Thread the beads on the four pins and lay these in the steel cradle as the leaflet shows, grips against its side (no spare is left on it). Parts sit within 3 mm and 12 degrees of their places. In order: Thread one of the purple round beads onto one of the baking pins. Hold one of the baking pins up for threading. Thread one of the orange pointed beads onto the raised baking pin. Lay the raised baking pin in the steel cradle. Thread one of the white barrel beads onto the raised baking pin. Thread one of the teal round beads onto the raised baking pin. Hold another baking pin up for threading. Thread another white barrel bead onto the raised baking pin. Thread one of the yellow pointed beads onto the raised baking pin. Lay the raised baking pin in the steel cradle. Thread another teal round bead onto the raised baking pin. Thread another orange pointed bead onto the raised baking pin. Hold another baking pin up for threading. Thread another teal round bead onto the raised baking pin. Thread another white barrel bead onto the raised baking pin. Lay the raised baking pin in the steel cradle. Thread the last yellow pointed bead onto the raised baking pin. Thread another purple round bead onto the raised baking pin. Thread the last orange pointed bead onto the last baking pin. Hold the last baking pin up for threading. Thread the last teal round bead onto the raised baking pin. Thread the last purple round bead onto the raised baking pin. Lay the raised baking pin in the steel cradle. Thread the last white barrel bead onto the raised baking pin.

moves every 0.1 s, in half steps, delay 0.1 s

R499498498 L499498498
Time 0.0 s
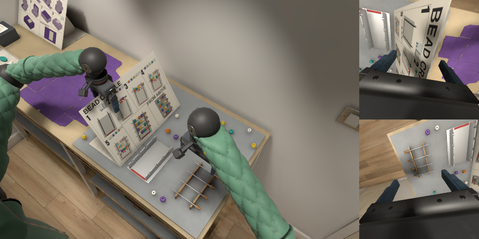C553 R515706360500600500423500564110e573705263 L428710427500600500423500564110e319709459

R499496498 L501494497
R499490498e501498504 L501490497e506496501
R499482496e501490504 L499482496e506488501
R498474497e501482504 L498474497e506484501
R498470497e499478506 L498468497e506478501
R499460498e499470506 L499460498e506468501
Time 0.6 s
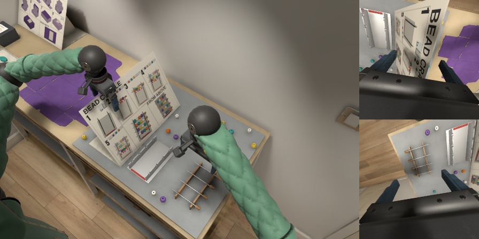C553 R515703360500600500423500564110e573702263 L428708427500600500423500564110e319707459

R499456498e499466506 L501456497e506464501
R501448497e499460506 L501450497e508460502
R501442497e500454507 L501440497e511456502
R498444497e500454507 L498442497e508456502
R498446497e500456507 L498446497e508458502
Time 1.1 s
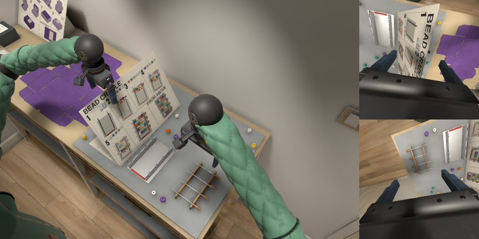C553 R515689360500600500423500564110e573688263 L428694427500600500423500564110e320693459

R499452498e499462506 L499454498e507460500
R499456498e499464506 L501456497e506462501
R499452498e499460506 L501450497e508460502
R498458497e499466506 L499456498e506466501
R498456497e499466506 L498456497e506466501
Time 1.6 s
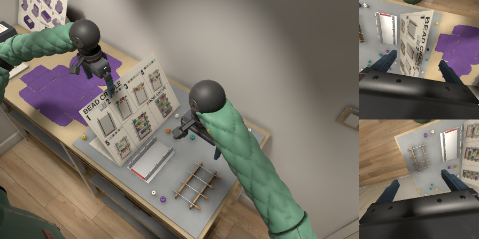C553 R515677361500600500423500564110e573676263 L428682427500600500423500564110e320681459

R499456498e499464506 L498456497e507462500
R501452497e499460506 L499452496e506458501
R499452496e499460506 L501450497e508458502
R498452497e499460506 L501452497e508462502
R498452497e500462507 L499452498e508462502
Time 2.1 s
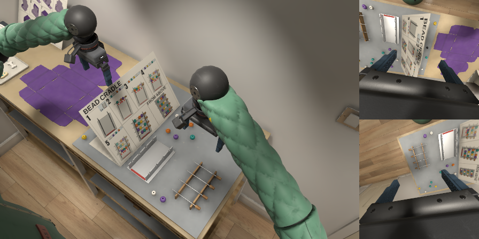C553 R515666360500600500423500564110e573665263 L428671427500600500423500564110e320670459

R499456498e500466507 L498456497e508466502
R499462498e500472507 L498462497e508472502
R499468498e499476506 L501468497e507476500
R501462497e499470506 L501460497e508470502
R499456496e499464506 L499456496e506462501
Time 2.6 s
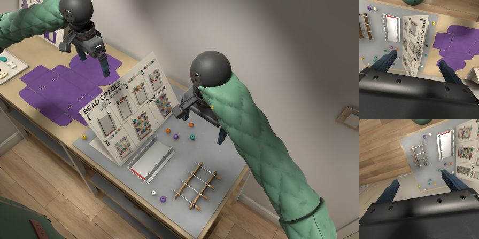C553 R515657361500600500423500564110e573655263 L428661427500600500423500564110e320660459

R498450497e499460506 L498452497e507458500
R498450497e499458506 L498452497e507458500
R498446497e500456507 L498446497e508456502
R499452498e499460506 L501450497e510460500
R499452498e500460507 L501450497e511460502
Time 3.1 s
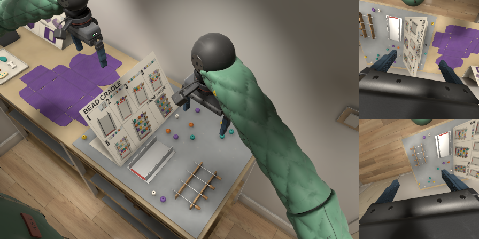C553 R515645360500600500423500564110e573645263 L428650427500600500423500564110e320650459

R501458497e500468507 L501458497e508466502
R499454496e500466507 L498454497e508464502
R498462497e499470506 L498460497e507468500
R498458497e499466506 L498458497e507464500
R498452497e500460507 L499452496e508460502
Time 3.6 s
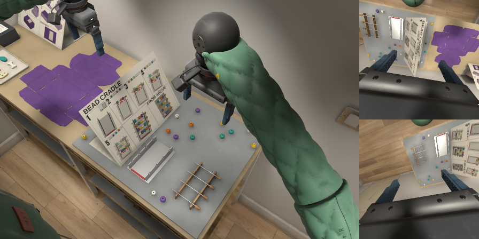C553 R515634360500600500423500564110e573633263 L428639427500600500423500564110e320637459

R498450497e499458506 L499450496e510458500
R498448497e500458507 L501448497e511458502
R501454497e500464507 L499454498e508464502
R501458497e500466507 L498456497e508466502
R499460498e499468506 L499460496e507466500
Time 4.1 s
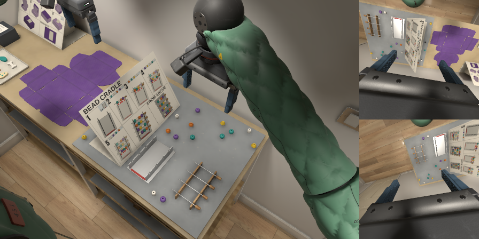C553 R515622360500600500423500564110e573621263 L428627427500600500423500564110e320626459

R498462497e499466506 L499464496e507466500
R498470497e499474503 L499470496e506472501
R499480496e501484504 L498478497e506484501
R499486496 L499484498e508494502
hold
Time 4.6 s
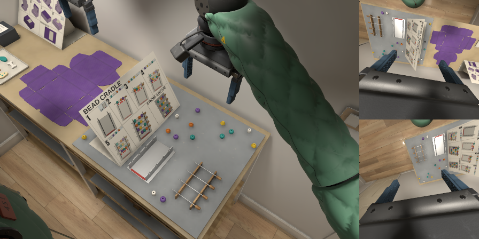C553 R515615360500600500423500564110e573614262 L428620427500600500423500564110e319618459

L501496497
hold
hold
hold
B501500498
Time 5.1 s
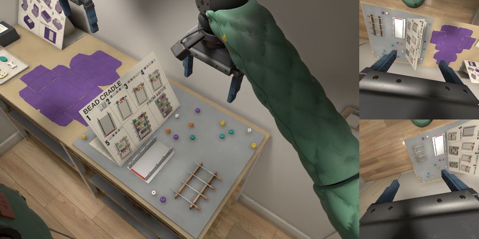C553 R515615361500600500423500564110e573614262 L428620427500600500423500564110e319618459

B504498491
B510494479
B516491466
B521488455
B524486448
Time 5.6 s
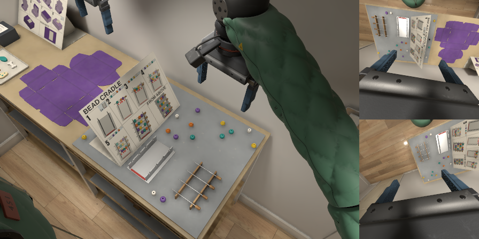C553 R528615351500600500429500571110e577614247 L447620425500600500430500571110e344618466

B527484442
B527485444
B525486447
B522488453
B517490462
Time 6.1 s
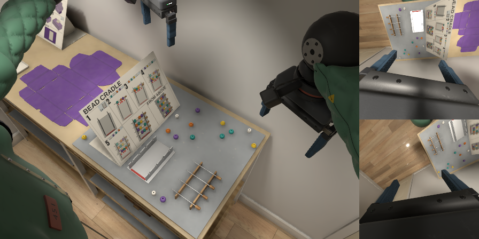C553 R554615327500600500443500582110e583613220 L488620414500600500443500582110e385618474

B511494476
hold
hold
hold
hold
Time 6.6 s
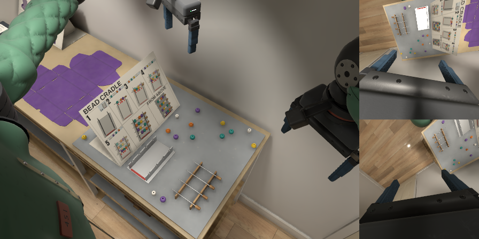C553 R559614318500600500448500585110e583613207 L498619409500600500448500585110e405618475

hold
hold
hold
hold
hold
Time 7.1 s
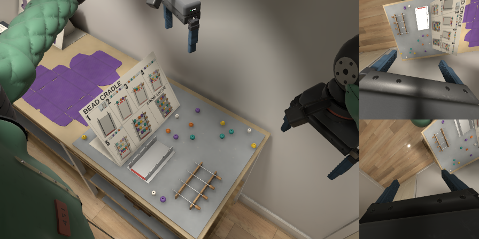C553 R560615319500600500448500585110e583614207 L499620410500600500448500585110e406618475

hold
hold
E510506
E535520
L500498497 E564537
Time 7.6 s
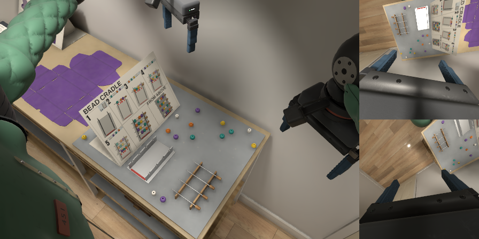C553 R560615319500600500448500585110e583613208 L498619410500600500448500585110e406618475

E581548
E577545
R497498497 E552531
hold
hold
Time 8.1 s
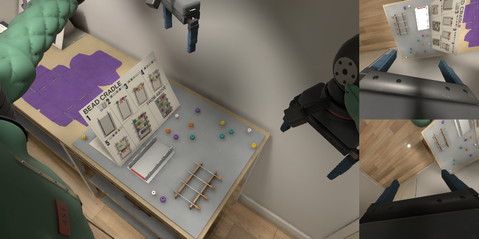C553 R560615319500600500448500585110e583614208 L499620410500600500448500585110e406618475

hold
hold
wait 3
L501498497
L504498500501500497500
L512500500500502493500
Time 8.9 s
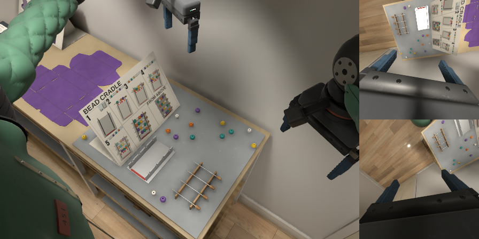C553 R560615319500600500448500585110e583614208 L499620410501600500448500585110e406619475

L517502501503504489500e498500501
L524504504503504486500e497500502
L530504507505504481500e494498501
L537506510505506478500e494504501
L544500515508510474500e496500500
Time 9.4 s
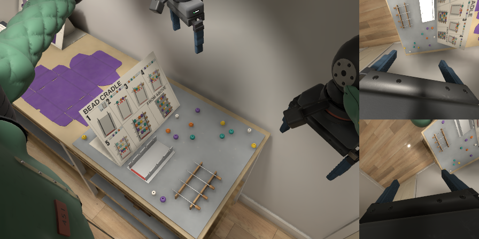C553 R560615319500600500448500585110e583613207 L507621412514599503452505588110e403617475

L551502518510512470500e489498502
L555500521514514468500e489498502
L558490526517516466500e491496501
Re504510507 L560490529519518463500e485500502
Re504508507 L562482533525520459500e482500501
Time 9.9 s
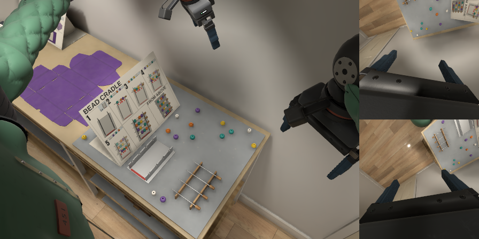C553 R560615319500600500448500585110e583614208 L521622419542590511466504594110e398616476

L563474534531524458500e480494502
L563468534537528457500e480496502
L557462533542530458500e480498502
L554452531549532457500e478500502
L548446525554534458500e473498502
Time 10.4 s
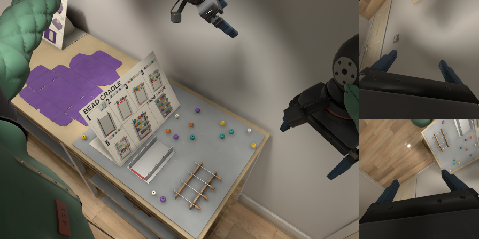C553 R560615319500600500448500585110e583614208 L536615428572566522486484598110e393614476

L542444519559536459500e477500500
L534438510565538461500e477498500
L525438499572538461500e472500500
L512442486576538463500e474498499
L503452475583540466500e471502499
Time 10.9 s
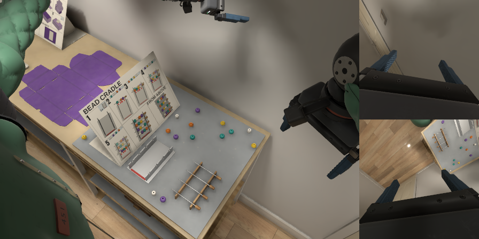C553 R560615319500600500448500585110e583613207 L545601431595525520501434575110e384612476

L495456461585540467500e471494499
L484472451586538469500e471498499
L476484442590540471500e473496498
L466504436592540475500e475504497
L459522432591540477500e475504497
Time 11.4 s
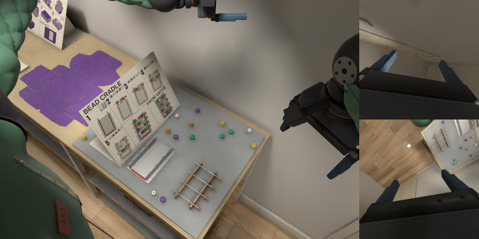C553 R560615319500600500448500585110e583614208 L542594419599492486492400498110e371610475

L451540431591540477500e476502496
L446556434590540478500
L441572438592542482500
L437586447588542484500
L432598457585542486500
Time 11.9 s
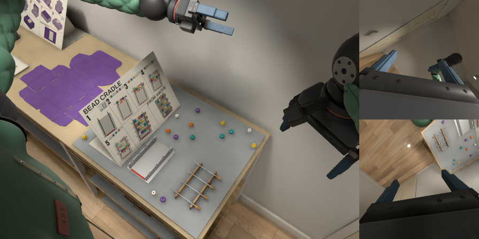C553 R560615319500600500448500585110e583614208 L528610403586503449463434434110e361609473

L426610467584542489500
L427610479579542492500
L425614492577544496500
L425614503572544499500
L424612513567542499500e488500496
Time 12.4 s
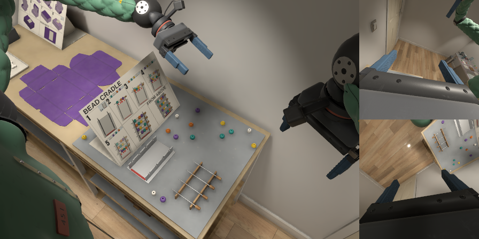C553 R560615319500600500448500585110e583614208 L509639400564540435432490427110e352611471

L425604522562540502500e491496496
L427594530556538504500e491498496
L429586534553536506500
L433578536547534509500
L438568537543530509500
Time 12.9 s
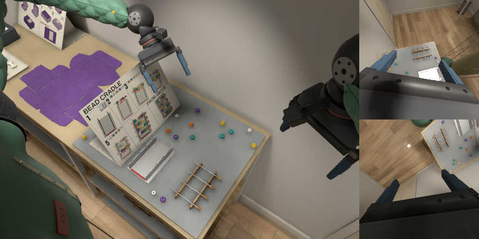C553 R560615319500600500448500585110e583614208 L491664408542572444412517456110e345612469

L442560540538528509500
L447550537534524510500
L454540532529522508500
L461532528524518509500e505496501
L468524524519514507500e507492500
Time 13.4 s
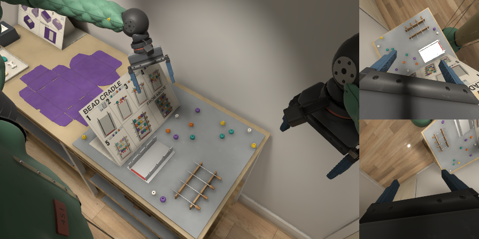C553 R560615319500600500448500585110e583614207 L478677418526588460404519481110e341613468

L474518518516512507500
L481512511510508505500
L489504505507506503500
L494500501
hold
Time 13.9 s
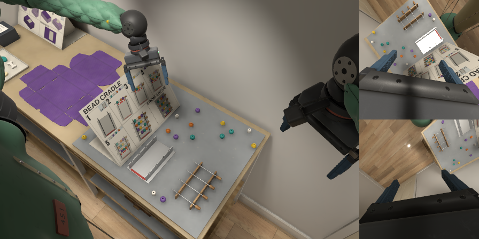C553 R560615319500600500448500585110e583614208 L474680422520592465402517490110e340612467

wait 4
L499496494
L499494491
hold
hold
hold
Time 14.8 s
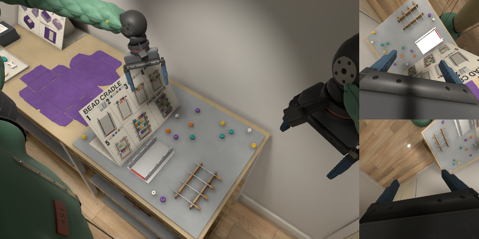C553 R560615319500600500448500585110e583614208 L474680421520592466402517490110e340612467

R491522501500506500460e498486492 Le513498506
R481550504500514500460e495470480
R474578507500520500460e492456475
R468592510502524499460e494474487
R468602512502528499460e501512502
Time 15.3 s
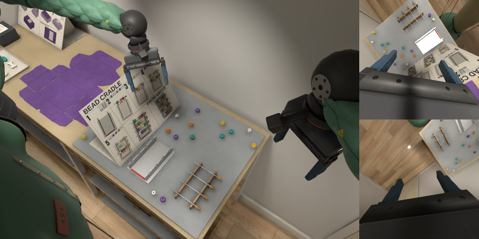C553 R556627321500600499457501590076e582608203 L474680421520592466402517490110e340612467

R466602514501530502460e506538513
R467606515501532502477
R466606514502530499500
R468602512502526499500
R465600512500522500500
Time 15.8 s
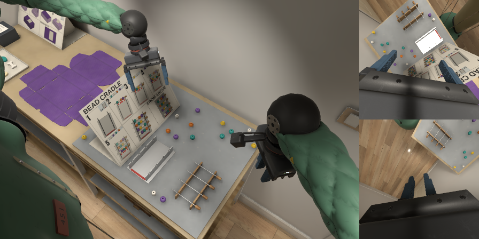C553 R548655325500600500482501598024e583615205 L474680421520592465402517490110e340612467

R465600512501520502500
R465600512502520499500e502552527
R466602514502524499500
R466602514502524499500
R466604514501526502500
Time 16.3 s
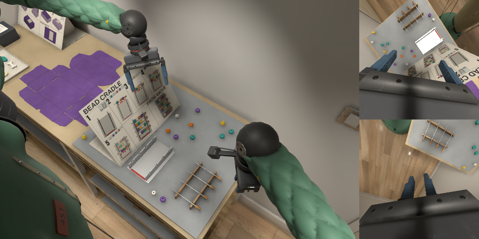C553 R539681329500600500503500600024e583629211 L473680421520592466402517490110e340612467

R468604512500526500500
R468604512500526500500
R466600514502526499500
R466600514502526499500e489562532
R466602514502526499500
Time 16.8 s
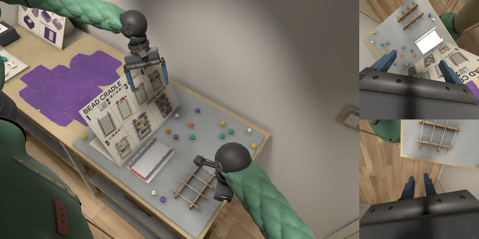C553 R531709334500600500526500597024e581646217 L474680421520592466402517490110e340612467

R468600512502524499500
R465604512500526500500
R468604512500526500500
R468602512502526499500
R476588510502522499500
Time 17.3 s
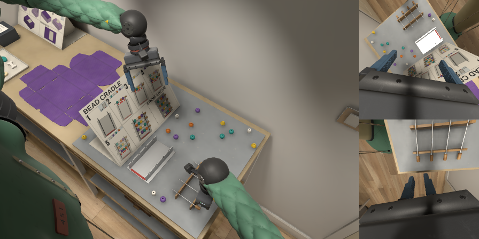C553 R521739338500600499550501587024e575667225 L474680421520592466402517490110e340612467

R481572507502520499500
R489548502502514499500
R495528499502508499500
R499512498
R501506497500502500500
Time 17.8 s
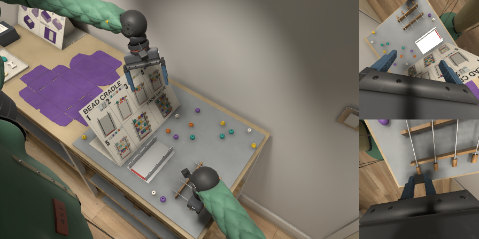C553 R519751339500600500559500581024e572675227 L474680421520592466402517490110e340612467

hold
hold
R499498498
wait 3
R499496494
hold
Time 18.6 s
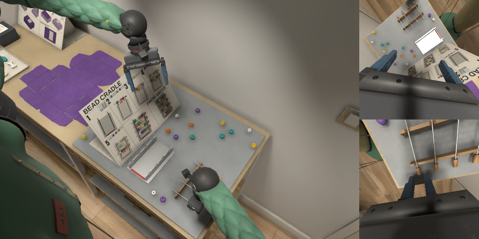C553 R519752339500600500559500580024e571676227 L474680421520592466402517490110e340612467

hold
hold
L514516508504500502460
L529538520507500503460
R501498497 L545560531508498505460
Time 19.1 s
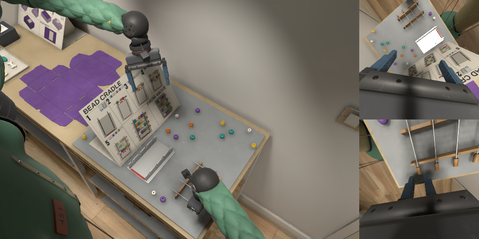C553 R519752339500600500560500580024e571676226 L476684423519593467402516490095e345612469

L554572540510498505460
L561580543513498506464
L562578544513500506500e600502521
L559578544513500506500e605504518
L559576544512498504500e598508515
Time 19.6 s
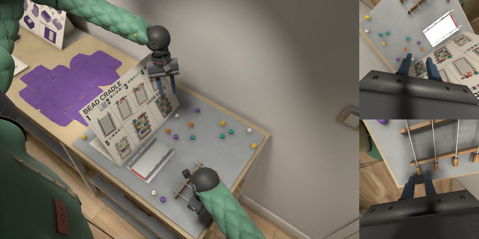C553 R519752339500600500559500580024e571676226 L490703434514596475401512490038e362613473

L558576542510498505500e597516509
L559578544512498504500e605520507
L558578542512500504500e603524503
L561576543512500504500e605526500
L559576544512498504500e603526496
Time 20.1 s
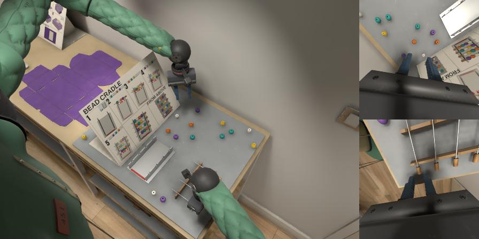C553 R519752339500600500559500580024e571676226 L507726447508599485401507490038e389617476

Re503496505 L561576543512498504500
L556578543513498506500
L554580540513498506500
R498498497 L539574530513498506500
L524562520512500504500
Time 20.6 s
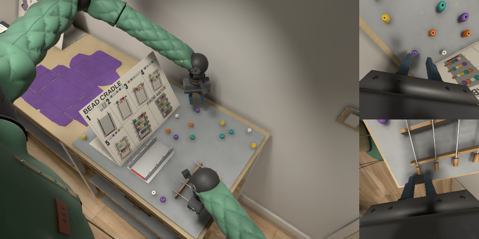C553 R519752339500600500559500580024e572675227 L520745457503600494401502489038e408623474

L511544510509500504500
L501526502507500503500
L499510498505500501500
L499504498
hold
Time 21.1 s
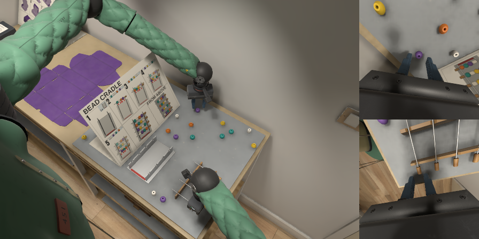C553 R519752339500600500559500580024e572675227 L523755459500600500401500490038e417628472

hold
hold
R495516503501500502500 L497518499
R490532506 L498538501
R491536505 L497542502
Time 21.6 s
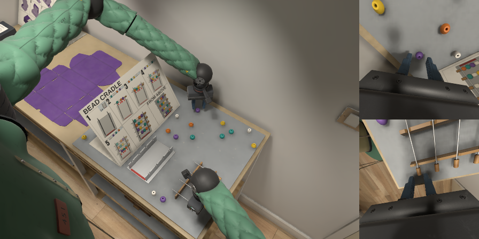C553 R518755340500600500559500580024e571677228 L522759460500600500401500489038e418631472

R496526500502500499500 L498526501
R498516497 L499512498
R500506496 L498506497
R501500497
hold
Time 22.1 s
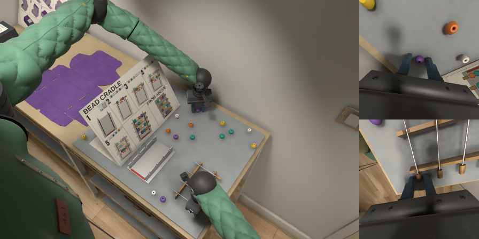C553 R518759340500600501559500580024e570679228 L522764460500600500401500489038e420633471

R499498498500500500476 L499496498500498500462
hold
hold
hold
hold
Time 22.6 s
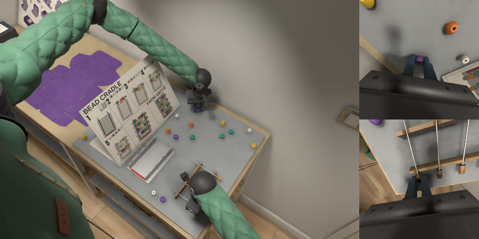C553 R518760340500600500559500580011e570679228 L522764460500600500401500489022e420634471

hold
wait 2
R499470498 L500468496497500499500e509490499
R498438501 L498440492490500499500
R497410507500510500500 L495420480480502498500
R492400514500520500500 L491422466470502497500
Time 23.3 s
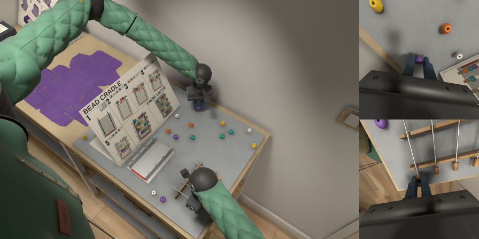C553 R518749341500600501561500579011e572675228 L522754459501600493401500489022e415629472

R491396524500530500500 L489428455466500497500
R491400531498536501500e513478544 L488438449463500497500
R491402536498540501500e512478551 L486442443460500496500
R491404536500540500500 L485444444458500497500
R490402534500540500500 L486442443457500495500
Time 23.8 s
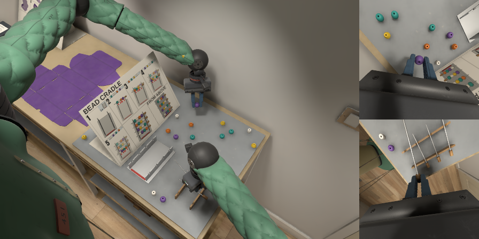C553 R516726349500600500581500559011e574671236 L519740448504593465401500489022e405629474

R490402534500540500500 L485440444459500494500
R490400534500540500500 L483440440459500494500e481518500
R489404532500540500500 L484438442458500497500e487518498
R493412530500536500500e518442557 L486440443458500497500e492522495
R493422527500532500500e520428553 L486440446458500497500
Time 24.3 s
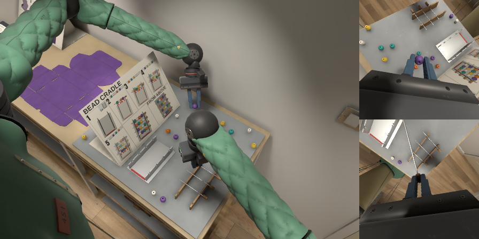C553 R513699359500600500597500523011e577662252 L515723432508572431401500489022e394632475

R495444519500522500500 L486440446460500496500
R496466509500514500500 L483438445460500496500
R498484501 L486436446459500494500
R499490498500504500500 L484436447459500494500
R498494497 L484438447458502497500
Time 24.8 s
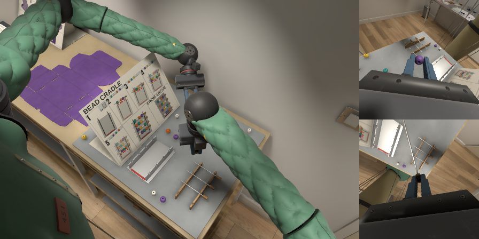C553 R513691362500600500599500512011e579655256 L512710421510547412401501489022e389636474

L483438449458502497500e500524496
L486440450458500497500e504524495
R499498498 L486442450460500496500
L489452451465500496500
L493462453470500497500
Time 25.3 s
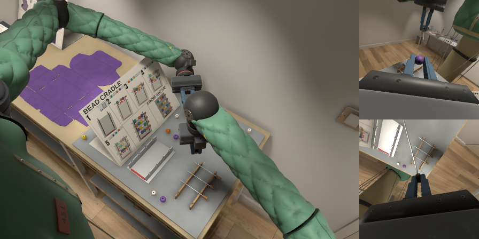C553 R512691362500600500599500511011e579655257 L508694407511510401401500489022e384642473

L497474460480500498500
L496486467490500499500
L499492479496500500500
L499496487497500499500
hold
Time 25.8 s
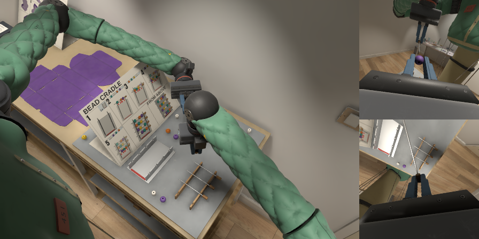C553 R512691362500600500599500511011e579655257 L508691401511500401401500489022e385645472

hold
hold
L503494482
L504492467
L503492463e525504499
L502496468
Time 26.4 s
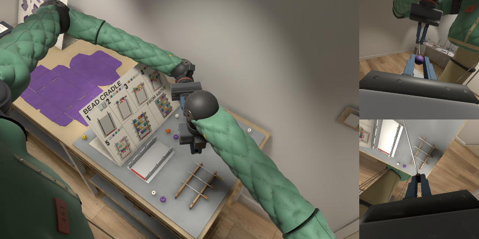C553 R512691362500600500599500511011e579655257 L509690398511500401401501489022e385646472

L501496471
L501498471
L503496466
L501498460
L501498460
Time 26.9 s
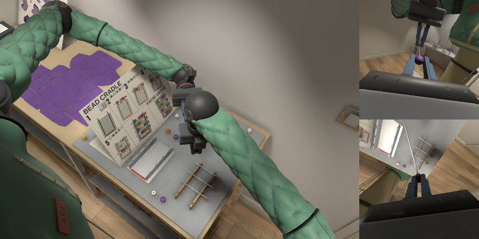C553 R512691362500600500599500511011e579655257 L510690390511500401401501489022e388647472

L503496463
L502496473
L500496481
hold
L499496494
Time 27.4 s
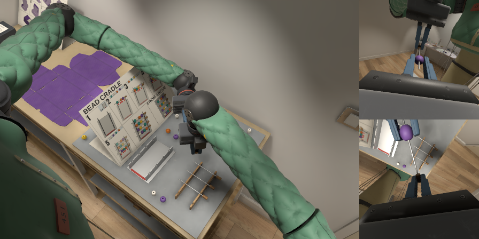C553 R513691362500600500599500511011e579655257 L510690383511500401401501489022e389648472

hold
hold
L501498497500500500516
hold
hold
hold
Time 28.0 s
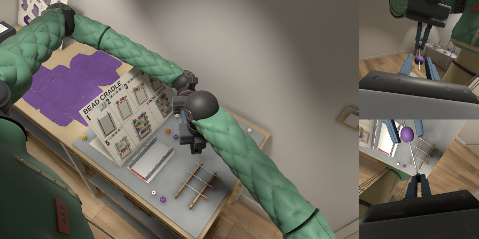C553 R512691362500600500599500511011e579655257 L511690383511500401401501489038e390648472

L498494501
L495484519505500501500e505484504
L496476540513500502500e498468508
L498494548524500502500e502464508
L499522545533500504500
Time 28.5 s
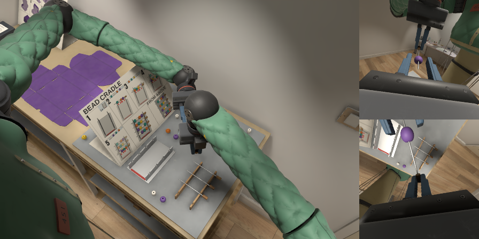C553 R512691362500600500599500511011e579655257 L510687389511506401401500489038e387642473

L503542543538500505500
L504554537540500504500
L505558539540500504500
L505560539540500504500e525478503
L505558539540500504500e530476503
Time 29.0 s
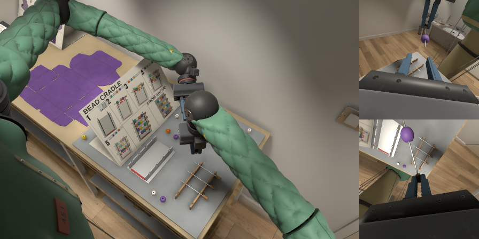C553 R512691362500600500599500511011e579655257 L511699399510535407401500489038e388637474

L504556537540500504500
L502558541542500503500
L503558543542500503500
L504556545541500506500
L505556544541500506500
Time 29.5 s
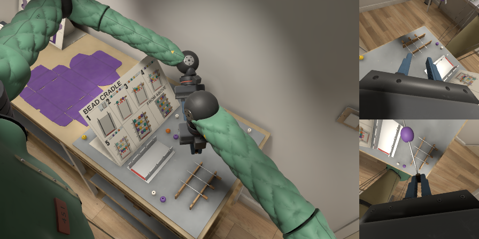C553 R512691362500600500599500511011e579655257 L512715410509565425401501489038e391631475

L504556542540500504500e544482499
L504554542540500504500
L503554543540500504500
L503554543540500504500
L503552543540500504500
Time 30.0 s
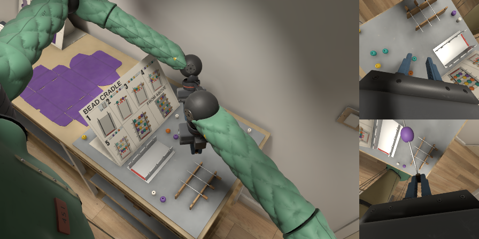C553 R513691362500600500599500511011e579655257 L513731424505589454401500489038e401625475

L502552546543500505500
L502552541543500505500e560496491
L502552538540500504500e562496490
L503554531534500503500
L500554523527500502500
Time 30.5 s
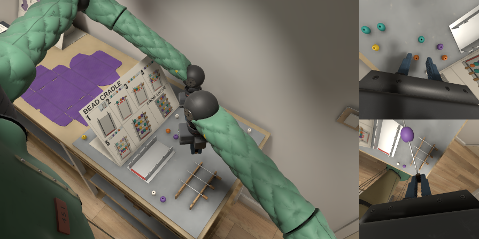C553 R512691362500600500599500511011e579655257 L514746435501599488401500489038e412623474

L498542513518500503500
L498528504513500502500
L497514499
L499506498
L499500498
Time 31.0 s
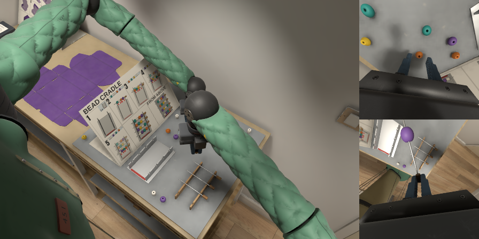C553 R512691362500600500599500511011e579655257 L514755438500600500401500489038e416626472

hold
hold
L499518498
L498536501502500499500
L496538500
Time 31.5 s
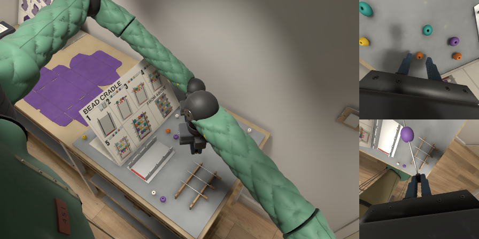C553 R512691362500600500599500511011e579655257 L514758438500600500401500489038e417627472

L497526499e525516492
L499514498e524512493
L501504497
hold
L499496498501500502462
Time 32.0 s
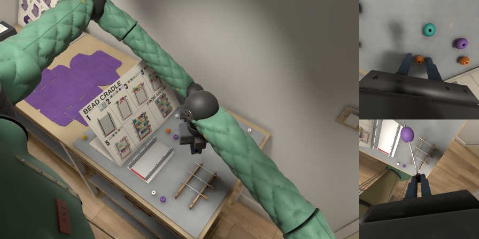C553 R512691362500600500599500511011e579655257 L514764439500600500401500489038e419630471

hold
hold
L498498497
hold
hold
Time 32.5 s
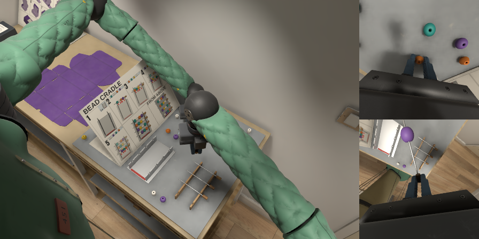C553 R512691362500600500599500511011e579655257 L514764439499600500401499489021e420630471

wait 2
L500468496496500498500
L499440494489500497500
L497422488480500498500
L495422477473500498500
L496428470466500497500
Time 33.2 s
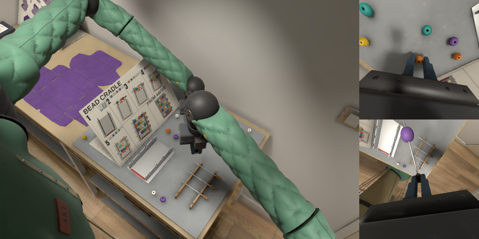C553 R512691362500600500599500511011e579655257 L514754438501600493401500489021e414627473

L495438468460500496500e470506504
L494444464460500496500
L494444464459500494500
L493446465460500496500
L493442465458500497500
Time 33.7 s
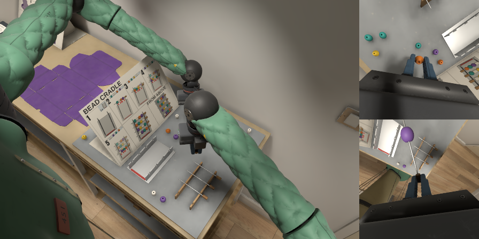C553 R512691362500600500599500511011e579655257 L513739430505592462401500489021e401626475

L493440465460500496500
L493442465459500494500
L493440465457500495500e487522498
L493440465458500497500
L494438466460500496500
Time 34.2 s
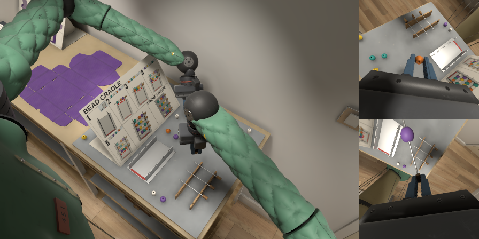C553 R512691362500600500599500511011e579655257 L511722421508570429401501489021e391631475

L494440466460500496500
L492440467458500497500
L492438467458502497500
L492438467460500496500
L492438467459500494500e504526495
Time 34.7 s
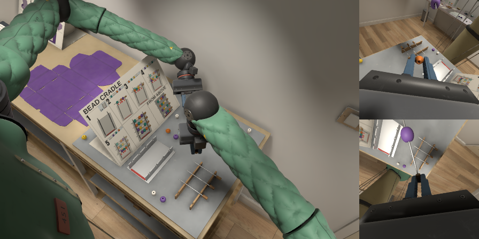C553 R512691362500600500599500511011e579655257 L510709414510544411401500489021e387636474

L493442469457500495500e509526495
L495446468460500496500
L495454465466500497500
L494462464470500497500
L496474467480500498500
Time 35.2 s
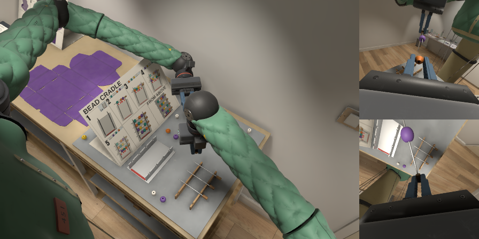C553 R512691362500600500599500511011e579655257 L508694406511508401401500489021e385642473

L500484472488500500500
L501492478
L501494486497500499500
hold
hold
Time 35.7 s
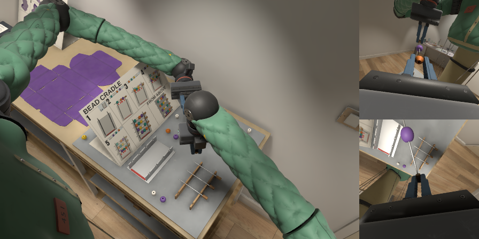C553 R512691362500600500599500511011e579655257 L508691401511499401401500489021e385644473

hold
L500494481
L501490467
L501490462
L500494469e525504499
L501496471
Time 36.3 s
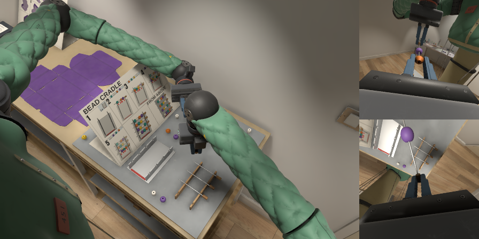C553 R512691362500600500599500511011e579655257 L509690396511499401401500489021e386644473

L501496471
L502498464
L504498456
L503496451
L503496451
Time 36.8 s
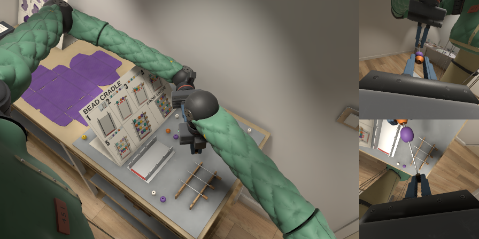C553 R512691362500600500599500511011e579655257 L510690387511499401401500489021e389646472

L502496457
L502498464e528508497
L502498476
L500498484
L499496491
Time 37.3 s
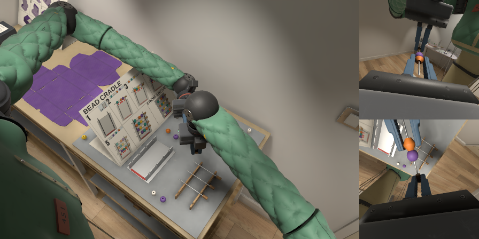C553 R512691362500600500599500511011e579655257 L511690379511499401401500489021e392647472

hold
hold
hold
L500498496500500500516
hold
hold
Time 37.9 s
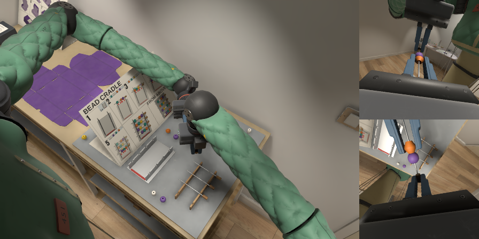C553 R512691362500600500599500511011e579655257 L511690378511499401401500489021e392647472

hold
hold
hold
L496490509503500501500
L496476533508500502500
L493482551518496506495
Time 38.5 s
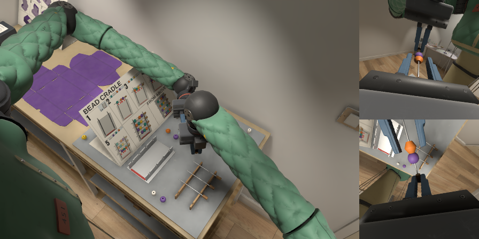C553 R512691362500600500599500511011e579655257 L510689380511500401401500489037e392647472

L490506557527494509500
L489532556532492511500e488460507
L492548556538492512500
L493556554538492512500
L492560552538492512500
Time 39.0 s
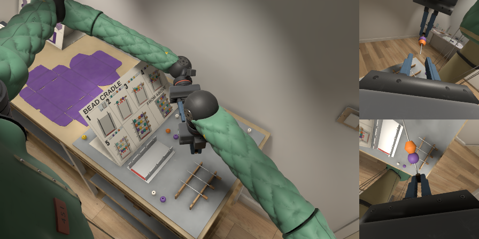C553 R512691362500600500599500511011e579655257 L508697397516530406402494481032e384634475

L490560553539492514500
L491558555541492513500
L489556556538492512500e514472503
L489558558538492512500
L490554557538492512500
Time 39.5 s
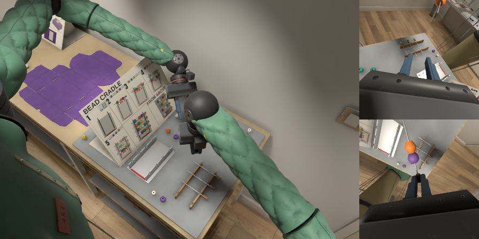C553 R512691362500600500599500511011e579655257 L506711410518558421404491472032e382628475

L489556556541492513500
L489554556541492513500
L487556559539492514500
L488554561538492512500
L487554559538492512500e536482502
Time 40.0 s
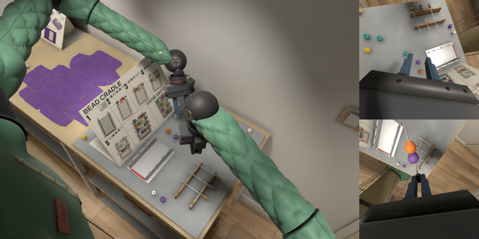C553 R512691362500600500599500511011e579655257 L503728428514585448408491461032e384622476

L487554559541492513500
L488552561541492513500
L487552559539492514500
L487552555539492514500e541512498
L488554545535492512500e540528497
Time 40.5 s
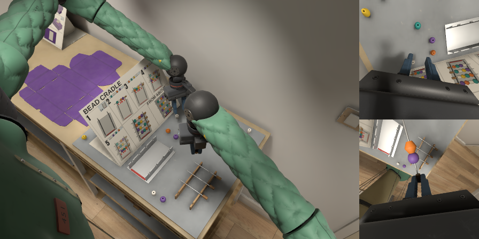C553 R513691362500600500599500511011e579655257 L500742444505598481412495453032e392619476

L488558535531494509500
L495550522523496507500
L497536511515496505500
L497520502509498504500
L496510498
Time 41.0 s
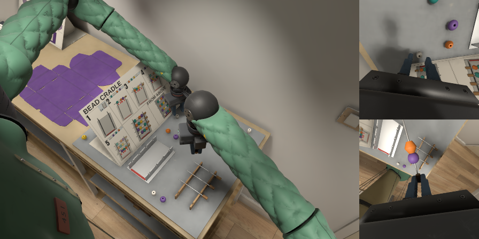C553 R512691362500600500599500511011e579655257 L499754450500600498414499448032e398623475

L498502497503500501500
hold
hold
hold
L496518500
L494538501502500499500
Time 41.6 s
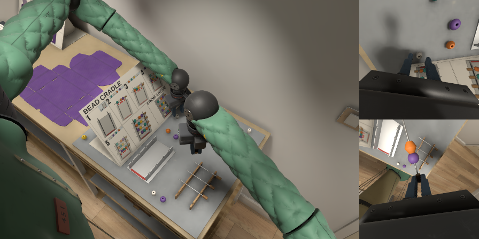C553 R512691362500600500599500511011e579655257 L498755450499600500414499448032e400624475

L494540501
L497526499
L498514497
L500506496
hold
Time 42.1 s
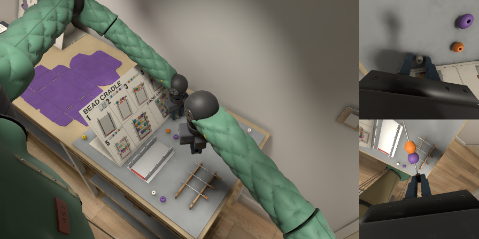C553 R513691362500600500599500511011e579655257 L497763451500600500414500448032e402628475

hold
L499496498500500500468
hold
hold
hold
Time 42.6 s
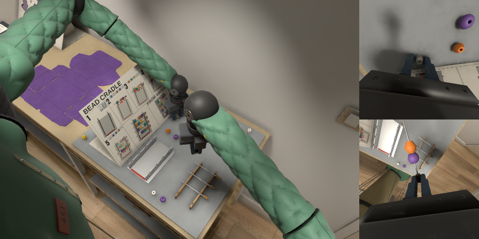C553 R512691362500600500599500511011e579655257 L498764451500600500414500448018e402629475

hold
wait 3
L498470497496500498500e503490501
L499444494491502496500
L502426485482504494500
L505424474477506493500
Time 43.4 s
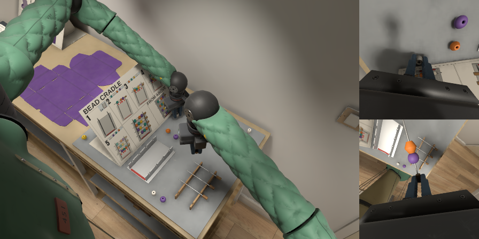C553 R513691362500600500599500511011e579655257 L498759451501600497414500449016e399626475

L507430465470506490500
L508442460465506488500
L509448457463508490500
L511448456463508490500
L510446454462508488500e490512499
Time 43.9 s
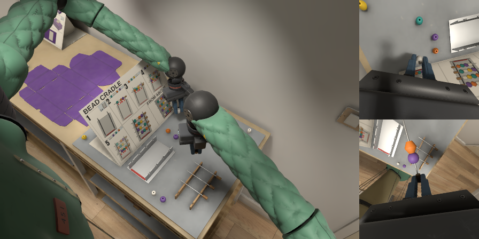C553 R512691362500600500599500511011e579655257 L500741441509594468411494456016e386624476

L508446455464508487500
L509444457465508488500
L508446455465508488500
L509446457465508488500
L509444457462508488500
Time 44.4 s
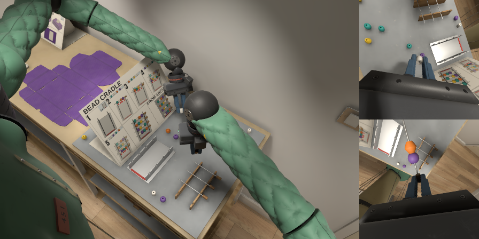C553 R512691362500600500599500511011e579655257 L503728431515578440407491465016e381627475

L507442458462508488500
L507444458465508488500
L507444458465508488500e515522498
L506442456463508490500e522522498
L507442458465508488500
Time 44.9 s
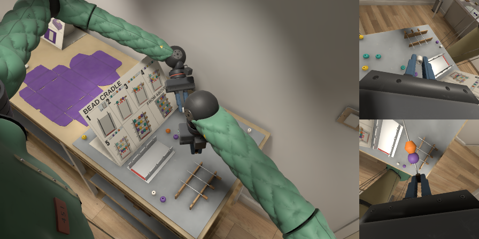C553 R512691362500600500599500511011e579655257 L505715421517556419404491473016e380631475

L506442459464508487500
L506440459462508488500
L505442462462508488500
L505446462465508488500
L505452462465508488500
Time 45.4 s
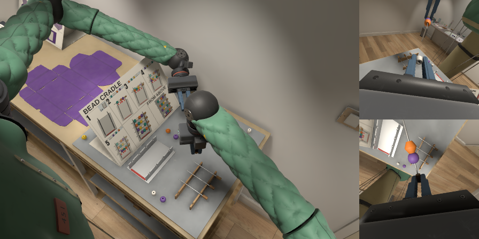C553 R512691362500600500599500511011e579655257 L507699411515522404401496483016e382639474

L504460460469508491500e535528495
L503466458477506493500
L503476466485504495500
L502488473492502498500
L500492481
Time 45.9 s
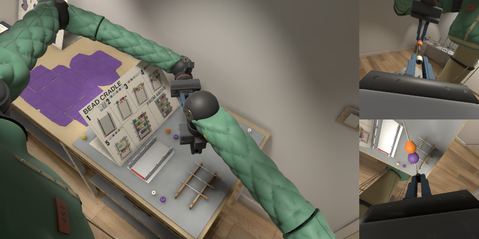C553 R513691362500600500599500511011e579655257 L508692403511502401401500489016e385642473

L499496487
L498498492500500500500
hold
hold
hold
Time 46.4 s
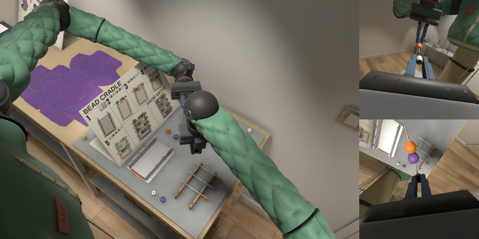C553 R512691362500600500599500511011e579655257 L508691401511500401401500489016e386643473

L501494483
L502492468
L502494464
L500496469
L501496471
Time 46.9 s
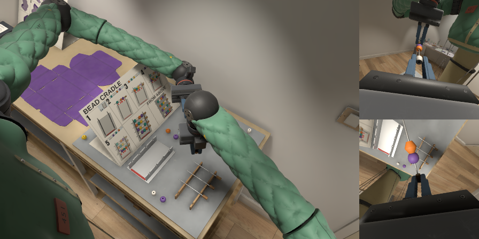C553 R512691362500600500599500511011e579655257 L509690395511500401401500489016e387644473

L501496471
L503496463e524510497
L504496456e527508498
L504496449e528510497
L505498450e530512496
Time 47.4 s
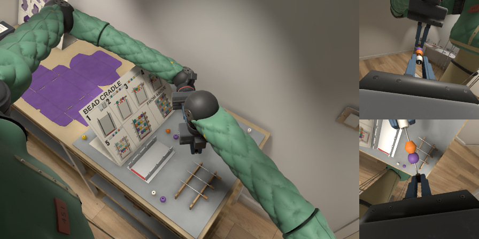C553 R512691362500600500599500511011e579655257 L510690386511500401401500489016e390645472

L504496456
L502496464
L501496474
L500496484
L499496491
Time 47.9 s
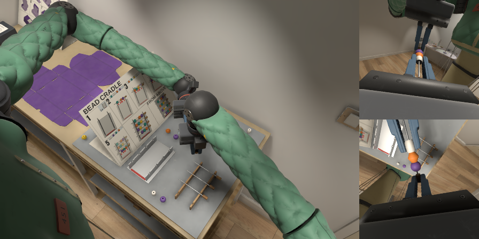C553 R512691362500600500599500511011e579655257 L511690378511500401401500489016e392647472

hold
L500498496
hold
L498498497500500500516
hold
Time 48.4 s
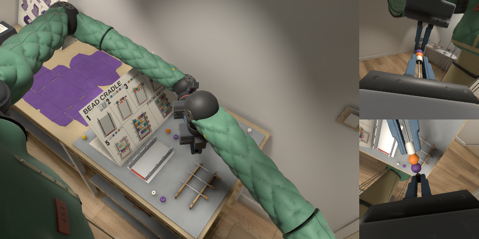C553 R512691362500600500599500511011e579655257 L511690378511500401401500489016e393647472

hold
hold
L500494500
L498484520504500500500
L495478538512500500505
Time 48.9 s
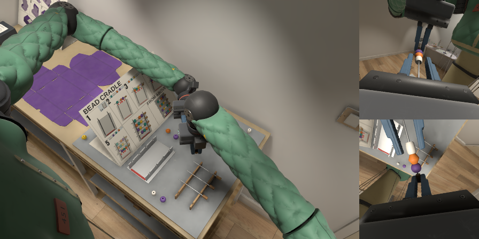C553 R512691362500600500599500511011e579655257 L511689379511500401401500489032e392646472

L496496540524500502500
L498522532534500503500e510460508
L502544522538500505500
L502556520540500504500
L501562518540500504500
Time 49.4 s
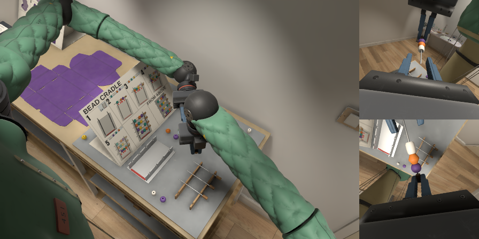C553 R512691362500600500599500511011e579655257 L511696388510528405401500489037e391637474

L502562522540500504500
L503560524540500504500e536474502
L503560524540500504500
L505562527540500504500
L505566532542500503500
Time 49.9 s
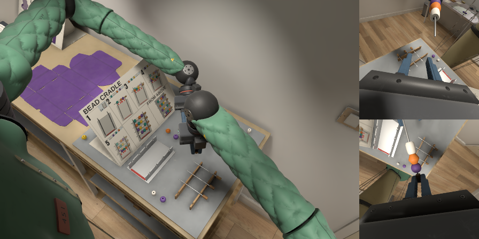C553 R512691362500600500599500511011e579655257 L511713395509559420401500489037e396630475

L505564535542500503500
L505562535540500504500e552476497
L506562536541500506500
L507558538541500506500
L507554538542500503500
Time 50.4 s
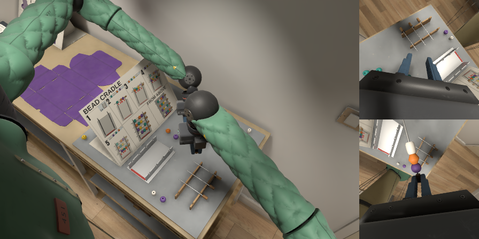C553 R512691362500600500599500511011e579655257 L513729404506581442401500489037e403624475

L507550538542500503500
L504546537540500504500
L504544537540500504500
L505540535540500504500e556504487
L503540528540500504500e554518486
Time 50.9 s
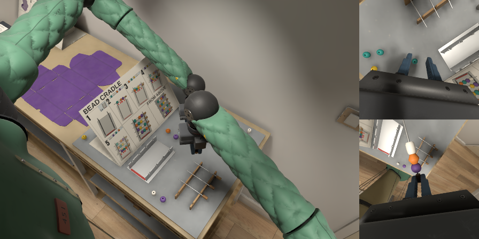C553 R512691362500600500599500511011e579655257 L515742415503596473401500489037e415619473

L500546523535500504500e552528485
L501550518530502503500e547534485
L500540512520500502500e530542489
L499528503512500500500e516538492
L498512501e509528495
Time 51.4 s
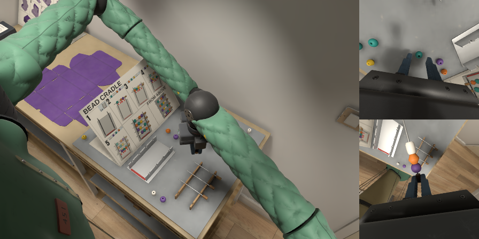C553 R513691362500600500599500511011e579655257 L516754421500600499401500489037e424626471

L496506498503500501500e513516494
hold
hold
hold
hold
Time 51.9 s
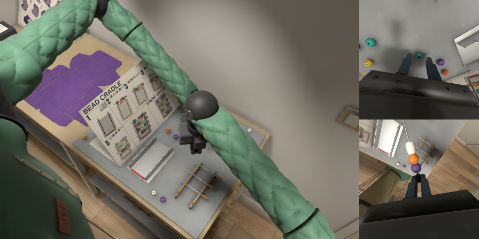C553 R512691362500600500599500511011e579655257 L515755421500600500401500489037e424627470

L498518501
L496538505
L495540503
L498526501502500499500
L501514497
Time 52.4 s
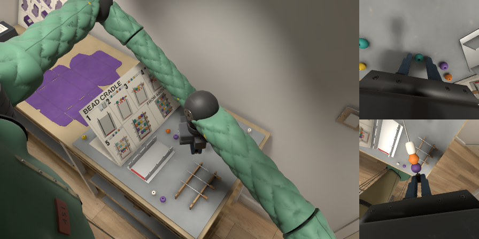C553 R512691362500600500599500511011e579655257 L515762422500600500401500489037e425631470

L500506496
L498500497
hold
L499498498500500500463
hold
hold
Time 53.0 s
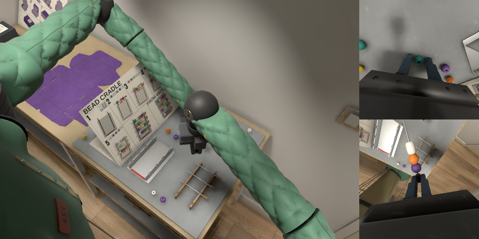C553 R512691362500600500599500511011e579655257 L515764422500600500401500489037e426632469

hold
hold
hold
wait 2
L498468497496500500500
L499440494490500499500
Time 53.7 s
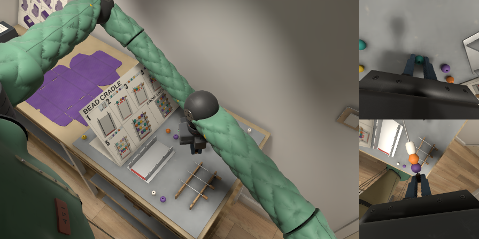C553 R512691362500600500599500511011e579655257 L515764422500600500401500489022e426632469

L498422489480500498500e468472512
L493424485473500498500e459478513
L494428483466500497500e453492512
L493440481461500498500e454506509
L493444481460500496500e453514507
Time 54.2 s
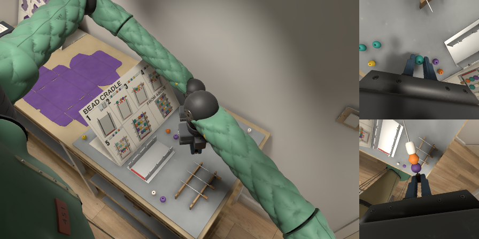C553 R512691362500600500599500511011e579655257 L514744418502597475401500489022e412626473

L493444481459500494500e456518505
L492444479459500494500
L493440481458500497500
L493440481458500497500
L493442481460500496500
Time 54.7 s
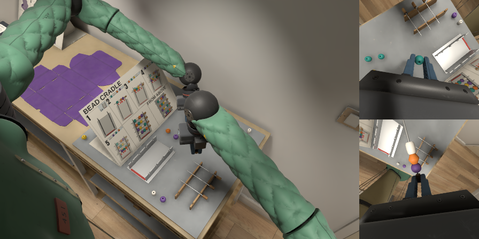C553 R512691362500600500599500511011e579655257 L512730414506581442401500489022e398629475

L491442482460500496500
L491440482460500496500
L491442482460500496500e489524497
L491440482458500497500
L492438484458500497500
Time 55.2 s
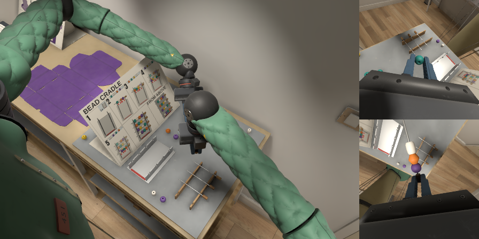C553 R512691362500600500599500511011e579655257 L511715410509556417401500489022e390634475

L492440484460500496500
L492438484460500496500
L491440485460500496500
L492442484460502496500e509526495
L493446481460502496500e510530494
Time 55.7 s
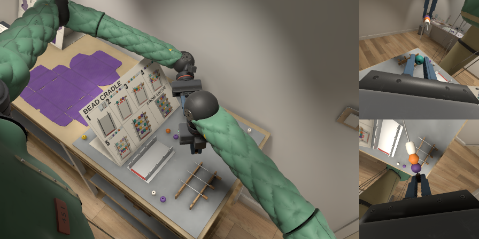C553 R512691362500600500599500511011e579655257 L509701408511527404401500489022e386639474

L495452477463500497500e513528494
L494462475468500498500
L498472473478500499500
L498484473488500500500
L499490479
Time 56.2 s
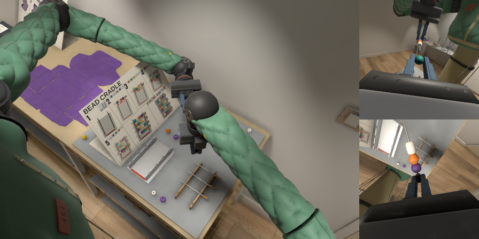C553 R512691362500600500599500511011e579655257 L508692402511500401401500489022e385644473

L499494487497500499500
L499496491
hold
hold
hold
L501496483
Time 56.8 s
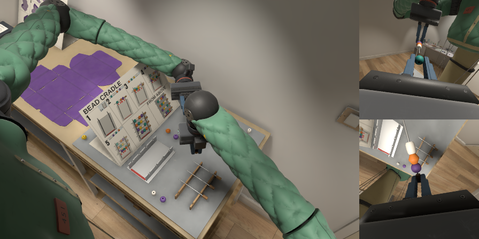C553 R512691362500600500599500511011e579655257 L508691401511499401401500489022e385645473

L502492468
L502494464
L500496469
L501496471
L501496471
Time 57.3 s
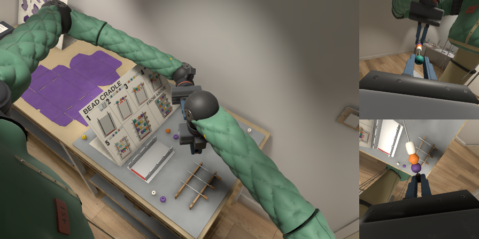C553 R512691362500600500599500511011e579655257 L509690394511499401401500489022e387646472

L503496466
L503498458e527506498
L503496458
L502496464
L501496474
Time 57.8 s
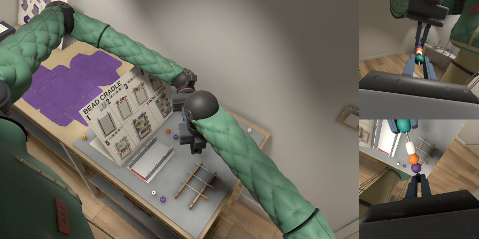C553 R512691362500600500599500511011e579655257 L510690386511499401401500489022e389647472

L500496484
L499496491
hold
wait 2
L500498496500500500516
hold
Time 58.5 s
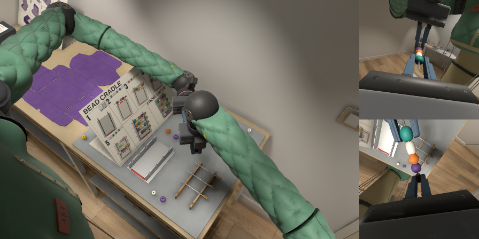C553 R512691362500600500599500511011e579655257 L510690383511499401401500489022e390647472

hold
hold
hold
hold
L498488508503500501500
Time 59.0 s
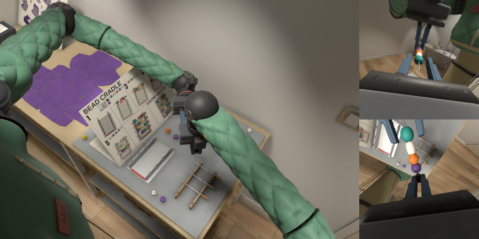C553 R512691362500600500599500511011e579655257 L510690383511499401401500489038e390647472

L494474529507498503500
L487464552513492506494
L477464570521488511500
L467472581526484517500e440438508
L462478584529482517500e438438505
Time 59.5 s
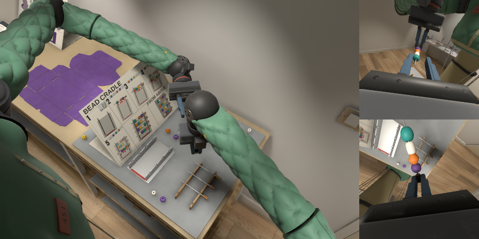C553 R512691362500600500599500511011e579655257 L507684395517510402402495483032e382640473

L460480585529482517500e433444501
L460482588530484519500e435454497
R498508504500494500500 L456482592530484519500e438458493
R489530516500486500500 L453482596529484517500e438464491
R478554532502476499500 L450480598528484516500e439470488
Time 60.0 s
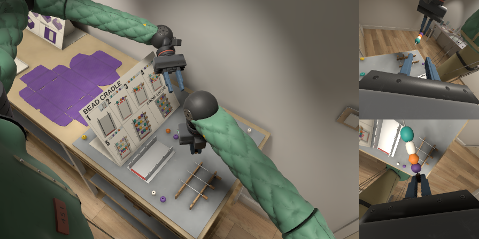C553 R511693364500600499599500515011e578656258 L495680422528541413408486464032e357623472

R471574545502468499500 L449480601527484514500e441474487
R467580553502464499500 L448480599524486513500e452480487
R467584553501462502500 L449480597522488513500e459488487
R466586551501460502500 L448480599522488513500e465488489
R467588550503460501500 L447482598520488514500e468488489
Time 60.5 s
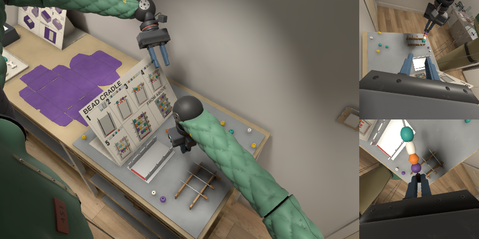C553 R504713376500600499591501542011e573663269 L482676446532560426415484450032e343618468

R468584552502462499500 L449480597519490512500
R468584552502464499500 L449480597519490512500
R467584550503462501500 L445482599521490511500
R471578545503462501500 L445490599521488511500
R476572538502466499500 L446502600523486514500
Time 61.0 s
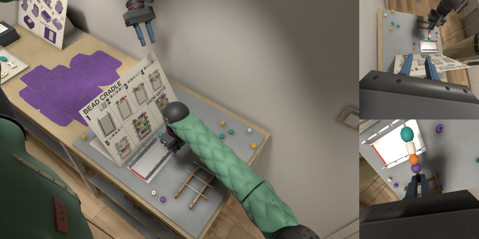C553 R496736390500600500571500571011e565670283 L468672473532574441422485439032e332616464

R482562528502478499500 L449520597525486515500
R487548517 L452540590525488515500
R492534507501496502500 L458562581523488514500
R498518501 L468582564519490512500
R499510498 L479598546515492510500
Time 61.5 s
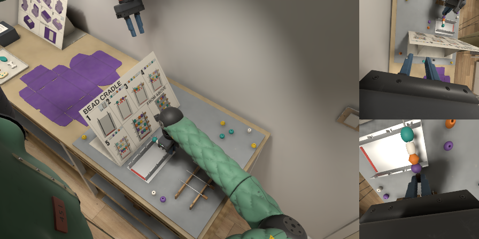C553 R492750396500600500560500580011e560676290 L455685498527589462432489427032e328616462

L488606526513492506500
L495612510512494504500
L498614501510494505500
L502608496510494505500e548516522
L504612495510494505500e554514523
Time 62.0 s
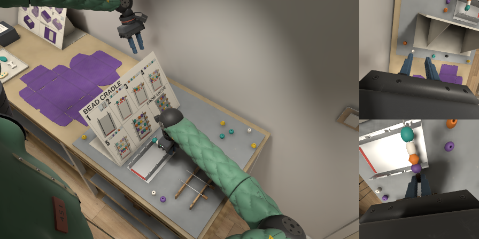C553 R492750396500600500560500580011e559676290 L454714502523593472437492423032e333619464

L506608494510496505500e557522521
L503608493510496505500e554528519
L503610493509494504500e558532519
L504602495510494505500e564528520
L504588495513494506500
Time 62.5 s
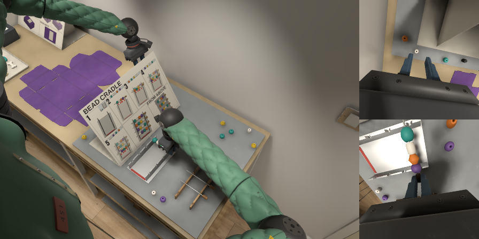C553 R492750396500600500560500580011e559676290 L455743502520596480441496419032e344624468

L504564495513494506500
L501540495509494504500
L501520495507496503500
L498508497
L501502497
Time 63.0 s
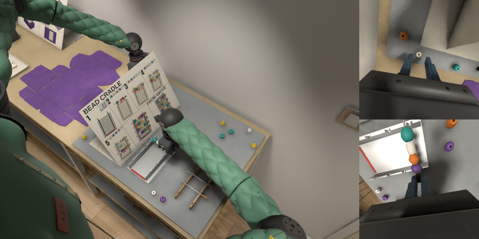C553 R492750396500600500560500580011e559676290 L456754502517598488444499417032e349627470

L499498498
L501496497
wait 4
L498494497
hold
hold
hold
R502502503
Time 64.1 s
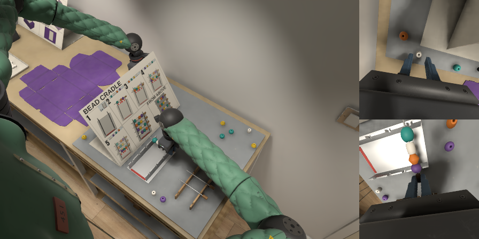C553 R492750396500600500560500580011e559676290 L456755502517598488444499417032e349627470

R505506509502498499500
R504512507
R501516502 L499496498
R498520497
R498518497
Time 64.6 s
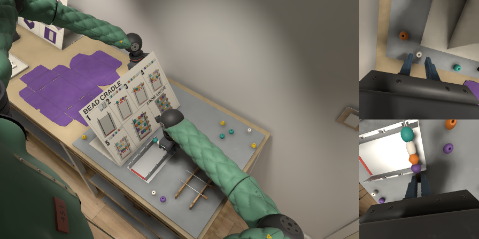C553 R493754398500600500559500581011e558677291 L456755502517598488444499417032e349627470

R499512498
R499508498
hold
R498500497
R498498497499500498500
hold
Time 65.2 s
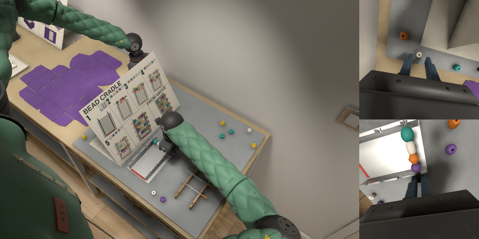C553 R492757398500600501559499580011e557679291 L456755502517598488444499417032e349627470

hold
R498498497500500500514
hold
hold
hold
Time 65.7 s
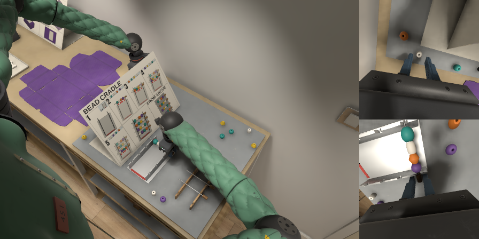C553 R492757398500600501559499580025e557679291 L456755502517598488444499417032e349627470

R501482497
R502456496
R516442476
R536450443
R555468413497500499500
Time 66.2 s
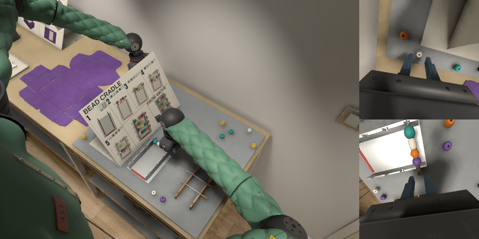C553 R495749395500600501559499580025e560676290 L456755502517598488444499417032e349627470

R562484402
R564492401
R564496401
R563496403
R563498403
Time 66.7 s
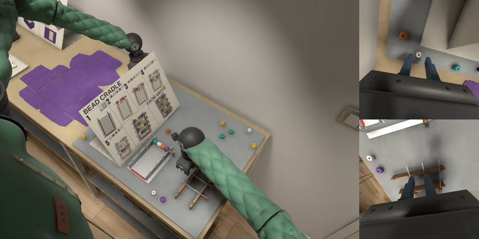C553 R513746368501600500559500581025e573669259 L456755502517598488444499417032e349627470

R559502408
R552510420
R540518438
R520520464
R506518487
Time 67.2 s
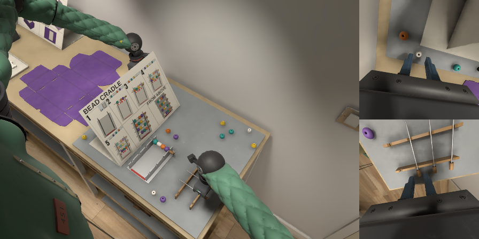C553 R525749351500600500559500581025e576666239 L456754502517598488444499417032e349627470

R501512497
hold
hold
R500498496 L500494496
hold
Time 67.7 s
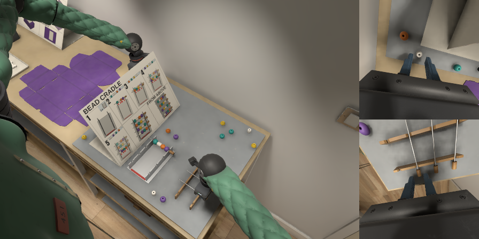C553 R525751351501600499559500581025e576667238 L456755502517598488444499417032e349627470

hold
R498518497 L503516493
R498538497 L508536493
R501540497 L508540493
R502526499 L504526495502500499500
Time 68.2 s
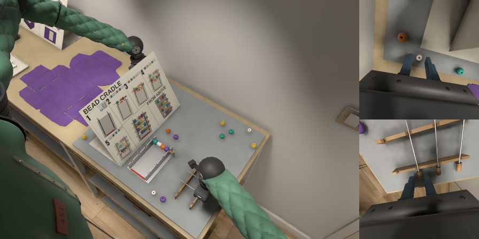C553 R525757350500600499559500580025e575670239 L457761501517598488444499417032e353630471

R498514497 L501512495
R497508495 L500504496
L500498496
R501500497501500502500
R501498497501500502475 L500496496500500500468
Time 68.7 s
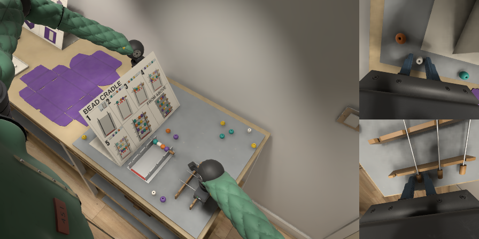C553 R525760350500600500559500581025e574671239 L458763501517598489444500417032e354630471

hold
hold
L499496498
hold
hold
R499472498 L496470498497502499500
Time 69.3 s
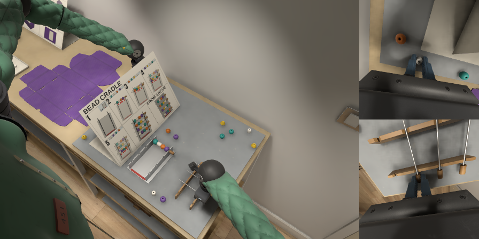C553 R525760350500600500559500581011e574671238 L458763501517598488444500417016e354630471

R497446499 L493440500493504497500
R496418500500506500500 L490410503491506494500
R490404503500512500500 L489394505489506493500
R486398508500522500500 L491384505490506495500
R482402513500532500500e509472530 L492384507490506495500e479474492
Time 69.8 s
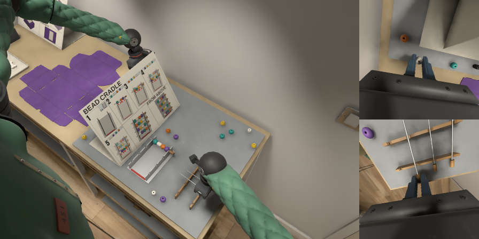C553 R524743351500600500564500577011e577664238 L456744502521596481441497419016e343624468

R482404516500536500500 L495386510490506495500
R482404516500536500500 L495386510490506495500
R482404516500538500500 L494386509490506495500
R480402517500538500500 L492384507490506495500
R479404515500536500500 L495384503490506495500
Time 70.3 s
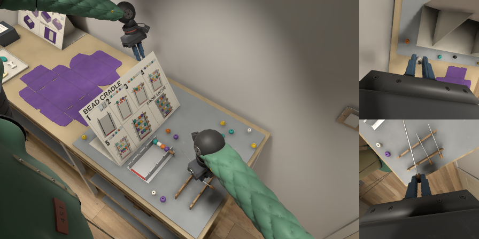C553 R520720355500600500584500555011e579658243 L454718505524593473437494423016e335619465

R479400515499536498500 L497380502490506495500
R481402514499536498500 L500384493489506493500
R479404515500536500500 L507384481486508492500
R483420510500530500500 L519396463483510492500
R486434508500524500500 L531400444482512490500
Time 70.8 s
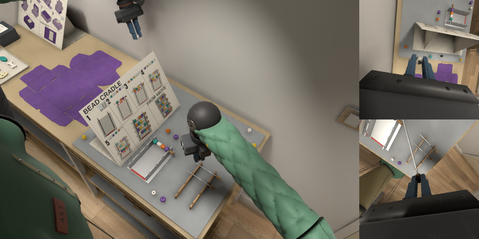C553 R515696360501600500597499525011e580652252 L454689505528588462432490427016e330616463

R491456505500516500500e502478529 L541424421478514487500
R494472501500510500500 L550446404475516485500
R497484499500506500500 L554472397475514485500
R499492498e499500510 L554490397476514487500e541502517
R499494498 L555504394478512487500e545502520
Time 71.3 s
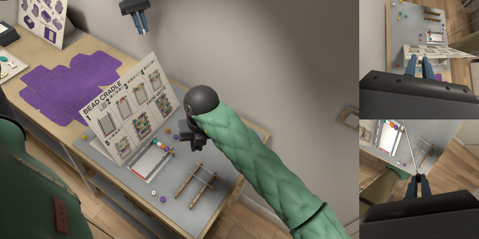C553 R512685362501600500599499511011e581647257 L465672485531576443423486438016e332616464

L557510393481512488500
L552516396481510488500
L553516395478512487500
L553514398478512487500
L554514397478512487500
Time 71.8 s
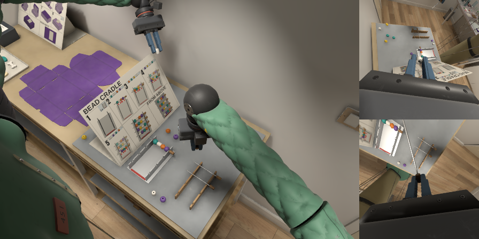C553 R512685362501600500599499511011e581646258 L480675459532561427415484450016e341617468

L551514399477514486500e573520521
L550516397475514485500e582524520
L551514399474516483500e581530519
L548514401472516484500e587540515
L546514406471518483500e590546513
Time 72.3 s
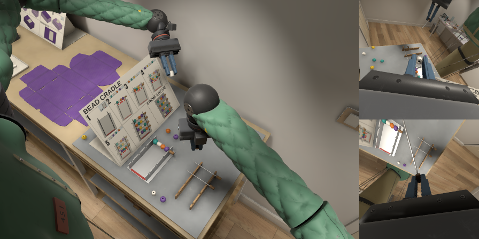C553 R513685362501600500599499511011e581646258 L495680431527537411407487466016e360624473

R498496497 L542512411470518481500e592548510
L536510420471516483500
L533508424471516483500
L527506430475514485500
L519502439481512488500
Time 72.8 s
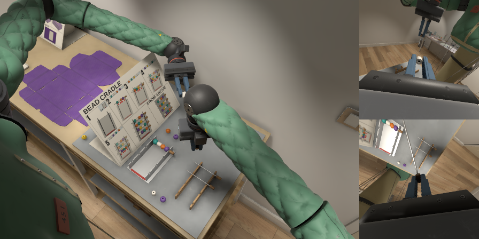C553 R512685362501600500599499511011e581646258 L506684411516509402401496484016e379637474

L509498453489508493500
L505498469493504497500
L502496480
L500496488499500498500
L499496494
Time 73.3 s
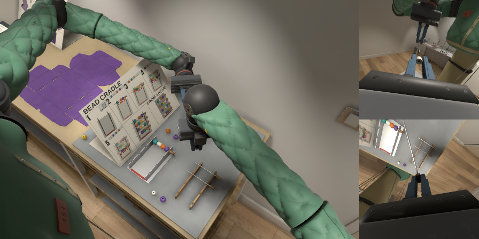C553 R512685362501600500599499511011e581646258 L508684402511500401401499489016e384641473

hold
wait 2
L500498496
Le519500500
hold
hold
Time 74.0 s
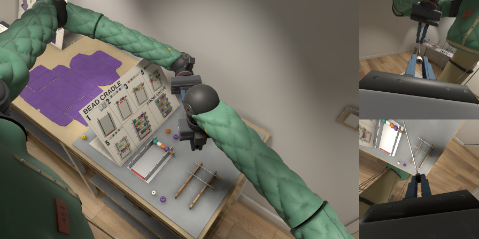C553 R512685362501600500599499511011e581646258 L508684402511500401401500489016e384640473

L498500497
hold
L498496497497500499500
L499494491487500498500
L501492483476502498500
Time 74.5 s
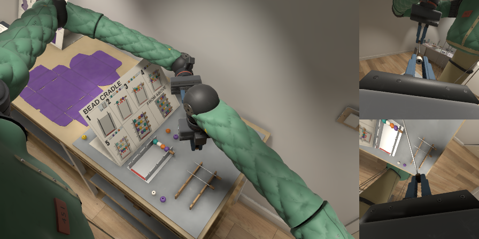C553 R512685362501600500599499511011e581646258 L508684402511499401401500489016e384640473

L501492478470502497500
L501490478473500498500
L500494477483500499500
L499494475493500500500
L501496471
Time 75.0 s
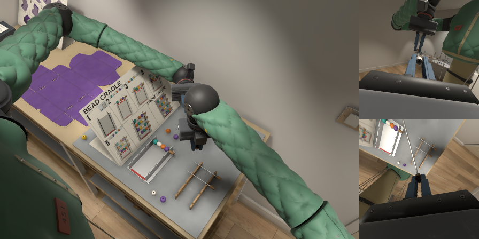C553 R512685362501600500599499511011e581646258 L509683396510478403401500490016e387648472

L502496468e522506498
L503498463
L503496458
L503498458
L502498464
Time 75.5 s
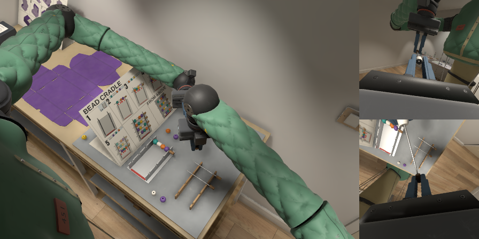C553 R512685362501600500599499511011e581646258 L510683387510478403401500490016e389650471

L501496474
L500496484
L499496491
hold
hold
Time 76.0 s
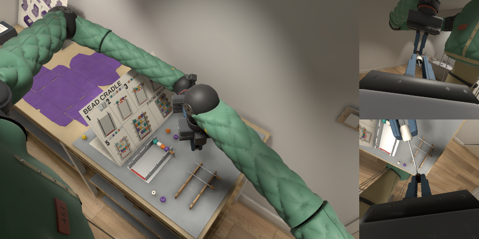C553 R512685362501600500599499511011e581646258 L510683384510478403401500490016e390651471

L500498496500500500516
hold
hold
hold
L498494501502500499500
L497484523506500499500
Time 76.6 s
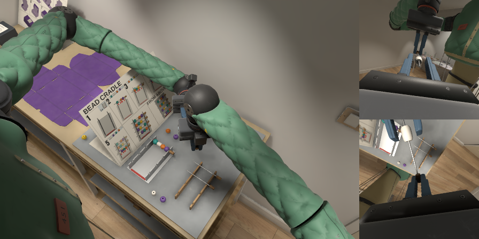C553 R512685362501600500599499511011e581646258 L510683384510478403401500490032e390651471

L498476543513500502505e498468508
L501494548524500502500e503460510
L505520544534500503500
L509544539540500504500
L514554538541500506500
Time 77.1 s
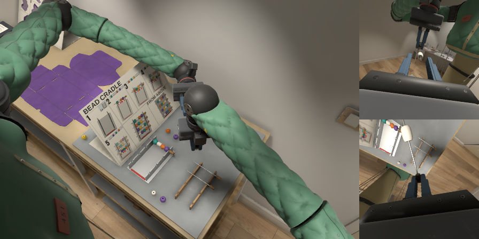C553 R512685362501600500599499511011e581646258 L511685396510501401401500490037e388641473

L518560538541500506500
L522560540542500503500e537476503
L525560541542500503500
L529554541542502503500
L537556541543500505500
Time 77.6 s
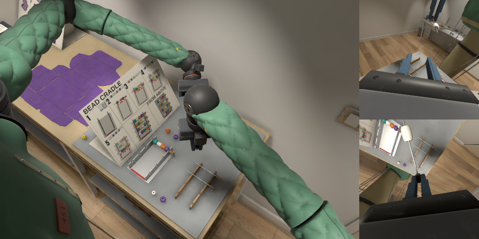C553 R512685362501600500599499511011e581646258 L517702407509536407400500490037e394635474

L539554542543500505500
L542554542543500505500
L545556543544500504500e576476494
L546558542542500503500
L546558542542500503500
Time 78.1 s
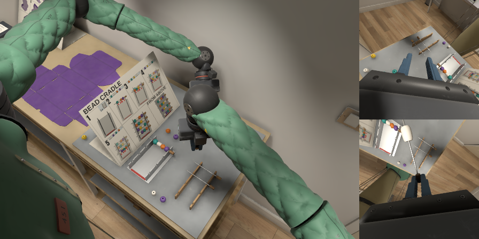C553 R512685362501600500599499511011e581646258 L528717419507567426401500490037e408629474

L544556539543500505500
L543552537543500505500
L542552535544500504500
L541554533543500502500e589484477
L540552532542500503500
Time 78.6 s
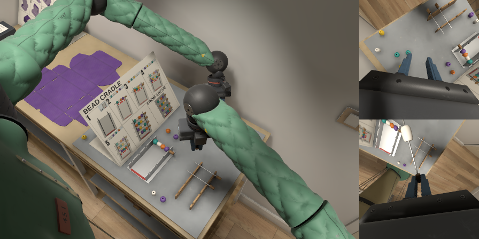C553 R512685362501600500599499511011e581646258 L540732430504589455401500490037e425624470

L540554532543500505500
L539552533543500505500
L535554530542500503500
L526556524536500502500
L519556516530500503500
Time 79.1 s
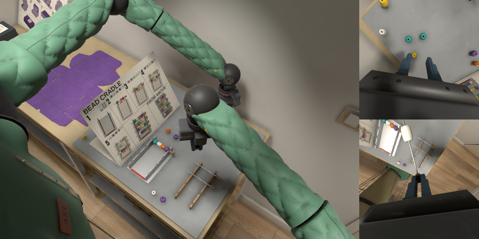C553 R513685362501600500599499511011e581646259 L549747439501599488401500490037e444621464

L511546510522500501500
L504530502513500502500e534532479
L497514499507500500500e514534489
L498508497e511536491
Le508532493
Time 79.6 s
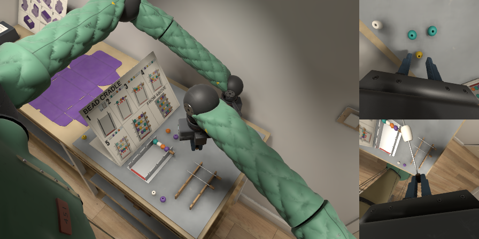C553 R512685362501600500599499511011e581646259 L551755440500600499400500490037e450624461

hold
hold
hold
L497518499
L495538503502500499500
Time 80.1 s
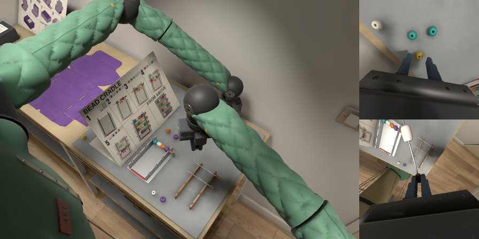C553 R512685362501600500599499511011e581646259 L551756441500600500400500490037e449627461

L495540503
L500524500
L501514497
L500506496
hold
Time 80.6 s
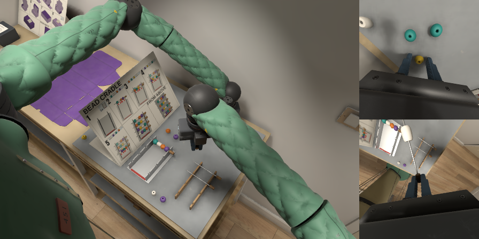C553 R512685362501600500599499511011e581646259 L551764441500600500400500490037e450631460

L498496497500500500463
hold
hold
hold
hold
hold
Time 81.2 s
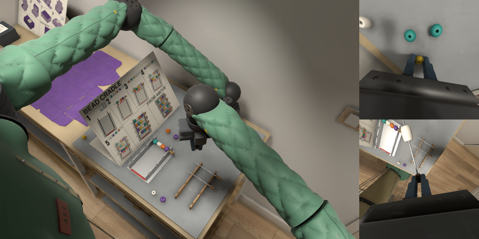C553 R512685362501600500599499511011e581646259 L551764441500600500400500490021e450631460

L500468496496500500500
L496440493490500499500e494484506
L487418487480500498500e473478517
L477418477473500498500e455494522
L468424470466500497500e445510524
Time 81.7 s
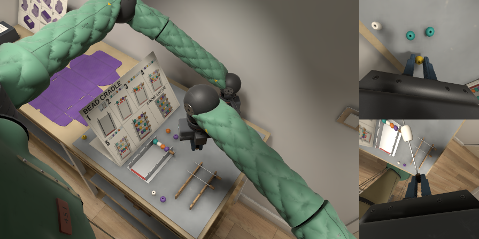C553 R512685362501600500599499511011e581646259 L549750439501599488401500490021e442625464

L460434466461500498500
L459438464458500497500
L457438460458500497500
L457436460458500497500
L457438460458500497500
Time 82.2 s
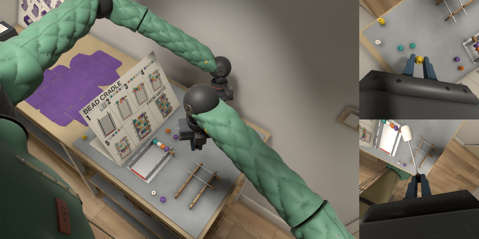C553 R512685362501600500599499511011e581646258 L539734430504589455401500490021e423628471

L457436463460500496500
L457436463460500496500e453524507
L457434463457500495500e456524505
L457434463458500497500
L458434465458500497500
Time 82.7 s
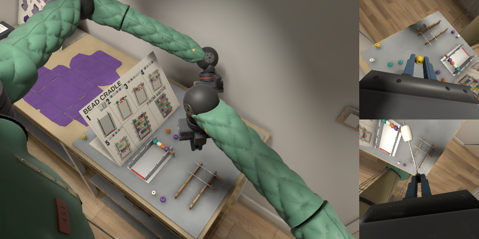C553 R512685362501600500599499511011e581646258 L528717421508567427401500490021e406632474

L458434465458500497500
L459434467458500497500
L458434465458500497500
L456432466458500497500e467520499
L456430466457500495500e471518499
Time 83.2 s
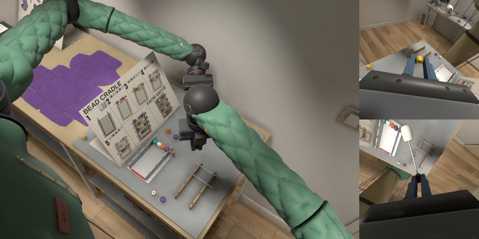C553 R512685362501600500599499511011e581646258 L517701413510537408401500489021e393637474

L460432468457500495500
L461438467460500496500
L469448465466500497500
L477458462470502497500
L486472466478500499500
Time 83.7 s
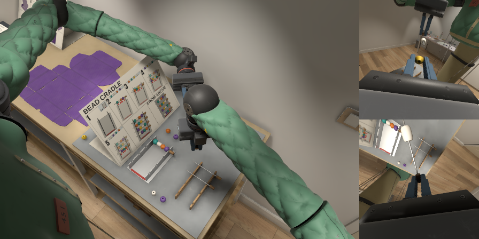C553 R512685362501600500599499511011e581646258 L509686405511506401401500489021e384641473

L491486470487500498500
L498492480495500499500
L499496487
hold
hold
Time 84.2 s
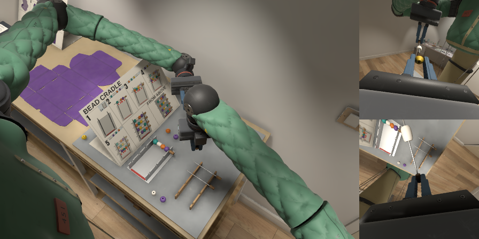C553 R512685362501600500599499511011e581646258 L508685401511500401401500489021e384643473

hold
L500494481
L502490468
L502492464e525504499
L502494468
L501496471
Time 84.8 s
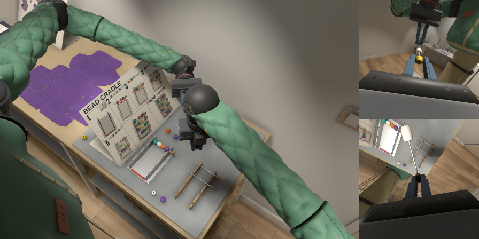C553 R512685362501600500599499511011e581646258 L509684396510500401401500490021e385642473

L501498471
L502498464
L504496456
L504496449
L503496451e528510497
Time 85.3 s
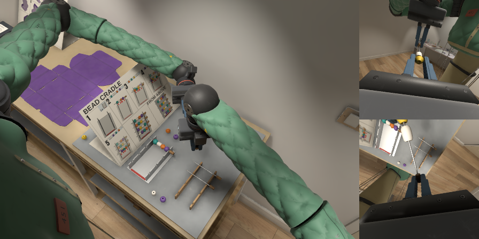C553 R512685362501600500599499511011e581646258 L510684387510500401401500490021e388644473

L503496458e527508498
L502496464500500500500e524510497
L501498474e520510498
L500498484
L499498491
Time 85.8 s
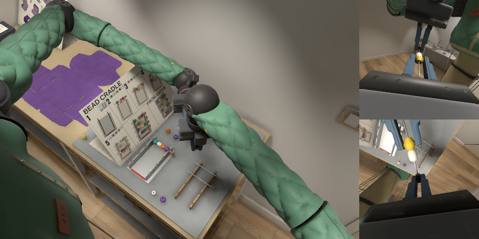C553 R512685362501600500599499511011e581646258 L511684379511500401401500489021e391645472

hold
hold
L500496496500500500516
hold
hold
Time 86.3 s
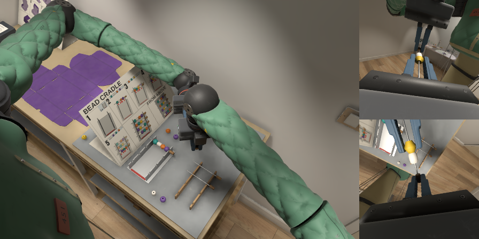C553 R512685362501600500599499511011e581646258 L511684378510499401401500490021e391645472

L498498497
hold
hold
L498490508503500501500
L495478531508500502500
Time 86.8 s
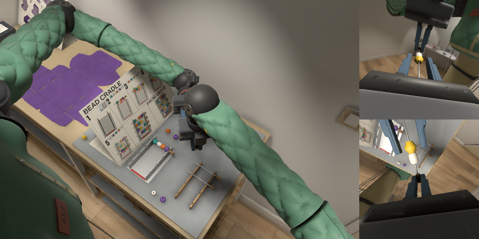C553 R512685362501600500599499511011e581646258 L511684378510499401401500490037e391645472

L495488545517500501500
L496520544529500501500
L501552537537500503500e515472505
L504568533540500504500e524474504
L506578529540500504500e532482502
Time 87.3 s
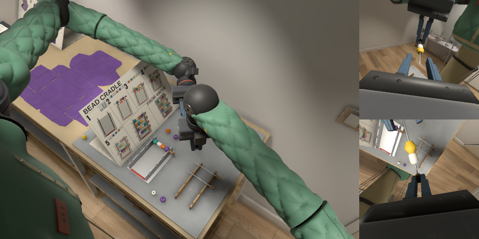C553 R512685362501600500599499511011e581646258 L510689389510521403401500489037e388637474

L511582530540500504500
L520578532542500503500
L527572533540500504500
L536568532543500505500e566486497
L541570533541500506500e577482496
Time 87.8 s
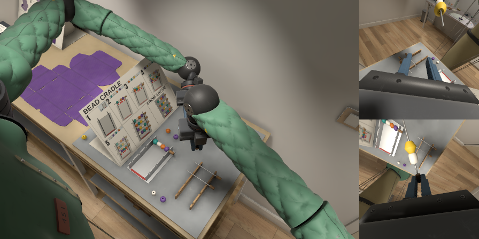C553 R512685362501600500599499511011e581646258 L515709398509553416401500489037e397633474

L547566535542500503500
L551564537542500503500
L551560534542500503500
L552558532540500504500
L552554532540500504500e597484479
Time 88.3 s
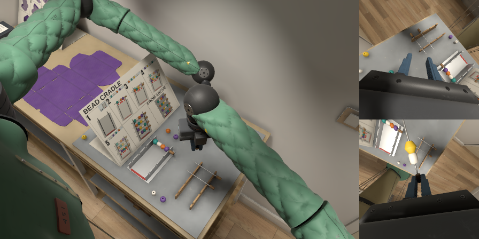C553 R513685362501600500599499511011e581646258 L526725407506577437401500490037e412629473

L549550531540500504500e599480475
L551546530542500503500
L550544528542498503500
L545542524542500503500
L540540523542500503500
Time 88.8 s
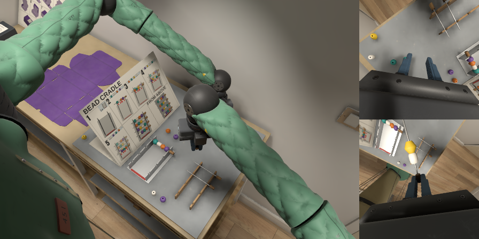C553 R512685362501600500599499511011e581646258 L541741417503596471401500489037e438622466

L533542520537500503500
L525548515530500503500e585510458
L518544510523500503500e567522464
L509530504514500501500e538532477
L500518500509500499500e516536488
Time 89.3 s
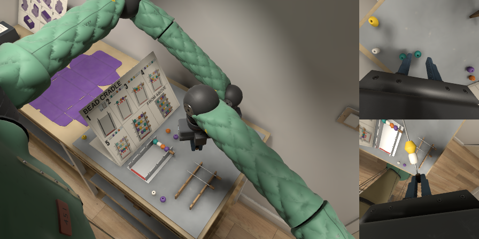C553 R512685362501600500599499511011e581647259 L548752422500600495401500489037e452621460

L497512499e509538492
L496504498503500501500e508534493
Le506526494
hold
hold
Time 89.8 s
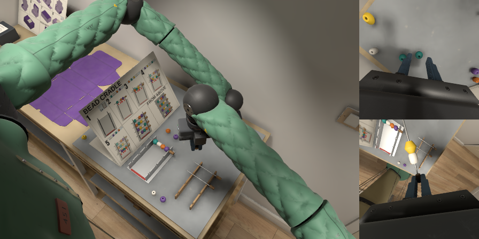C553 R512685362501600500599499511011e581646259 L549755422500600500401500489037e452626460

hold
L498518501
L496538505
L495542503
L500526500502500499500
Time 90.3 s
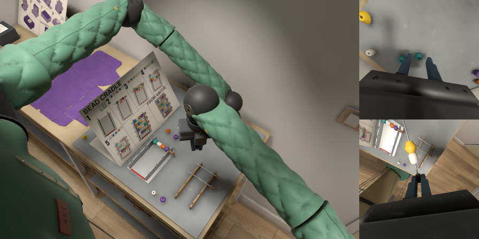C553 R512685362501600500599499511011e581646259 L548760423500600500401500489037e452630459

L500514496
L500506496
hold
hold
L499496498500500500463
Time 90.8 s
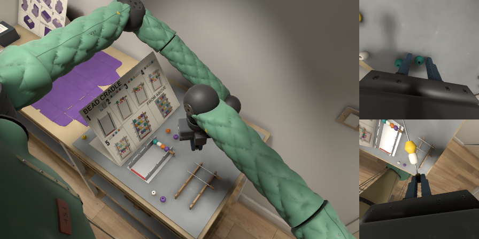C553 R512685362501600500599499511011e581646259 L548764423500600500401500489037e453631458

hold
hold
hold
hold
hold
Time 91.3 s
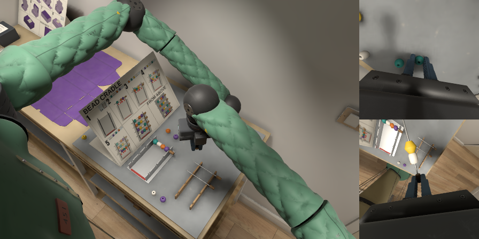C553 R512685362501600500599499511011e581646259 L548764423500600500401500489022e453632458

hold
hold
L498468497496500498500
L497440495490500499500e489482509
L490420492480500498500
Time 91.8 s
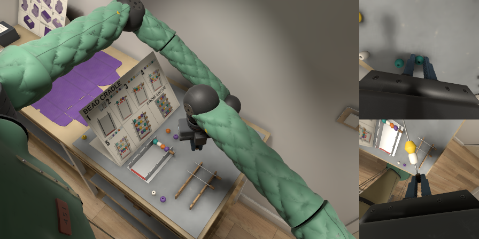C553 R513685362501600500599500511011e581646259 L548760423501600498401501489022e450628460

L479420485471500499500
L468426482466500497500
L463434481461500498500
L459440478458500497500
L460438480458500497500
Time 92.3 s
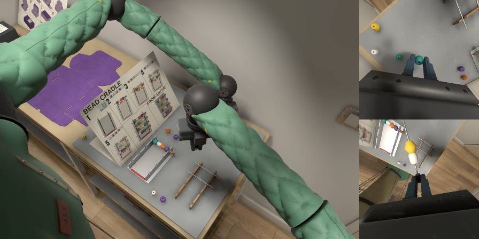C553 R512685362501600500599499511011e581646259 L543743420503597475401500489022e436626467

L460438480460500496500
L461438479460500496500e438526514
L461438479458500497500e445526510
L460436480458500497500e449528508
L460436480460500496500e452528506
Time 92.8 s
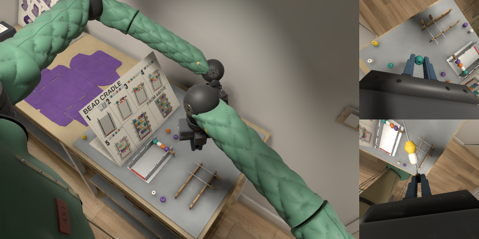C553 R512685362501600500599499511011e581646258 L533728415506581442401500489022e416631472

L460436480460500496500
L461434482458500497500
L459434483458500497500
L459434483458500497500
L459434483457500495500
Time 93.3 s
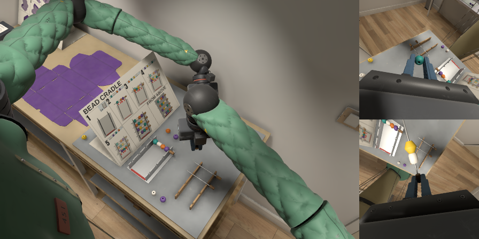C553 R512685362501600500599499511011e581646258 L523711411509556418401500489022e400636474

L459432483457500495500e468522498
L459432483458502497500
L462436483460502496500
L466440483460500496500
L470448478463500497500
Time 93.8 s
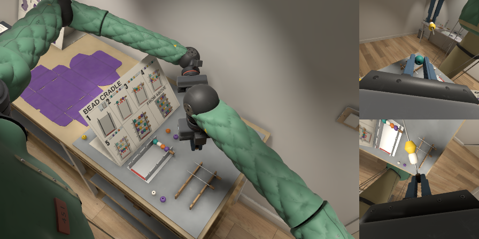C553 R512685362501600500599499511011e581646258 L513694408510523403401500489022e388640474

L477458474468500498500
L485470472478500499500
L491482473487500498500
L496492479
L499498487497502499500
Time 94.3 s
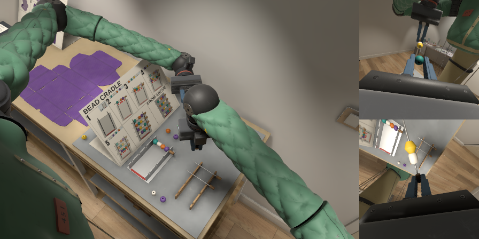C553 R512685362501600500599499511011e581646258 L508685402511499401401500489022e383644473

L500498493498502501500
hold
L498496497
hold
hold
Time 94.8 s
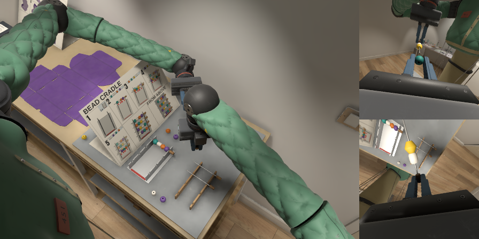C553 R512685362501600500599499511011e581646258 L508685401510498401401500490022e383645472

hold
L500494481e514500501
L502490468e519500500
L502490464
L500494469
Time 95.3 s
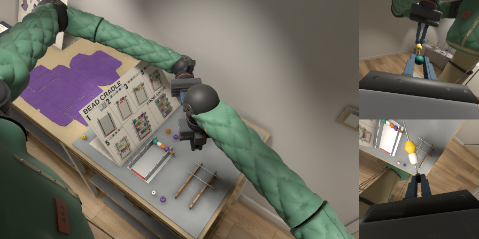C553 R512685362501600500599499511011e581646258 L509684398510498401401500490022e384644473

L501498471
L502498468
L502496461
L504496456
L505496450
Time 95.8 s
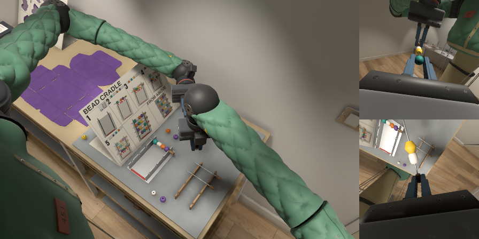C553 R512685362501600500599499511011e581646258 L509684389510498401401500490022e387646472

L503496451e527508498
L504496456e525506499
L502496464e522508498
L501498474
L500498484
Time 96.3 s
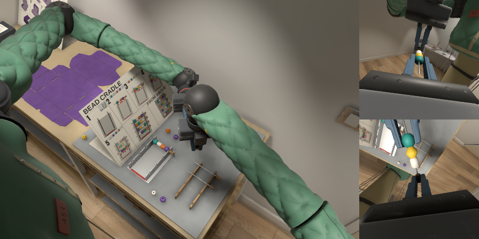C553 R512685362501600500599499511011e581646258 L510684380510498401401500490022e390647472

hold
L499496494
hold
hold
L498498497500500500516
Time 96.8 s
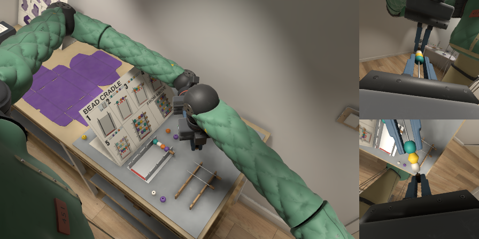C553 R512685362501600500599499511011e581646258 L511684378510498401401500490022e390647472

hold
hold
hold
L500496500
L498484520505500501500
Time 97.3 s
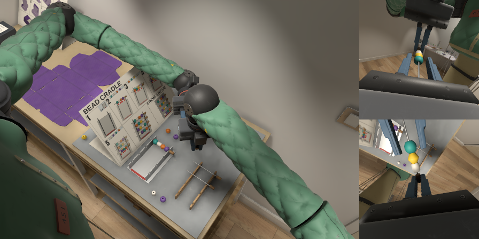C553 R512685362501600500599499511011e581646258 L511684378510498401401500490038e390647472

L494478541513500502500
L492498549524498502500
L491528543534500503500
L492550540540500504500e504466507
L492562537540500504500e510470505
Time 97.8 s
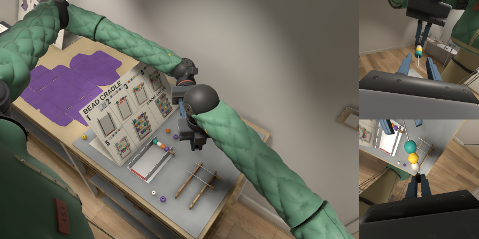C553 R512685362501600500599499511011e581646258 L509686388510517402401500489038e386639474

L490568537540500504500e509476504
L487566536540500504500e511480503
L482566536542500503500
L478564537542500503500
L474560539540500504500
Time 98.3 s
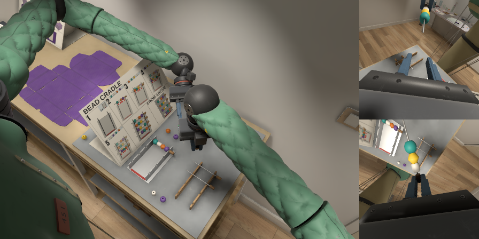C553 R512685362501600500599499511011e581646258 L506704399510550414401500489038e384632475

L473562540541500506500
L472560538541500506500
L469560538542500503500e508480502
L470558539542500503500
L471558541540500504500
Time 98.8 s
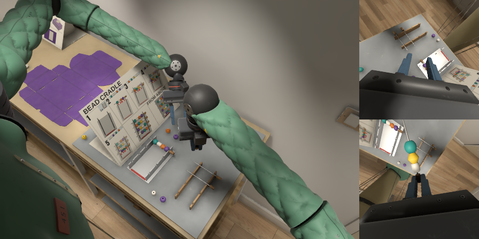C553 R512685362501600500599499511011e581646258 L498720410507577437401500489038e382627475

L473556540540500504500
L474558542541500506500
L475558543543500505500
L477560542540500504500
L479558539540500504500e535504500
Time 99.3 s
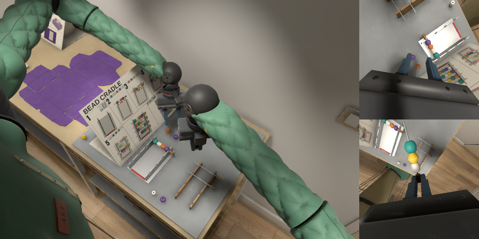C553 R512685362501600500599499511011e581646258 L492735420504593464401500489038e383626475

L482558536540500504500e542504500
L487556529534500503500
L487556522527500502500
L490544511518500503500
L495526503513500502500
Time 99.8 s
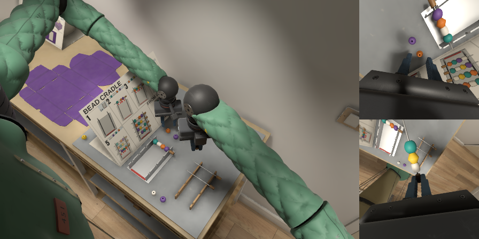C553 R512685362501600500599499511011e581646258 L488750429501600494401500489038e389628475

L498514501
L499506498
hold
hold
hold
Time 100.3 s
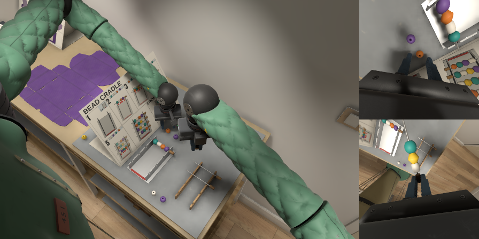C553 R512685362501600500599499511011e581646258 L488755430500600500401500489038e392630475

L498518497
L498538497503502501500
L497542495
L498526497e526516496
L497514499e520508498
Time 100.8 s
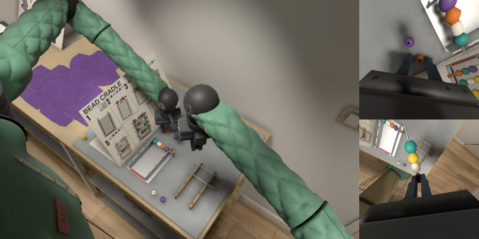C553 R512685362501600500599499511011e581646258 L488762430500600501401500490038e395633475

L499504498e518502499
L498500497e515504498
hold
hold
L501496497500500500462
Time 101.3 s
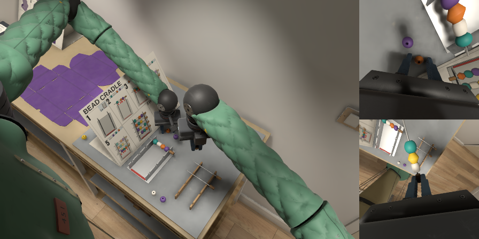C553 R512685362501600500599499511011e581646258 L487764430500600501401500490038e396633474

hold
hold
hold
hold
hold
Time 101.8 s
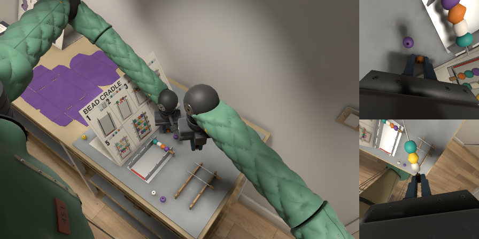C553 R512685362501600500599499511011e581646258 L487764430500600501401500490022e396633474

L500468496496500500500
L500440493488500500500
L504422488480500498500
L507422481472500496500
L513426478465500496500
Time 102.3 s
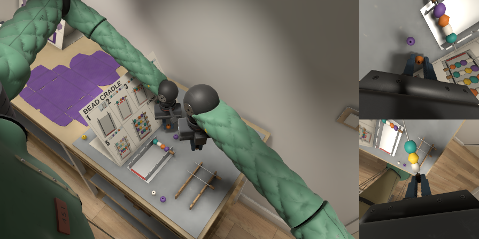C553 R512685362501600500599499511011e581646258 L488750428502599488401500490022e388628475

L518434475460500496500
L519440474460500496500e493498500
L520438471460500496500e496498500
L518436472460500496500
L517438474460500496500
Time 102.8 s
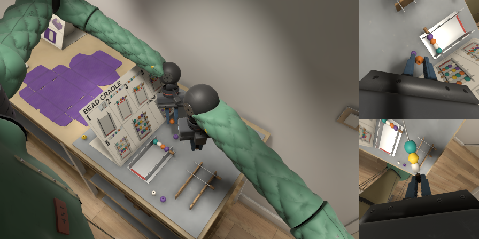C553 R512685362501600500599499511011e581646258 L493736423505590457401500490022e383626475

L516436472458500497500
L518436472460500496500
L518436472460500496500
L519434474458500497500
L518434475458500497500e518518499
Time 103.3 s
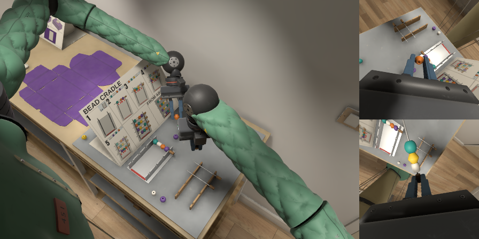C553 R512685362501600500599499511011e581646258 L498718416508567426401500489022e379630475

L518434475460500496500e518518499
L518432475459500494500e515522498
L516436476460500496500e520526498
L516432476458500497500e524526497
L516434476460500496500e524526497
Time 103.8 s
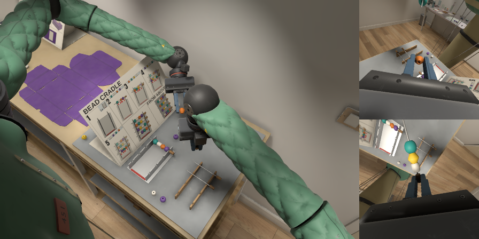C553 R512685362501600500599499511011e581646258 L503701411510536407401500489022e380634474

L516436476460500496500
L515442475460500496500
L511450472463500497500
L510458470470500497500
L509470469480500498500
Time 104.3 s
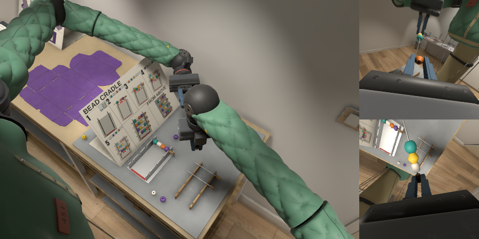C553 R512685362501600500599499511011e581646258 L507687405511504401401500489022e383640474

L506482471488500500500
L501492478
L499496487497500499500
hold
hold
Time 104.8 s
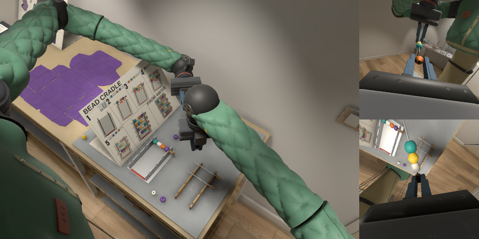C553 R512685362501600500599499511011e581646258 L508685401511498401401500489022e384642473

hold
L500490481e519498500
L504484467
L503486463
L502494468
L501496471
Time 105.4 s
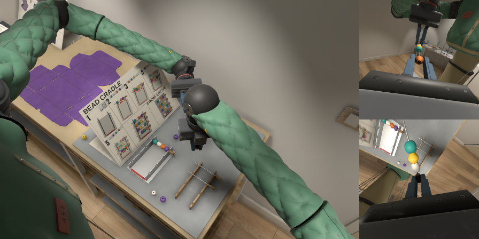C553 R512685362501600500599499511011e581646258 L509684396511498401401500489022e386641473

L501496471
L502498464
L504498460
L501496460
L502496464
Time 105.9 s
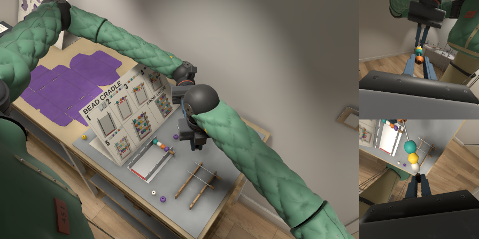C553 R512685362501600500599499511011e581646258 L510684389511498401401500489022e388643473

L501496474e521504499
L501496483e521502499
L499496491
hold
hold
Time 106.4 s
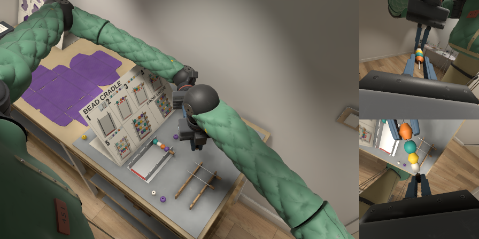C553 R512685362501600500599499511011e581646258 L510683383511498401401500489022e389643473

hold
L500498496500500500515
hold
hold
hold
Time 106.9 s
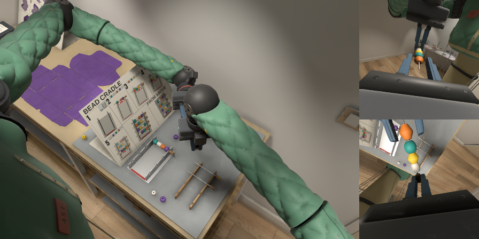C553 R512685362501600500599499511011e581646258 L510684383511498401401500489037e389643473

L496488509503500501500
L493474530507502500500
L481468549517504497500
L462474561527506495500e466450509
L447484563535506495500e457446507
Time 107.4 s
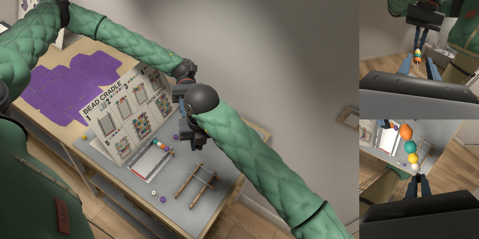C553 R512685362501600500599499511011e581646258 L507679391509506401400502491037e383636474

L441492564537508496500e454450505
L439498565540510497500
L435498567540510497500
R495510503500496500500 L431496572539508495500
R485534514500486500500 L426492578539508495500
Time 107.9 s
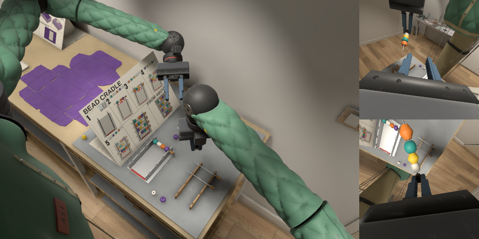C553 R512685362501600500599499511011e581646258 L493678407504535406400507499037e370626474

R472558524500476500500 L420490581537508496500e437470489
R463580532501468502500 L416486586536508497500e431470486
R460590538503464501500 L418486585533508496500e439480483
R458594539502462499500 L421484583531508497500e440486482
R458596539500460500500 L420482584531508497500e438488479
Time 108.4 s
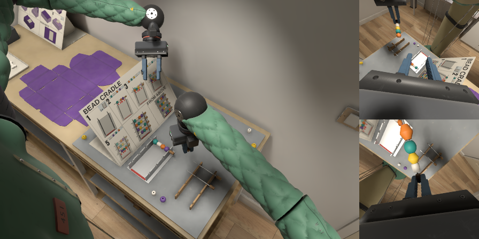C553 R505701369500600500595500532011e577654266 L473676429500563422401509507037e348618470

R458594539501462502500 L420480584528508497500e440490478
R458594539501462502500 L420480584527506498500
R457594540503462501500 L420484584527506498500
R460590538503462501500 L421494583528508497500
R462588534503462501500 L423510584533508496500
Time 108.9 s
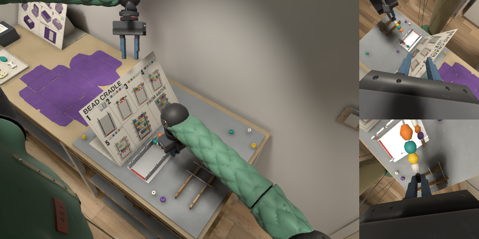C553 R493729381500600499576501566011e568667282 L450673454498582442402509516037e325615461

R468582531502466499500 L426530582536508497500
R474574523500476500500 L432554574534508498500
R485556514500488500500 L446578558529506498500
R492538507 L465598542524506497500
R497520502503498501500 L480608524520506498500
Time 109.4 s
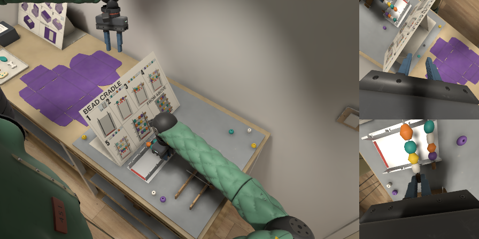C553 R487748388500600499559501580011e562673289 L433686473498594467403506524037e314614454

R498510497 L493612511518504499500
R500502496 L499614503517502497500
L505610497515502498500
L504612495513502499500
L508614493513504499500
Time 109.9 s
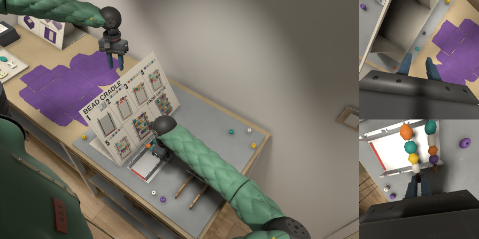C553 R487751389500600500559500581011e561674288 L432716475498598480404504528037e319616457

L506612494514504496500
L506610494514502496500
L504606495515502498500
L505590497517504497500e556524527
L503570498515504498500
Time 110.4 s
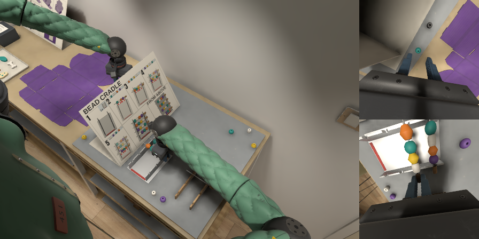C553 R486751389500600500559500581011e561674288 L434743475499600490405502530037e328621462

L501542502512502497500
L498524497509500499500
L498510497
L499502498
hold
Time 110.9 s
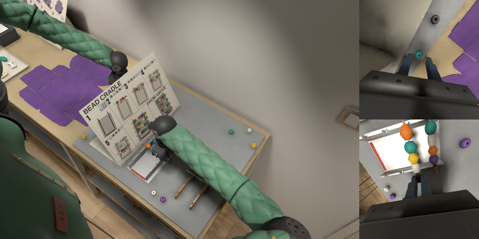C553 R486751389500600500559500581011e561674288 L434755475500600500405500532037e333623464

hold
hold
R499510498 L500496496
R499522498
R499526498
R499520498
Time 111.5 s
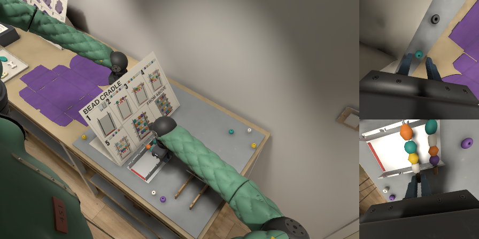C553 R486753389500600500559500581011e560675288 L434755475500600500405500532037e333623464

R497514499
R497508499
R496504498
hold
hold
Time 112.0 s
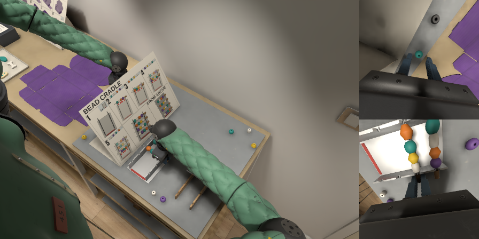C553 R486757389500600500559500581011e559677289 L434755475500600500405500532037e333623464

hold
R498498497500500500514
hold
hold
hold
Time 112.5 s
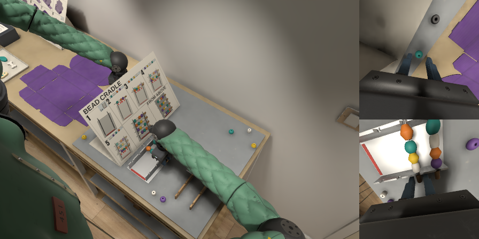C553 R486758389500600500559500581025e559677289 L434755475500600500405500532037e333623464

R501482497
R502456496
R521442485
R552448466
R578466448
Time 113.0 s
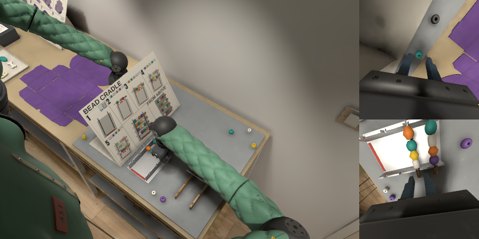C553 R489750387500600500559500581025e564672285 L434755475500600500405500532037e333623464

R591482438
R595492437
R594494439499500498500
R595496438
R595496438
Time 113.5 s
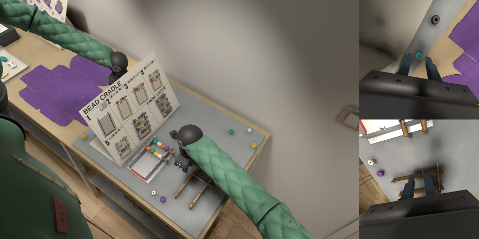C553 R513746372500600500559500581025e574664262 L434755475500600500405500532037e333623464

R587500443
R575510450
R553518463
R527520479
R509516492
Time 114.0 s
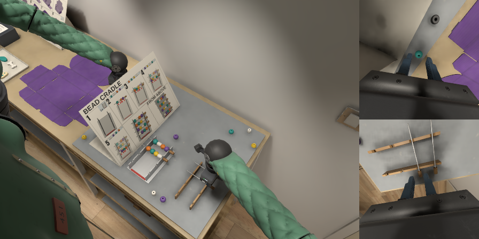C553 R532749361500600500559500581025e578661247 L434755475500600500405500532037e333623464

R501510497
hold
R498500497
hold
hold
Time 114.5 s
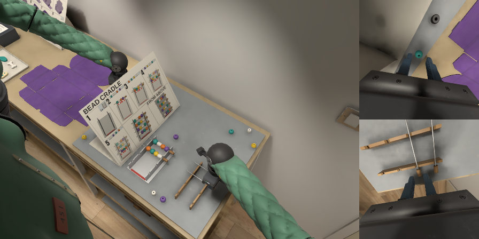C553 R532751361500600500559500581025e577662247 L434755475500600500405500532037e333623464

hold
R499518498 L501518497
R499538498 L501538497500502500500
R498540497501502502500 L501538497
R501526497 L502526499
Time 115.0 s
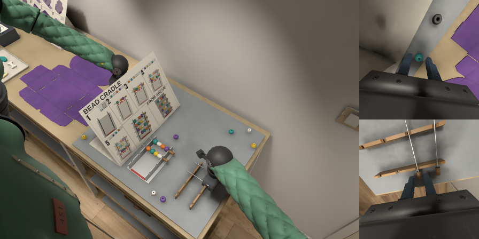C553 R532756360500600500559500581025e576664247 L434760475500600499405500533037e336625465

R502514496 L499514498502500499500
R500506496 L498506497
R498500497
hold
R499498498500500500476 L501496497500500500463
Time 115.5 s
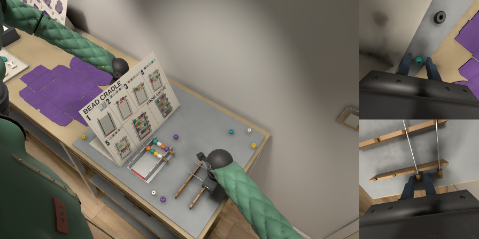C553 R533760360500600500560500580025e575667247 L434764475500600500405500533037e337626466

hold
hold
hold
hold
hold
R498468497 L498468497496500500500
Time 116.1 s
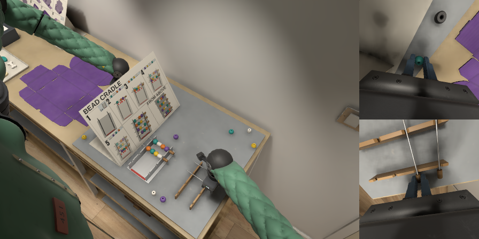C553 R533760360500600500560500580011e575667247 L434764475500600500405500533022e338626466

R496436498 L498436497491498501500
R490408499500508500500 L496406498487496501500
R483398499500520500500 L493390497485496502500
R474396499500530500500e513466513 L493380504485498502500
R469402500500536500500 L492380507485498502500
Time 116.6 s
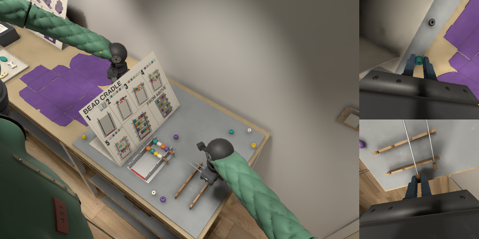C553 R530741361500600500567500574011e578660246 L434744475500600491405503530022e329621463

R466402502500540500500 L492380510486496504500
R466402502498540501500 L491380508486496504500
R465402500498540501500 L492380507487498501500
R465404500500540500500 L492382507487498501500
R465400500500542500500 L494378506485496502500e491498494
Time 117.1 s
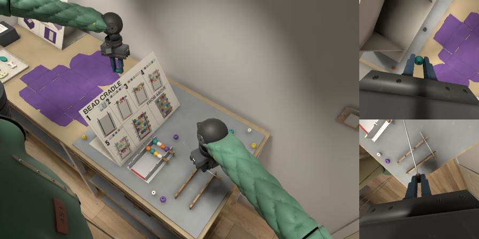C553 R521713361500600500590500543011e580652250 L431711479499597478404505527022e317615456

R465404500500540500500 L498382501483496503500e502502499
R467412499500536500500 L508382493483496503500e510502505
R472422500500530500500 L519382481480496502500e522500513
R480448498500522500500 L535394462474496504500
R489466497500514500500 L553408445470494504500
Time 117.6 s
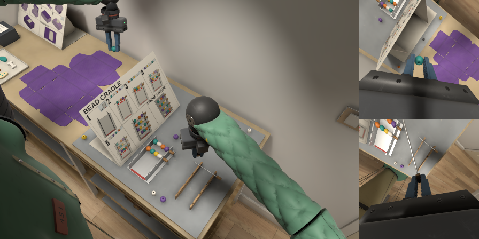C553 R513693362500600500599500514011e581646256 L435682476498592462403507523022e317615456

R496482498 L570434427466494506500
R498490497500502500500 L580460416465492505500
R498496497500502500500 L584486411467492504500e579504541
Re498500508 L583502410469494503500e584502538
L583512410472494503500
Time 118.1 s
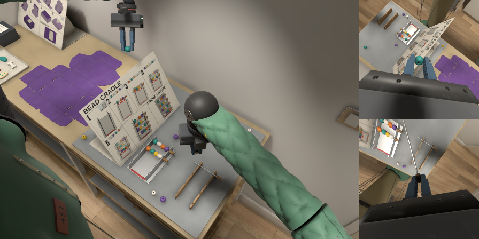C553 R513691362500600500599500511011e581645257 L455673456497578437401509515022e333615464

L583518413473494502500
R498494497 L582520411472492503500
L581522414472492503500
L583524413469492503500e598520527
L582524415467492504500
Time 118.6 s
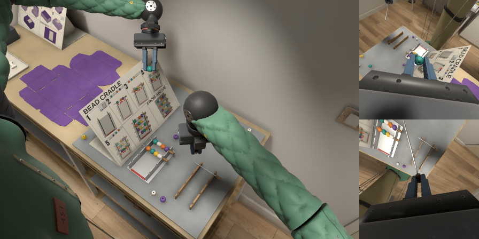C553 R512691362500600500599500511011e581645257 L476679435499559419401509507022e353619471

L581524418464490503500
L577526423463490504500
L570528427461490505500e592548510
L565528433461490505500e587550505
L561526439461490505500e583554501
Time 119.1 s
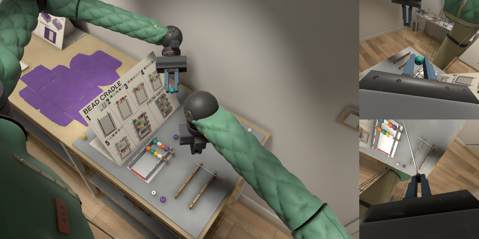C553 R513691362500600500599500511011e581645257 L495685418503532405400506498022e370627474

L558524441463490504500e578558497
L547518443466492502500e567556495
L534512449473492502500e554548493
L521506457480494502500
L511498468489496502500
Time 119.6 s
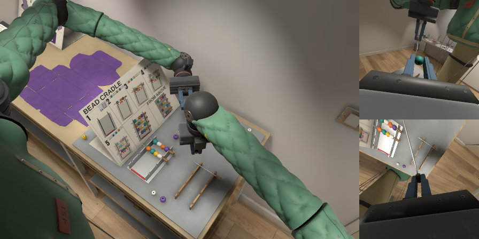C553 R513691362500600500599500511011e581645257 L508691404510503401401501490022e385640474

L504498479
L502496487497500499500
L500498493
L500498496
hold
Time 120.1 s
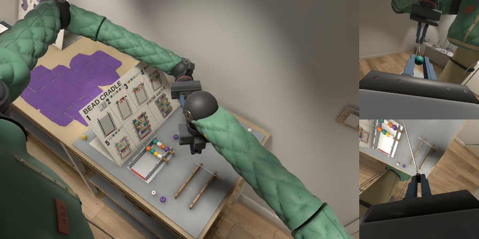C553 R512691362500600500599500511011e581645257 L508691401511500401401500489022e386642473

hold
L500492481
L502488468
L502488464
L500494469
L501498471
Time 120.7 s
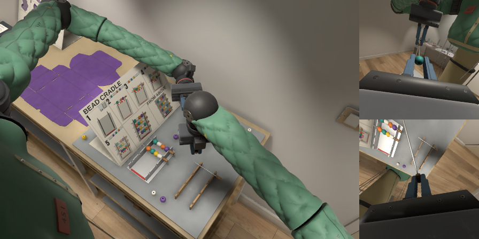C553 R512691362500600500599500511011e581645257 L509689397511500401401500489022e387642473

L501498471
L503498466e525504499
L503496458
L503496458
L502496464
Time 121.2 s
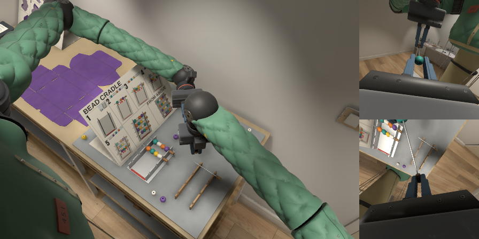C553 R512691362500600500599500511011e581645257 L510689388511500401401500489022e390643473

L502496473
L500496481
hold
hold
hold
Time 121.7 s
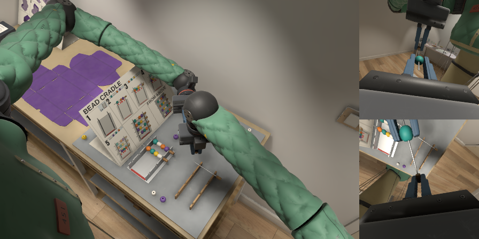C553 R512691362500600500599500511011e581645257 L510689383511500401401500489022e391644473

L500498496500500500516
hold
hold
hold
hold
hold
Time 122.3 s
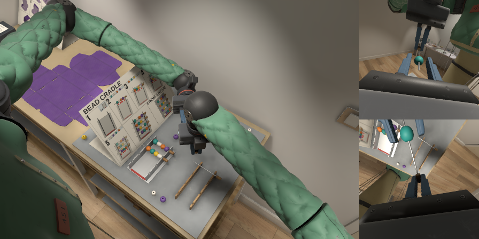C553 R512691362500600500599500511011e581645257 L510689383511499401401500489038e391644473

L498488508503500501500
L500474528508500502500
L513466541517500501494
L536470539527500502500e532456506
L558478535534500503500e557452505
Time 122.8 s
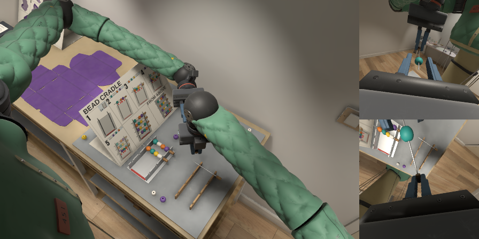C553 R512691362500600500599500511011e581645257 L512685390511508401401500489036e391637474

L573488528539500502500e574452502
L577500526540500504500
L577508526540500504500
L572524526540500504500
L567536525539500502500e586468488
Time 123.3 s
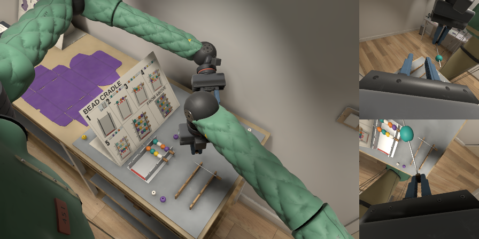C553 R513691362500600500599500511011e581645257 L529684397510537408401500490032e405627474

L563548527539500502500
L562558528542500503500
L559568528542500503500
L558572526540500504500e597486471
L559578528540500504500e601490467
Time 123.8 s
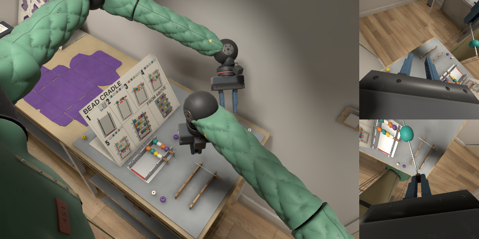C553 R512691362500600500599500511011e581645257 L547700406507569428400501490032e428618470

L560580529542500503500e601490462
L558580530542500503500e599496459
L555576530542502503500e599498454
L550574528539502502500e595504452
L553570529539500502500e604504444
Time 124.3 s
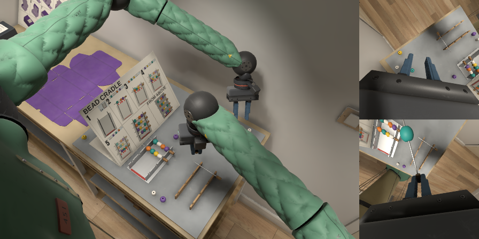C553 R513691362500600500599500511011e581645258 L563721415504590456400500491032e450615461

L551570530540500504500
L551570530542500503500
L551570530542500503500
L548570529540500501500e590548432
L537568527536500502500e573564439
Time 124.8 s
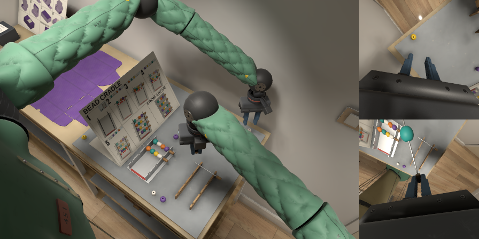C553 R513691362500600500599500511011e581645258 L577740424501599489400500491032e472616447

L524566520530500503500e550580451
L513556513522500501500e534578463
L502538508514500501500e525558471
L498522504509500499500
L497510499
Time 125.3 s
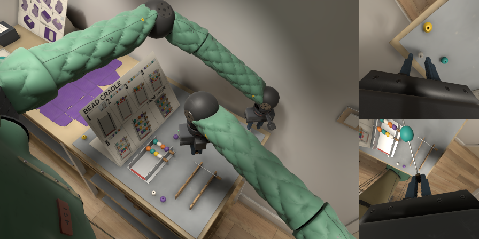C553 R513691362500600500599500511011e581645258 L582754429499600509400500492032e478626441

hold
hold
hold
L477492516504508500500e490516506
L453486538509518499500e462514530
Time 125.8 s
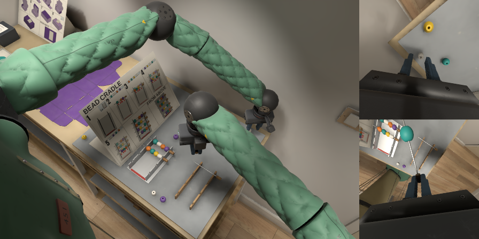C553 R513691362500600500599500511011e581645258 L581755430500599511400500494032e477626442

L429482560513526499500e444502546
L418482569515532498500e433504552
L418484573517534497500e424508553
L427488568515532498500e433506543
L440496555513528499500e454504528
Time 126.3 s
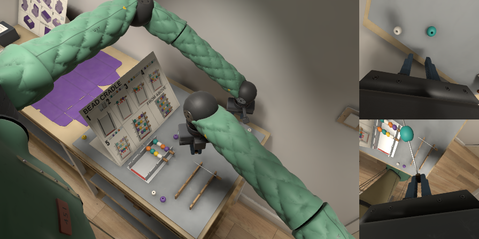C553 R512691362500600500599500511011e581645258 L561751447506597523402501521032e457623457

L458504539512524500500e470516516
L478512525509516499500e479534508
L492516514505510501500e495544499
L499514505
L501506502502502499500
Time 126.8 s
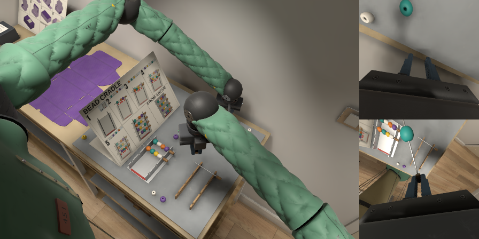C553 R513691362500600500599500511011e581645257 L556755454510595528406499534032e450627461

L500498500
L498496497
hold
hold
L518486480495504503500
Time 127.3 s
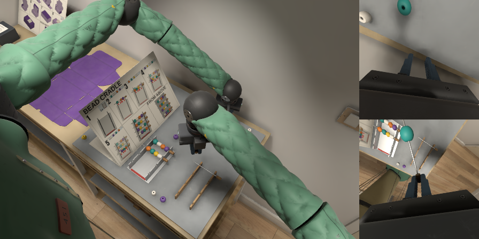C553 R512691362500600500599500511011e581645258 L556755454511595529406500534032e449627461

L537478461490508506500
L559478439485514509500
L569486425481518511500
L578488417477520512500
L571490424478520511500
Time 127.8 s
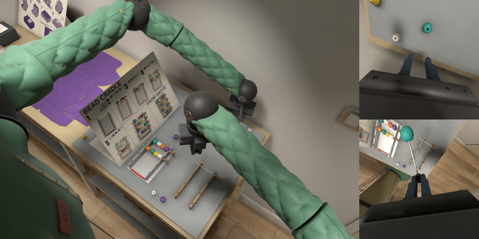C553 R513691362500600500599500511011e581645258 L572751439505599513411498546032e461630453

L553496440482516509500
L536502455485514507500
L516512476489508505500
L504516488495506503500
L499510498498502501500
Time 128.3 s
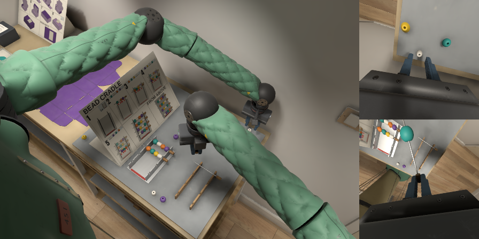C553 R513691362500600500599500511011e581645258 L580753430500600501416500555032e469636447

L499506498
hold
hold
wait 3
L497496499
hold
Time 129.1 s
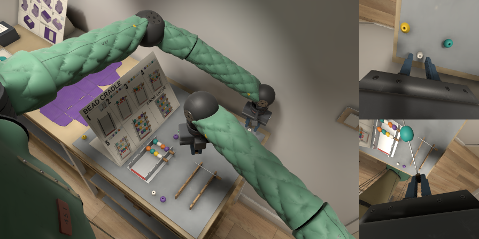C553 R513691362500600500599500511011e581645258 L580755430500600500417500555032e469638446

L497496499
hold
hold
hold
L497516499
L497536499500502500500
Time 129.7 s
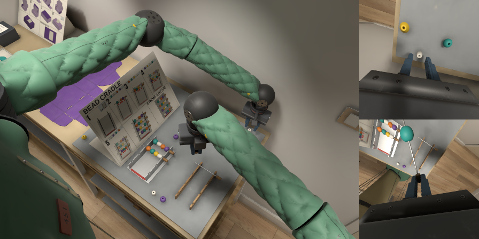C553 R512691362500600500599500511011e581645258 L580756430500600500417500555032e469638446

L497540499e522540470
L500526500499500498500
L499514498
L497506499
L499498498
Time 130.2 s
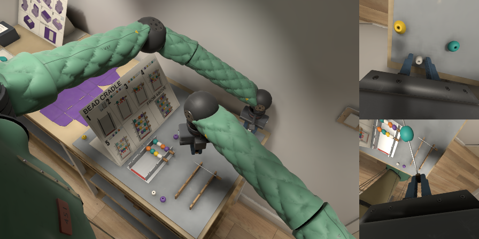C553 R513691362500600500599500511011e581645258 L580764431500600500417500556032e470642444

hold
L498496497500500500468
hold
hold
hold
hold
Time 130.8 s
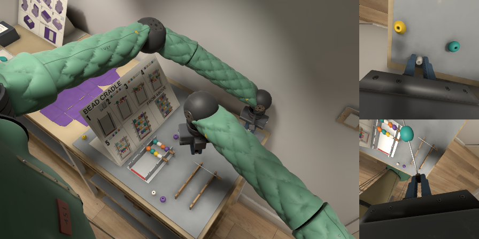C553 R513691362500600500599500511011e581645258 L580764431500600499417500556016e470643444

hold
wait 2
L498468497497500502500
L494440494492498502500
L476420484483494503500
L448424468474490507500
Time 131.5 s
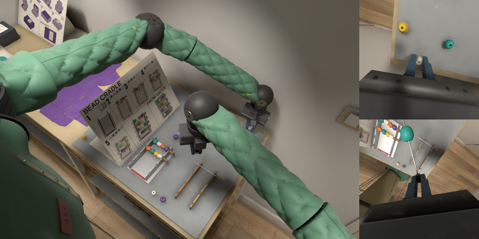C553 R513691362500600500599500511011e581645258 L579756430499600496416502555016e469640446

L427430457467488508500
L413438450464488510500e439500539
L406442449464488510500
L407442451462488511500
L416444458462488511500
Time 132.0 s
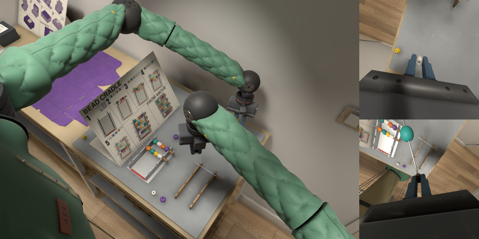C553 R512691362500600500599500511011e581645258 L559739419495594467411510544016e450634459

L424446464462488511500
L430444470462488511500e444520520
L433444475462488511500e443516518
L435444478464486510500
L434442479464486510500
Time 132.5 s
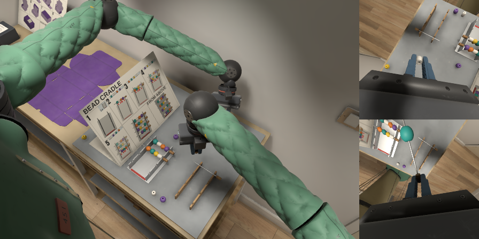C553 R512691362500600500599500511011e581645258 L541725411493578438406515530016e430636467

L436440483461488509500
L438442486461488509500
L443444488462488511500
L448448487464488510500e454520505
L453450491461488509500e455518504
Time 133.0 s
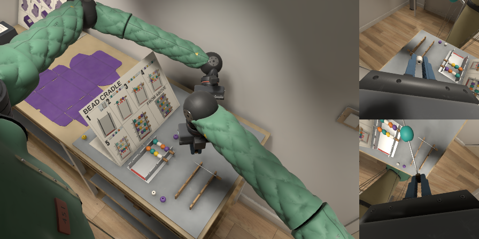C553 R512691362500600500599500511011e581645257 L524710408496551414402513513016e407640472

L454450493461488509500
L456450494464488510500
L456450494464486510500
L461452493463488508500
L465456493463488508500
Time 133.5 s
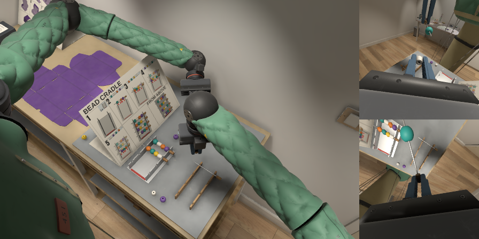C553 R512691362500600500599500511011e581645257 L513697406504521402400507498016e392643473

L471462487467490508500
L477468481474492507500
L484478477483494506500e496510498
L493488476489496505500e506506499
L498494480
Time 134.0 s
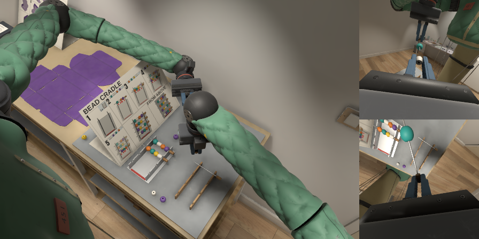C553 R512691362500600500599500511011e581645257 L508691403510501400400501490016e385645473

L499496487
L499496494500500500500
hold
L498498497
hold
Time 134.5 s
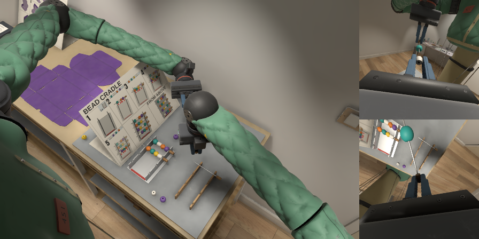C553 R512691362500600500599500511011e581645257 L508691401510500401401500490016e385645472

hold
L500496496
L501496495
hold
hold
L500498496
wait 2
L499492482
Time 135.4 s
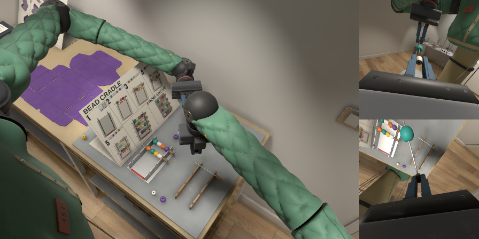C553 R512691362500600500599500511011e581645257 L509691401510500400400500490016e385645472

L499490468
L500492465
L501496471
L501496471
L503496470
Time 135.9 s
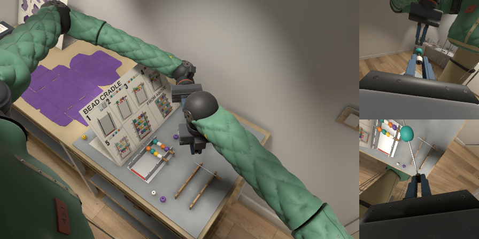C553 R512691362500600500599500511011e581645257 L509690395510500400400500490016e386646472

L503496463
L502496457
L503496451e524510497
L503496451e527508498
L504496456e524510497
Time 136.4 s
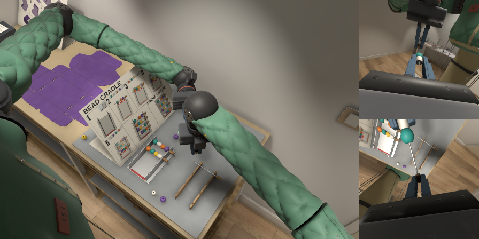C553 R512691362500600500599500511011e581645257 L510689385510500401401500490016e389648472

L503496466e521512496
L502496476e520506498
L500498484
hold
hold
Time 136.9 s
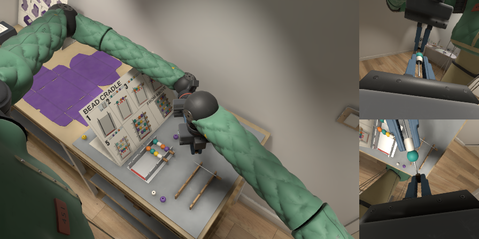C553 R512691362500600500599500511011e581645257 L511689379510500401401500490016e391649472

hold
hold
hold
L500496496500500500516
hold
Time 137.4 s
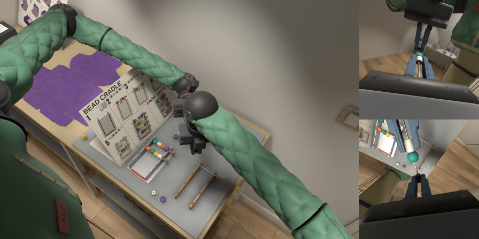C553 R512691362500600500599500511011e581645257 L511689379510500401401500490016e391649472

hold
L498498497
hold
hold
L500488507503500501500
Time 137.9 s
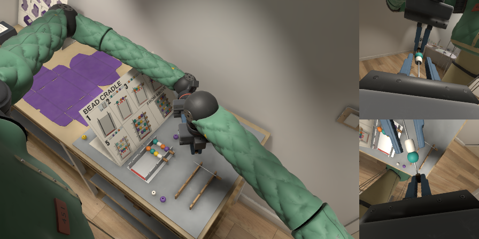C553 R512691362500600500599500511011e581645257 L511689378510500401401500490032e391649472

L502472527507500500500
L516466535517498501505
L538472528527498502500
L560480515535500504500
L574488506540500504500e584450503
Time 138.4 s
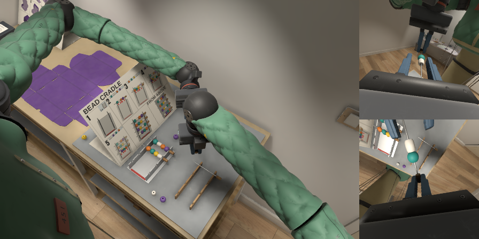C553 R512691362500600500599500511011e581645257 L514684385511511401401500489037e392642473

L580502505540500504500
L582514509540500504500
L580530512540500504500
L573542516542498503500e594466485
L568556520540498504500e592470482
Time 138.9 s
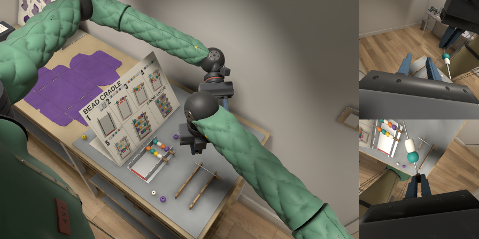C553 R513691362500600500599500511011e581645257 L535687388509544411401500490037e412631473

L571568525542500503500e598474476
L568580527540500504500e603480470
L570582527540500504500e605488465
L568588527540498504500e604492460
L565584526542498503500e604494456
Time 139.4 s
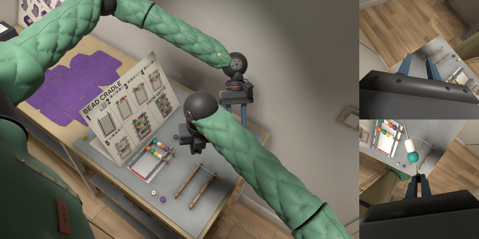C553 R512691362500600500599500511011e581645257 L553706396507572431401500489037e434623468

L560584526542498503500e599496452
L557580524542500503500e601498446
L554580523540500504500e604502439
L554584523542500503500
L554580523542498503500
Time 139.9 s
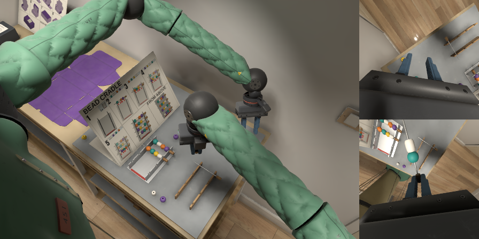C553 R512691362500600500599500511011e581645258 L571730404504593464401500489037e462620454

L550576521542500503500
L541576517537500503500
L529572513533500504500
L514560508524498502500
L504540502514500501500
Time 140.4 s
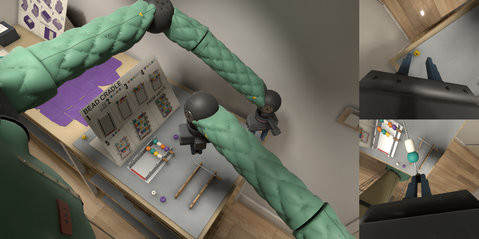C553 R513691362500600500599500511011e581645258 L582750410500600494401500488037e480623439

L497522499507500500500e514542480
L497510499504500500500e507548489
L496506500e504540491
Le505528490
hold
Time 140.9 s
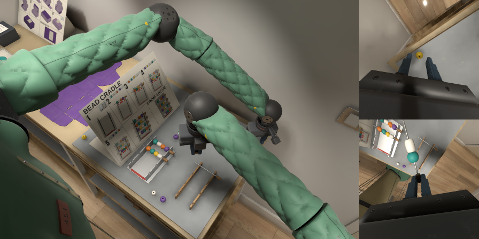C553 R513691362500600500599500511011e581645258 L583755410500600499401500488037e481627438

hold
hold
hold
hold
L496496500
hold
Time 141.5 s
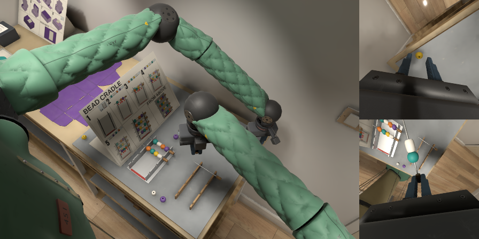C553 R513691362500600500599500511011e581645258 L583755410500600499401500488037e481627438

hold
hold
L498518504
L495536508501500502500
L494540506
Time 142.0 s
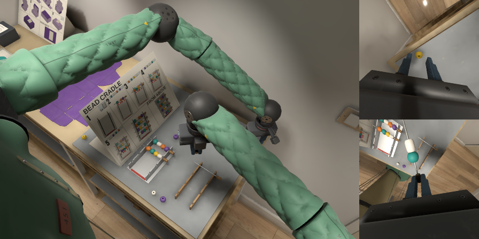C553 R513691362500600500599500511011e581645258 L582758411500600499401500488037e481630438

L498526501
L499516498502500499500
L498506497
hold
L497496499
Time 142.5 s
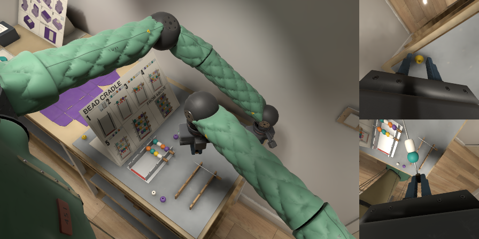C553 R513691362500600500599500511011e581645258 L582764411500600500401500488037e482633436

L498496501500500500463
hold
hold
hold
hold
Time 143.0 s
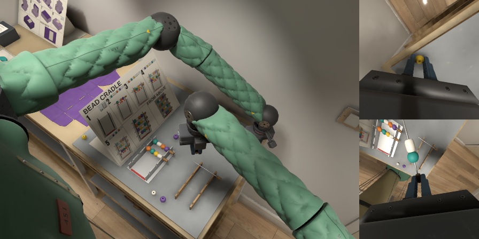C553 R513691362500600500599500511011e581645258 L582764412500600500401500488021e482633436

hold
L498468497495500499500
L495440496489500497500
L481422495480500498500
L460422492473500498500
L442428493466500497500
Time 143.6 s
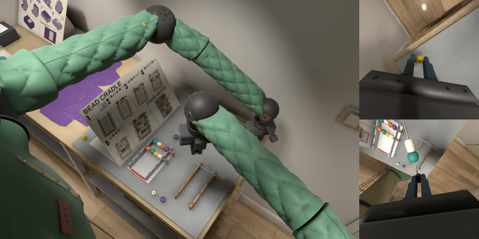C553 R513691362500600500599500511011e581645258 L580753411501600490401500488021e473627445

L433438494460500496500
L429444494457500495500e409528558
L429444491458500497500
L428444490458500497500
L427444491458500497500
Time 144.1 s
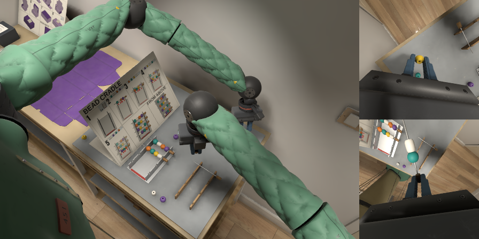C553 R512691362500600500599500511011e581645258 L563737409505591458401500488021e447630461

L427440491457500495500
L427440491457502495500
L428440492458502497500e422536522
L430442493458500497500e430532516
L428442492458500497500
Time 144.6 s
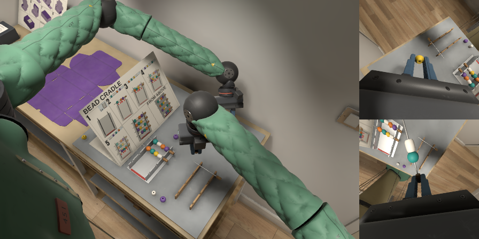C553 R512691362500600500599500511011e581645258 L545722408508570429401500489021e422636470

L428440492460500496500
L428438492460502496500
L429438494457502495500
L430440496457500495500
L430440496458500497500e440522501
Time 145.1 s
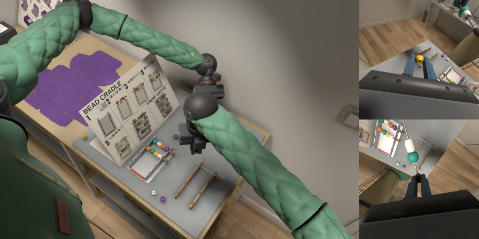C553 R512691362500600500599500511011e581645257 L528709407510544411401500489021e404641472

L430440496458502497500e451518500
L433442494460502496500
L446452488465500496500
L460460480470500497500
L476474475477502497500
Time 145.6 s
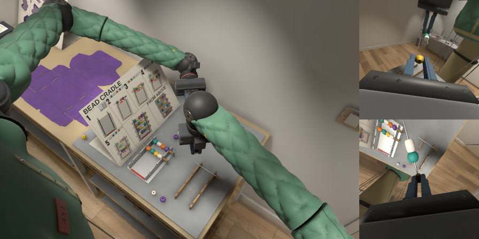C553 R512691362500600500599500511011e581645257 L512695406511511401401500489021e387644473

L486486473486502499500
L495492480493500500500
L499496487
hold
hold
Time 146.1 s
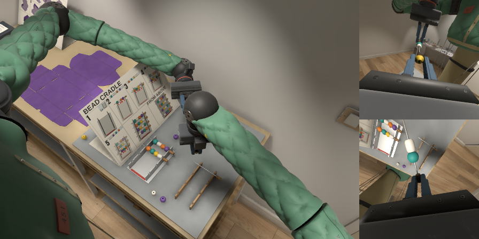C553 R513691362500600500599500511011e581645257 L508691401511499401401500489021e384647472

hold
hold
hold
L501498495
hold
hold
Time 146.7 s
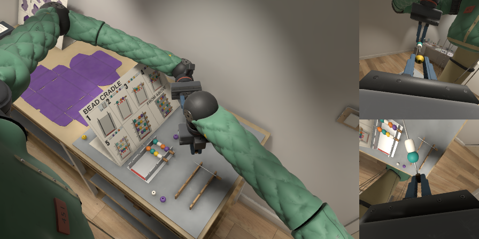C553 R512691362500600500599500511011e581645257 L509691401511499401401500489021e385647472

L498496497
hold
L499496494
L500492481
L500490469
L501490467
L501494471
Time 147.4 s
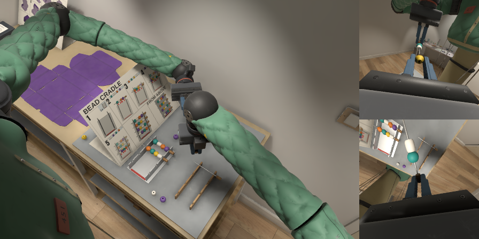C553 R512691362500600500599500511011e581645257 L509690398511499401401500489021e385648472

L502496473e522506498
L503498470e522506498
L503496463e522508498
L503496454e524512497
L502496450e526514496
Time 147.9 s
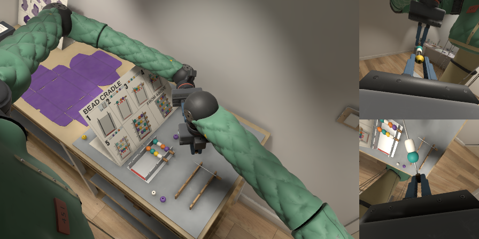C553 R512691362500600500599500511011e581645257 L510690390511499401401500489021e387649472

L502496450e527514495
L503498454
L503496463
L502498476
L500496484
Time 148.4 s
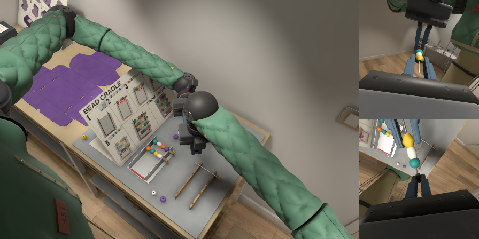C553 R512691362500600500599500511011e581645257 L511690380511499401401500489021e390650471

L499496491
L499496494
hold
hold
L500498496500500500516
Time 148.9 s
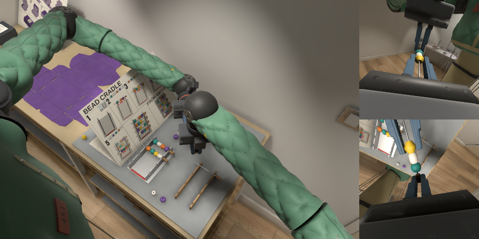C553 R512691362500600500599500511011e581645257 L511690378511499401401500489021e391651471

hold
hold
L499496498
L498494501
L496484521505500501500
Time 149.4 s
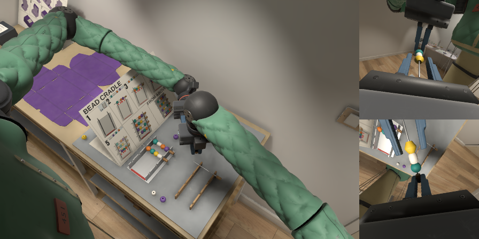C553 R512691362500600500599500511011e581645257 L511690378511499401401500489037e391651471

L493478539513500502500
L492496545524500502500
L492524533533500504500e501464509
L492546526537500503500e511466507
L494558525540500504500
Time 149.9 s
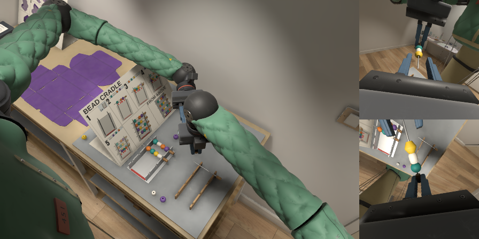C553 R512691362500600500599500511011e581645257 L509690386511514402401500489037e387644473

L493562523540502504500
L491562524540500504500
L489560525540500504500
L489560528542500503500
L485558530543500505500e521474504
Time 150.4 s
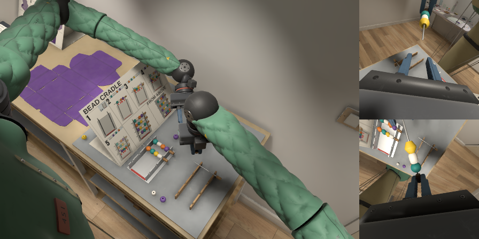C553 R513691362500600500599500511011e581645257 L507706394509547412401500489037e387637474

L485558533541500506500e524470504
L485554533540500504500e524480502
L486554532540500504500e520484502
L486552534542500503500e526484501
L484552535540500504500
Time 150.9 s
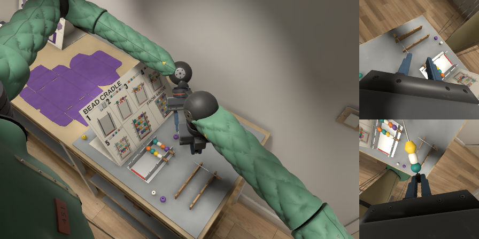C553 R512691362500600500599500511011e581645257 L504723403507577437401500489037e390629475

L482552536540500504500
L482552536540500504500
L483550538540500504500
L483550538540500504500
L484550535543500505500e549498496
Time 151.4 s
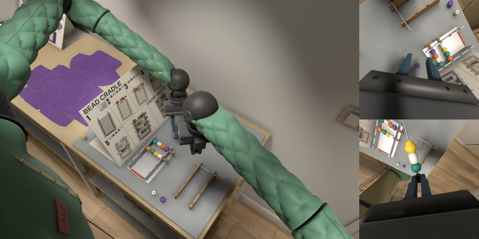C553 R512691362500600500599500511011e581645257 L499738414504594467401500489037e395626475

L488548531540500504500e555500495
L489550525533500504500
L490554518527500502500
L493544511520500502500
L496528505513500502500
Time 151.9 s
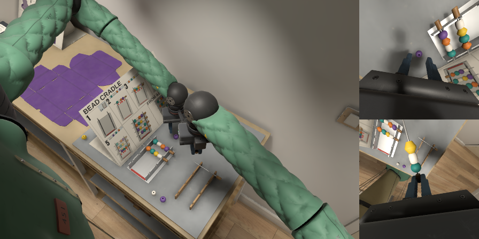C553 R513691362500600500599500511011e581645257 L497752421500600496401500489037e404628474

L498512501
L498506497
hold
hold
hold
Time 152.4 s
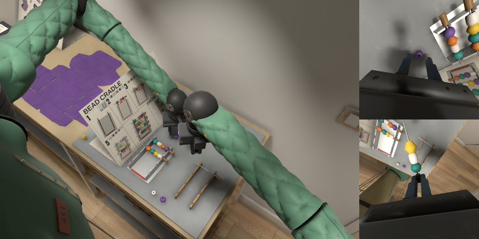C553 R512691362500600500599500511011e581645257 L496755422500600499401500489037e405630474

L498518497502502499500
L498538497
L498540497
L499526498503500501500e526516493
L498514497e523508495
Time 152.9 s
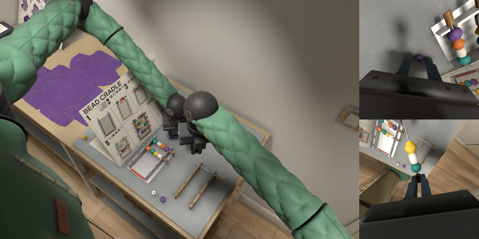C553 R513691362500600500599500511011e581645257 L496762422500600500401500490037e407633473

L500506496
hold
L499498498
L499496498500500500463
hold
hold
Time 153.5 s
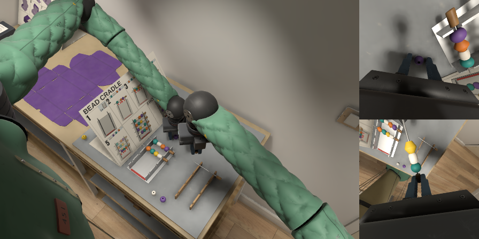C553 R512691362500600500599500511011e581645257 L496764422500600501401500490037e409634473

hold
hold
hold
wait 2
L498468497495500499500
L500440496489500497500
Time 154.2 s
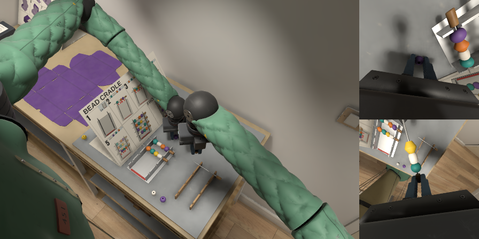C553 R512691362500600500599500511011e581645257 L496763422500600500401500490021e409634473

L502424492480500498500
L505424485473500498500e469472507
L508430483466500497500
L509438480461500498500
L509444480460500496500
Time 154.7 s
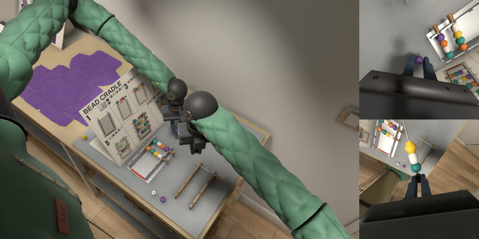C553 R512691362500600500599500511011e581645257 L498744419503597474401500490021e396626475

L511446479460500496500
L510442482459500494500
L509440480457500495500
L509442480460500496500
L512442481460500496500
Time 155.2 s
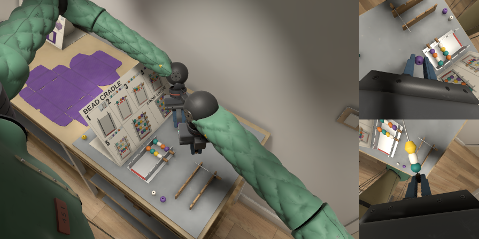C553 R512691362500600500599500511011e581645257 L501730415506581442401500490021e387629475

L510440482460500496500e501520497
L508440483458500497500e499516498
L510438482460500496500
L508440483460500496500
L508440483460500496500
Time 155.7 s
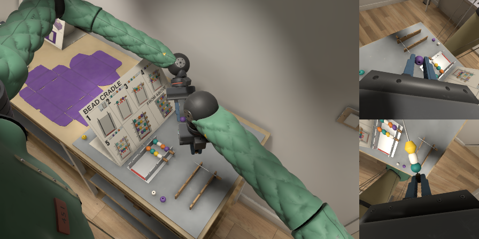C553 R512691362500600500599500511011e581645257 L504716411509559420401501489021e384632475

L510440485460500496500
L510440485460500496500
L508438483458500497500
L508442483458500497500e523528495
L507446481460500496500
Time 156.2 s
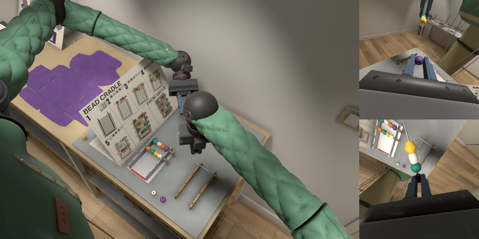C553 R512691362500600500599500511011e581645257 L506701408511526404401500489021e383638474

L507452477466500497500
L506460475470500497500
L505472474480500498500
L502482473487500498500
L501490478
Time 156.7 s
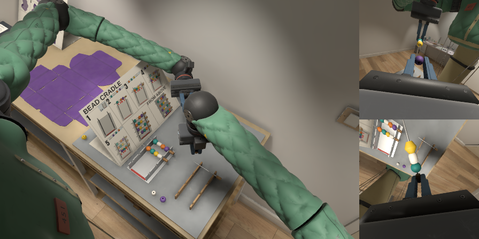C553 R512691362500600500599500511011e581645257 L508691403511500401401501489021e385643473

L499496487496500500500
hold
hold
L500496496
hold
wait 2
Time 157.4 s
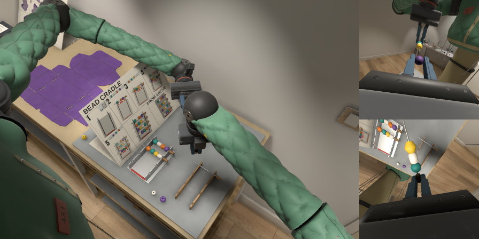C553 R512691362500600500599500511011e581645257 L508691401511498401401500489021e385644473

L500490481
L501484467
L502488464
L500494469e523500500
L501496471e523502500
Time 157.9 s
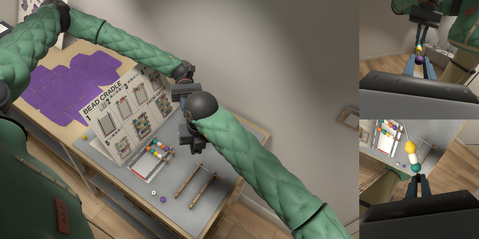C553 R512691362500600500599500511011e581645257 L509689396511498401401500489021e386645473

L503496470
L503498466
L501498460
L501498460
L503498466
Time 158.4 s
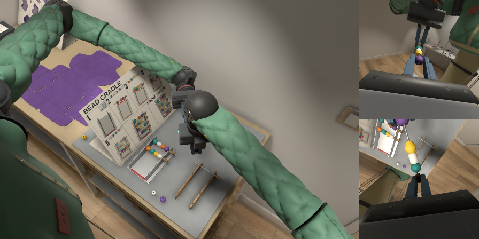C553 R512691362500600500599500511011e581645257 L510689387511498401401500489021e389646472

L501496474
L500496481
hold
hold
hold
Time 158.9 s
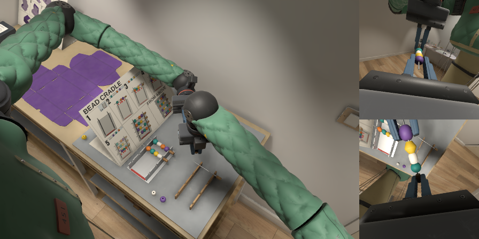C553 R512691362500600500599500511011e581645257 L510689384511498401401500489021e390646472

hold
L500498496502500499516
hold
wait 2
L498494501501500502500
L495480519502498503500
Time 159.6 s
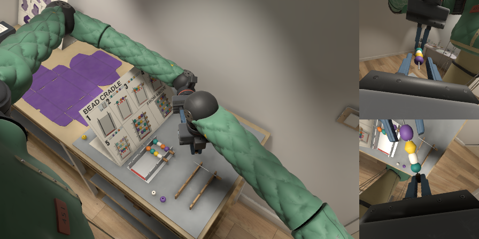C553 R512691362500600500599500511011e581645257 L510689383511499401401501489037e390646472

L491468543506494506500
L478472567513490511500e459454509
L464482587521484515500e437444508
L453492596525482518500e423444504
L448500599524480520500e420454499
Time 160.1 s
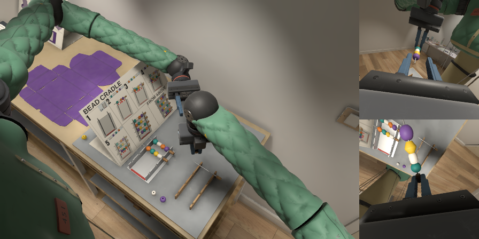C553 R512691362500600500599500511011e581645257 L506684397518508402402494482037e379637474

L445502599523482519500e427460495
R499502498500498500500 L449500597522484517500e435466493
R489520505500490500500 L449498597521484515500e435468490
R474542511500482500500 L447496598521484515500
R460564519500472500500 L444492600522484517500
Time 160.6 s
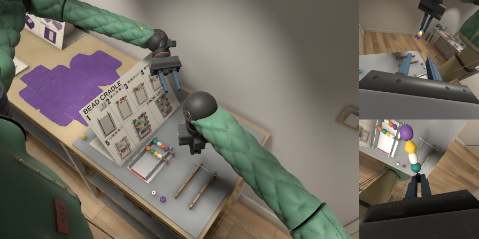C553 R511692363500600500599500514011e581646258 L492685423530531410408484464037e356625472

R451578523500464500500 L444490600522484517500
R446584526500462500500 L444490600522484517500
R446586526502460499500 L444488600522484517500
R447586525503462501500 L446486596521486515500
R447586525501462502500 L446488596521486515500
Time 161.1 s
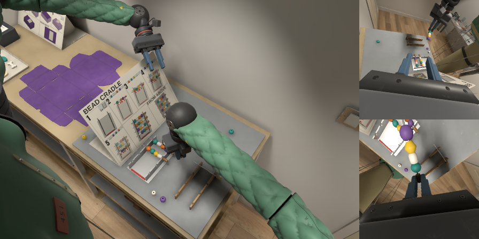C553 R499713369501600499590500543011e576656269 L478683450536552423418479447037e338619466

R446586526501460502500 L445496599522484517500
R448582527502460499500 L449506601522484517500
R452582525502462499500 L453522601523482519500
R457576521500464500500 L463538597527482521500
R464570515501472502500 L475560590527480521500
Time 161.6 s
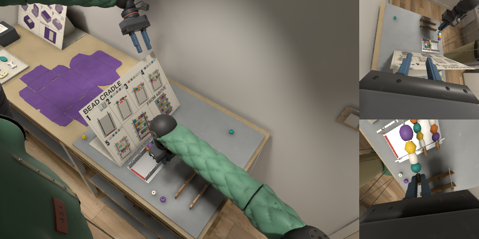C553 R486735377501600500570500571011e568666282 L464685477537571440429479432037e329617462

R474558511501484502500 L487578576526480519500
R486544504500492500500 L500596561525480518500
R491526501 L510602548524482516500e555514525
R497512499 L518606534520484514500e562516525
R498504497e496500509 L523606526520484514500e569520526
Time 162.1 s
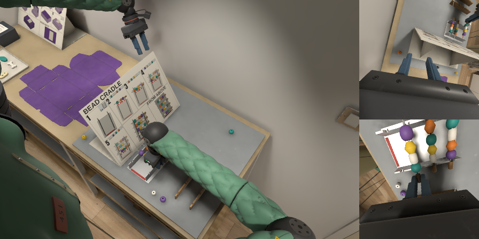C553 R480750380500600499559500581011e563672287 L461709498531588464447485416037e336619466

R500500496 L523610519518486515500e574526525
L523610519517486513500e581528526
L525610518519484512500
R499496498 L523604519519484512500
L521596511517486513500
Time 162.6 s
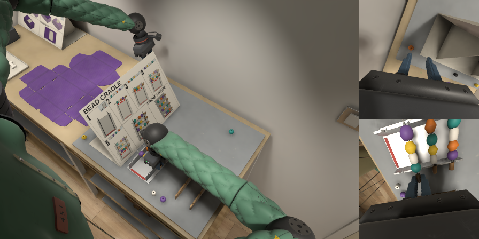C553 R480751380500600499559500581011e563672288 L467738505524595482461493408037e352625471

L516582504516490511500
L513554499511492507500
L507532496508494505500
L502514496
L500506496
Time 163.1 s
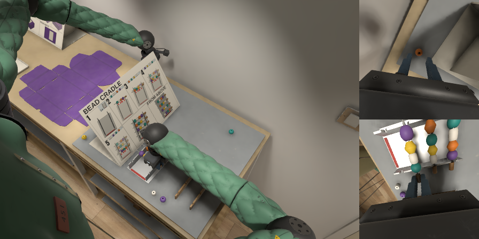C553 R480751380500600499559500581011e563672288 L471754506517598493469499405037e361630472

hold
hold
hold
hold
hold
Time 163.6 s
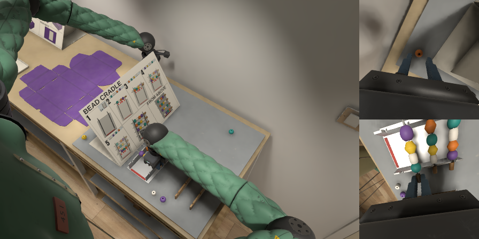C553 R480751380500600499559500581011e563672288 L471755506517598493469499405037e361630473

L501494497
hold
hold
hold
R499510498503500501500
R497520499
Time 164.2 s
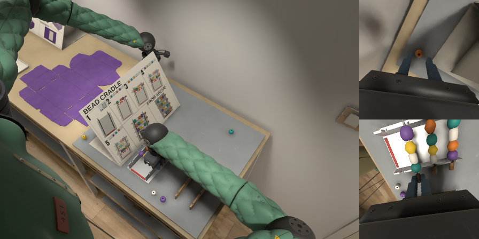C553 R480751380500600499559500581011e563672288 L471755506517598493469499405037e361630473

R496526498
R498520497501500502500
R498514497
R499506498
R496504498
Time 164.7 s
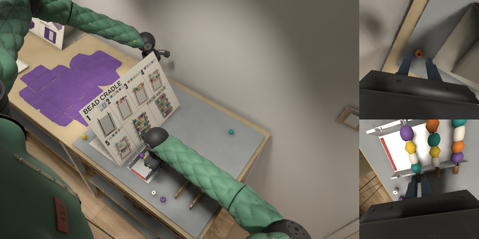C553 R480757380499600501559500581011e561675287 L471755506517598493469499405037e361630473

hold
hold
hold
R498498497500500500515
R498498497500500500513
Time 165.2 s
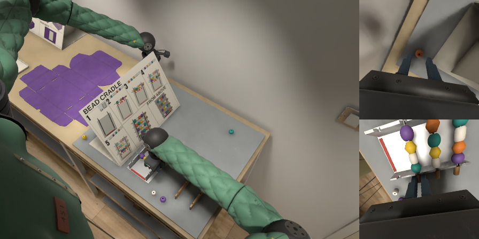C553 R480757380500600501559500581011e561676287 L471755506517598493469499405037e361630473

hold
R499496498
R499482498
R502458499
R522446494
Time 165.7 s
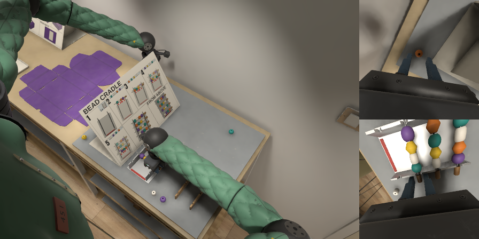C553 R479755380499600500559500581024e562674287 L471755506517598493469499405037e361630473

R554448488
R583464482
R600480479
R604492479
R607496480
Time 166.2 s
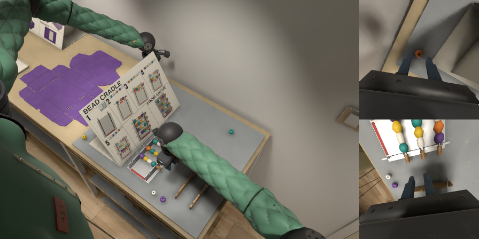C553 R497746377499600501559500581024e571665275 L471755506517598493469499405037e361630473

R602496480
R605496481499500498500
R604496482
R604496479
R597502479
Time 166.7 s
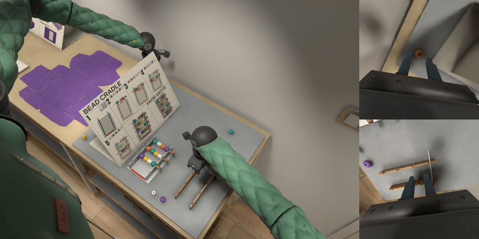C553 R522746374500600500559500581024e576659263 L471755506517598493469499405037e361630472

R577512484
R549518489
R523518495
R507514496
R501508497
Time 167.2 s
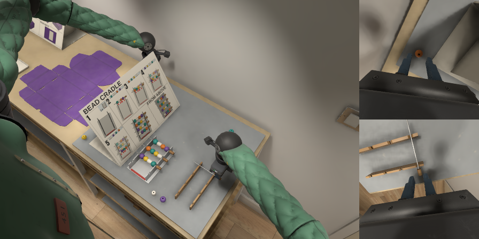C553 R540750371500600500559500581024e578658255 L471755506517598493469499405037e361630472

R500504496
hold
R498498497
hold
hold
hold
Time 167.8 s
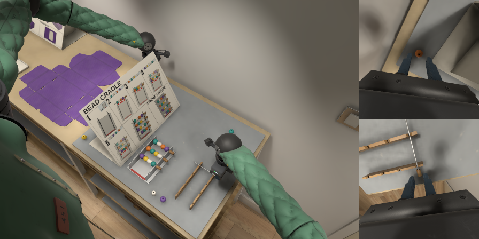C553 R540751371500600500559500581024e578658255 L471755506517598493469499405037e361630472

R501518497e494508518 L502516496503500501500
R501538497 L508536493
R501540497 L509538492
R501530497 L509526495
R499514498 L503512498
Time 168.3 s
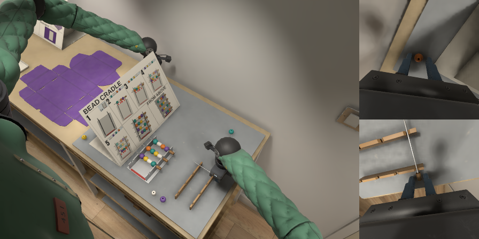C553 R540758371500600500559500581024e577661256 L472762506517598494469500405037e365633473

R498506497 L501504495
R498500497 L500498496
hold
R499498498500500500477 L498496497500498500463
hold
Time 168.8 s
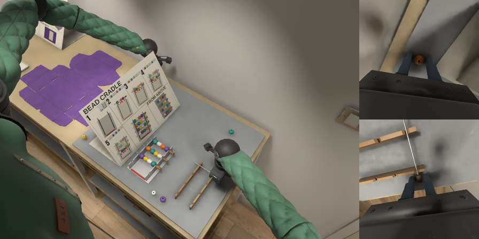C553 R540760371500600500559500581024e576662256 L473763506517598495469500405037e366634473

hold
hold
hold
hold
R500472496 L495470499498504497500
R497444495500502500500 L488440500494506494500e483482499
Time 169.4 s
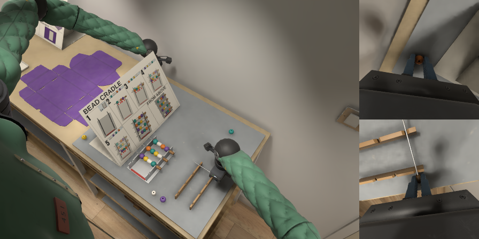C553 R540760371500600500559500581011e577661256 L473763506517598494469500405022e365633473

R490418495500508500500 L481410495490508492500e468472498
R481404493500514500500 L478392490488510491500
R470400490500522500500 L476384484487512489500
R464402487500530500500 L477386481487514489500
R458404485500536500500 L479384480485514490500
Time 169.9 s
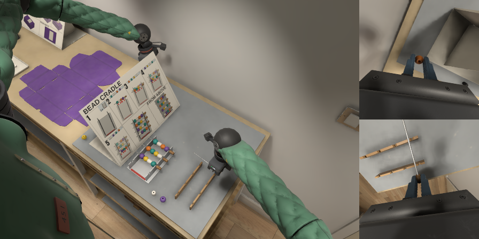C553 R537740370500600500567500574011e580654254 L469742505523596485462495408022e352626471

R458404485500538500500 L480384479485514490500
R458406485498536501500e507468512 L482386478485514490500
R456404485498538501500 L481382476484514489500
R458406485500536500500 L484386470484514489500
R457406484500536500500 L488388461483516487500
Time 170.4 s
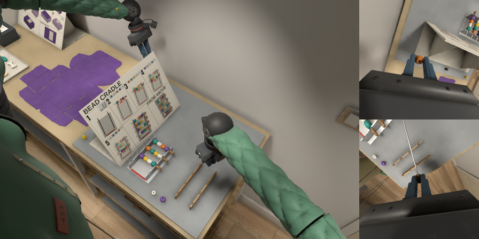C553 R525713366500600500589500545011e582645254 L463710499530590469449487415022e335619465

R457406484500536500500 L498392447482518485500
R458408485500534500500 L507398435479518485500
R462418488498530501500 L520412420476520484500
R472438489498524501500 L530432411475522482500
R481456493500516500500 L543452401472522482500
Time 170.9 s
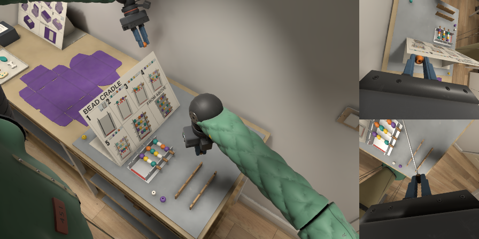C553 R515691363500600500598500517011e583638257 L465685484535578449434482427022e330617463

R489474493500510500500 L551468394472520482500
R494486494500506500500 L554484392475518482500e551508523
R495492496 L555492394477518481500e559506525
L557496393475518482500
R498496497 L557498393475520482500
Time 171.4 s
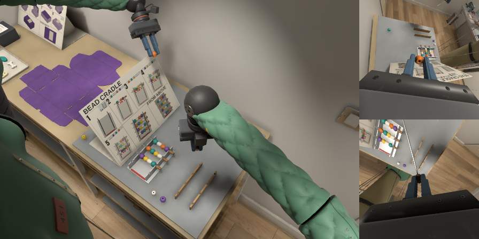C553 R512686362500600500599500510011e583636258 L478680458535559427419480445022e340618467

L556502396475520482500
L553504398474518481500
R498498497 L554506397474518481500
L553506402474518481500e593538518
L553510402473520479500e599540517
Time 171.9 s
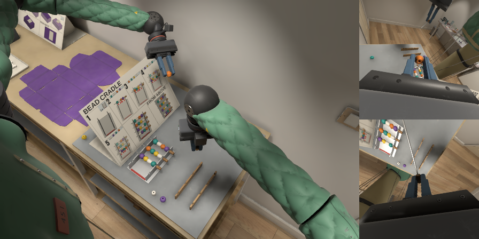C553 R512686362500600500599500510011e583636258 L493681432529535411408484464022e358625472

L549512412473518479500e596546512
L544514415473518479500e597556506
L541510421474518481500e594558501
L530508430478516483500e585554498
L523504437482512485500e568544496
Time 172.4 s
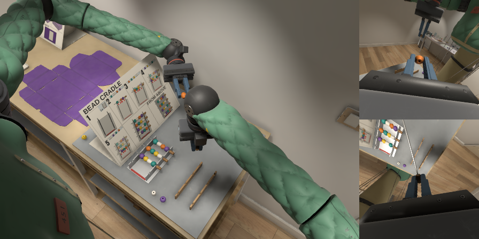C553 R513686362500600500599500510011e583636258 L506685410517509402402495483022e379637474

L511500453489508490500
L505496469495504496500
L500498481499502498500
L500498488499502498500
hold
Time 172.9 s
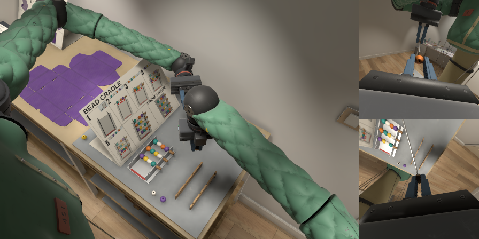C553 R512686362500600500599500510011e583636258 L508686402511500401401500489022e384641473

hold
hold
L500496496
L499496494498500501500
L498494489490500499500
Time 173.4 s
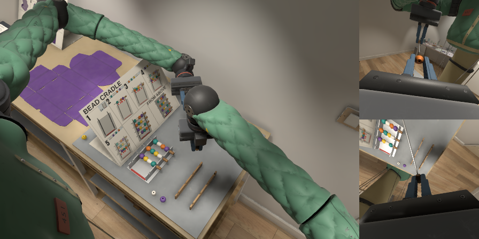C553 R513686362500600500599500510011e583636258 L508686401511500401401501489022e384641473

L501492483480500498500
L501492478474502499500
L503494477474502499500
L502494476483500499500
L501494474
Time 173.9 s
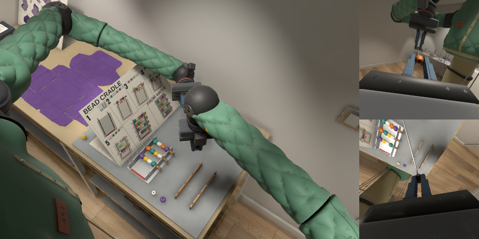C553 R513686362500600500599500510011e583636258 L509685397510481402401500490022e387648472

L500496472
L502498468e522506498
L503498463e527506498
L502496457
L502498457
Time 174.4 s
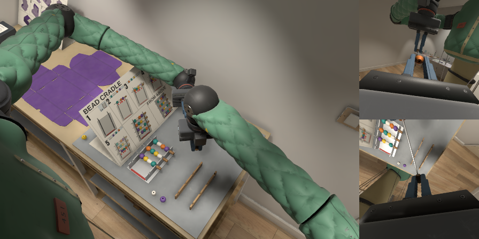C553 R512686362500600500599500510011e583636258 L510684390510481402401500490022e389649472

L502498464
L501496474
L500496484
L499496491
hold
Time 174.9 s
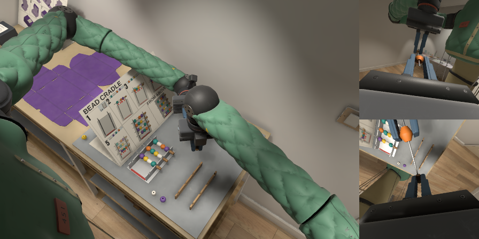C553 R512686362500600500599500511011e583636258 L510684384510481402401500490022e391650471

L500498496
hold
hold
hold
L498496497500500500515
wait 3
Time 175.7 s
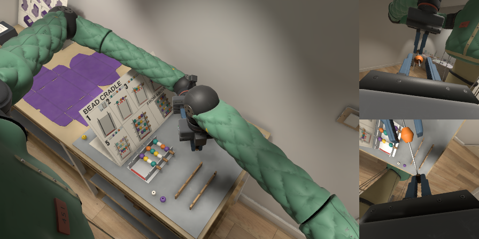C553 R512686362500600500599500510011e583636258 L510684383510481402401500490037e391651471

L499490510503500501500
L498478532510500501500
L498484548519500500500
L501510548530500503500e503462510
L504538542535500504500e514466508
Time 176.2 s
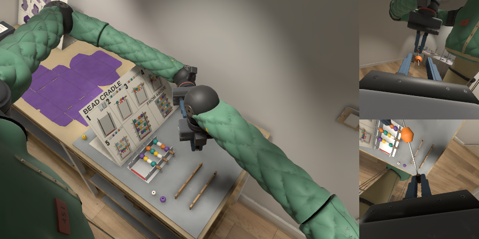C553 R512686362500600500599500510011e583636258 L510683392510493401401500490037e388644473

L508554540540500504500
L510562536541500506500
L516564535543500505500
L522564533542500503500
L532562534542500503500e554484500
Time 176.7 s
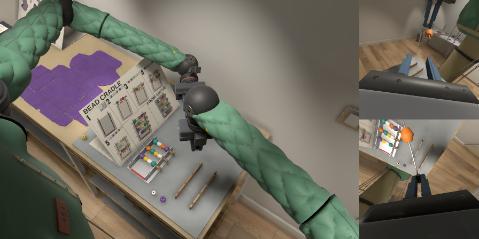C553 R513686362500600500599500510011e583636258 L514700403510528405401500489037e391638474

L536562529541500506500e563480499
L544558527541500506500e571482497
L551558525542500503500e574482495
L558558526542500503500
L559558525543498505500
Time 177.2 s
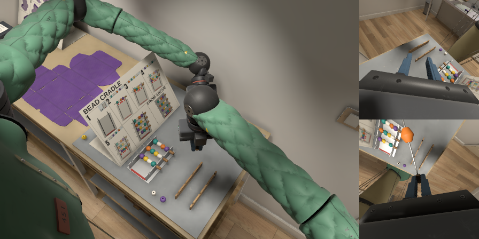C553 R513686362500600500599500510011e583636258 L524715410508557418401499489037e402633474

L561556524543498505500
L560552526542500503500
L557550524540500504500e600480477
L555550525543498505500
L554546523543498505500
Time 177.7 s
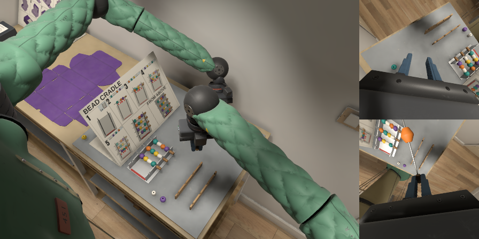C553 R513686362500600500599500510011e583636259 L540730418506582443401499488037e423628471

L552546524542500503500
L552544524542500503500
L548544522540500504500
L546542521540500504500
L536546520540500504500e597496448
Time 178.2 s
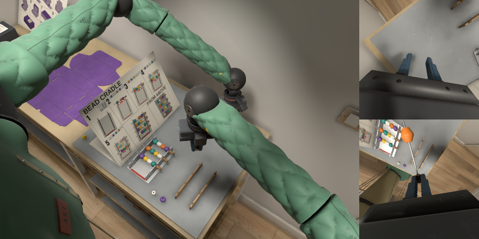C553 R513686362500600500599500510011e583636259 L555743426502598479401499487037e449620461

L530550515534500503500e587514450
L520544509524500502500e555538464
L507538503515500502500e532550476
L498522501510498501500e518538484
L497512499
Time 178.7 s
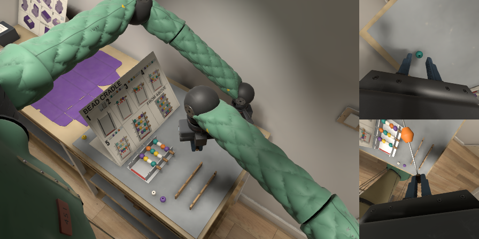C553 R513686362500600500599500510011e583636259 L560754428500600499401499487037e460624455

hold
hold
hold
L497518499502502499500
L495538503
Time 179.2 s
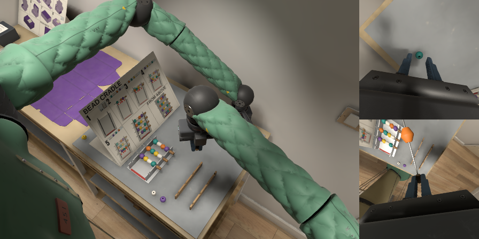C553 R512686362500600500599500510011e583636259 L560755429500600500401500487037e460624455

L495542503
L499528498
L501514497
L498506497
hold
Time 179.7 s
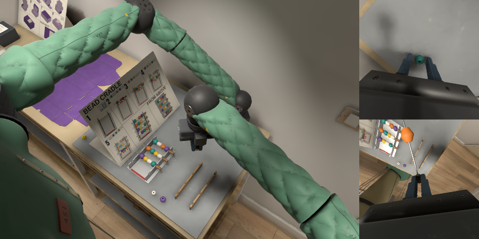C553 R513686362500600500599500510011e583636259 L560764430500600500401500488037e461630453

hold
L498496497501500502463
hold
L501496497
hold
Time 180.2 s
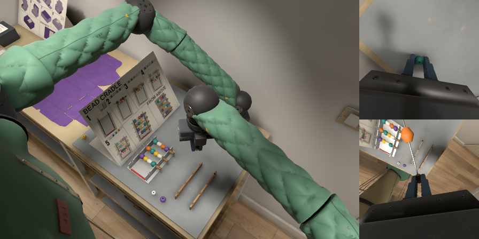C553 R513686362500600500599500510011e583636259 L559764429499600500401499488022e462630453

hold
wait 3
L496496498
hold
hold
hold
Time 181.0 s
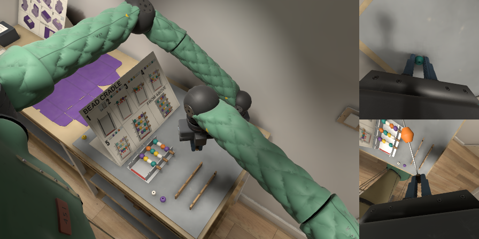C553 R512686362500600500599500510011e583636259 L559764429499600500401499488022e461630453

L500468496496500498500
L496440493489500497500
L487420489480500498500
L472420484473500498500
L463424481465500496500e435502535
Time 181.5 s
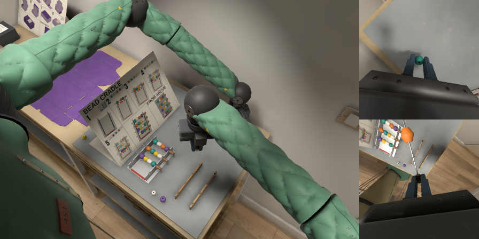C553 R513686362500600500599500510011e583636259 L557750428501599488401500488022e452625459

L455434476460500496500
L453440472460500496500
L450438472458500497500
L449438475458502497500
L451438473460502496500
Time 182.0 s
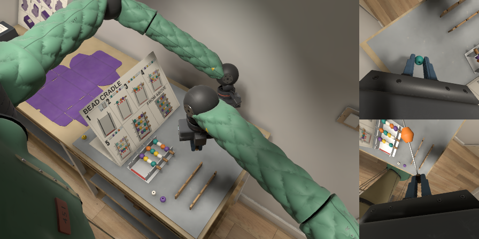C553 R512686362500600500599500510011e583636259 L546736422505591458401500488022e435626467

L450438472459500494500
L449434475457500495500
L448436476458500497500e445530510
L450436476458500497500e450528507
L452434475457500495500e454530505
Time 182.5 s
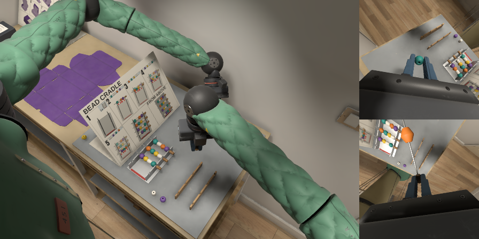C553 R512686362500600500599500510011e583636259 L532718416508568427401500488022e411633473

L451436476459502494500
L451436476460502496500
L451434476458500497500
L452434478458500497500
L450434479459500494500e464522498
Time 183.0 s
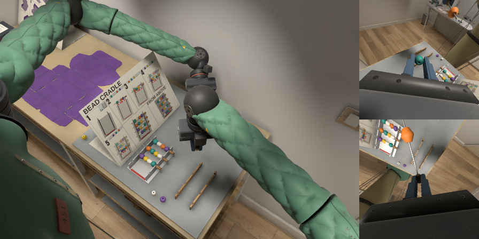C553 R512686362500600500599500510011e583636258 L520702410510538408401500489022e395638474

L452434478457502495500
L453438477458502497500
L463448473463500497500
L472458470470500497500
L483472468480500498500
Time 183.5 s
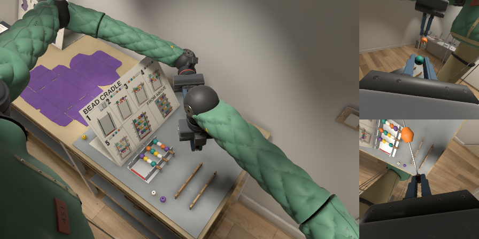C553 R512686362500600500599500510011e583636258 L510688405511506401401500489022e385642473

L492484475488500500500
L498492480493500500500
L499496487
hold
hold
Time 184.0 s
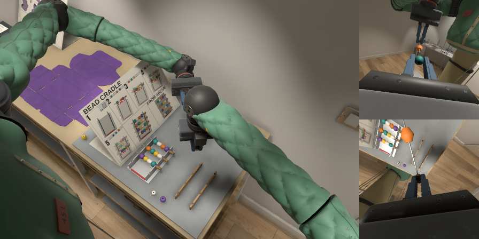C553 R513686362500600500599500510011e583636258 L509686401511499401401500489022e384644473

hold
L500492481
L501486467e519500500
L502486464
L501492471
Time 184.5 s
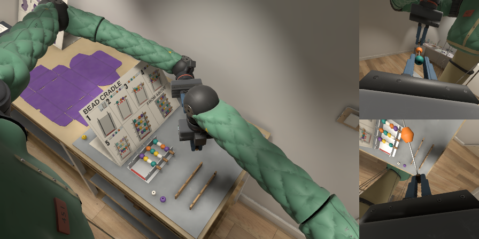C553 R512686362500600500599500510011e583636258 L509685397511499401401500489022e385643473

L501498471
L500498469
L503496463
L504496456
L503498451
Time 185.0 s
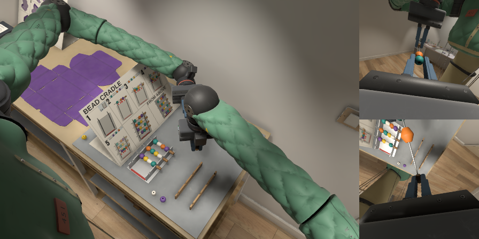C553 R512686362500600500599500510011e583636258 L510684388511499401401500489022e387645473

L503498451e527508498
L502498457
L503496466
L501498474
L500498484
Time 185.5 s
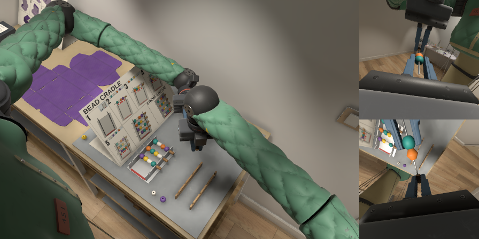C553 R513686362500600500599500510011e583636258 L511684379511500401401500489022e391646472

L499498491
hold
hold
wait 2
L500498496
hold
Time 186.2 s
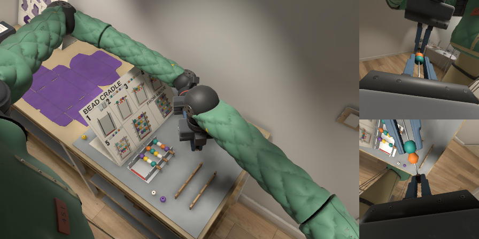C553 R512686362500600500599500510011e583636258 L511685378511500401401500489022e391646472

hold
hold
L498498497500500500515
hold
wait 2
L498494513503500501500
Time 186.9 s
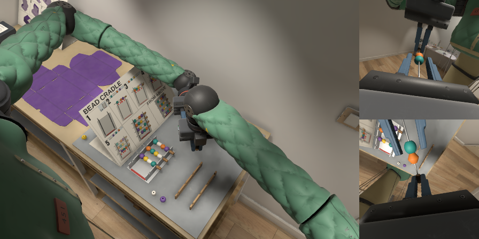C553 R512686362500600500599500510011e583636258 L511685378511499401401500489037e391646472

L496490540507500500500
L491496559514500501500
L488512557523498503500e484468508
L485534533529494506500e490470506
L484552500534492505500e496476505
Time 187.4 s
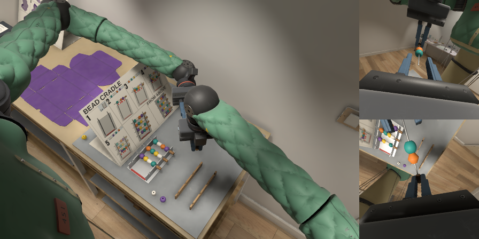C553 R512686362500600500599500510011e583636259 L509685389511509401401500489037e386641473

L483566475539492507500
L482570466541492506500
L478568464541490506500
L470566462539490507500
L461562458539496507500e522468505
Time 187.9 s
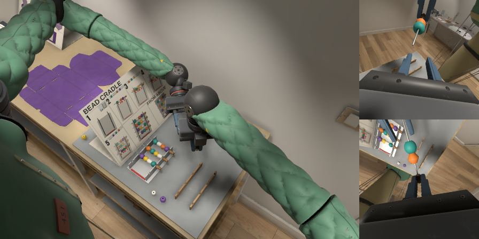C553 R513686362500600500599500510011e583636258 L504704384518544412402499480037e384634475

L451560455539502507500e535466504
L445556452542506507500
L437556450542508507500
L437554447539510507500
L444554445540510508500
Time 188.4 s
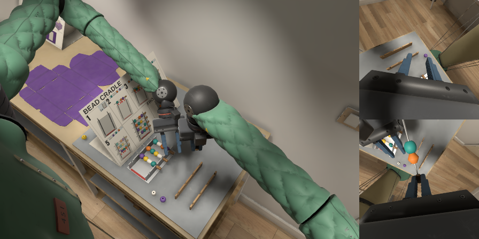C553 R512686362500600500599500510011e583636258 L492718374513570430402500482037e390627475

L456554447542508507500
L470554450541504506500
L481556449541502506500
L493556450541502506500e636526466
L503556451543502505500e648534455
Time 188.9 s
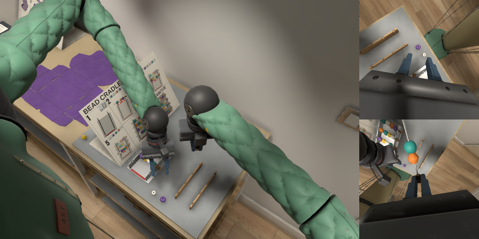C553 R513686362500600500599500510011e583636258 L482733361505590457401499487037e413625473

L509554457542500503500e639540448
L506556464539500502500
L503558470534500503500
L502552480525500503500
L501538490515500502500
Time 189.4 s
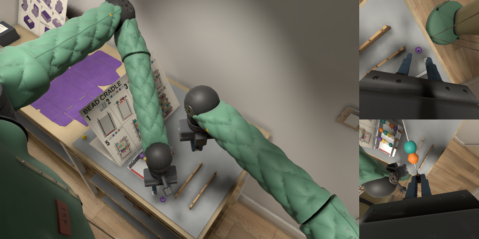C553 R513686362500600500599500510011e583636259 L484750350501600493401500488037e449639459

L500524496509500499500
L499512498504500500500
L497504499
hold
hold
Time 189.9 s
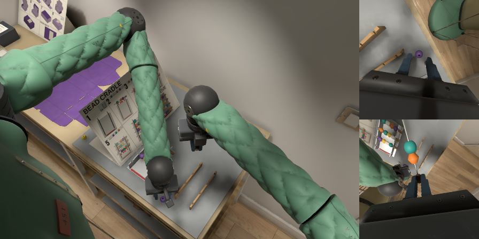C553 R512686362500600500599500510011e583636259 L484755350500600498401500488037e453642456

hold
L499518498e506506494
L499538498
L498542497e496534493
L499528498e486532499
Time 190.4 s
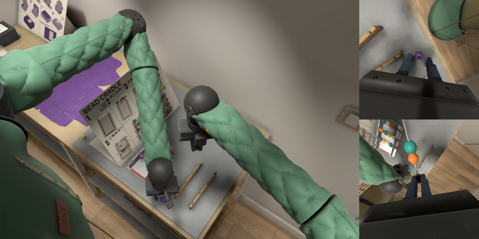C553 R513686362500600500599500510011e583636259 L484759350500600498401499488037e453644456

L496516498e481532500
L499508498e479526504
L499502498
hold
hold
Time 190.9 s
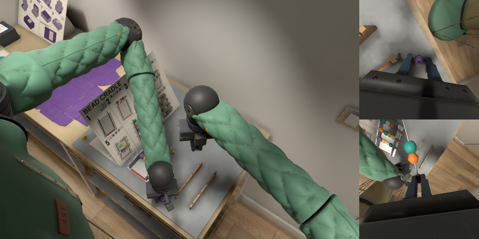C553 R512686362500600500599500510011e583636259 L484764350500600498401500487037e449651456

L500498496502500499463
hold
hold
hold
hold
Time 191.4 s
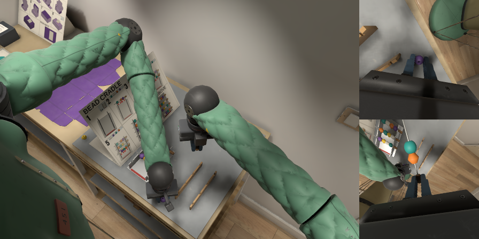C553 R513686362500600500599500510011e583636259 L484764350500600499401500487022e449651456

hold
hold
L499498498
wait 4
L497498499
hold
hold
hold
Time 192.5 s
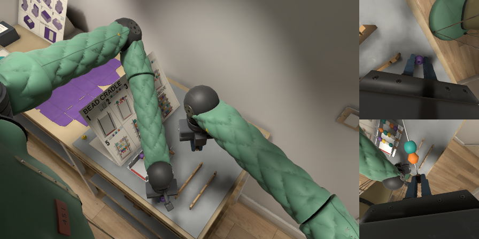C553 R513686362500600500599500510011e583636259 L484764350500600499401500487022e449651456

L500470496496500500500
L499442498490500499500
L502424508480500498500
L502420520472500496500e425436550
L504426533466500497500
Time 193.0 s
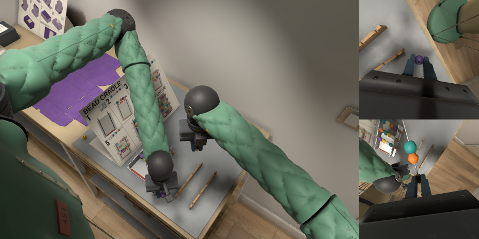C553 R513686362500600500599500510011e583636259 L485752351501599489401500487022e443646460

L506434541463500497500
L508436544460500496500
L510438543460500496500
L514438546460500496500
L517436548462500495500
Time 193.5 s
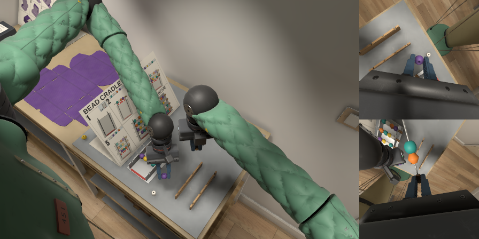C553 R512686362501600500599500510011e583636259 L486736362505590457401499488022e415631472

L521432550460500496500
L522430552460502496500
L525432553460502496500e432510504
L527432556460502496500
L529432555460502496500
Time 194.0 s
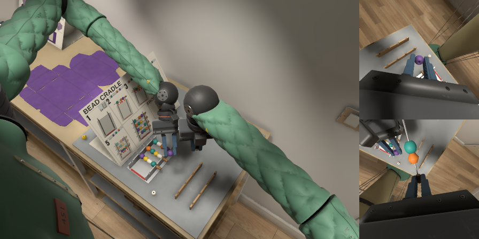C553 R512686362500600500599500510011e583636258 L493717378508567426401500489022e388628475

L529432555460502496500
L529432552460502496500
L528434551460500496500
L527438549460500496500
L527440549460500496500e517522497
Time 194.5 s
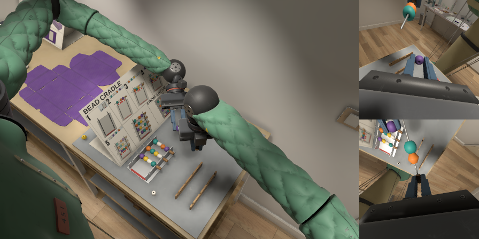C553 R512686362500600500599500510011e583636258 L501700394510538408401500489022e381634474

L527442544460502496500
L527444540460502496500
L523452526464502498500
L517464509471502499500
L509476492480502498500
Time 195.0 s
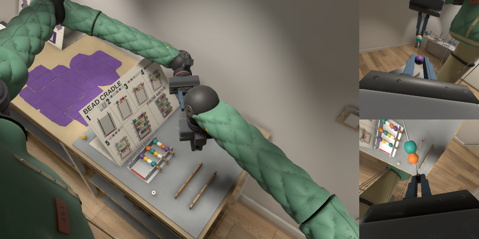C553 R513686362500600500599500510011e583636258 L508687403511507401401500489022e384639474

L504486484487500498500
L502492485493500500500
L500496488
L499498491
hold
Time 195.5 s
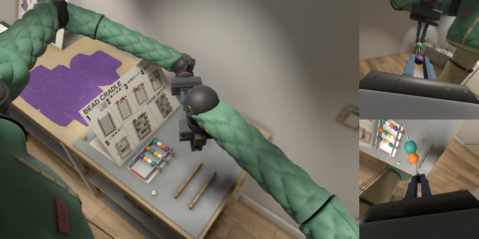C553 R512686362500600500599500510011e583636258 L508686401510500401401500490022e385641473

hold
hold
L500492481
L502490468
L502490464
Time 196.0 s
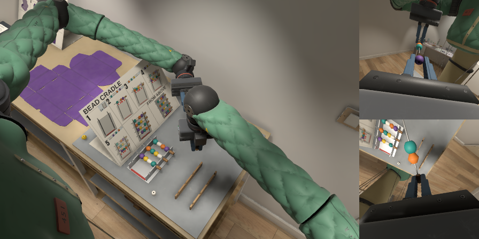C553 R512686362500600500599500510011e583636258 L509685398510500401401500490022e385641473

L502494468
L501496471e525504499
L501496471
L503496463
L503498454
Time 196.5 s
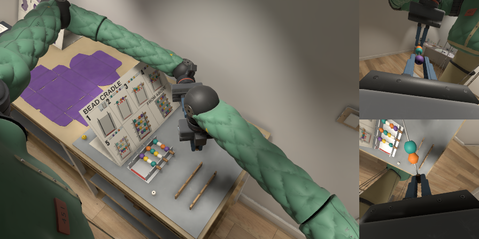C553 R512686362500600500599500511011e583636258 L509685392510500401401500490022e387641473

L502498450
L502498450
L504498456
L503496463e527506498
L501496474
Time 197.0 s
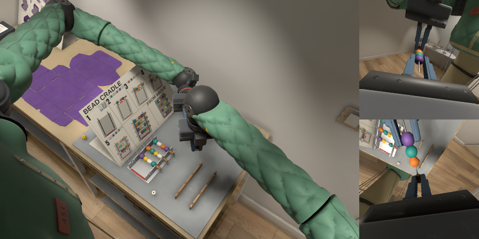C553 R512686362500600500599500510011e583636258 L511685380510500401401500490022e391644473

L500496484
L499498491
hold
hold
L500498496500500500516
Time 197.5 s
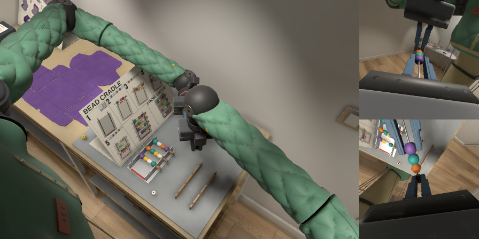C553 R512686362500600500599500510011e583636258 L511685378510500401401500490022e392644473

hold
hold
L498496497
hold
hold
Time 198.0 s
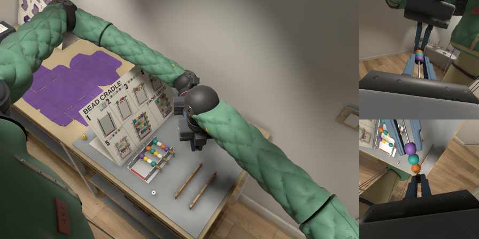C553 R512686362500600500599500511011e583636258 L511685378510500401401500490025e392644473

hold
hold
L498496501
L497494525504500500500
L493494551510500501494
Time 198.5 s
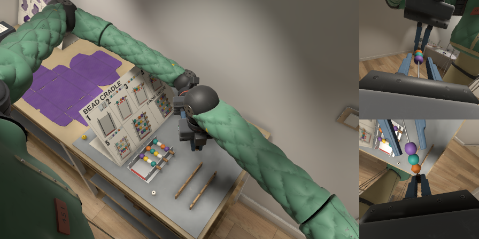C553 R513686362500600500599500510011e583636258 L511685380510501401401500490038e391643473

L490504560518498503500
L487524548526496505500
L485546514533496504500e499472505
L484564482538494505500
L484568465541494506500
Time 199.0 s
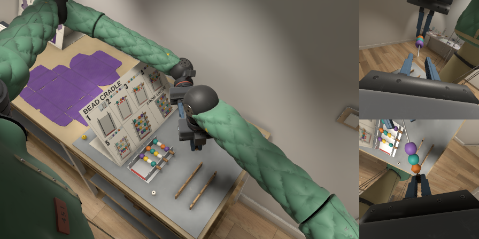C553 R512686362501600500599500510011e583636258 L508691389513521403401500487032e386637474

L480570463541494506500
L468568463541494506500
L458564462543496505500e516468504
L447556462541500506500e522458505
L438552460541504506500
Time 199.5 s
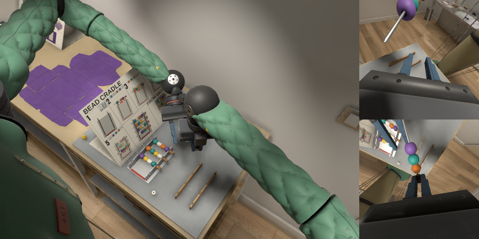C553 R512686362500600500599500510011e583636258 L499711379514557419402500482032e388628475

L433552459541506506500
L432552457542506507500
L442554458542504507500e558476500
L449556458542504507500e567502495
L462554460541504506500e575516492
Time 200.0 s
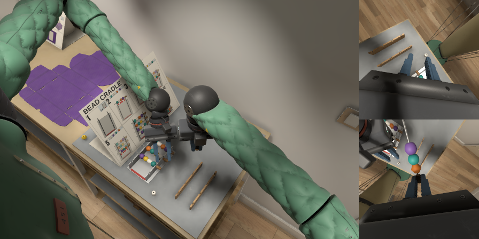C553 R512686362500600500599500510011e583636258 L484724369508581441401500486032e395621476

L468554463541502506500
L477554462542502503500
L479558461542502503500
L483558464542502503500
L482558466541502506500e621548460
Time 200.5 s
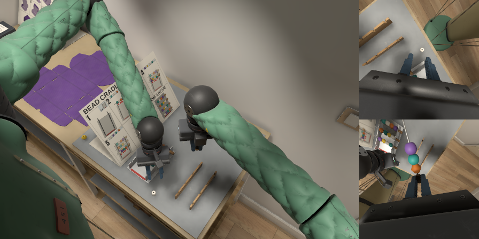C553 R513686362500600500599500510011e583636259 L477741359503597477401500489032e423631470

L486558473535502504500e605550457
L490556480530500503500e570562465
L492546486520500502500e531564474
L494530494512500500500e508546486
L497516499e499524494
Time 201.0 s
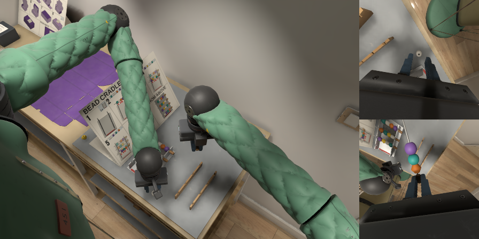C553 R513686362500600500599500510011e583636259 L475754355500600499401500489032e437646463

L497508499503500501500
hold
hold
hold
hold
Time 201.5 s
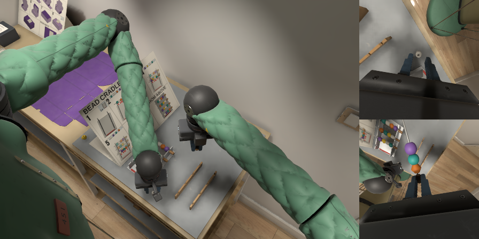C553 R513686362500600500599500510011e583636259 L475755356500600500401500489032e438647462

L501518497
L501538497
L502540499502500499500
L499528498
L499516498
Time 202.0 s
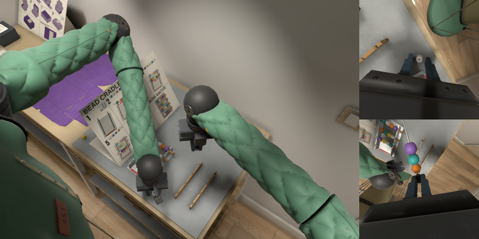C553 R512686362500600500599500510011e583636259 L475762356500600501401500489032e438652461

L501508497
L500502496
hold
L498498497500500500468
hold
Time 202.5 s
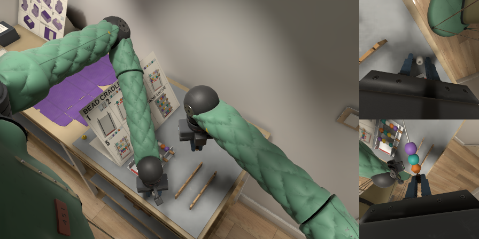C553 R512686362500600500599500510011e583636259 L476764356500600501401500489032e438653460

hold
hold
hold
hold
hold
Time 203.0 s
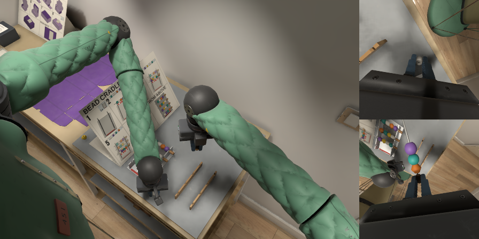C553 R512686362500600500599500510011e583636259 L476764356500600501401500489016e438653460

hold
L498470497496500500500e496474509
L501442497490500499500e484456519
L509420506480500498500e454438535
L513420518473500498500e428432544
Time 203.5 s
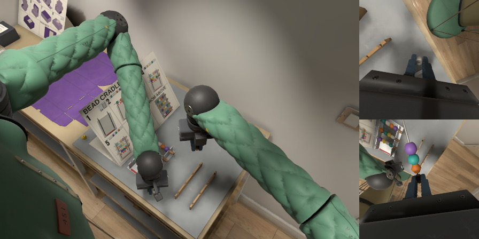C553 R513686362500600500599500510011e583636259 L476756356501600496401500489016e436649462

L521426531466500497500e412428544
L526436538461500498500e409430539
L530440542460500496500e411440531
L533440543460500496500e416452523
L532440541460500496500e422464517
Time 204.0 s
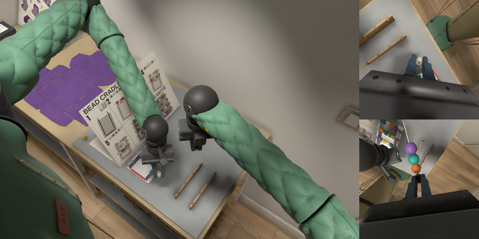C553 R512686362500600500599500510011e583636259 L483738367504592461401500489016e409630474

L532438541460500496500
L532440541462500495500
L530438542462500495500
L529436543460500496500
L529436543460500496500
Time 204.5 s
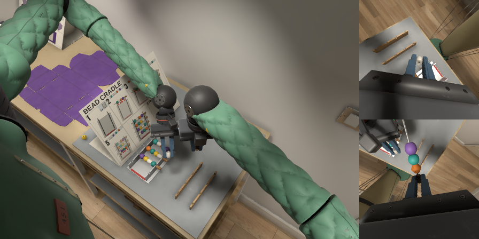C553 R512686362500600500599500510011e583636258 L491722379507573432401500489016e389628475

L529436543460502496500
L529434543458502497500
L530434542458500497500e489524497
L529434543460500496500e501520497
L530434545460502496500
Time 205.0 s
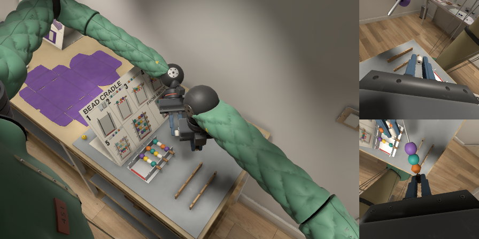C553 R513686362500600500599500510011e583636258 L499705392510544411401500489016e382632475

L527436544460502496500
L526436543458502497500
L526438538461500498500
L522446524464500498500
L516460507470502497500e533524496
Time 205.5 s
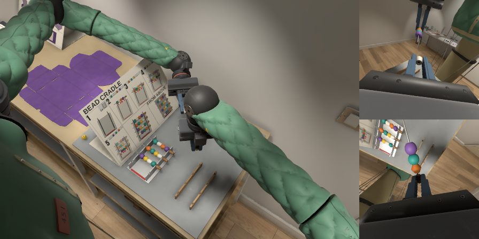C553 R512686362500600500599500510011e583636258 L506690403511515402401500489016e382637474

L511474491478502499500
L507484481488502500500
L501494483494500501500
L499496487497500499500
hold
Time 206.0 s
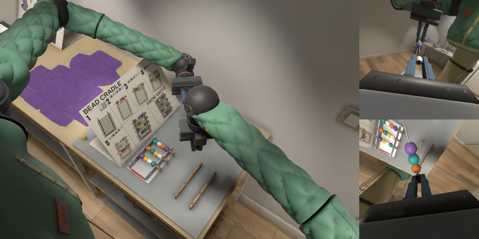C553 R513686362500600500599500510011e583636258 L509686402511501401401500489016e385640474

hold
L498498497
hold
hold
hold
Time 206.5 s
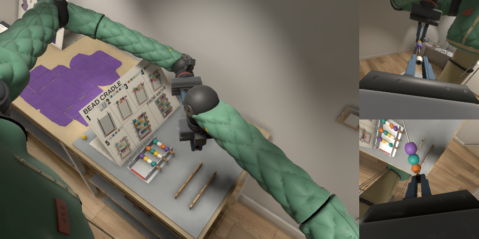C553 R512686362500600500599500510011e583636258 L508686401510500401401500490016e385640474

hold
L500496496
hold
hold
hold
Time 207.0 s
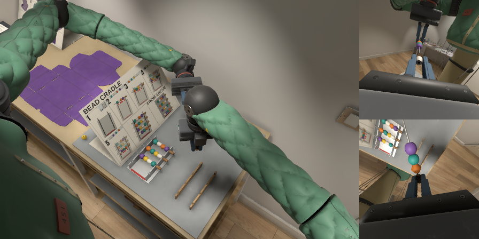C553 R512686362500600500599500510011e583636258 L509686401510500401401500490016e385640474

L500492481
L503488466
L502488461
L502494468
L500498472
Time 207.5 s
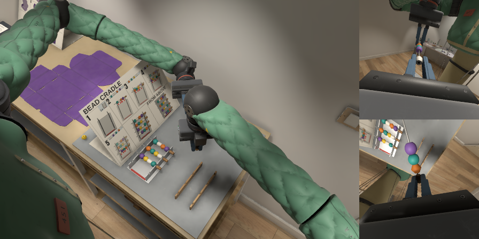C553 R512686362500600500599500510011e583636258 L509684396510500401401500490016e386641473

L500498469
L502498464
L503498458e527506498
L501496460
L503496466
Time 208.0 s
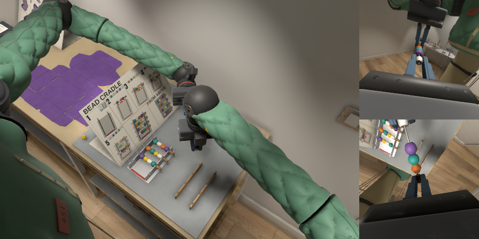C553 R512686362500600500599500510011e583636258 L510684387510500401401500490016e388642473

L501498474
L500498481
hold
hold
hold
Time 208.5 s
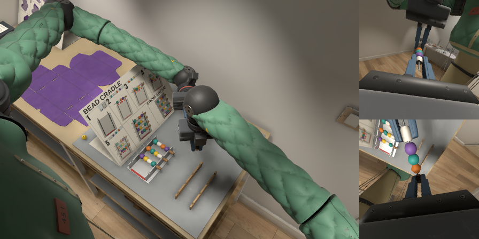C553 R512686362500600500599500510011e583636258 L510685383510500401401500490016e390643473

L498496497500500500516
hold
hold
hold
hold
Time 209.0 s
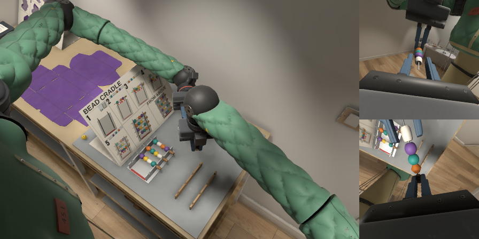C553 R512686362500600500599500510011e583636258 L510684383510500401401500490032e390643473

hold
L499492510
L497480530
L493472558
L486470581e481480504
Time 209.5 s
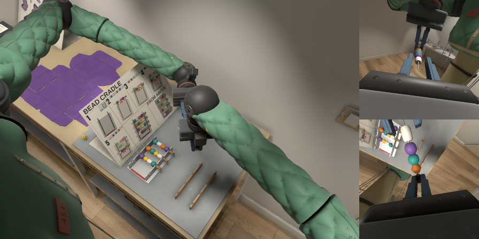C553 R513686362500600500599500510011e583636258 L510682387510500401401500490032e389642473

R490510499500496500500 L482474597e481478504
R476532503500486500500 L478480602e480484502
R459558506500476500500 L479488592e487490501
R447578509500468500500 L482490579
R438590510503462501500 L488490557
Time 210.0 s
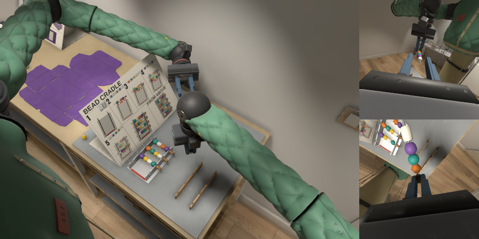C553 R507695364500600499597500522011e582640262 L505678413511500401401500489032e380636474

R436592511503462501500e477550547 L492494533
R436590511501462502500e476546550 L495494515
R436590511500462500500 L499494505
R436590511502462499500 L498496501
R436592511503462501500
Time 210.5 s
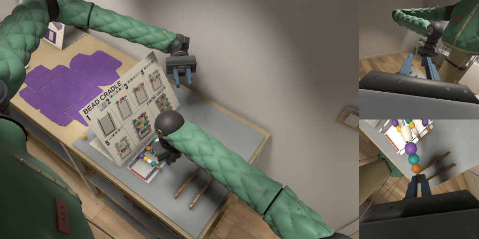C553 R489722368500600500582500557011e574655276 L504677420510500401401500490032e377635474

R439590511501462502500
R441588510500460500500
R449580508500466500500
R461570505501476502500
R476554503503486501500
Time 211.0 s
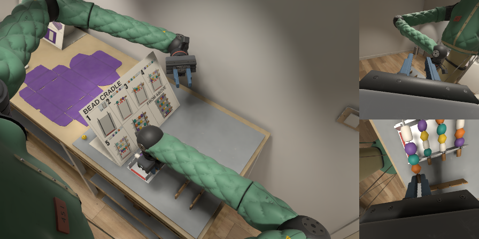C553 R475744371500600500561500579011e566666287 L503677420510500401401500490032e377635474

R486538499
R495518499
R498510497
R498504497
hold
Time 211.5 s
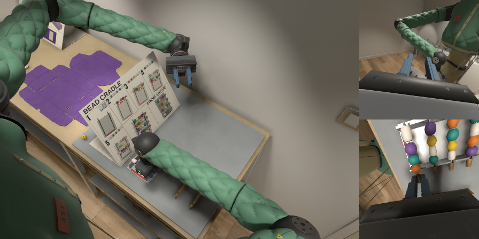C553 R473751371500600500559500581011e564669288 L503677420510500401401500490032e377635474

hold
hold
R498508497498500501500
R496520498
R496524498
R498520497
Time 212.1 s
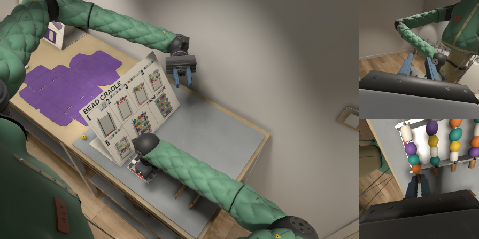C553 R473754371499600499559501581011e563672288 L503677420510500401401500490032e377635474

R498514497
R499508498
R496506498
hold
hold
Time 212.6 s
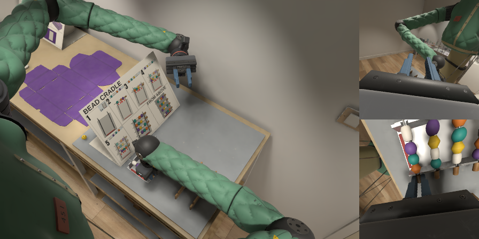C553 R473757372499600500559500581011e562673288 L503677420510500401401500490032e377635474

hold
hold
R497498495500500500515
hold
hold
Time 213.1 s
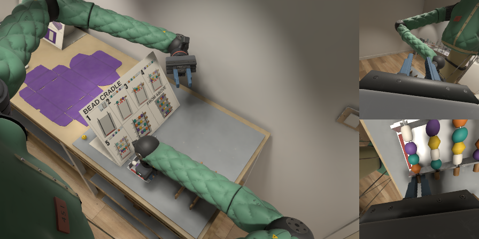C553 R472757372500600500559500580011e562673288 L503677420510500401401500490032e377635474

R500498496
R501482497
R501456497
R496428509500500500540
R490410530500500500540e503452543
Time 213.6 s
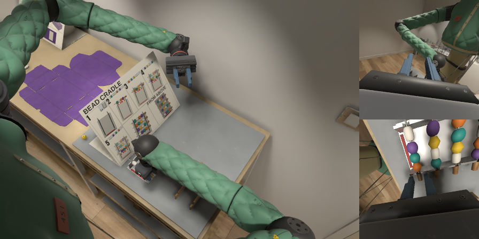C553 R472752371500600500559500581036e564669289 L503677420510500401401500490032e377635474

R483408553499500498540e491454562
R477414577500500500534e477460575
R476434580
R477444575500500500500
R483454557
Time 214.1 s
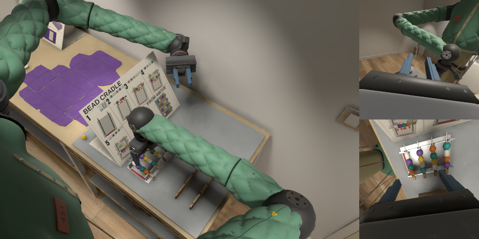C553 R468732388500600500559501580100e559659305 L503677420510500401401500490032e378635474

R490468534
R495482515
R497490507
hold
hold
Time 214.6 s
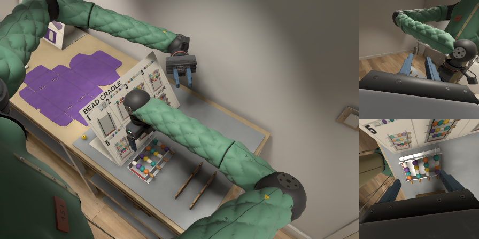C553 R465726396500600500559501581100e557657310 L503677420510500401401500490032e378635474

hold
hold
hold
hold
hold
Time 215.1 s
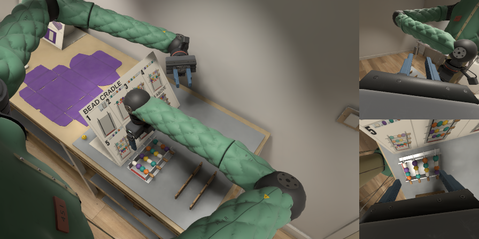C553 R465726396500600500559500581100e557657310 L503677420510500401401500490032e377635474

hold
hold
hold
hold
hold
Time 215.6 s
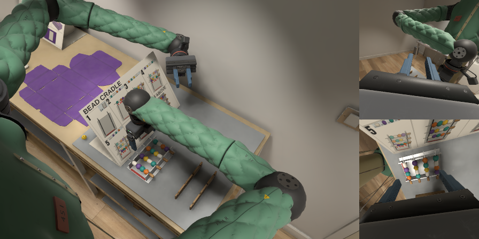C553 R465726396500600500559500581100e557657310 L503677420510500401401500490032e378635474

done
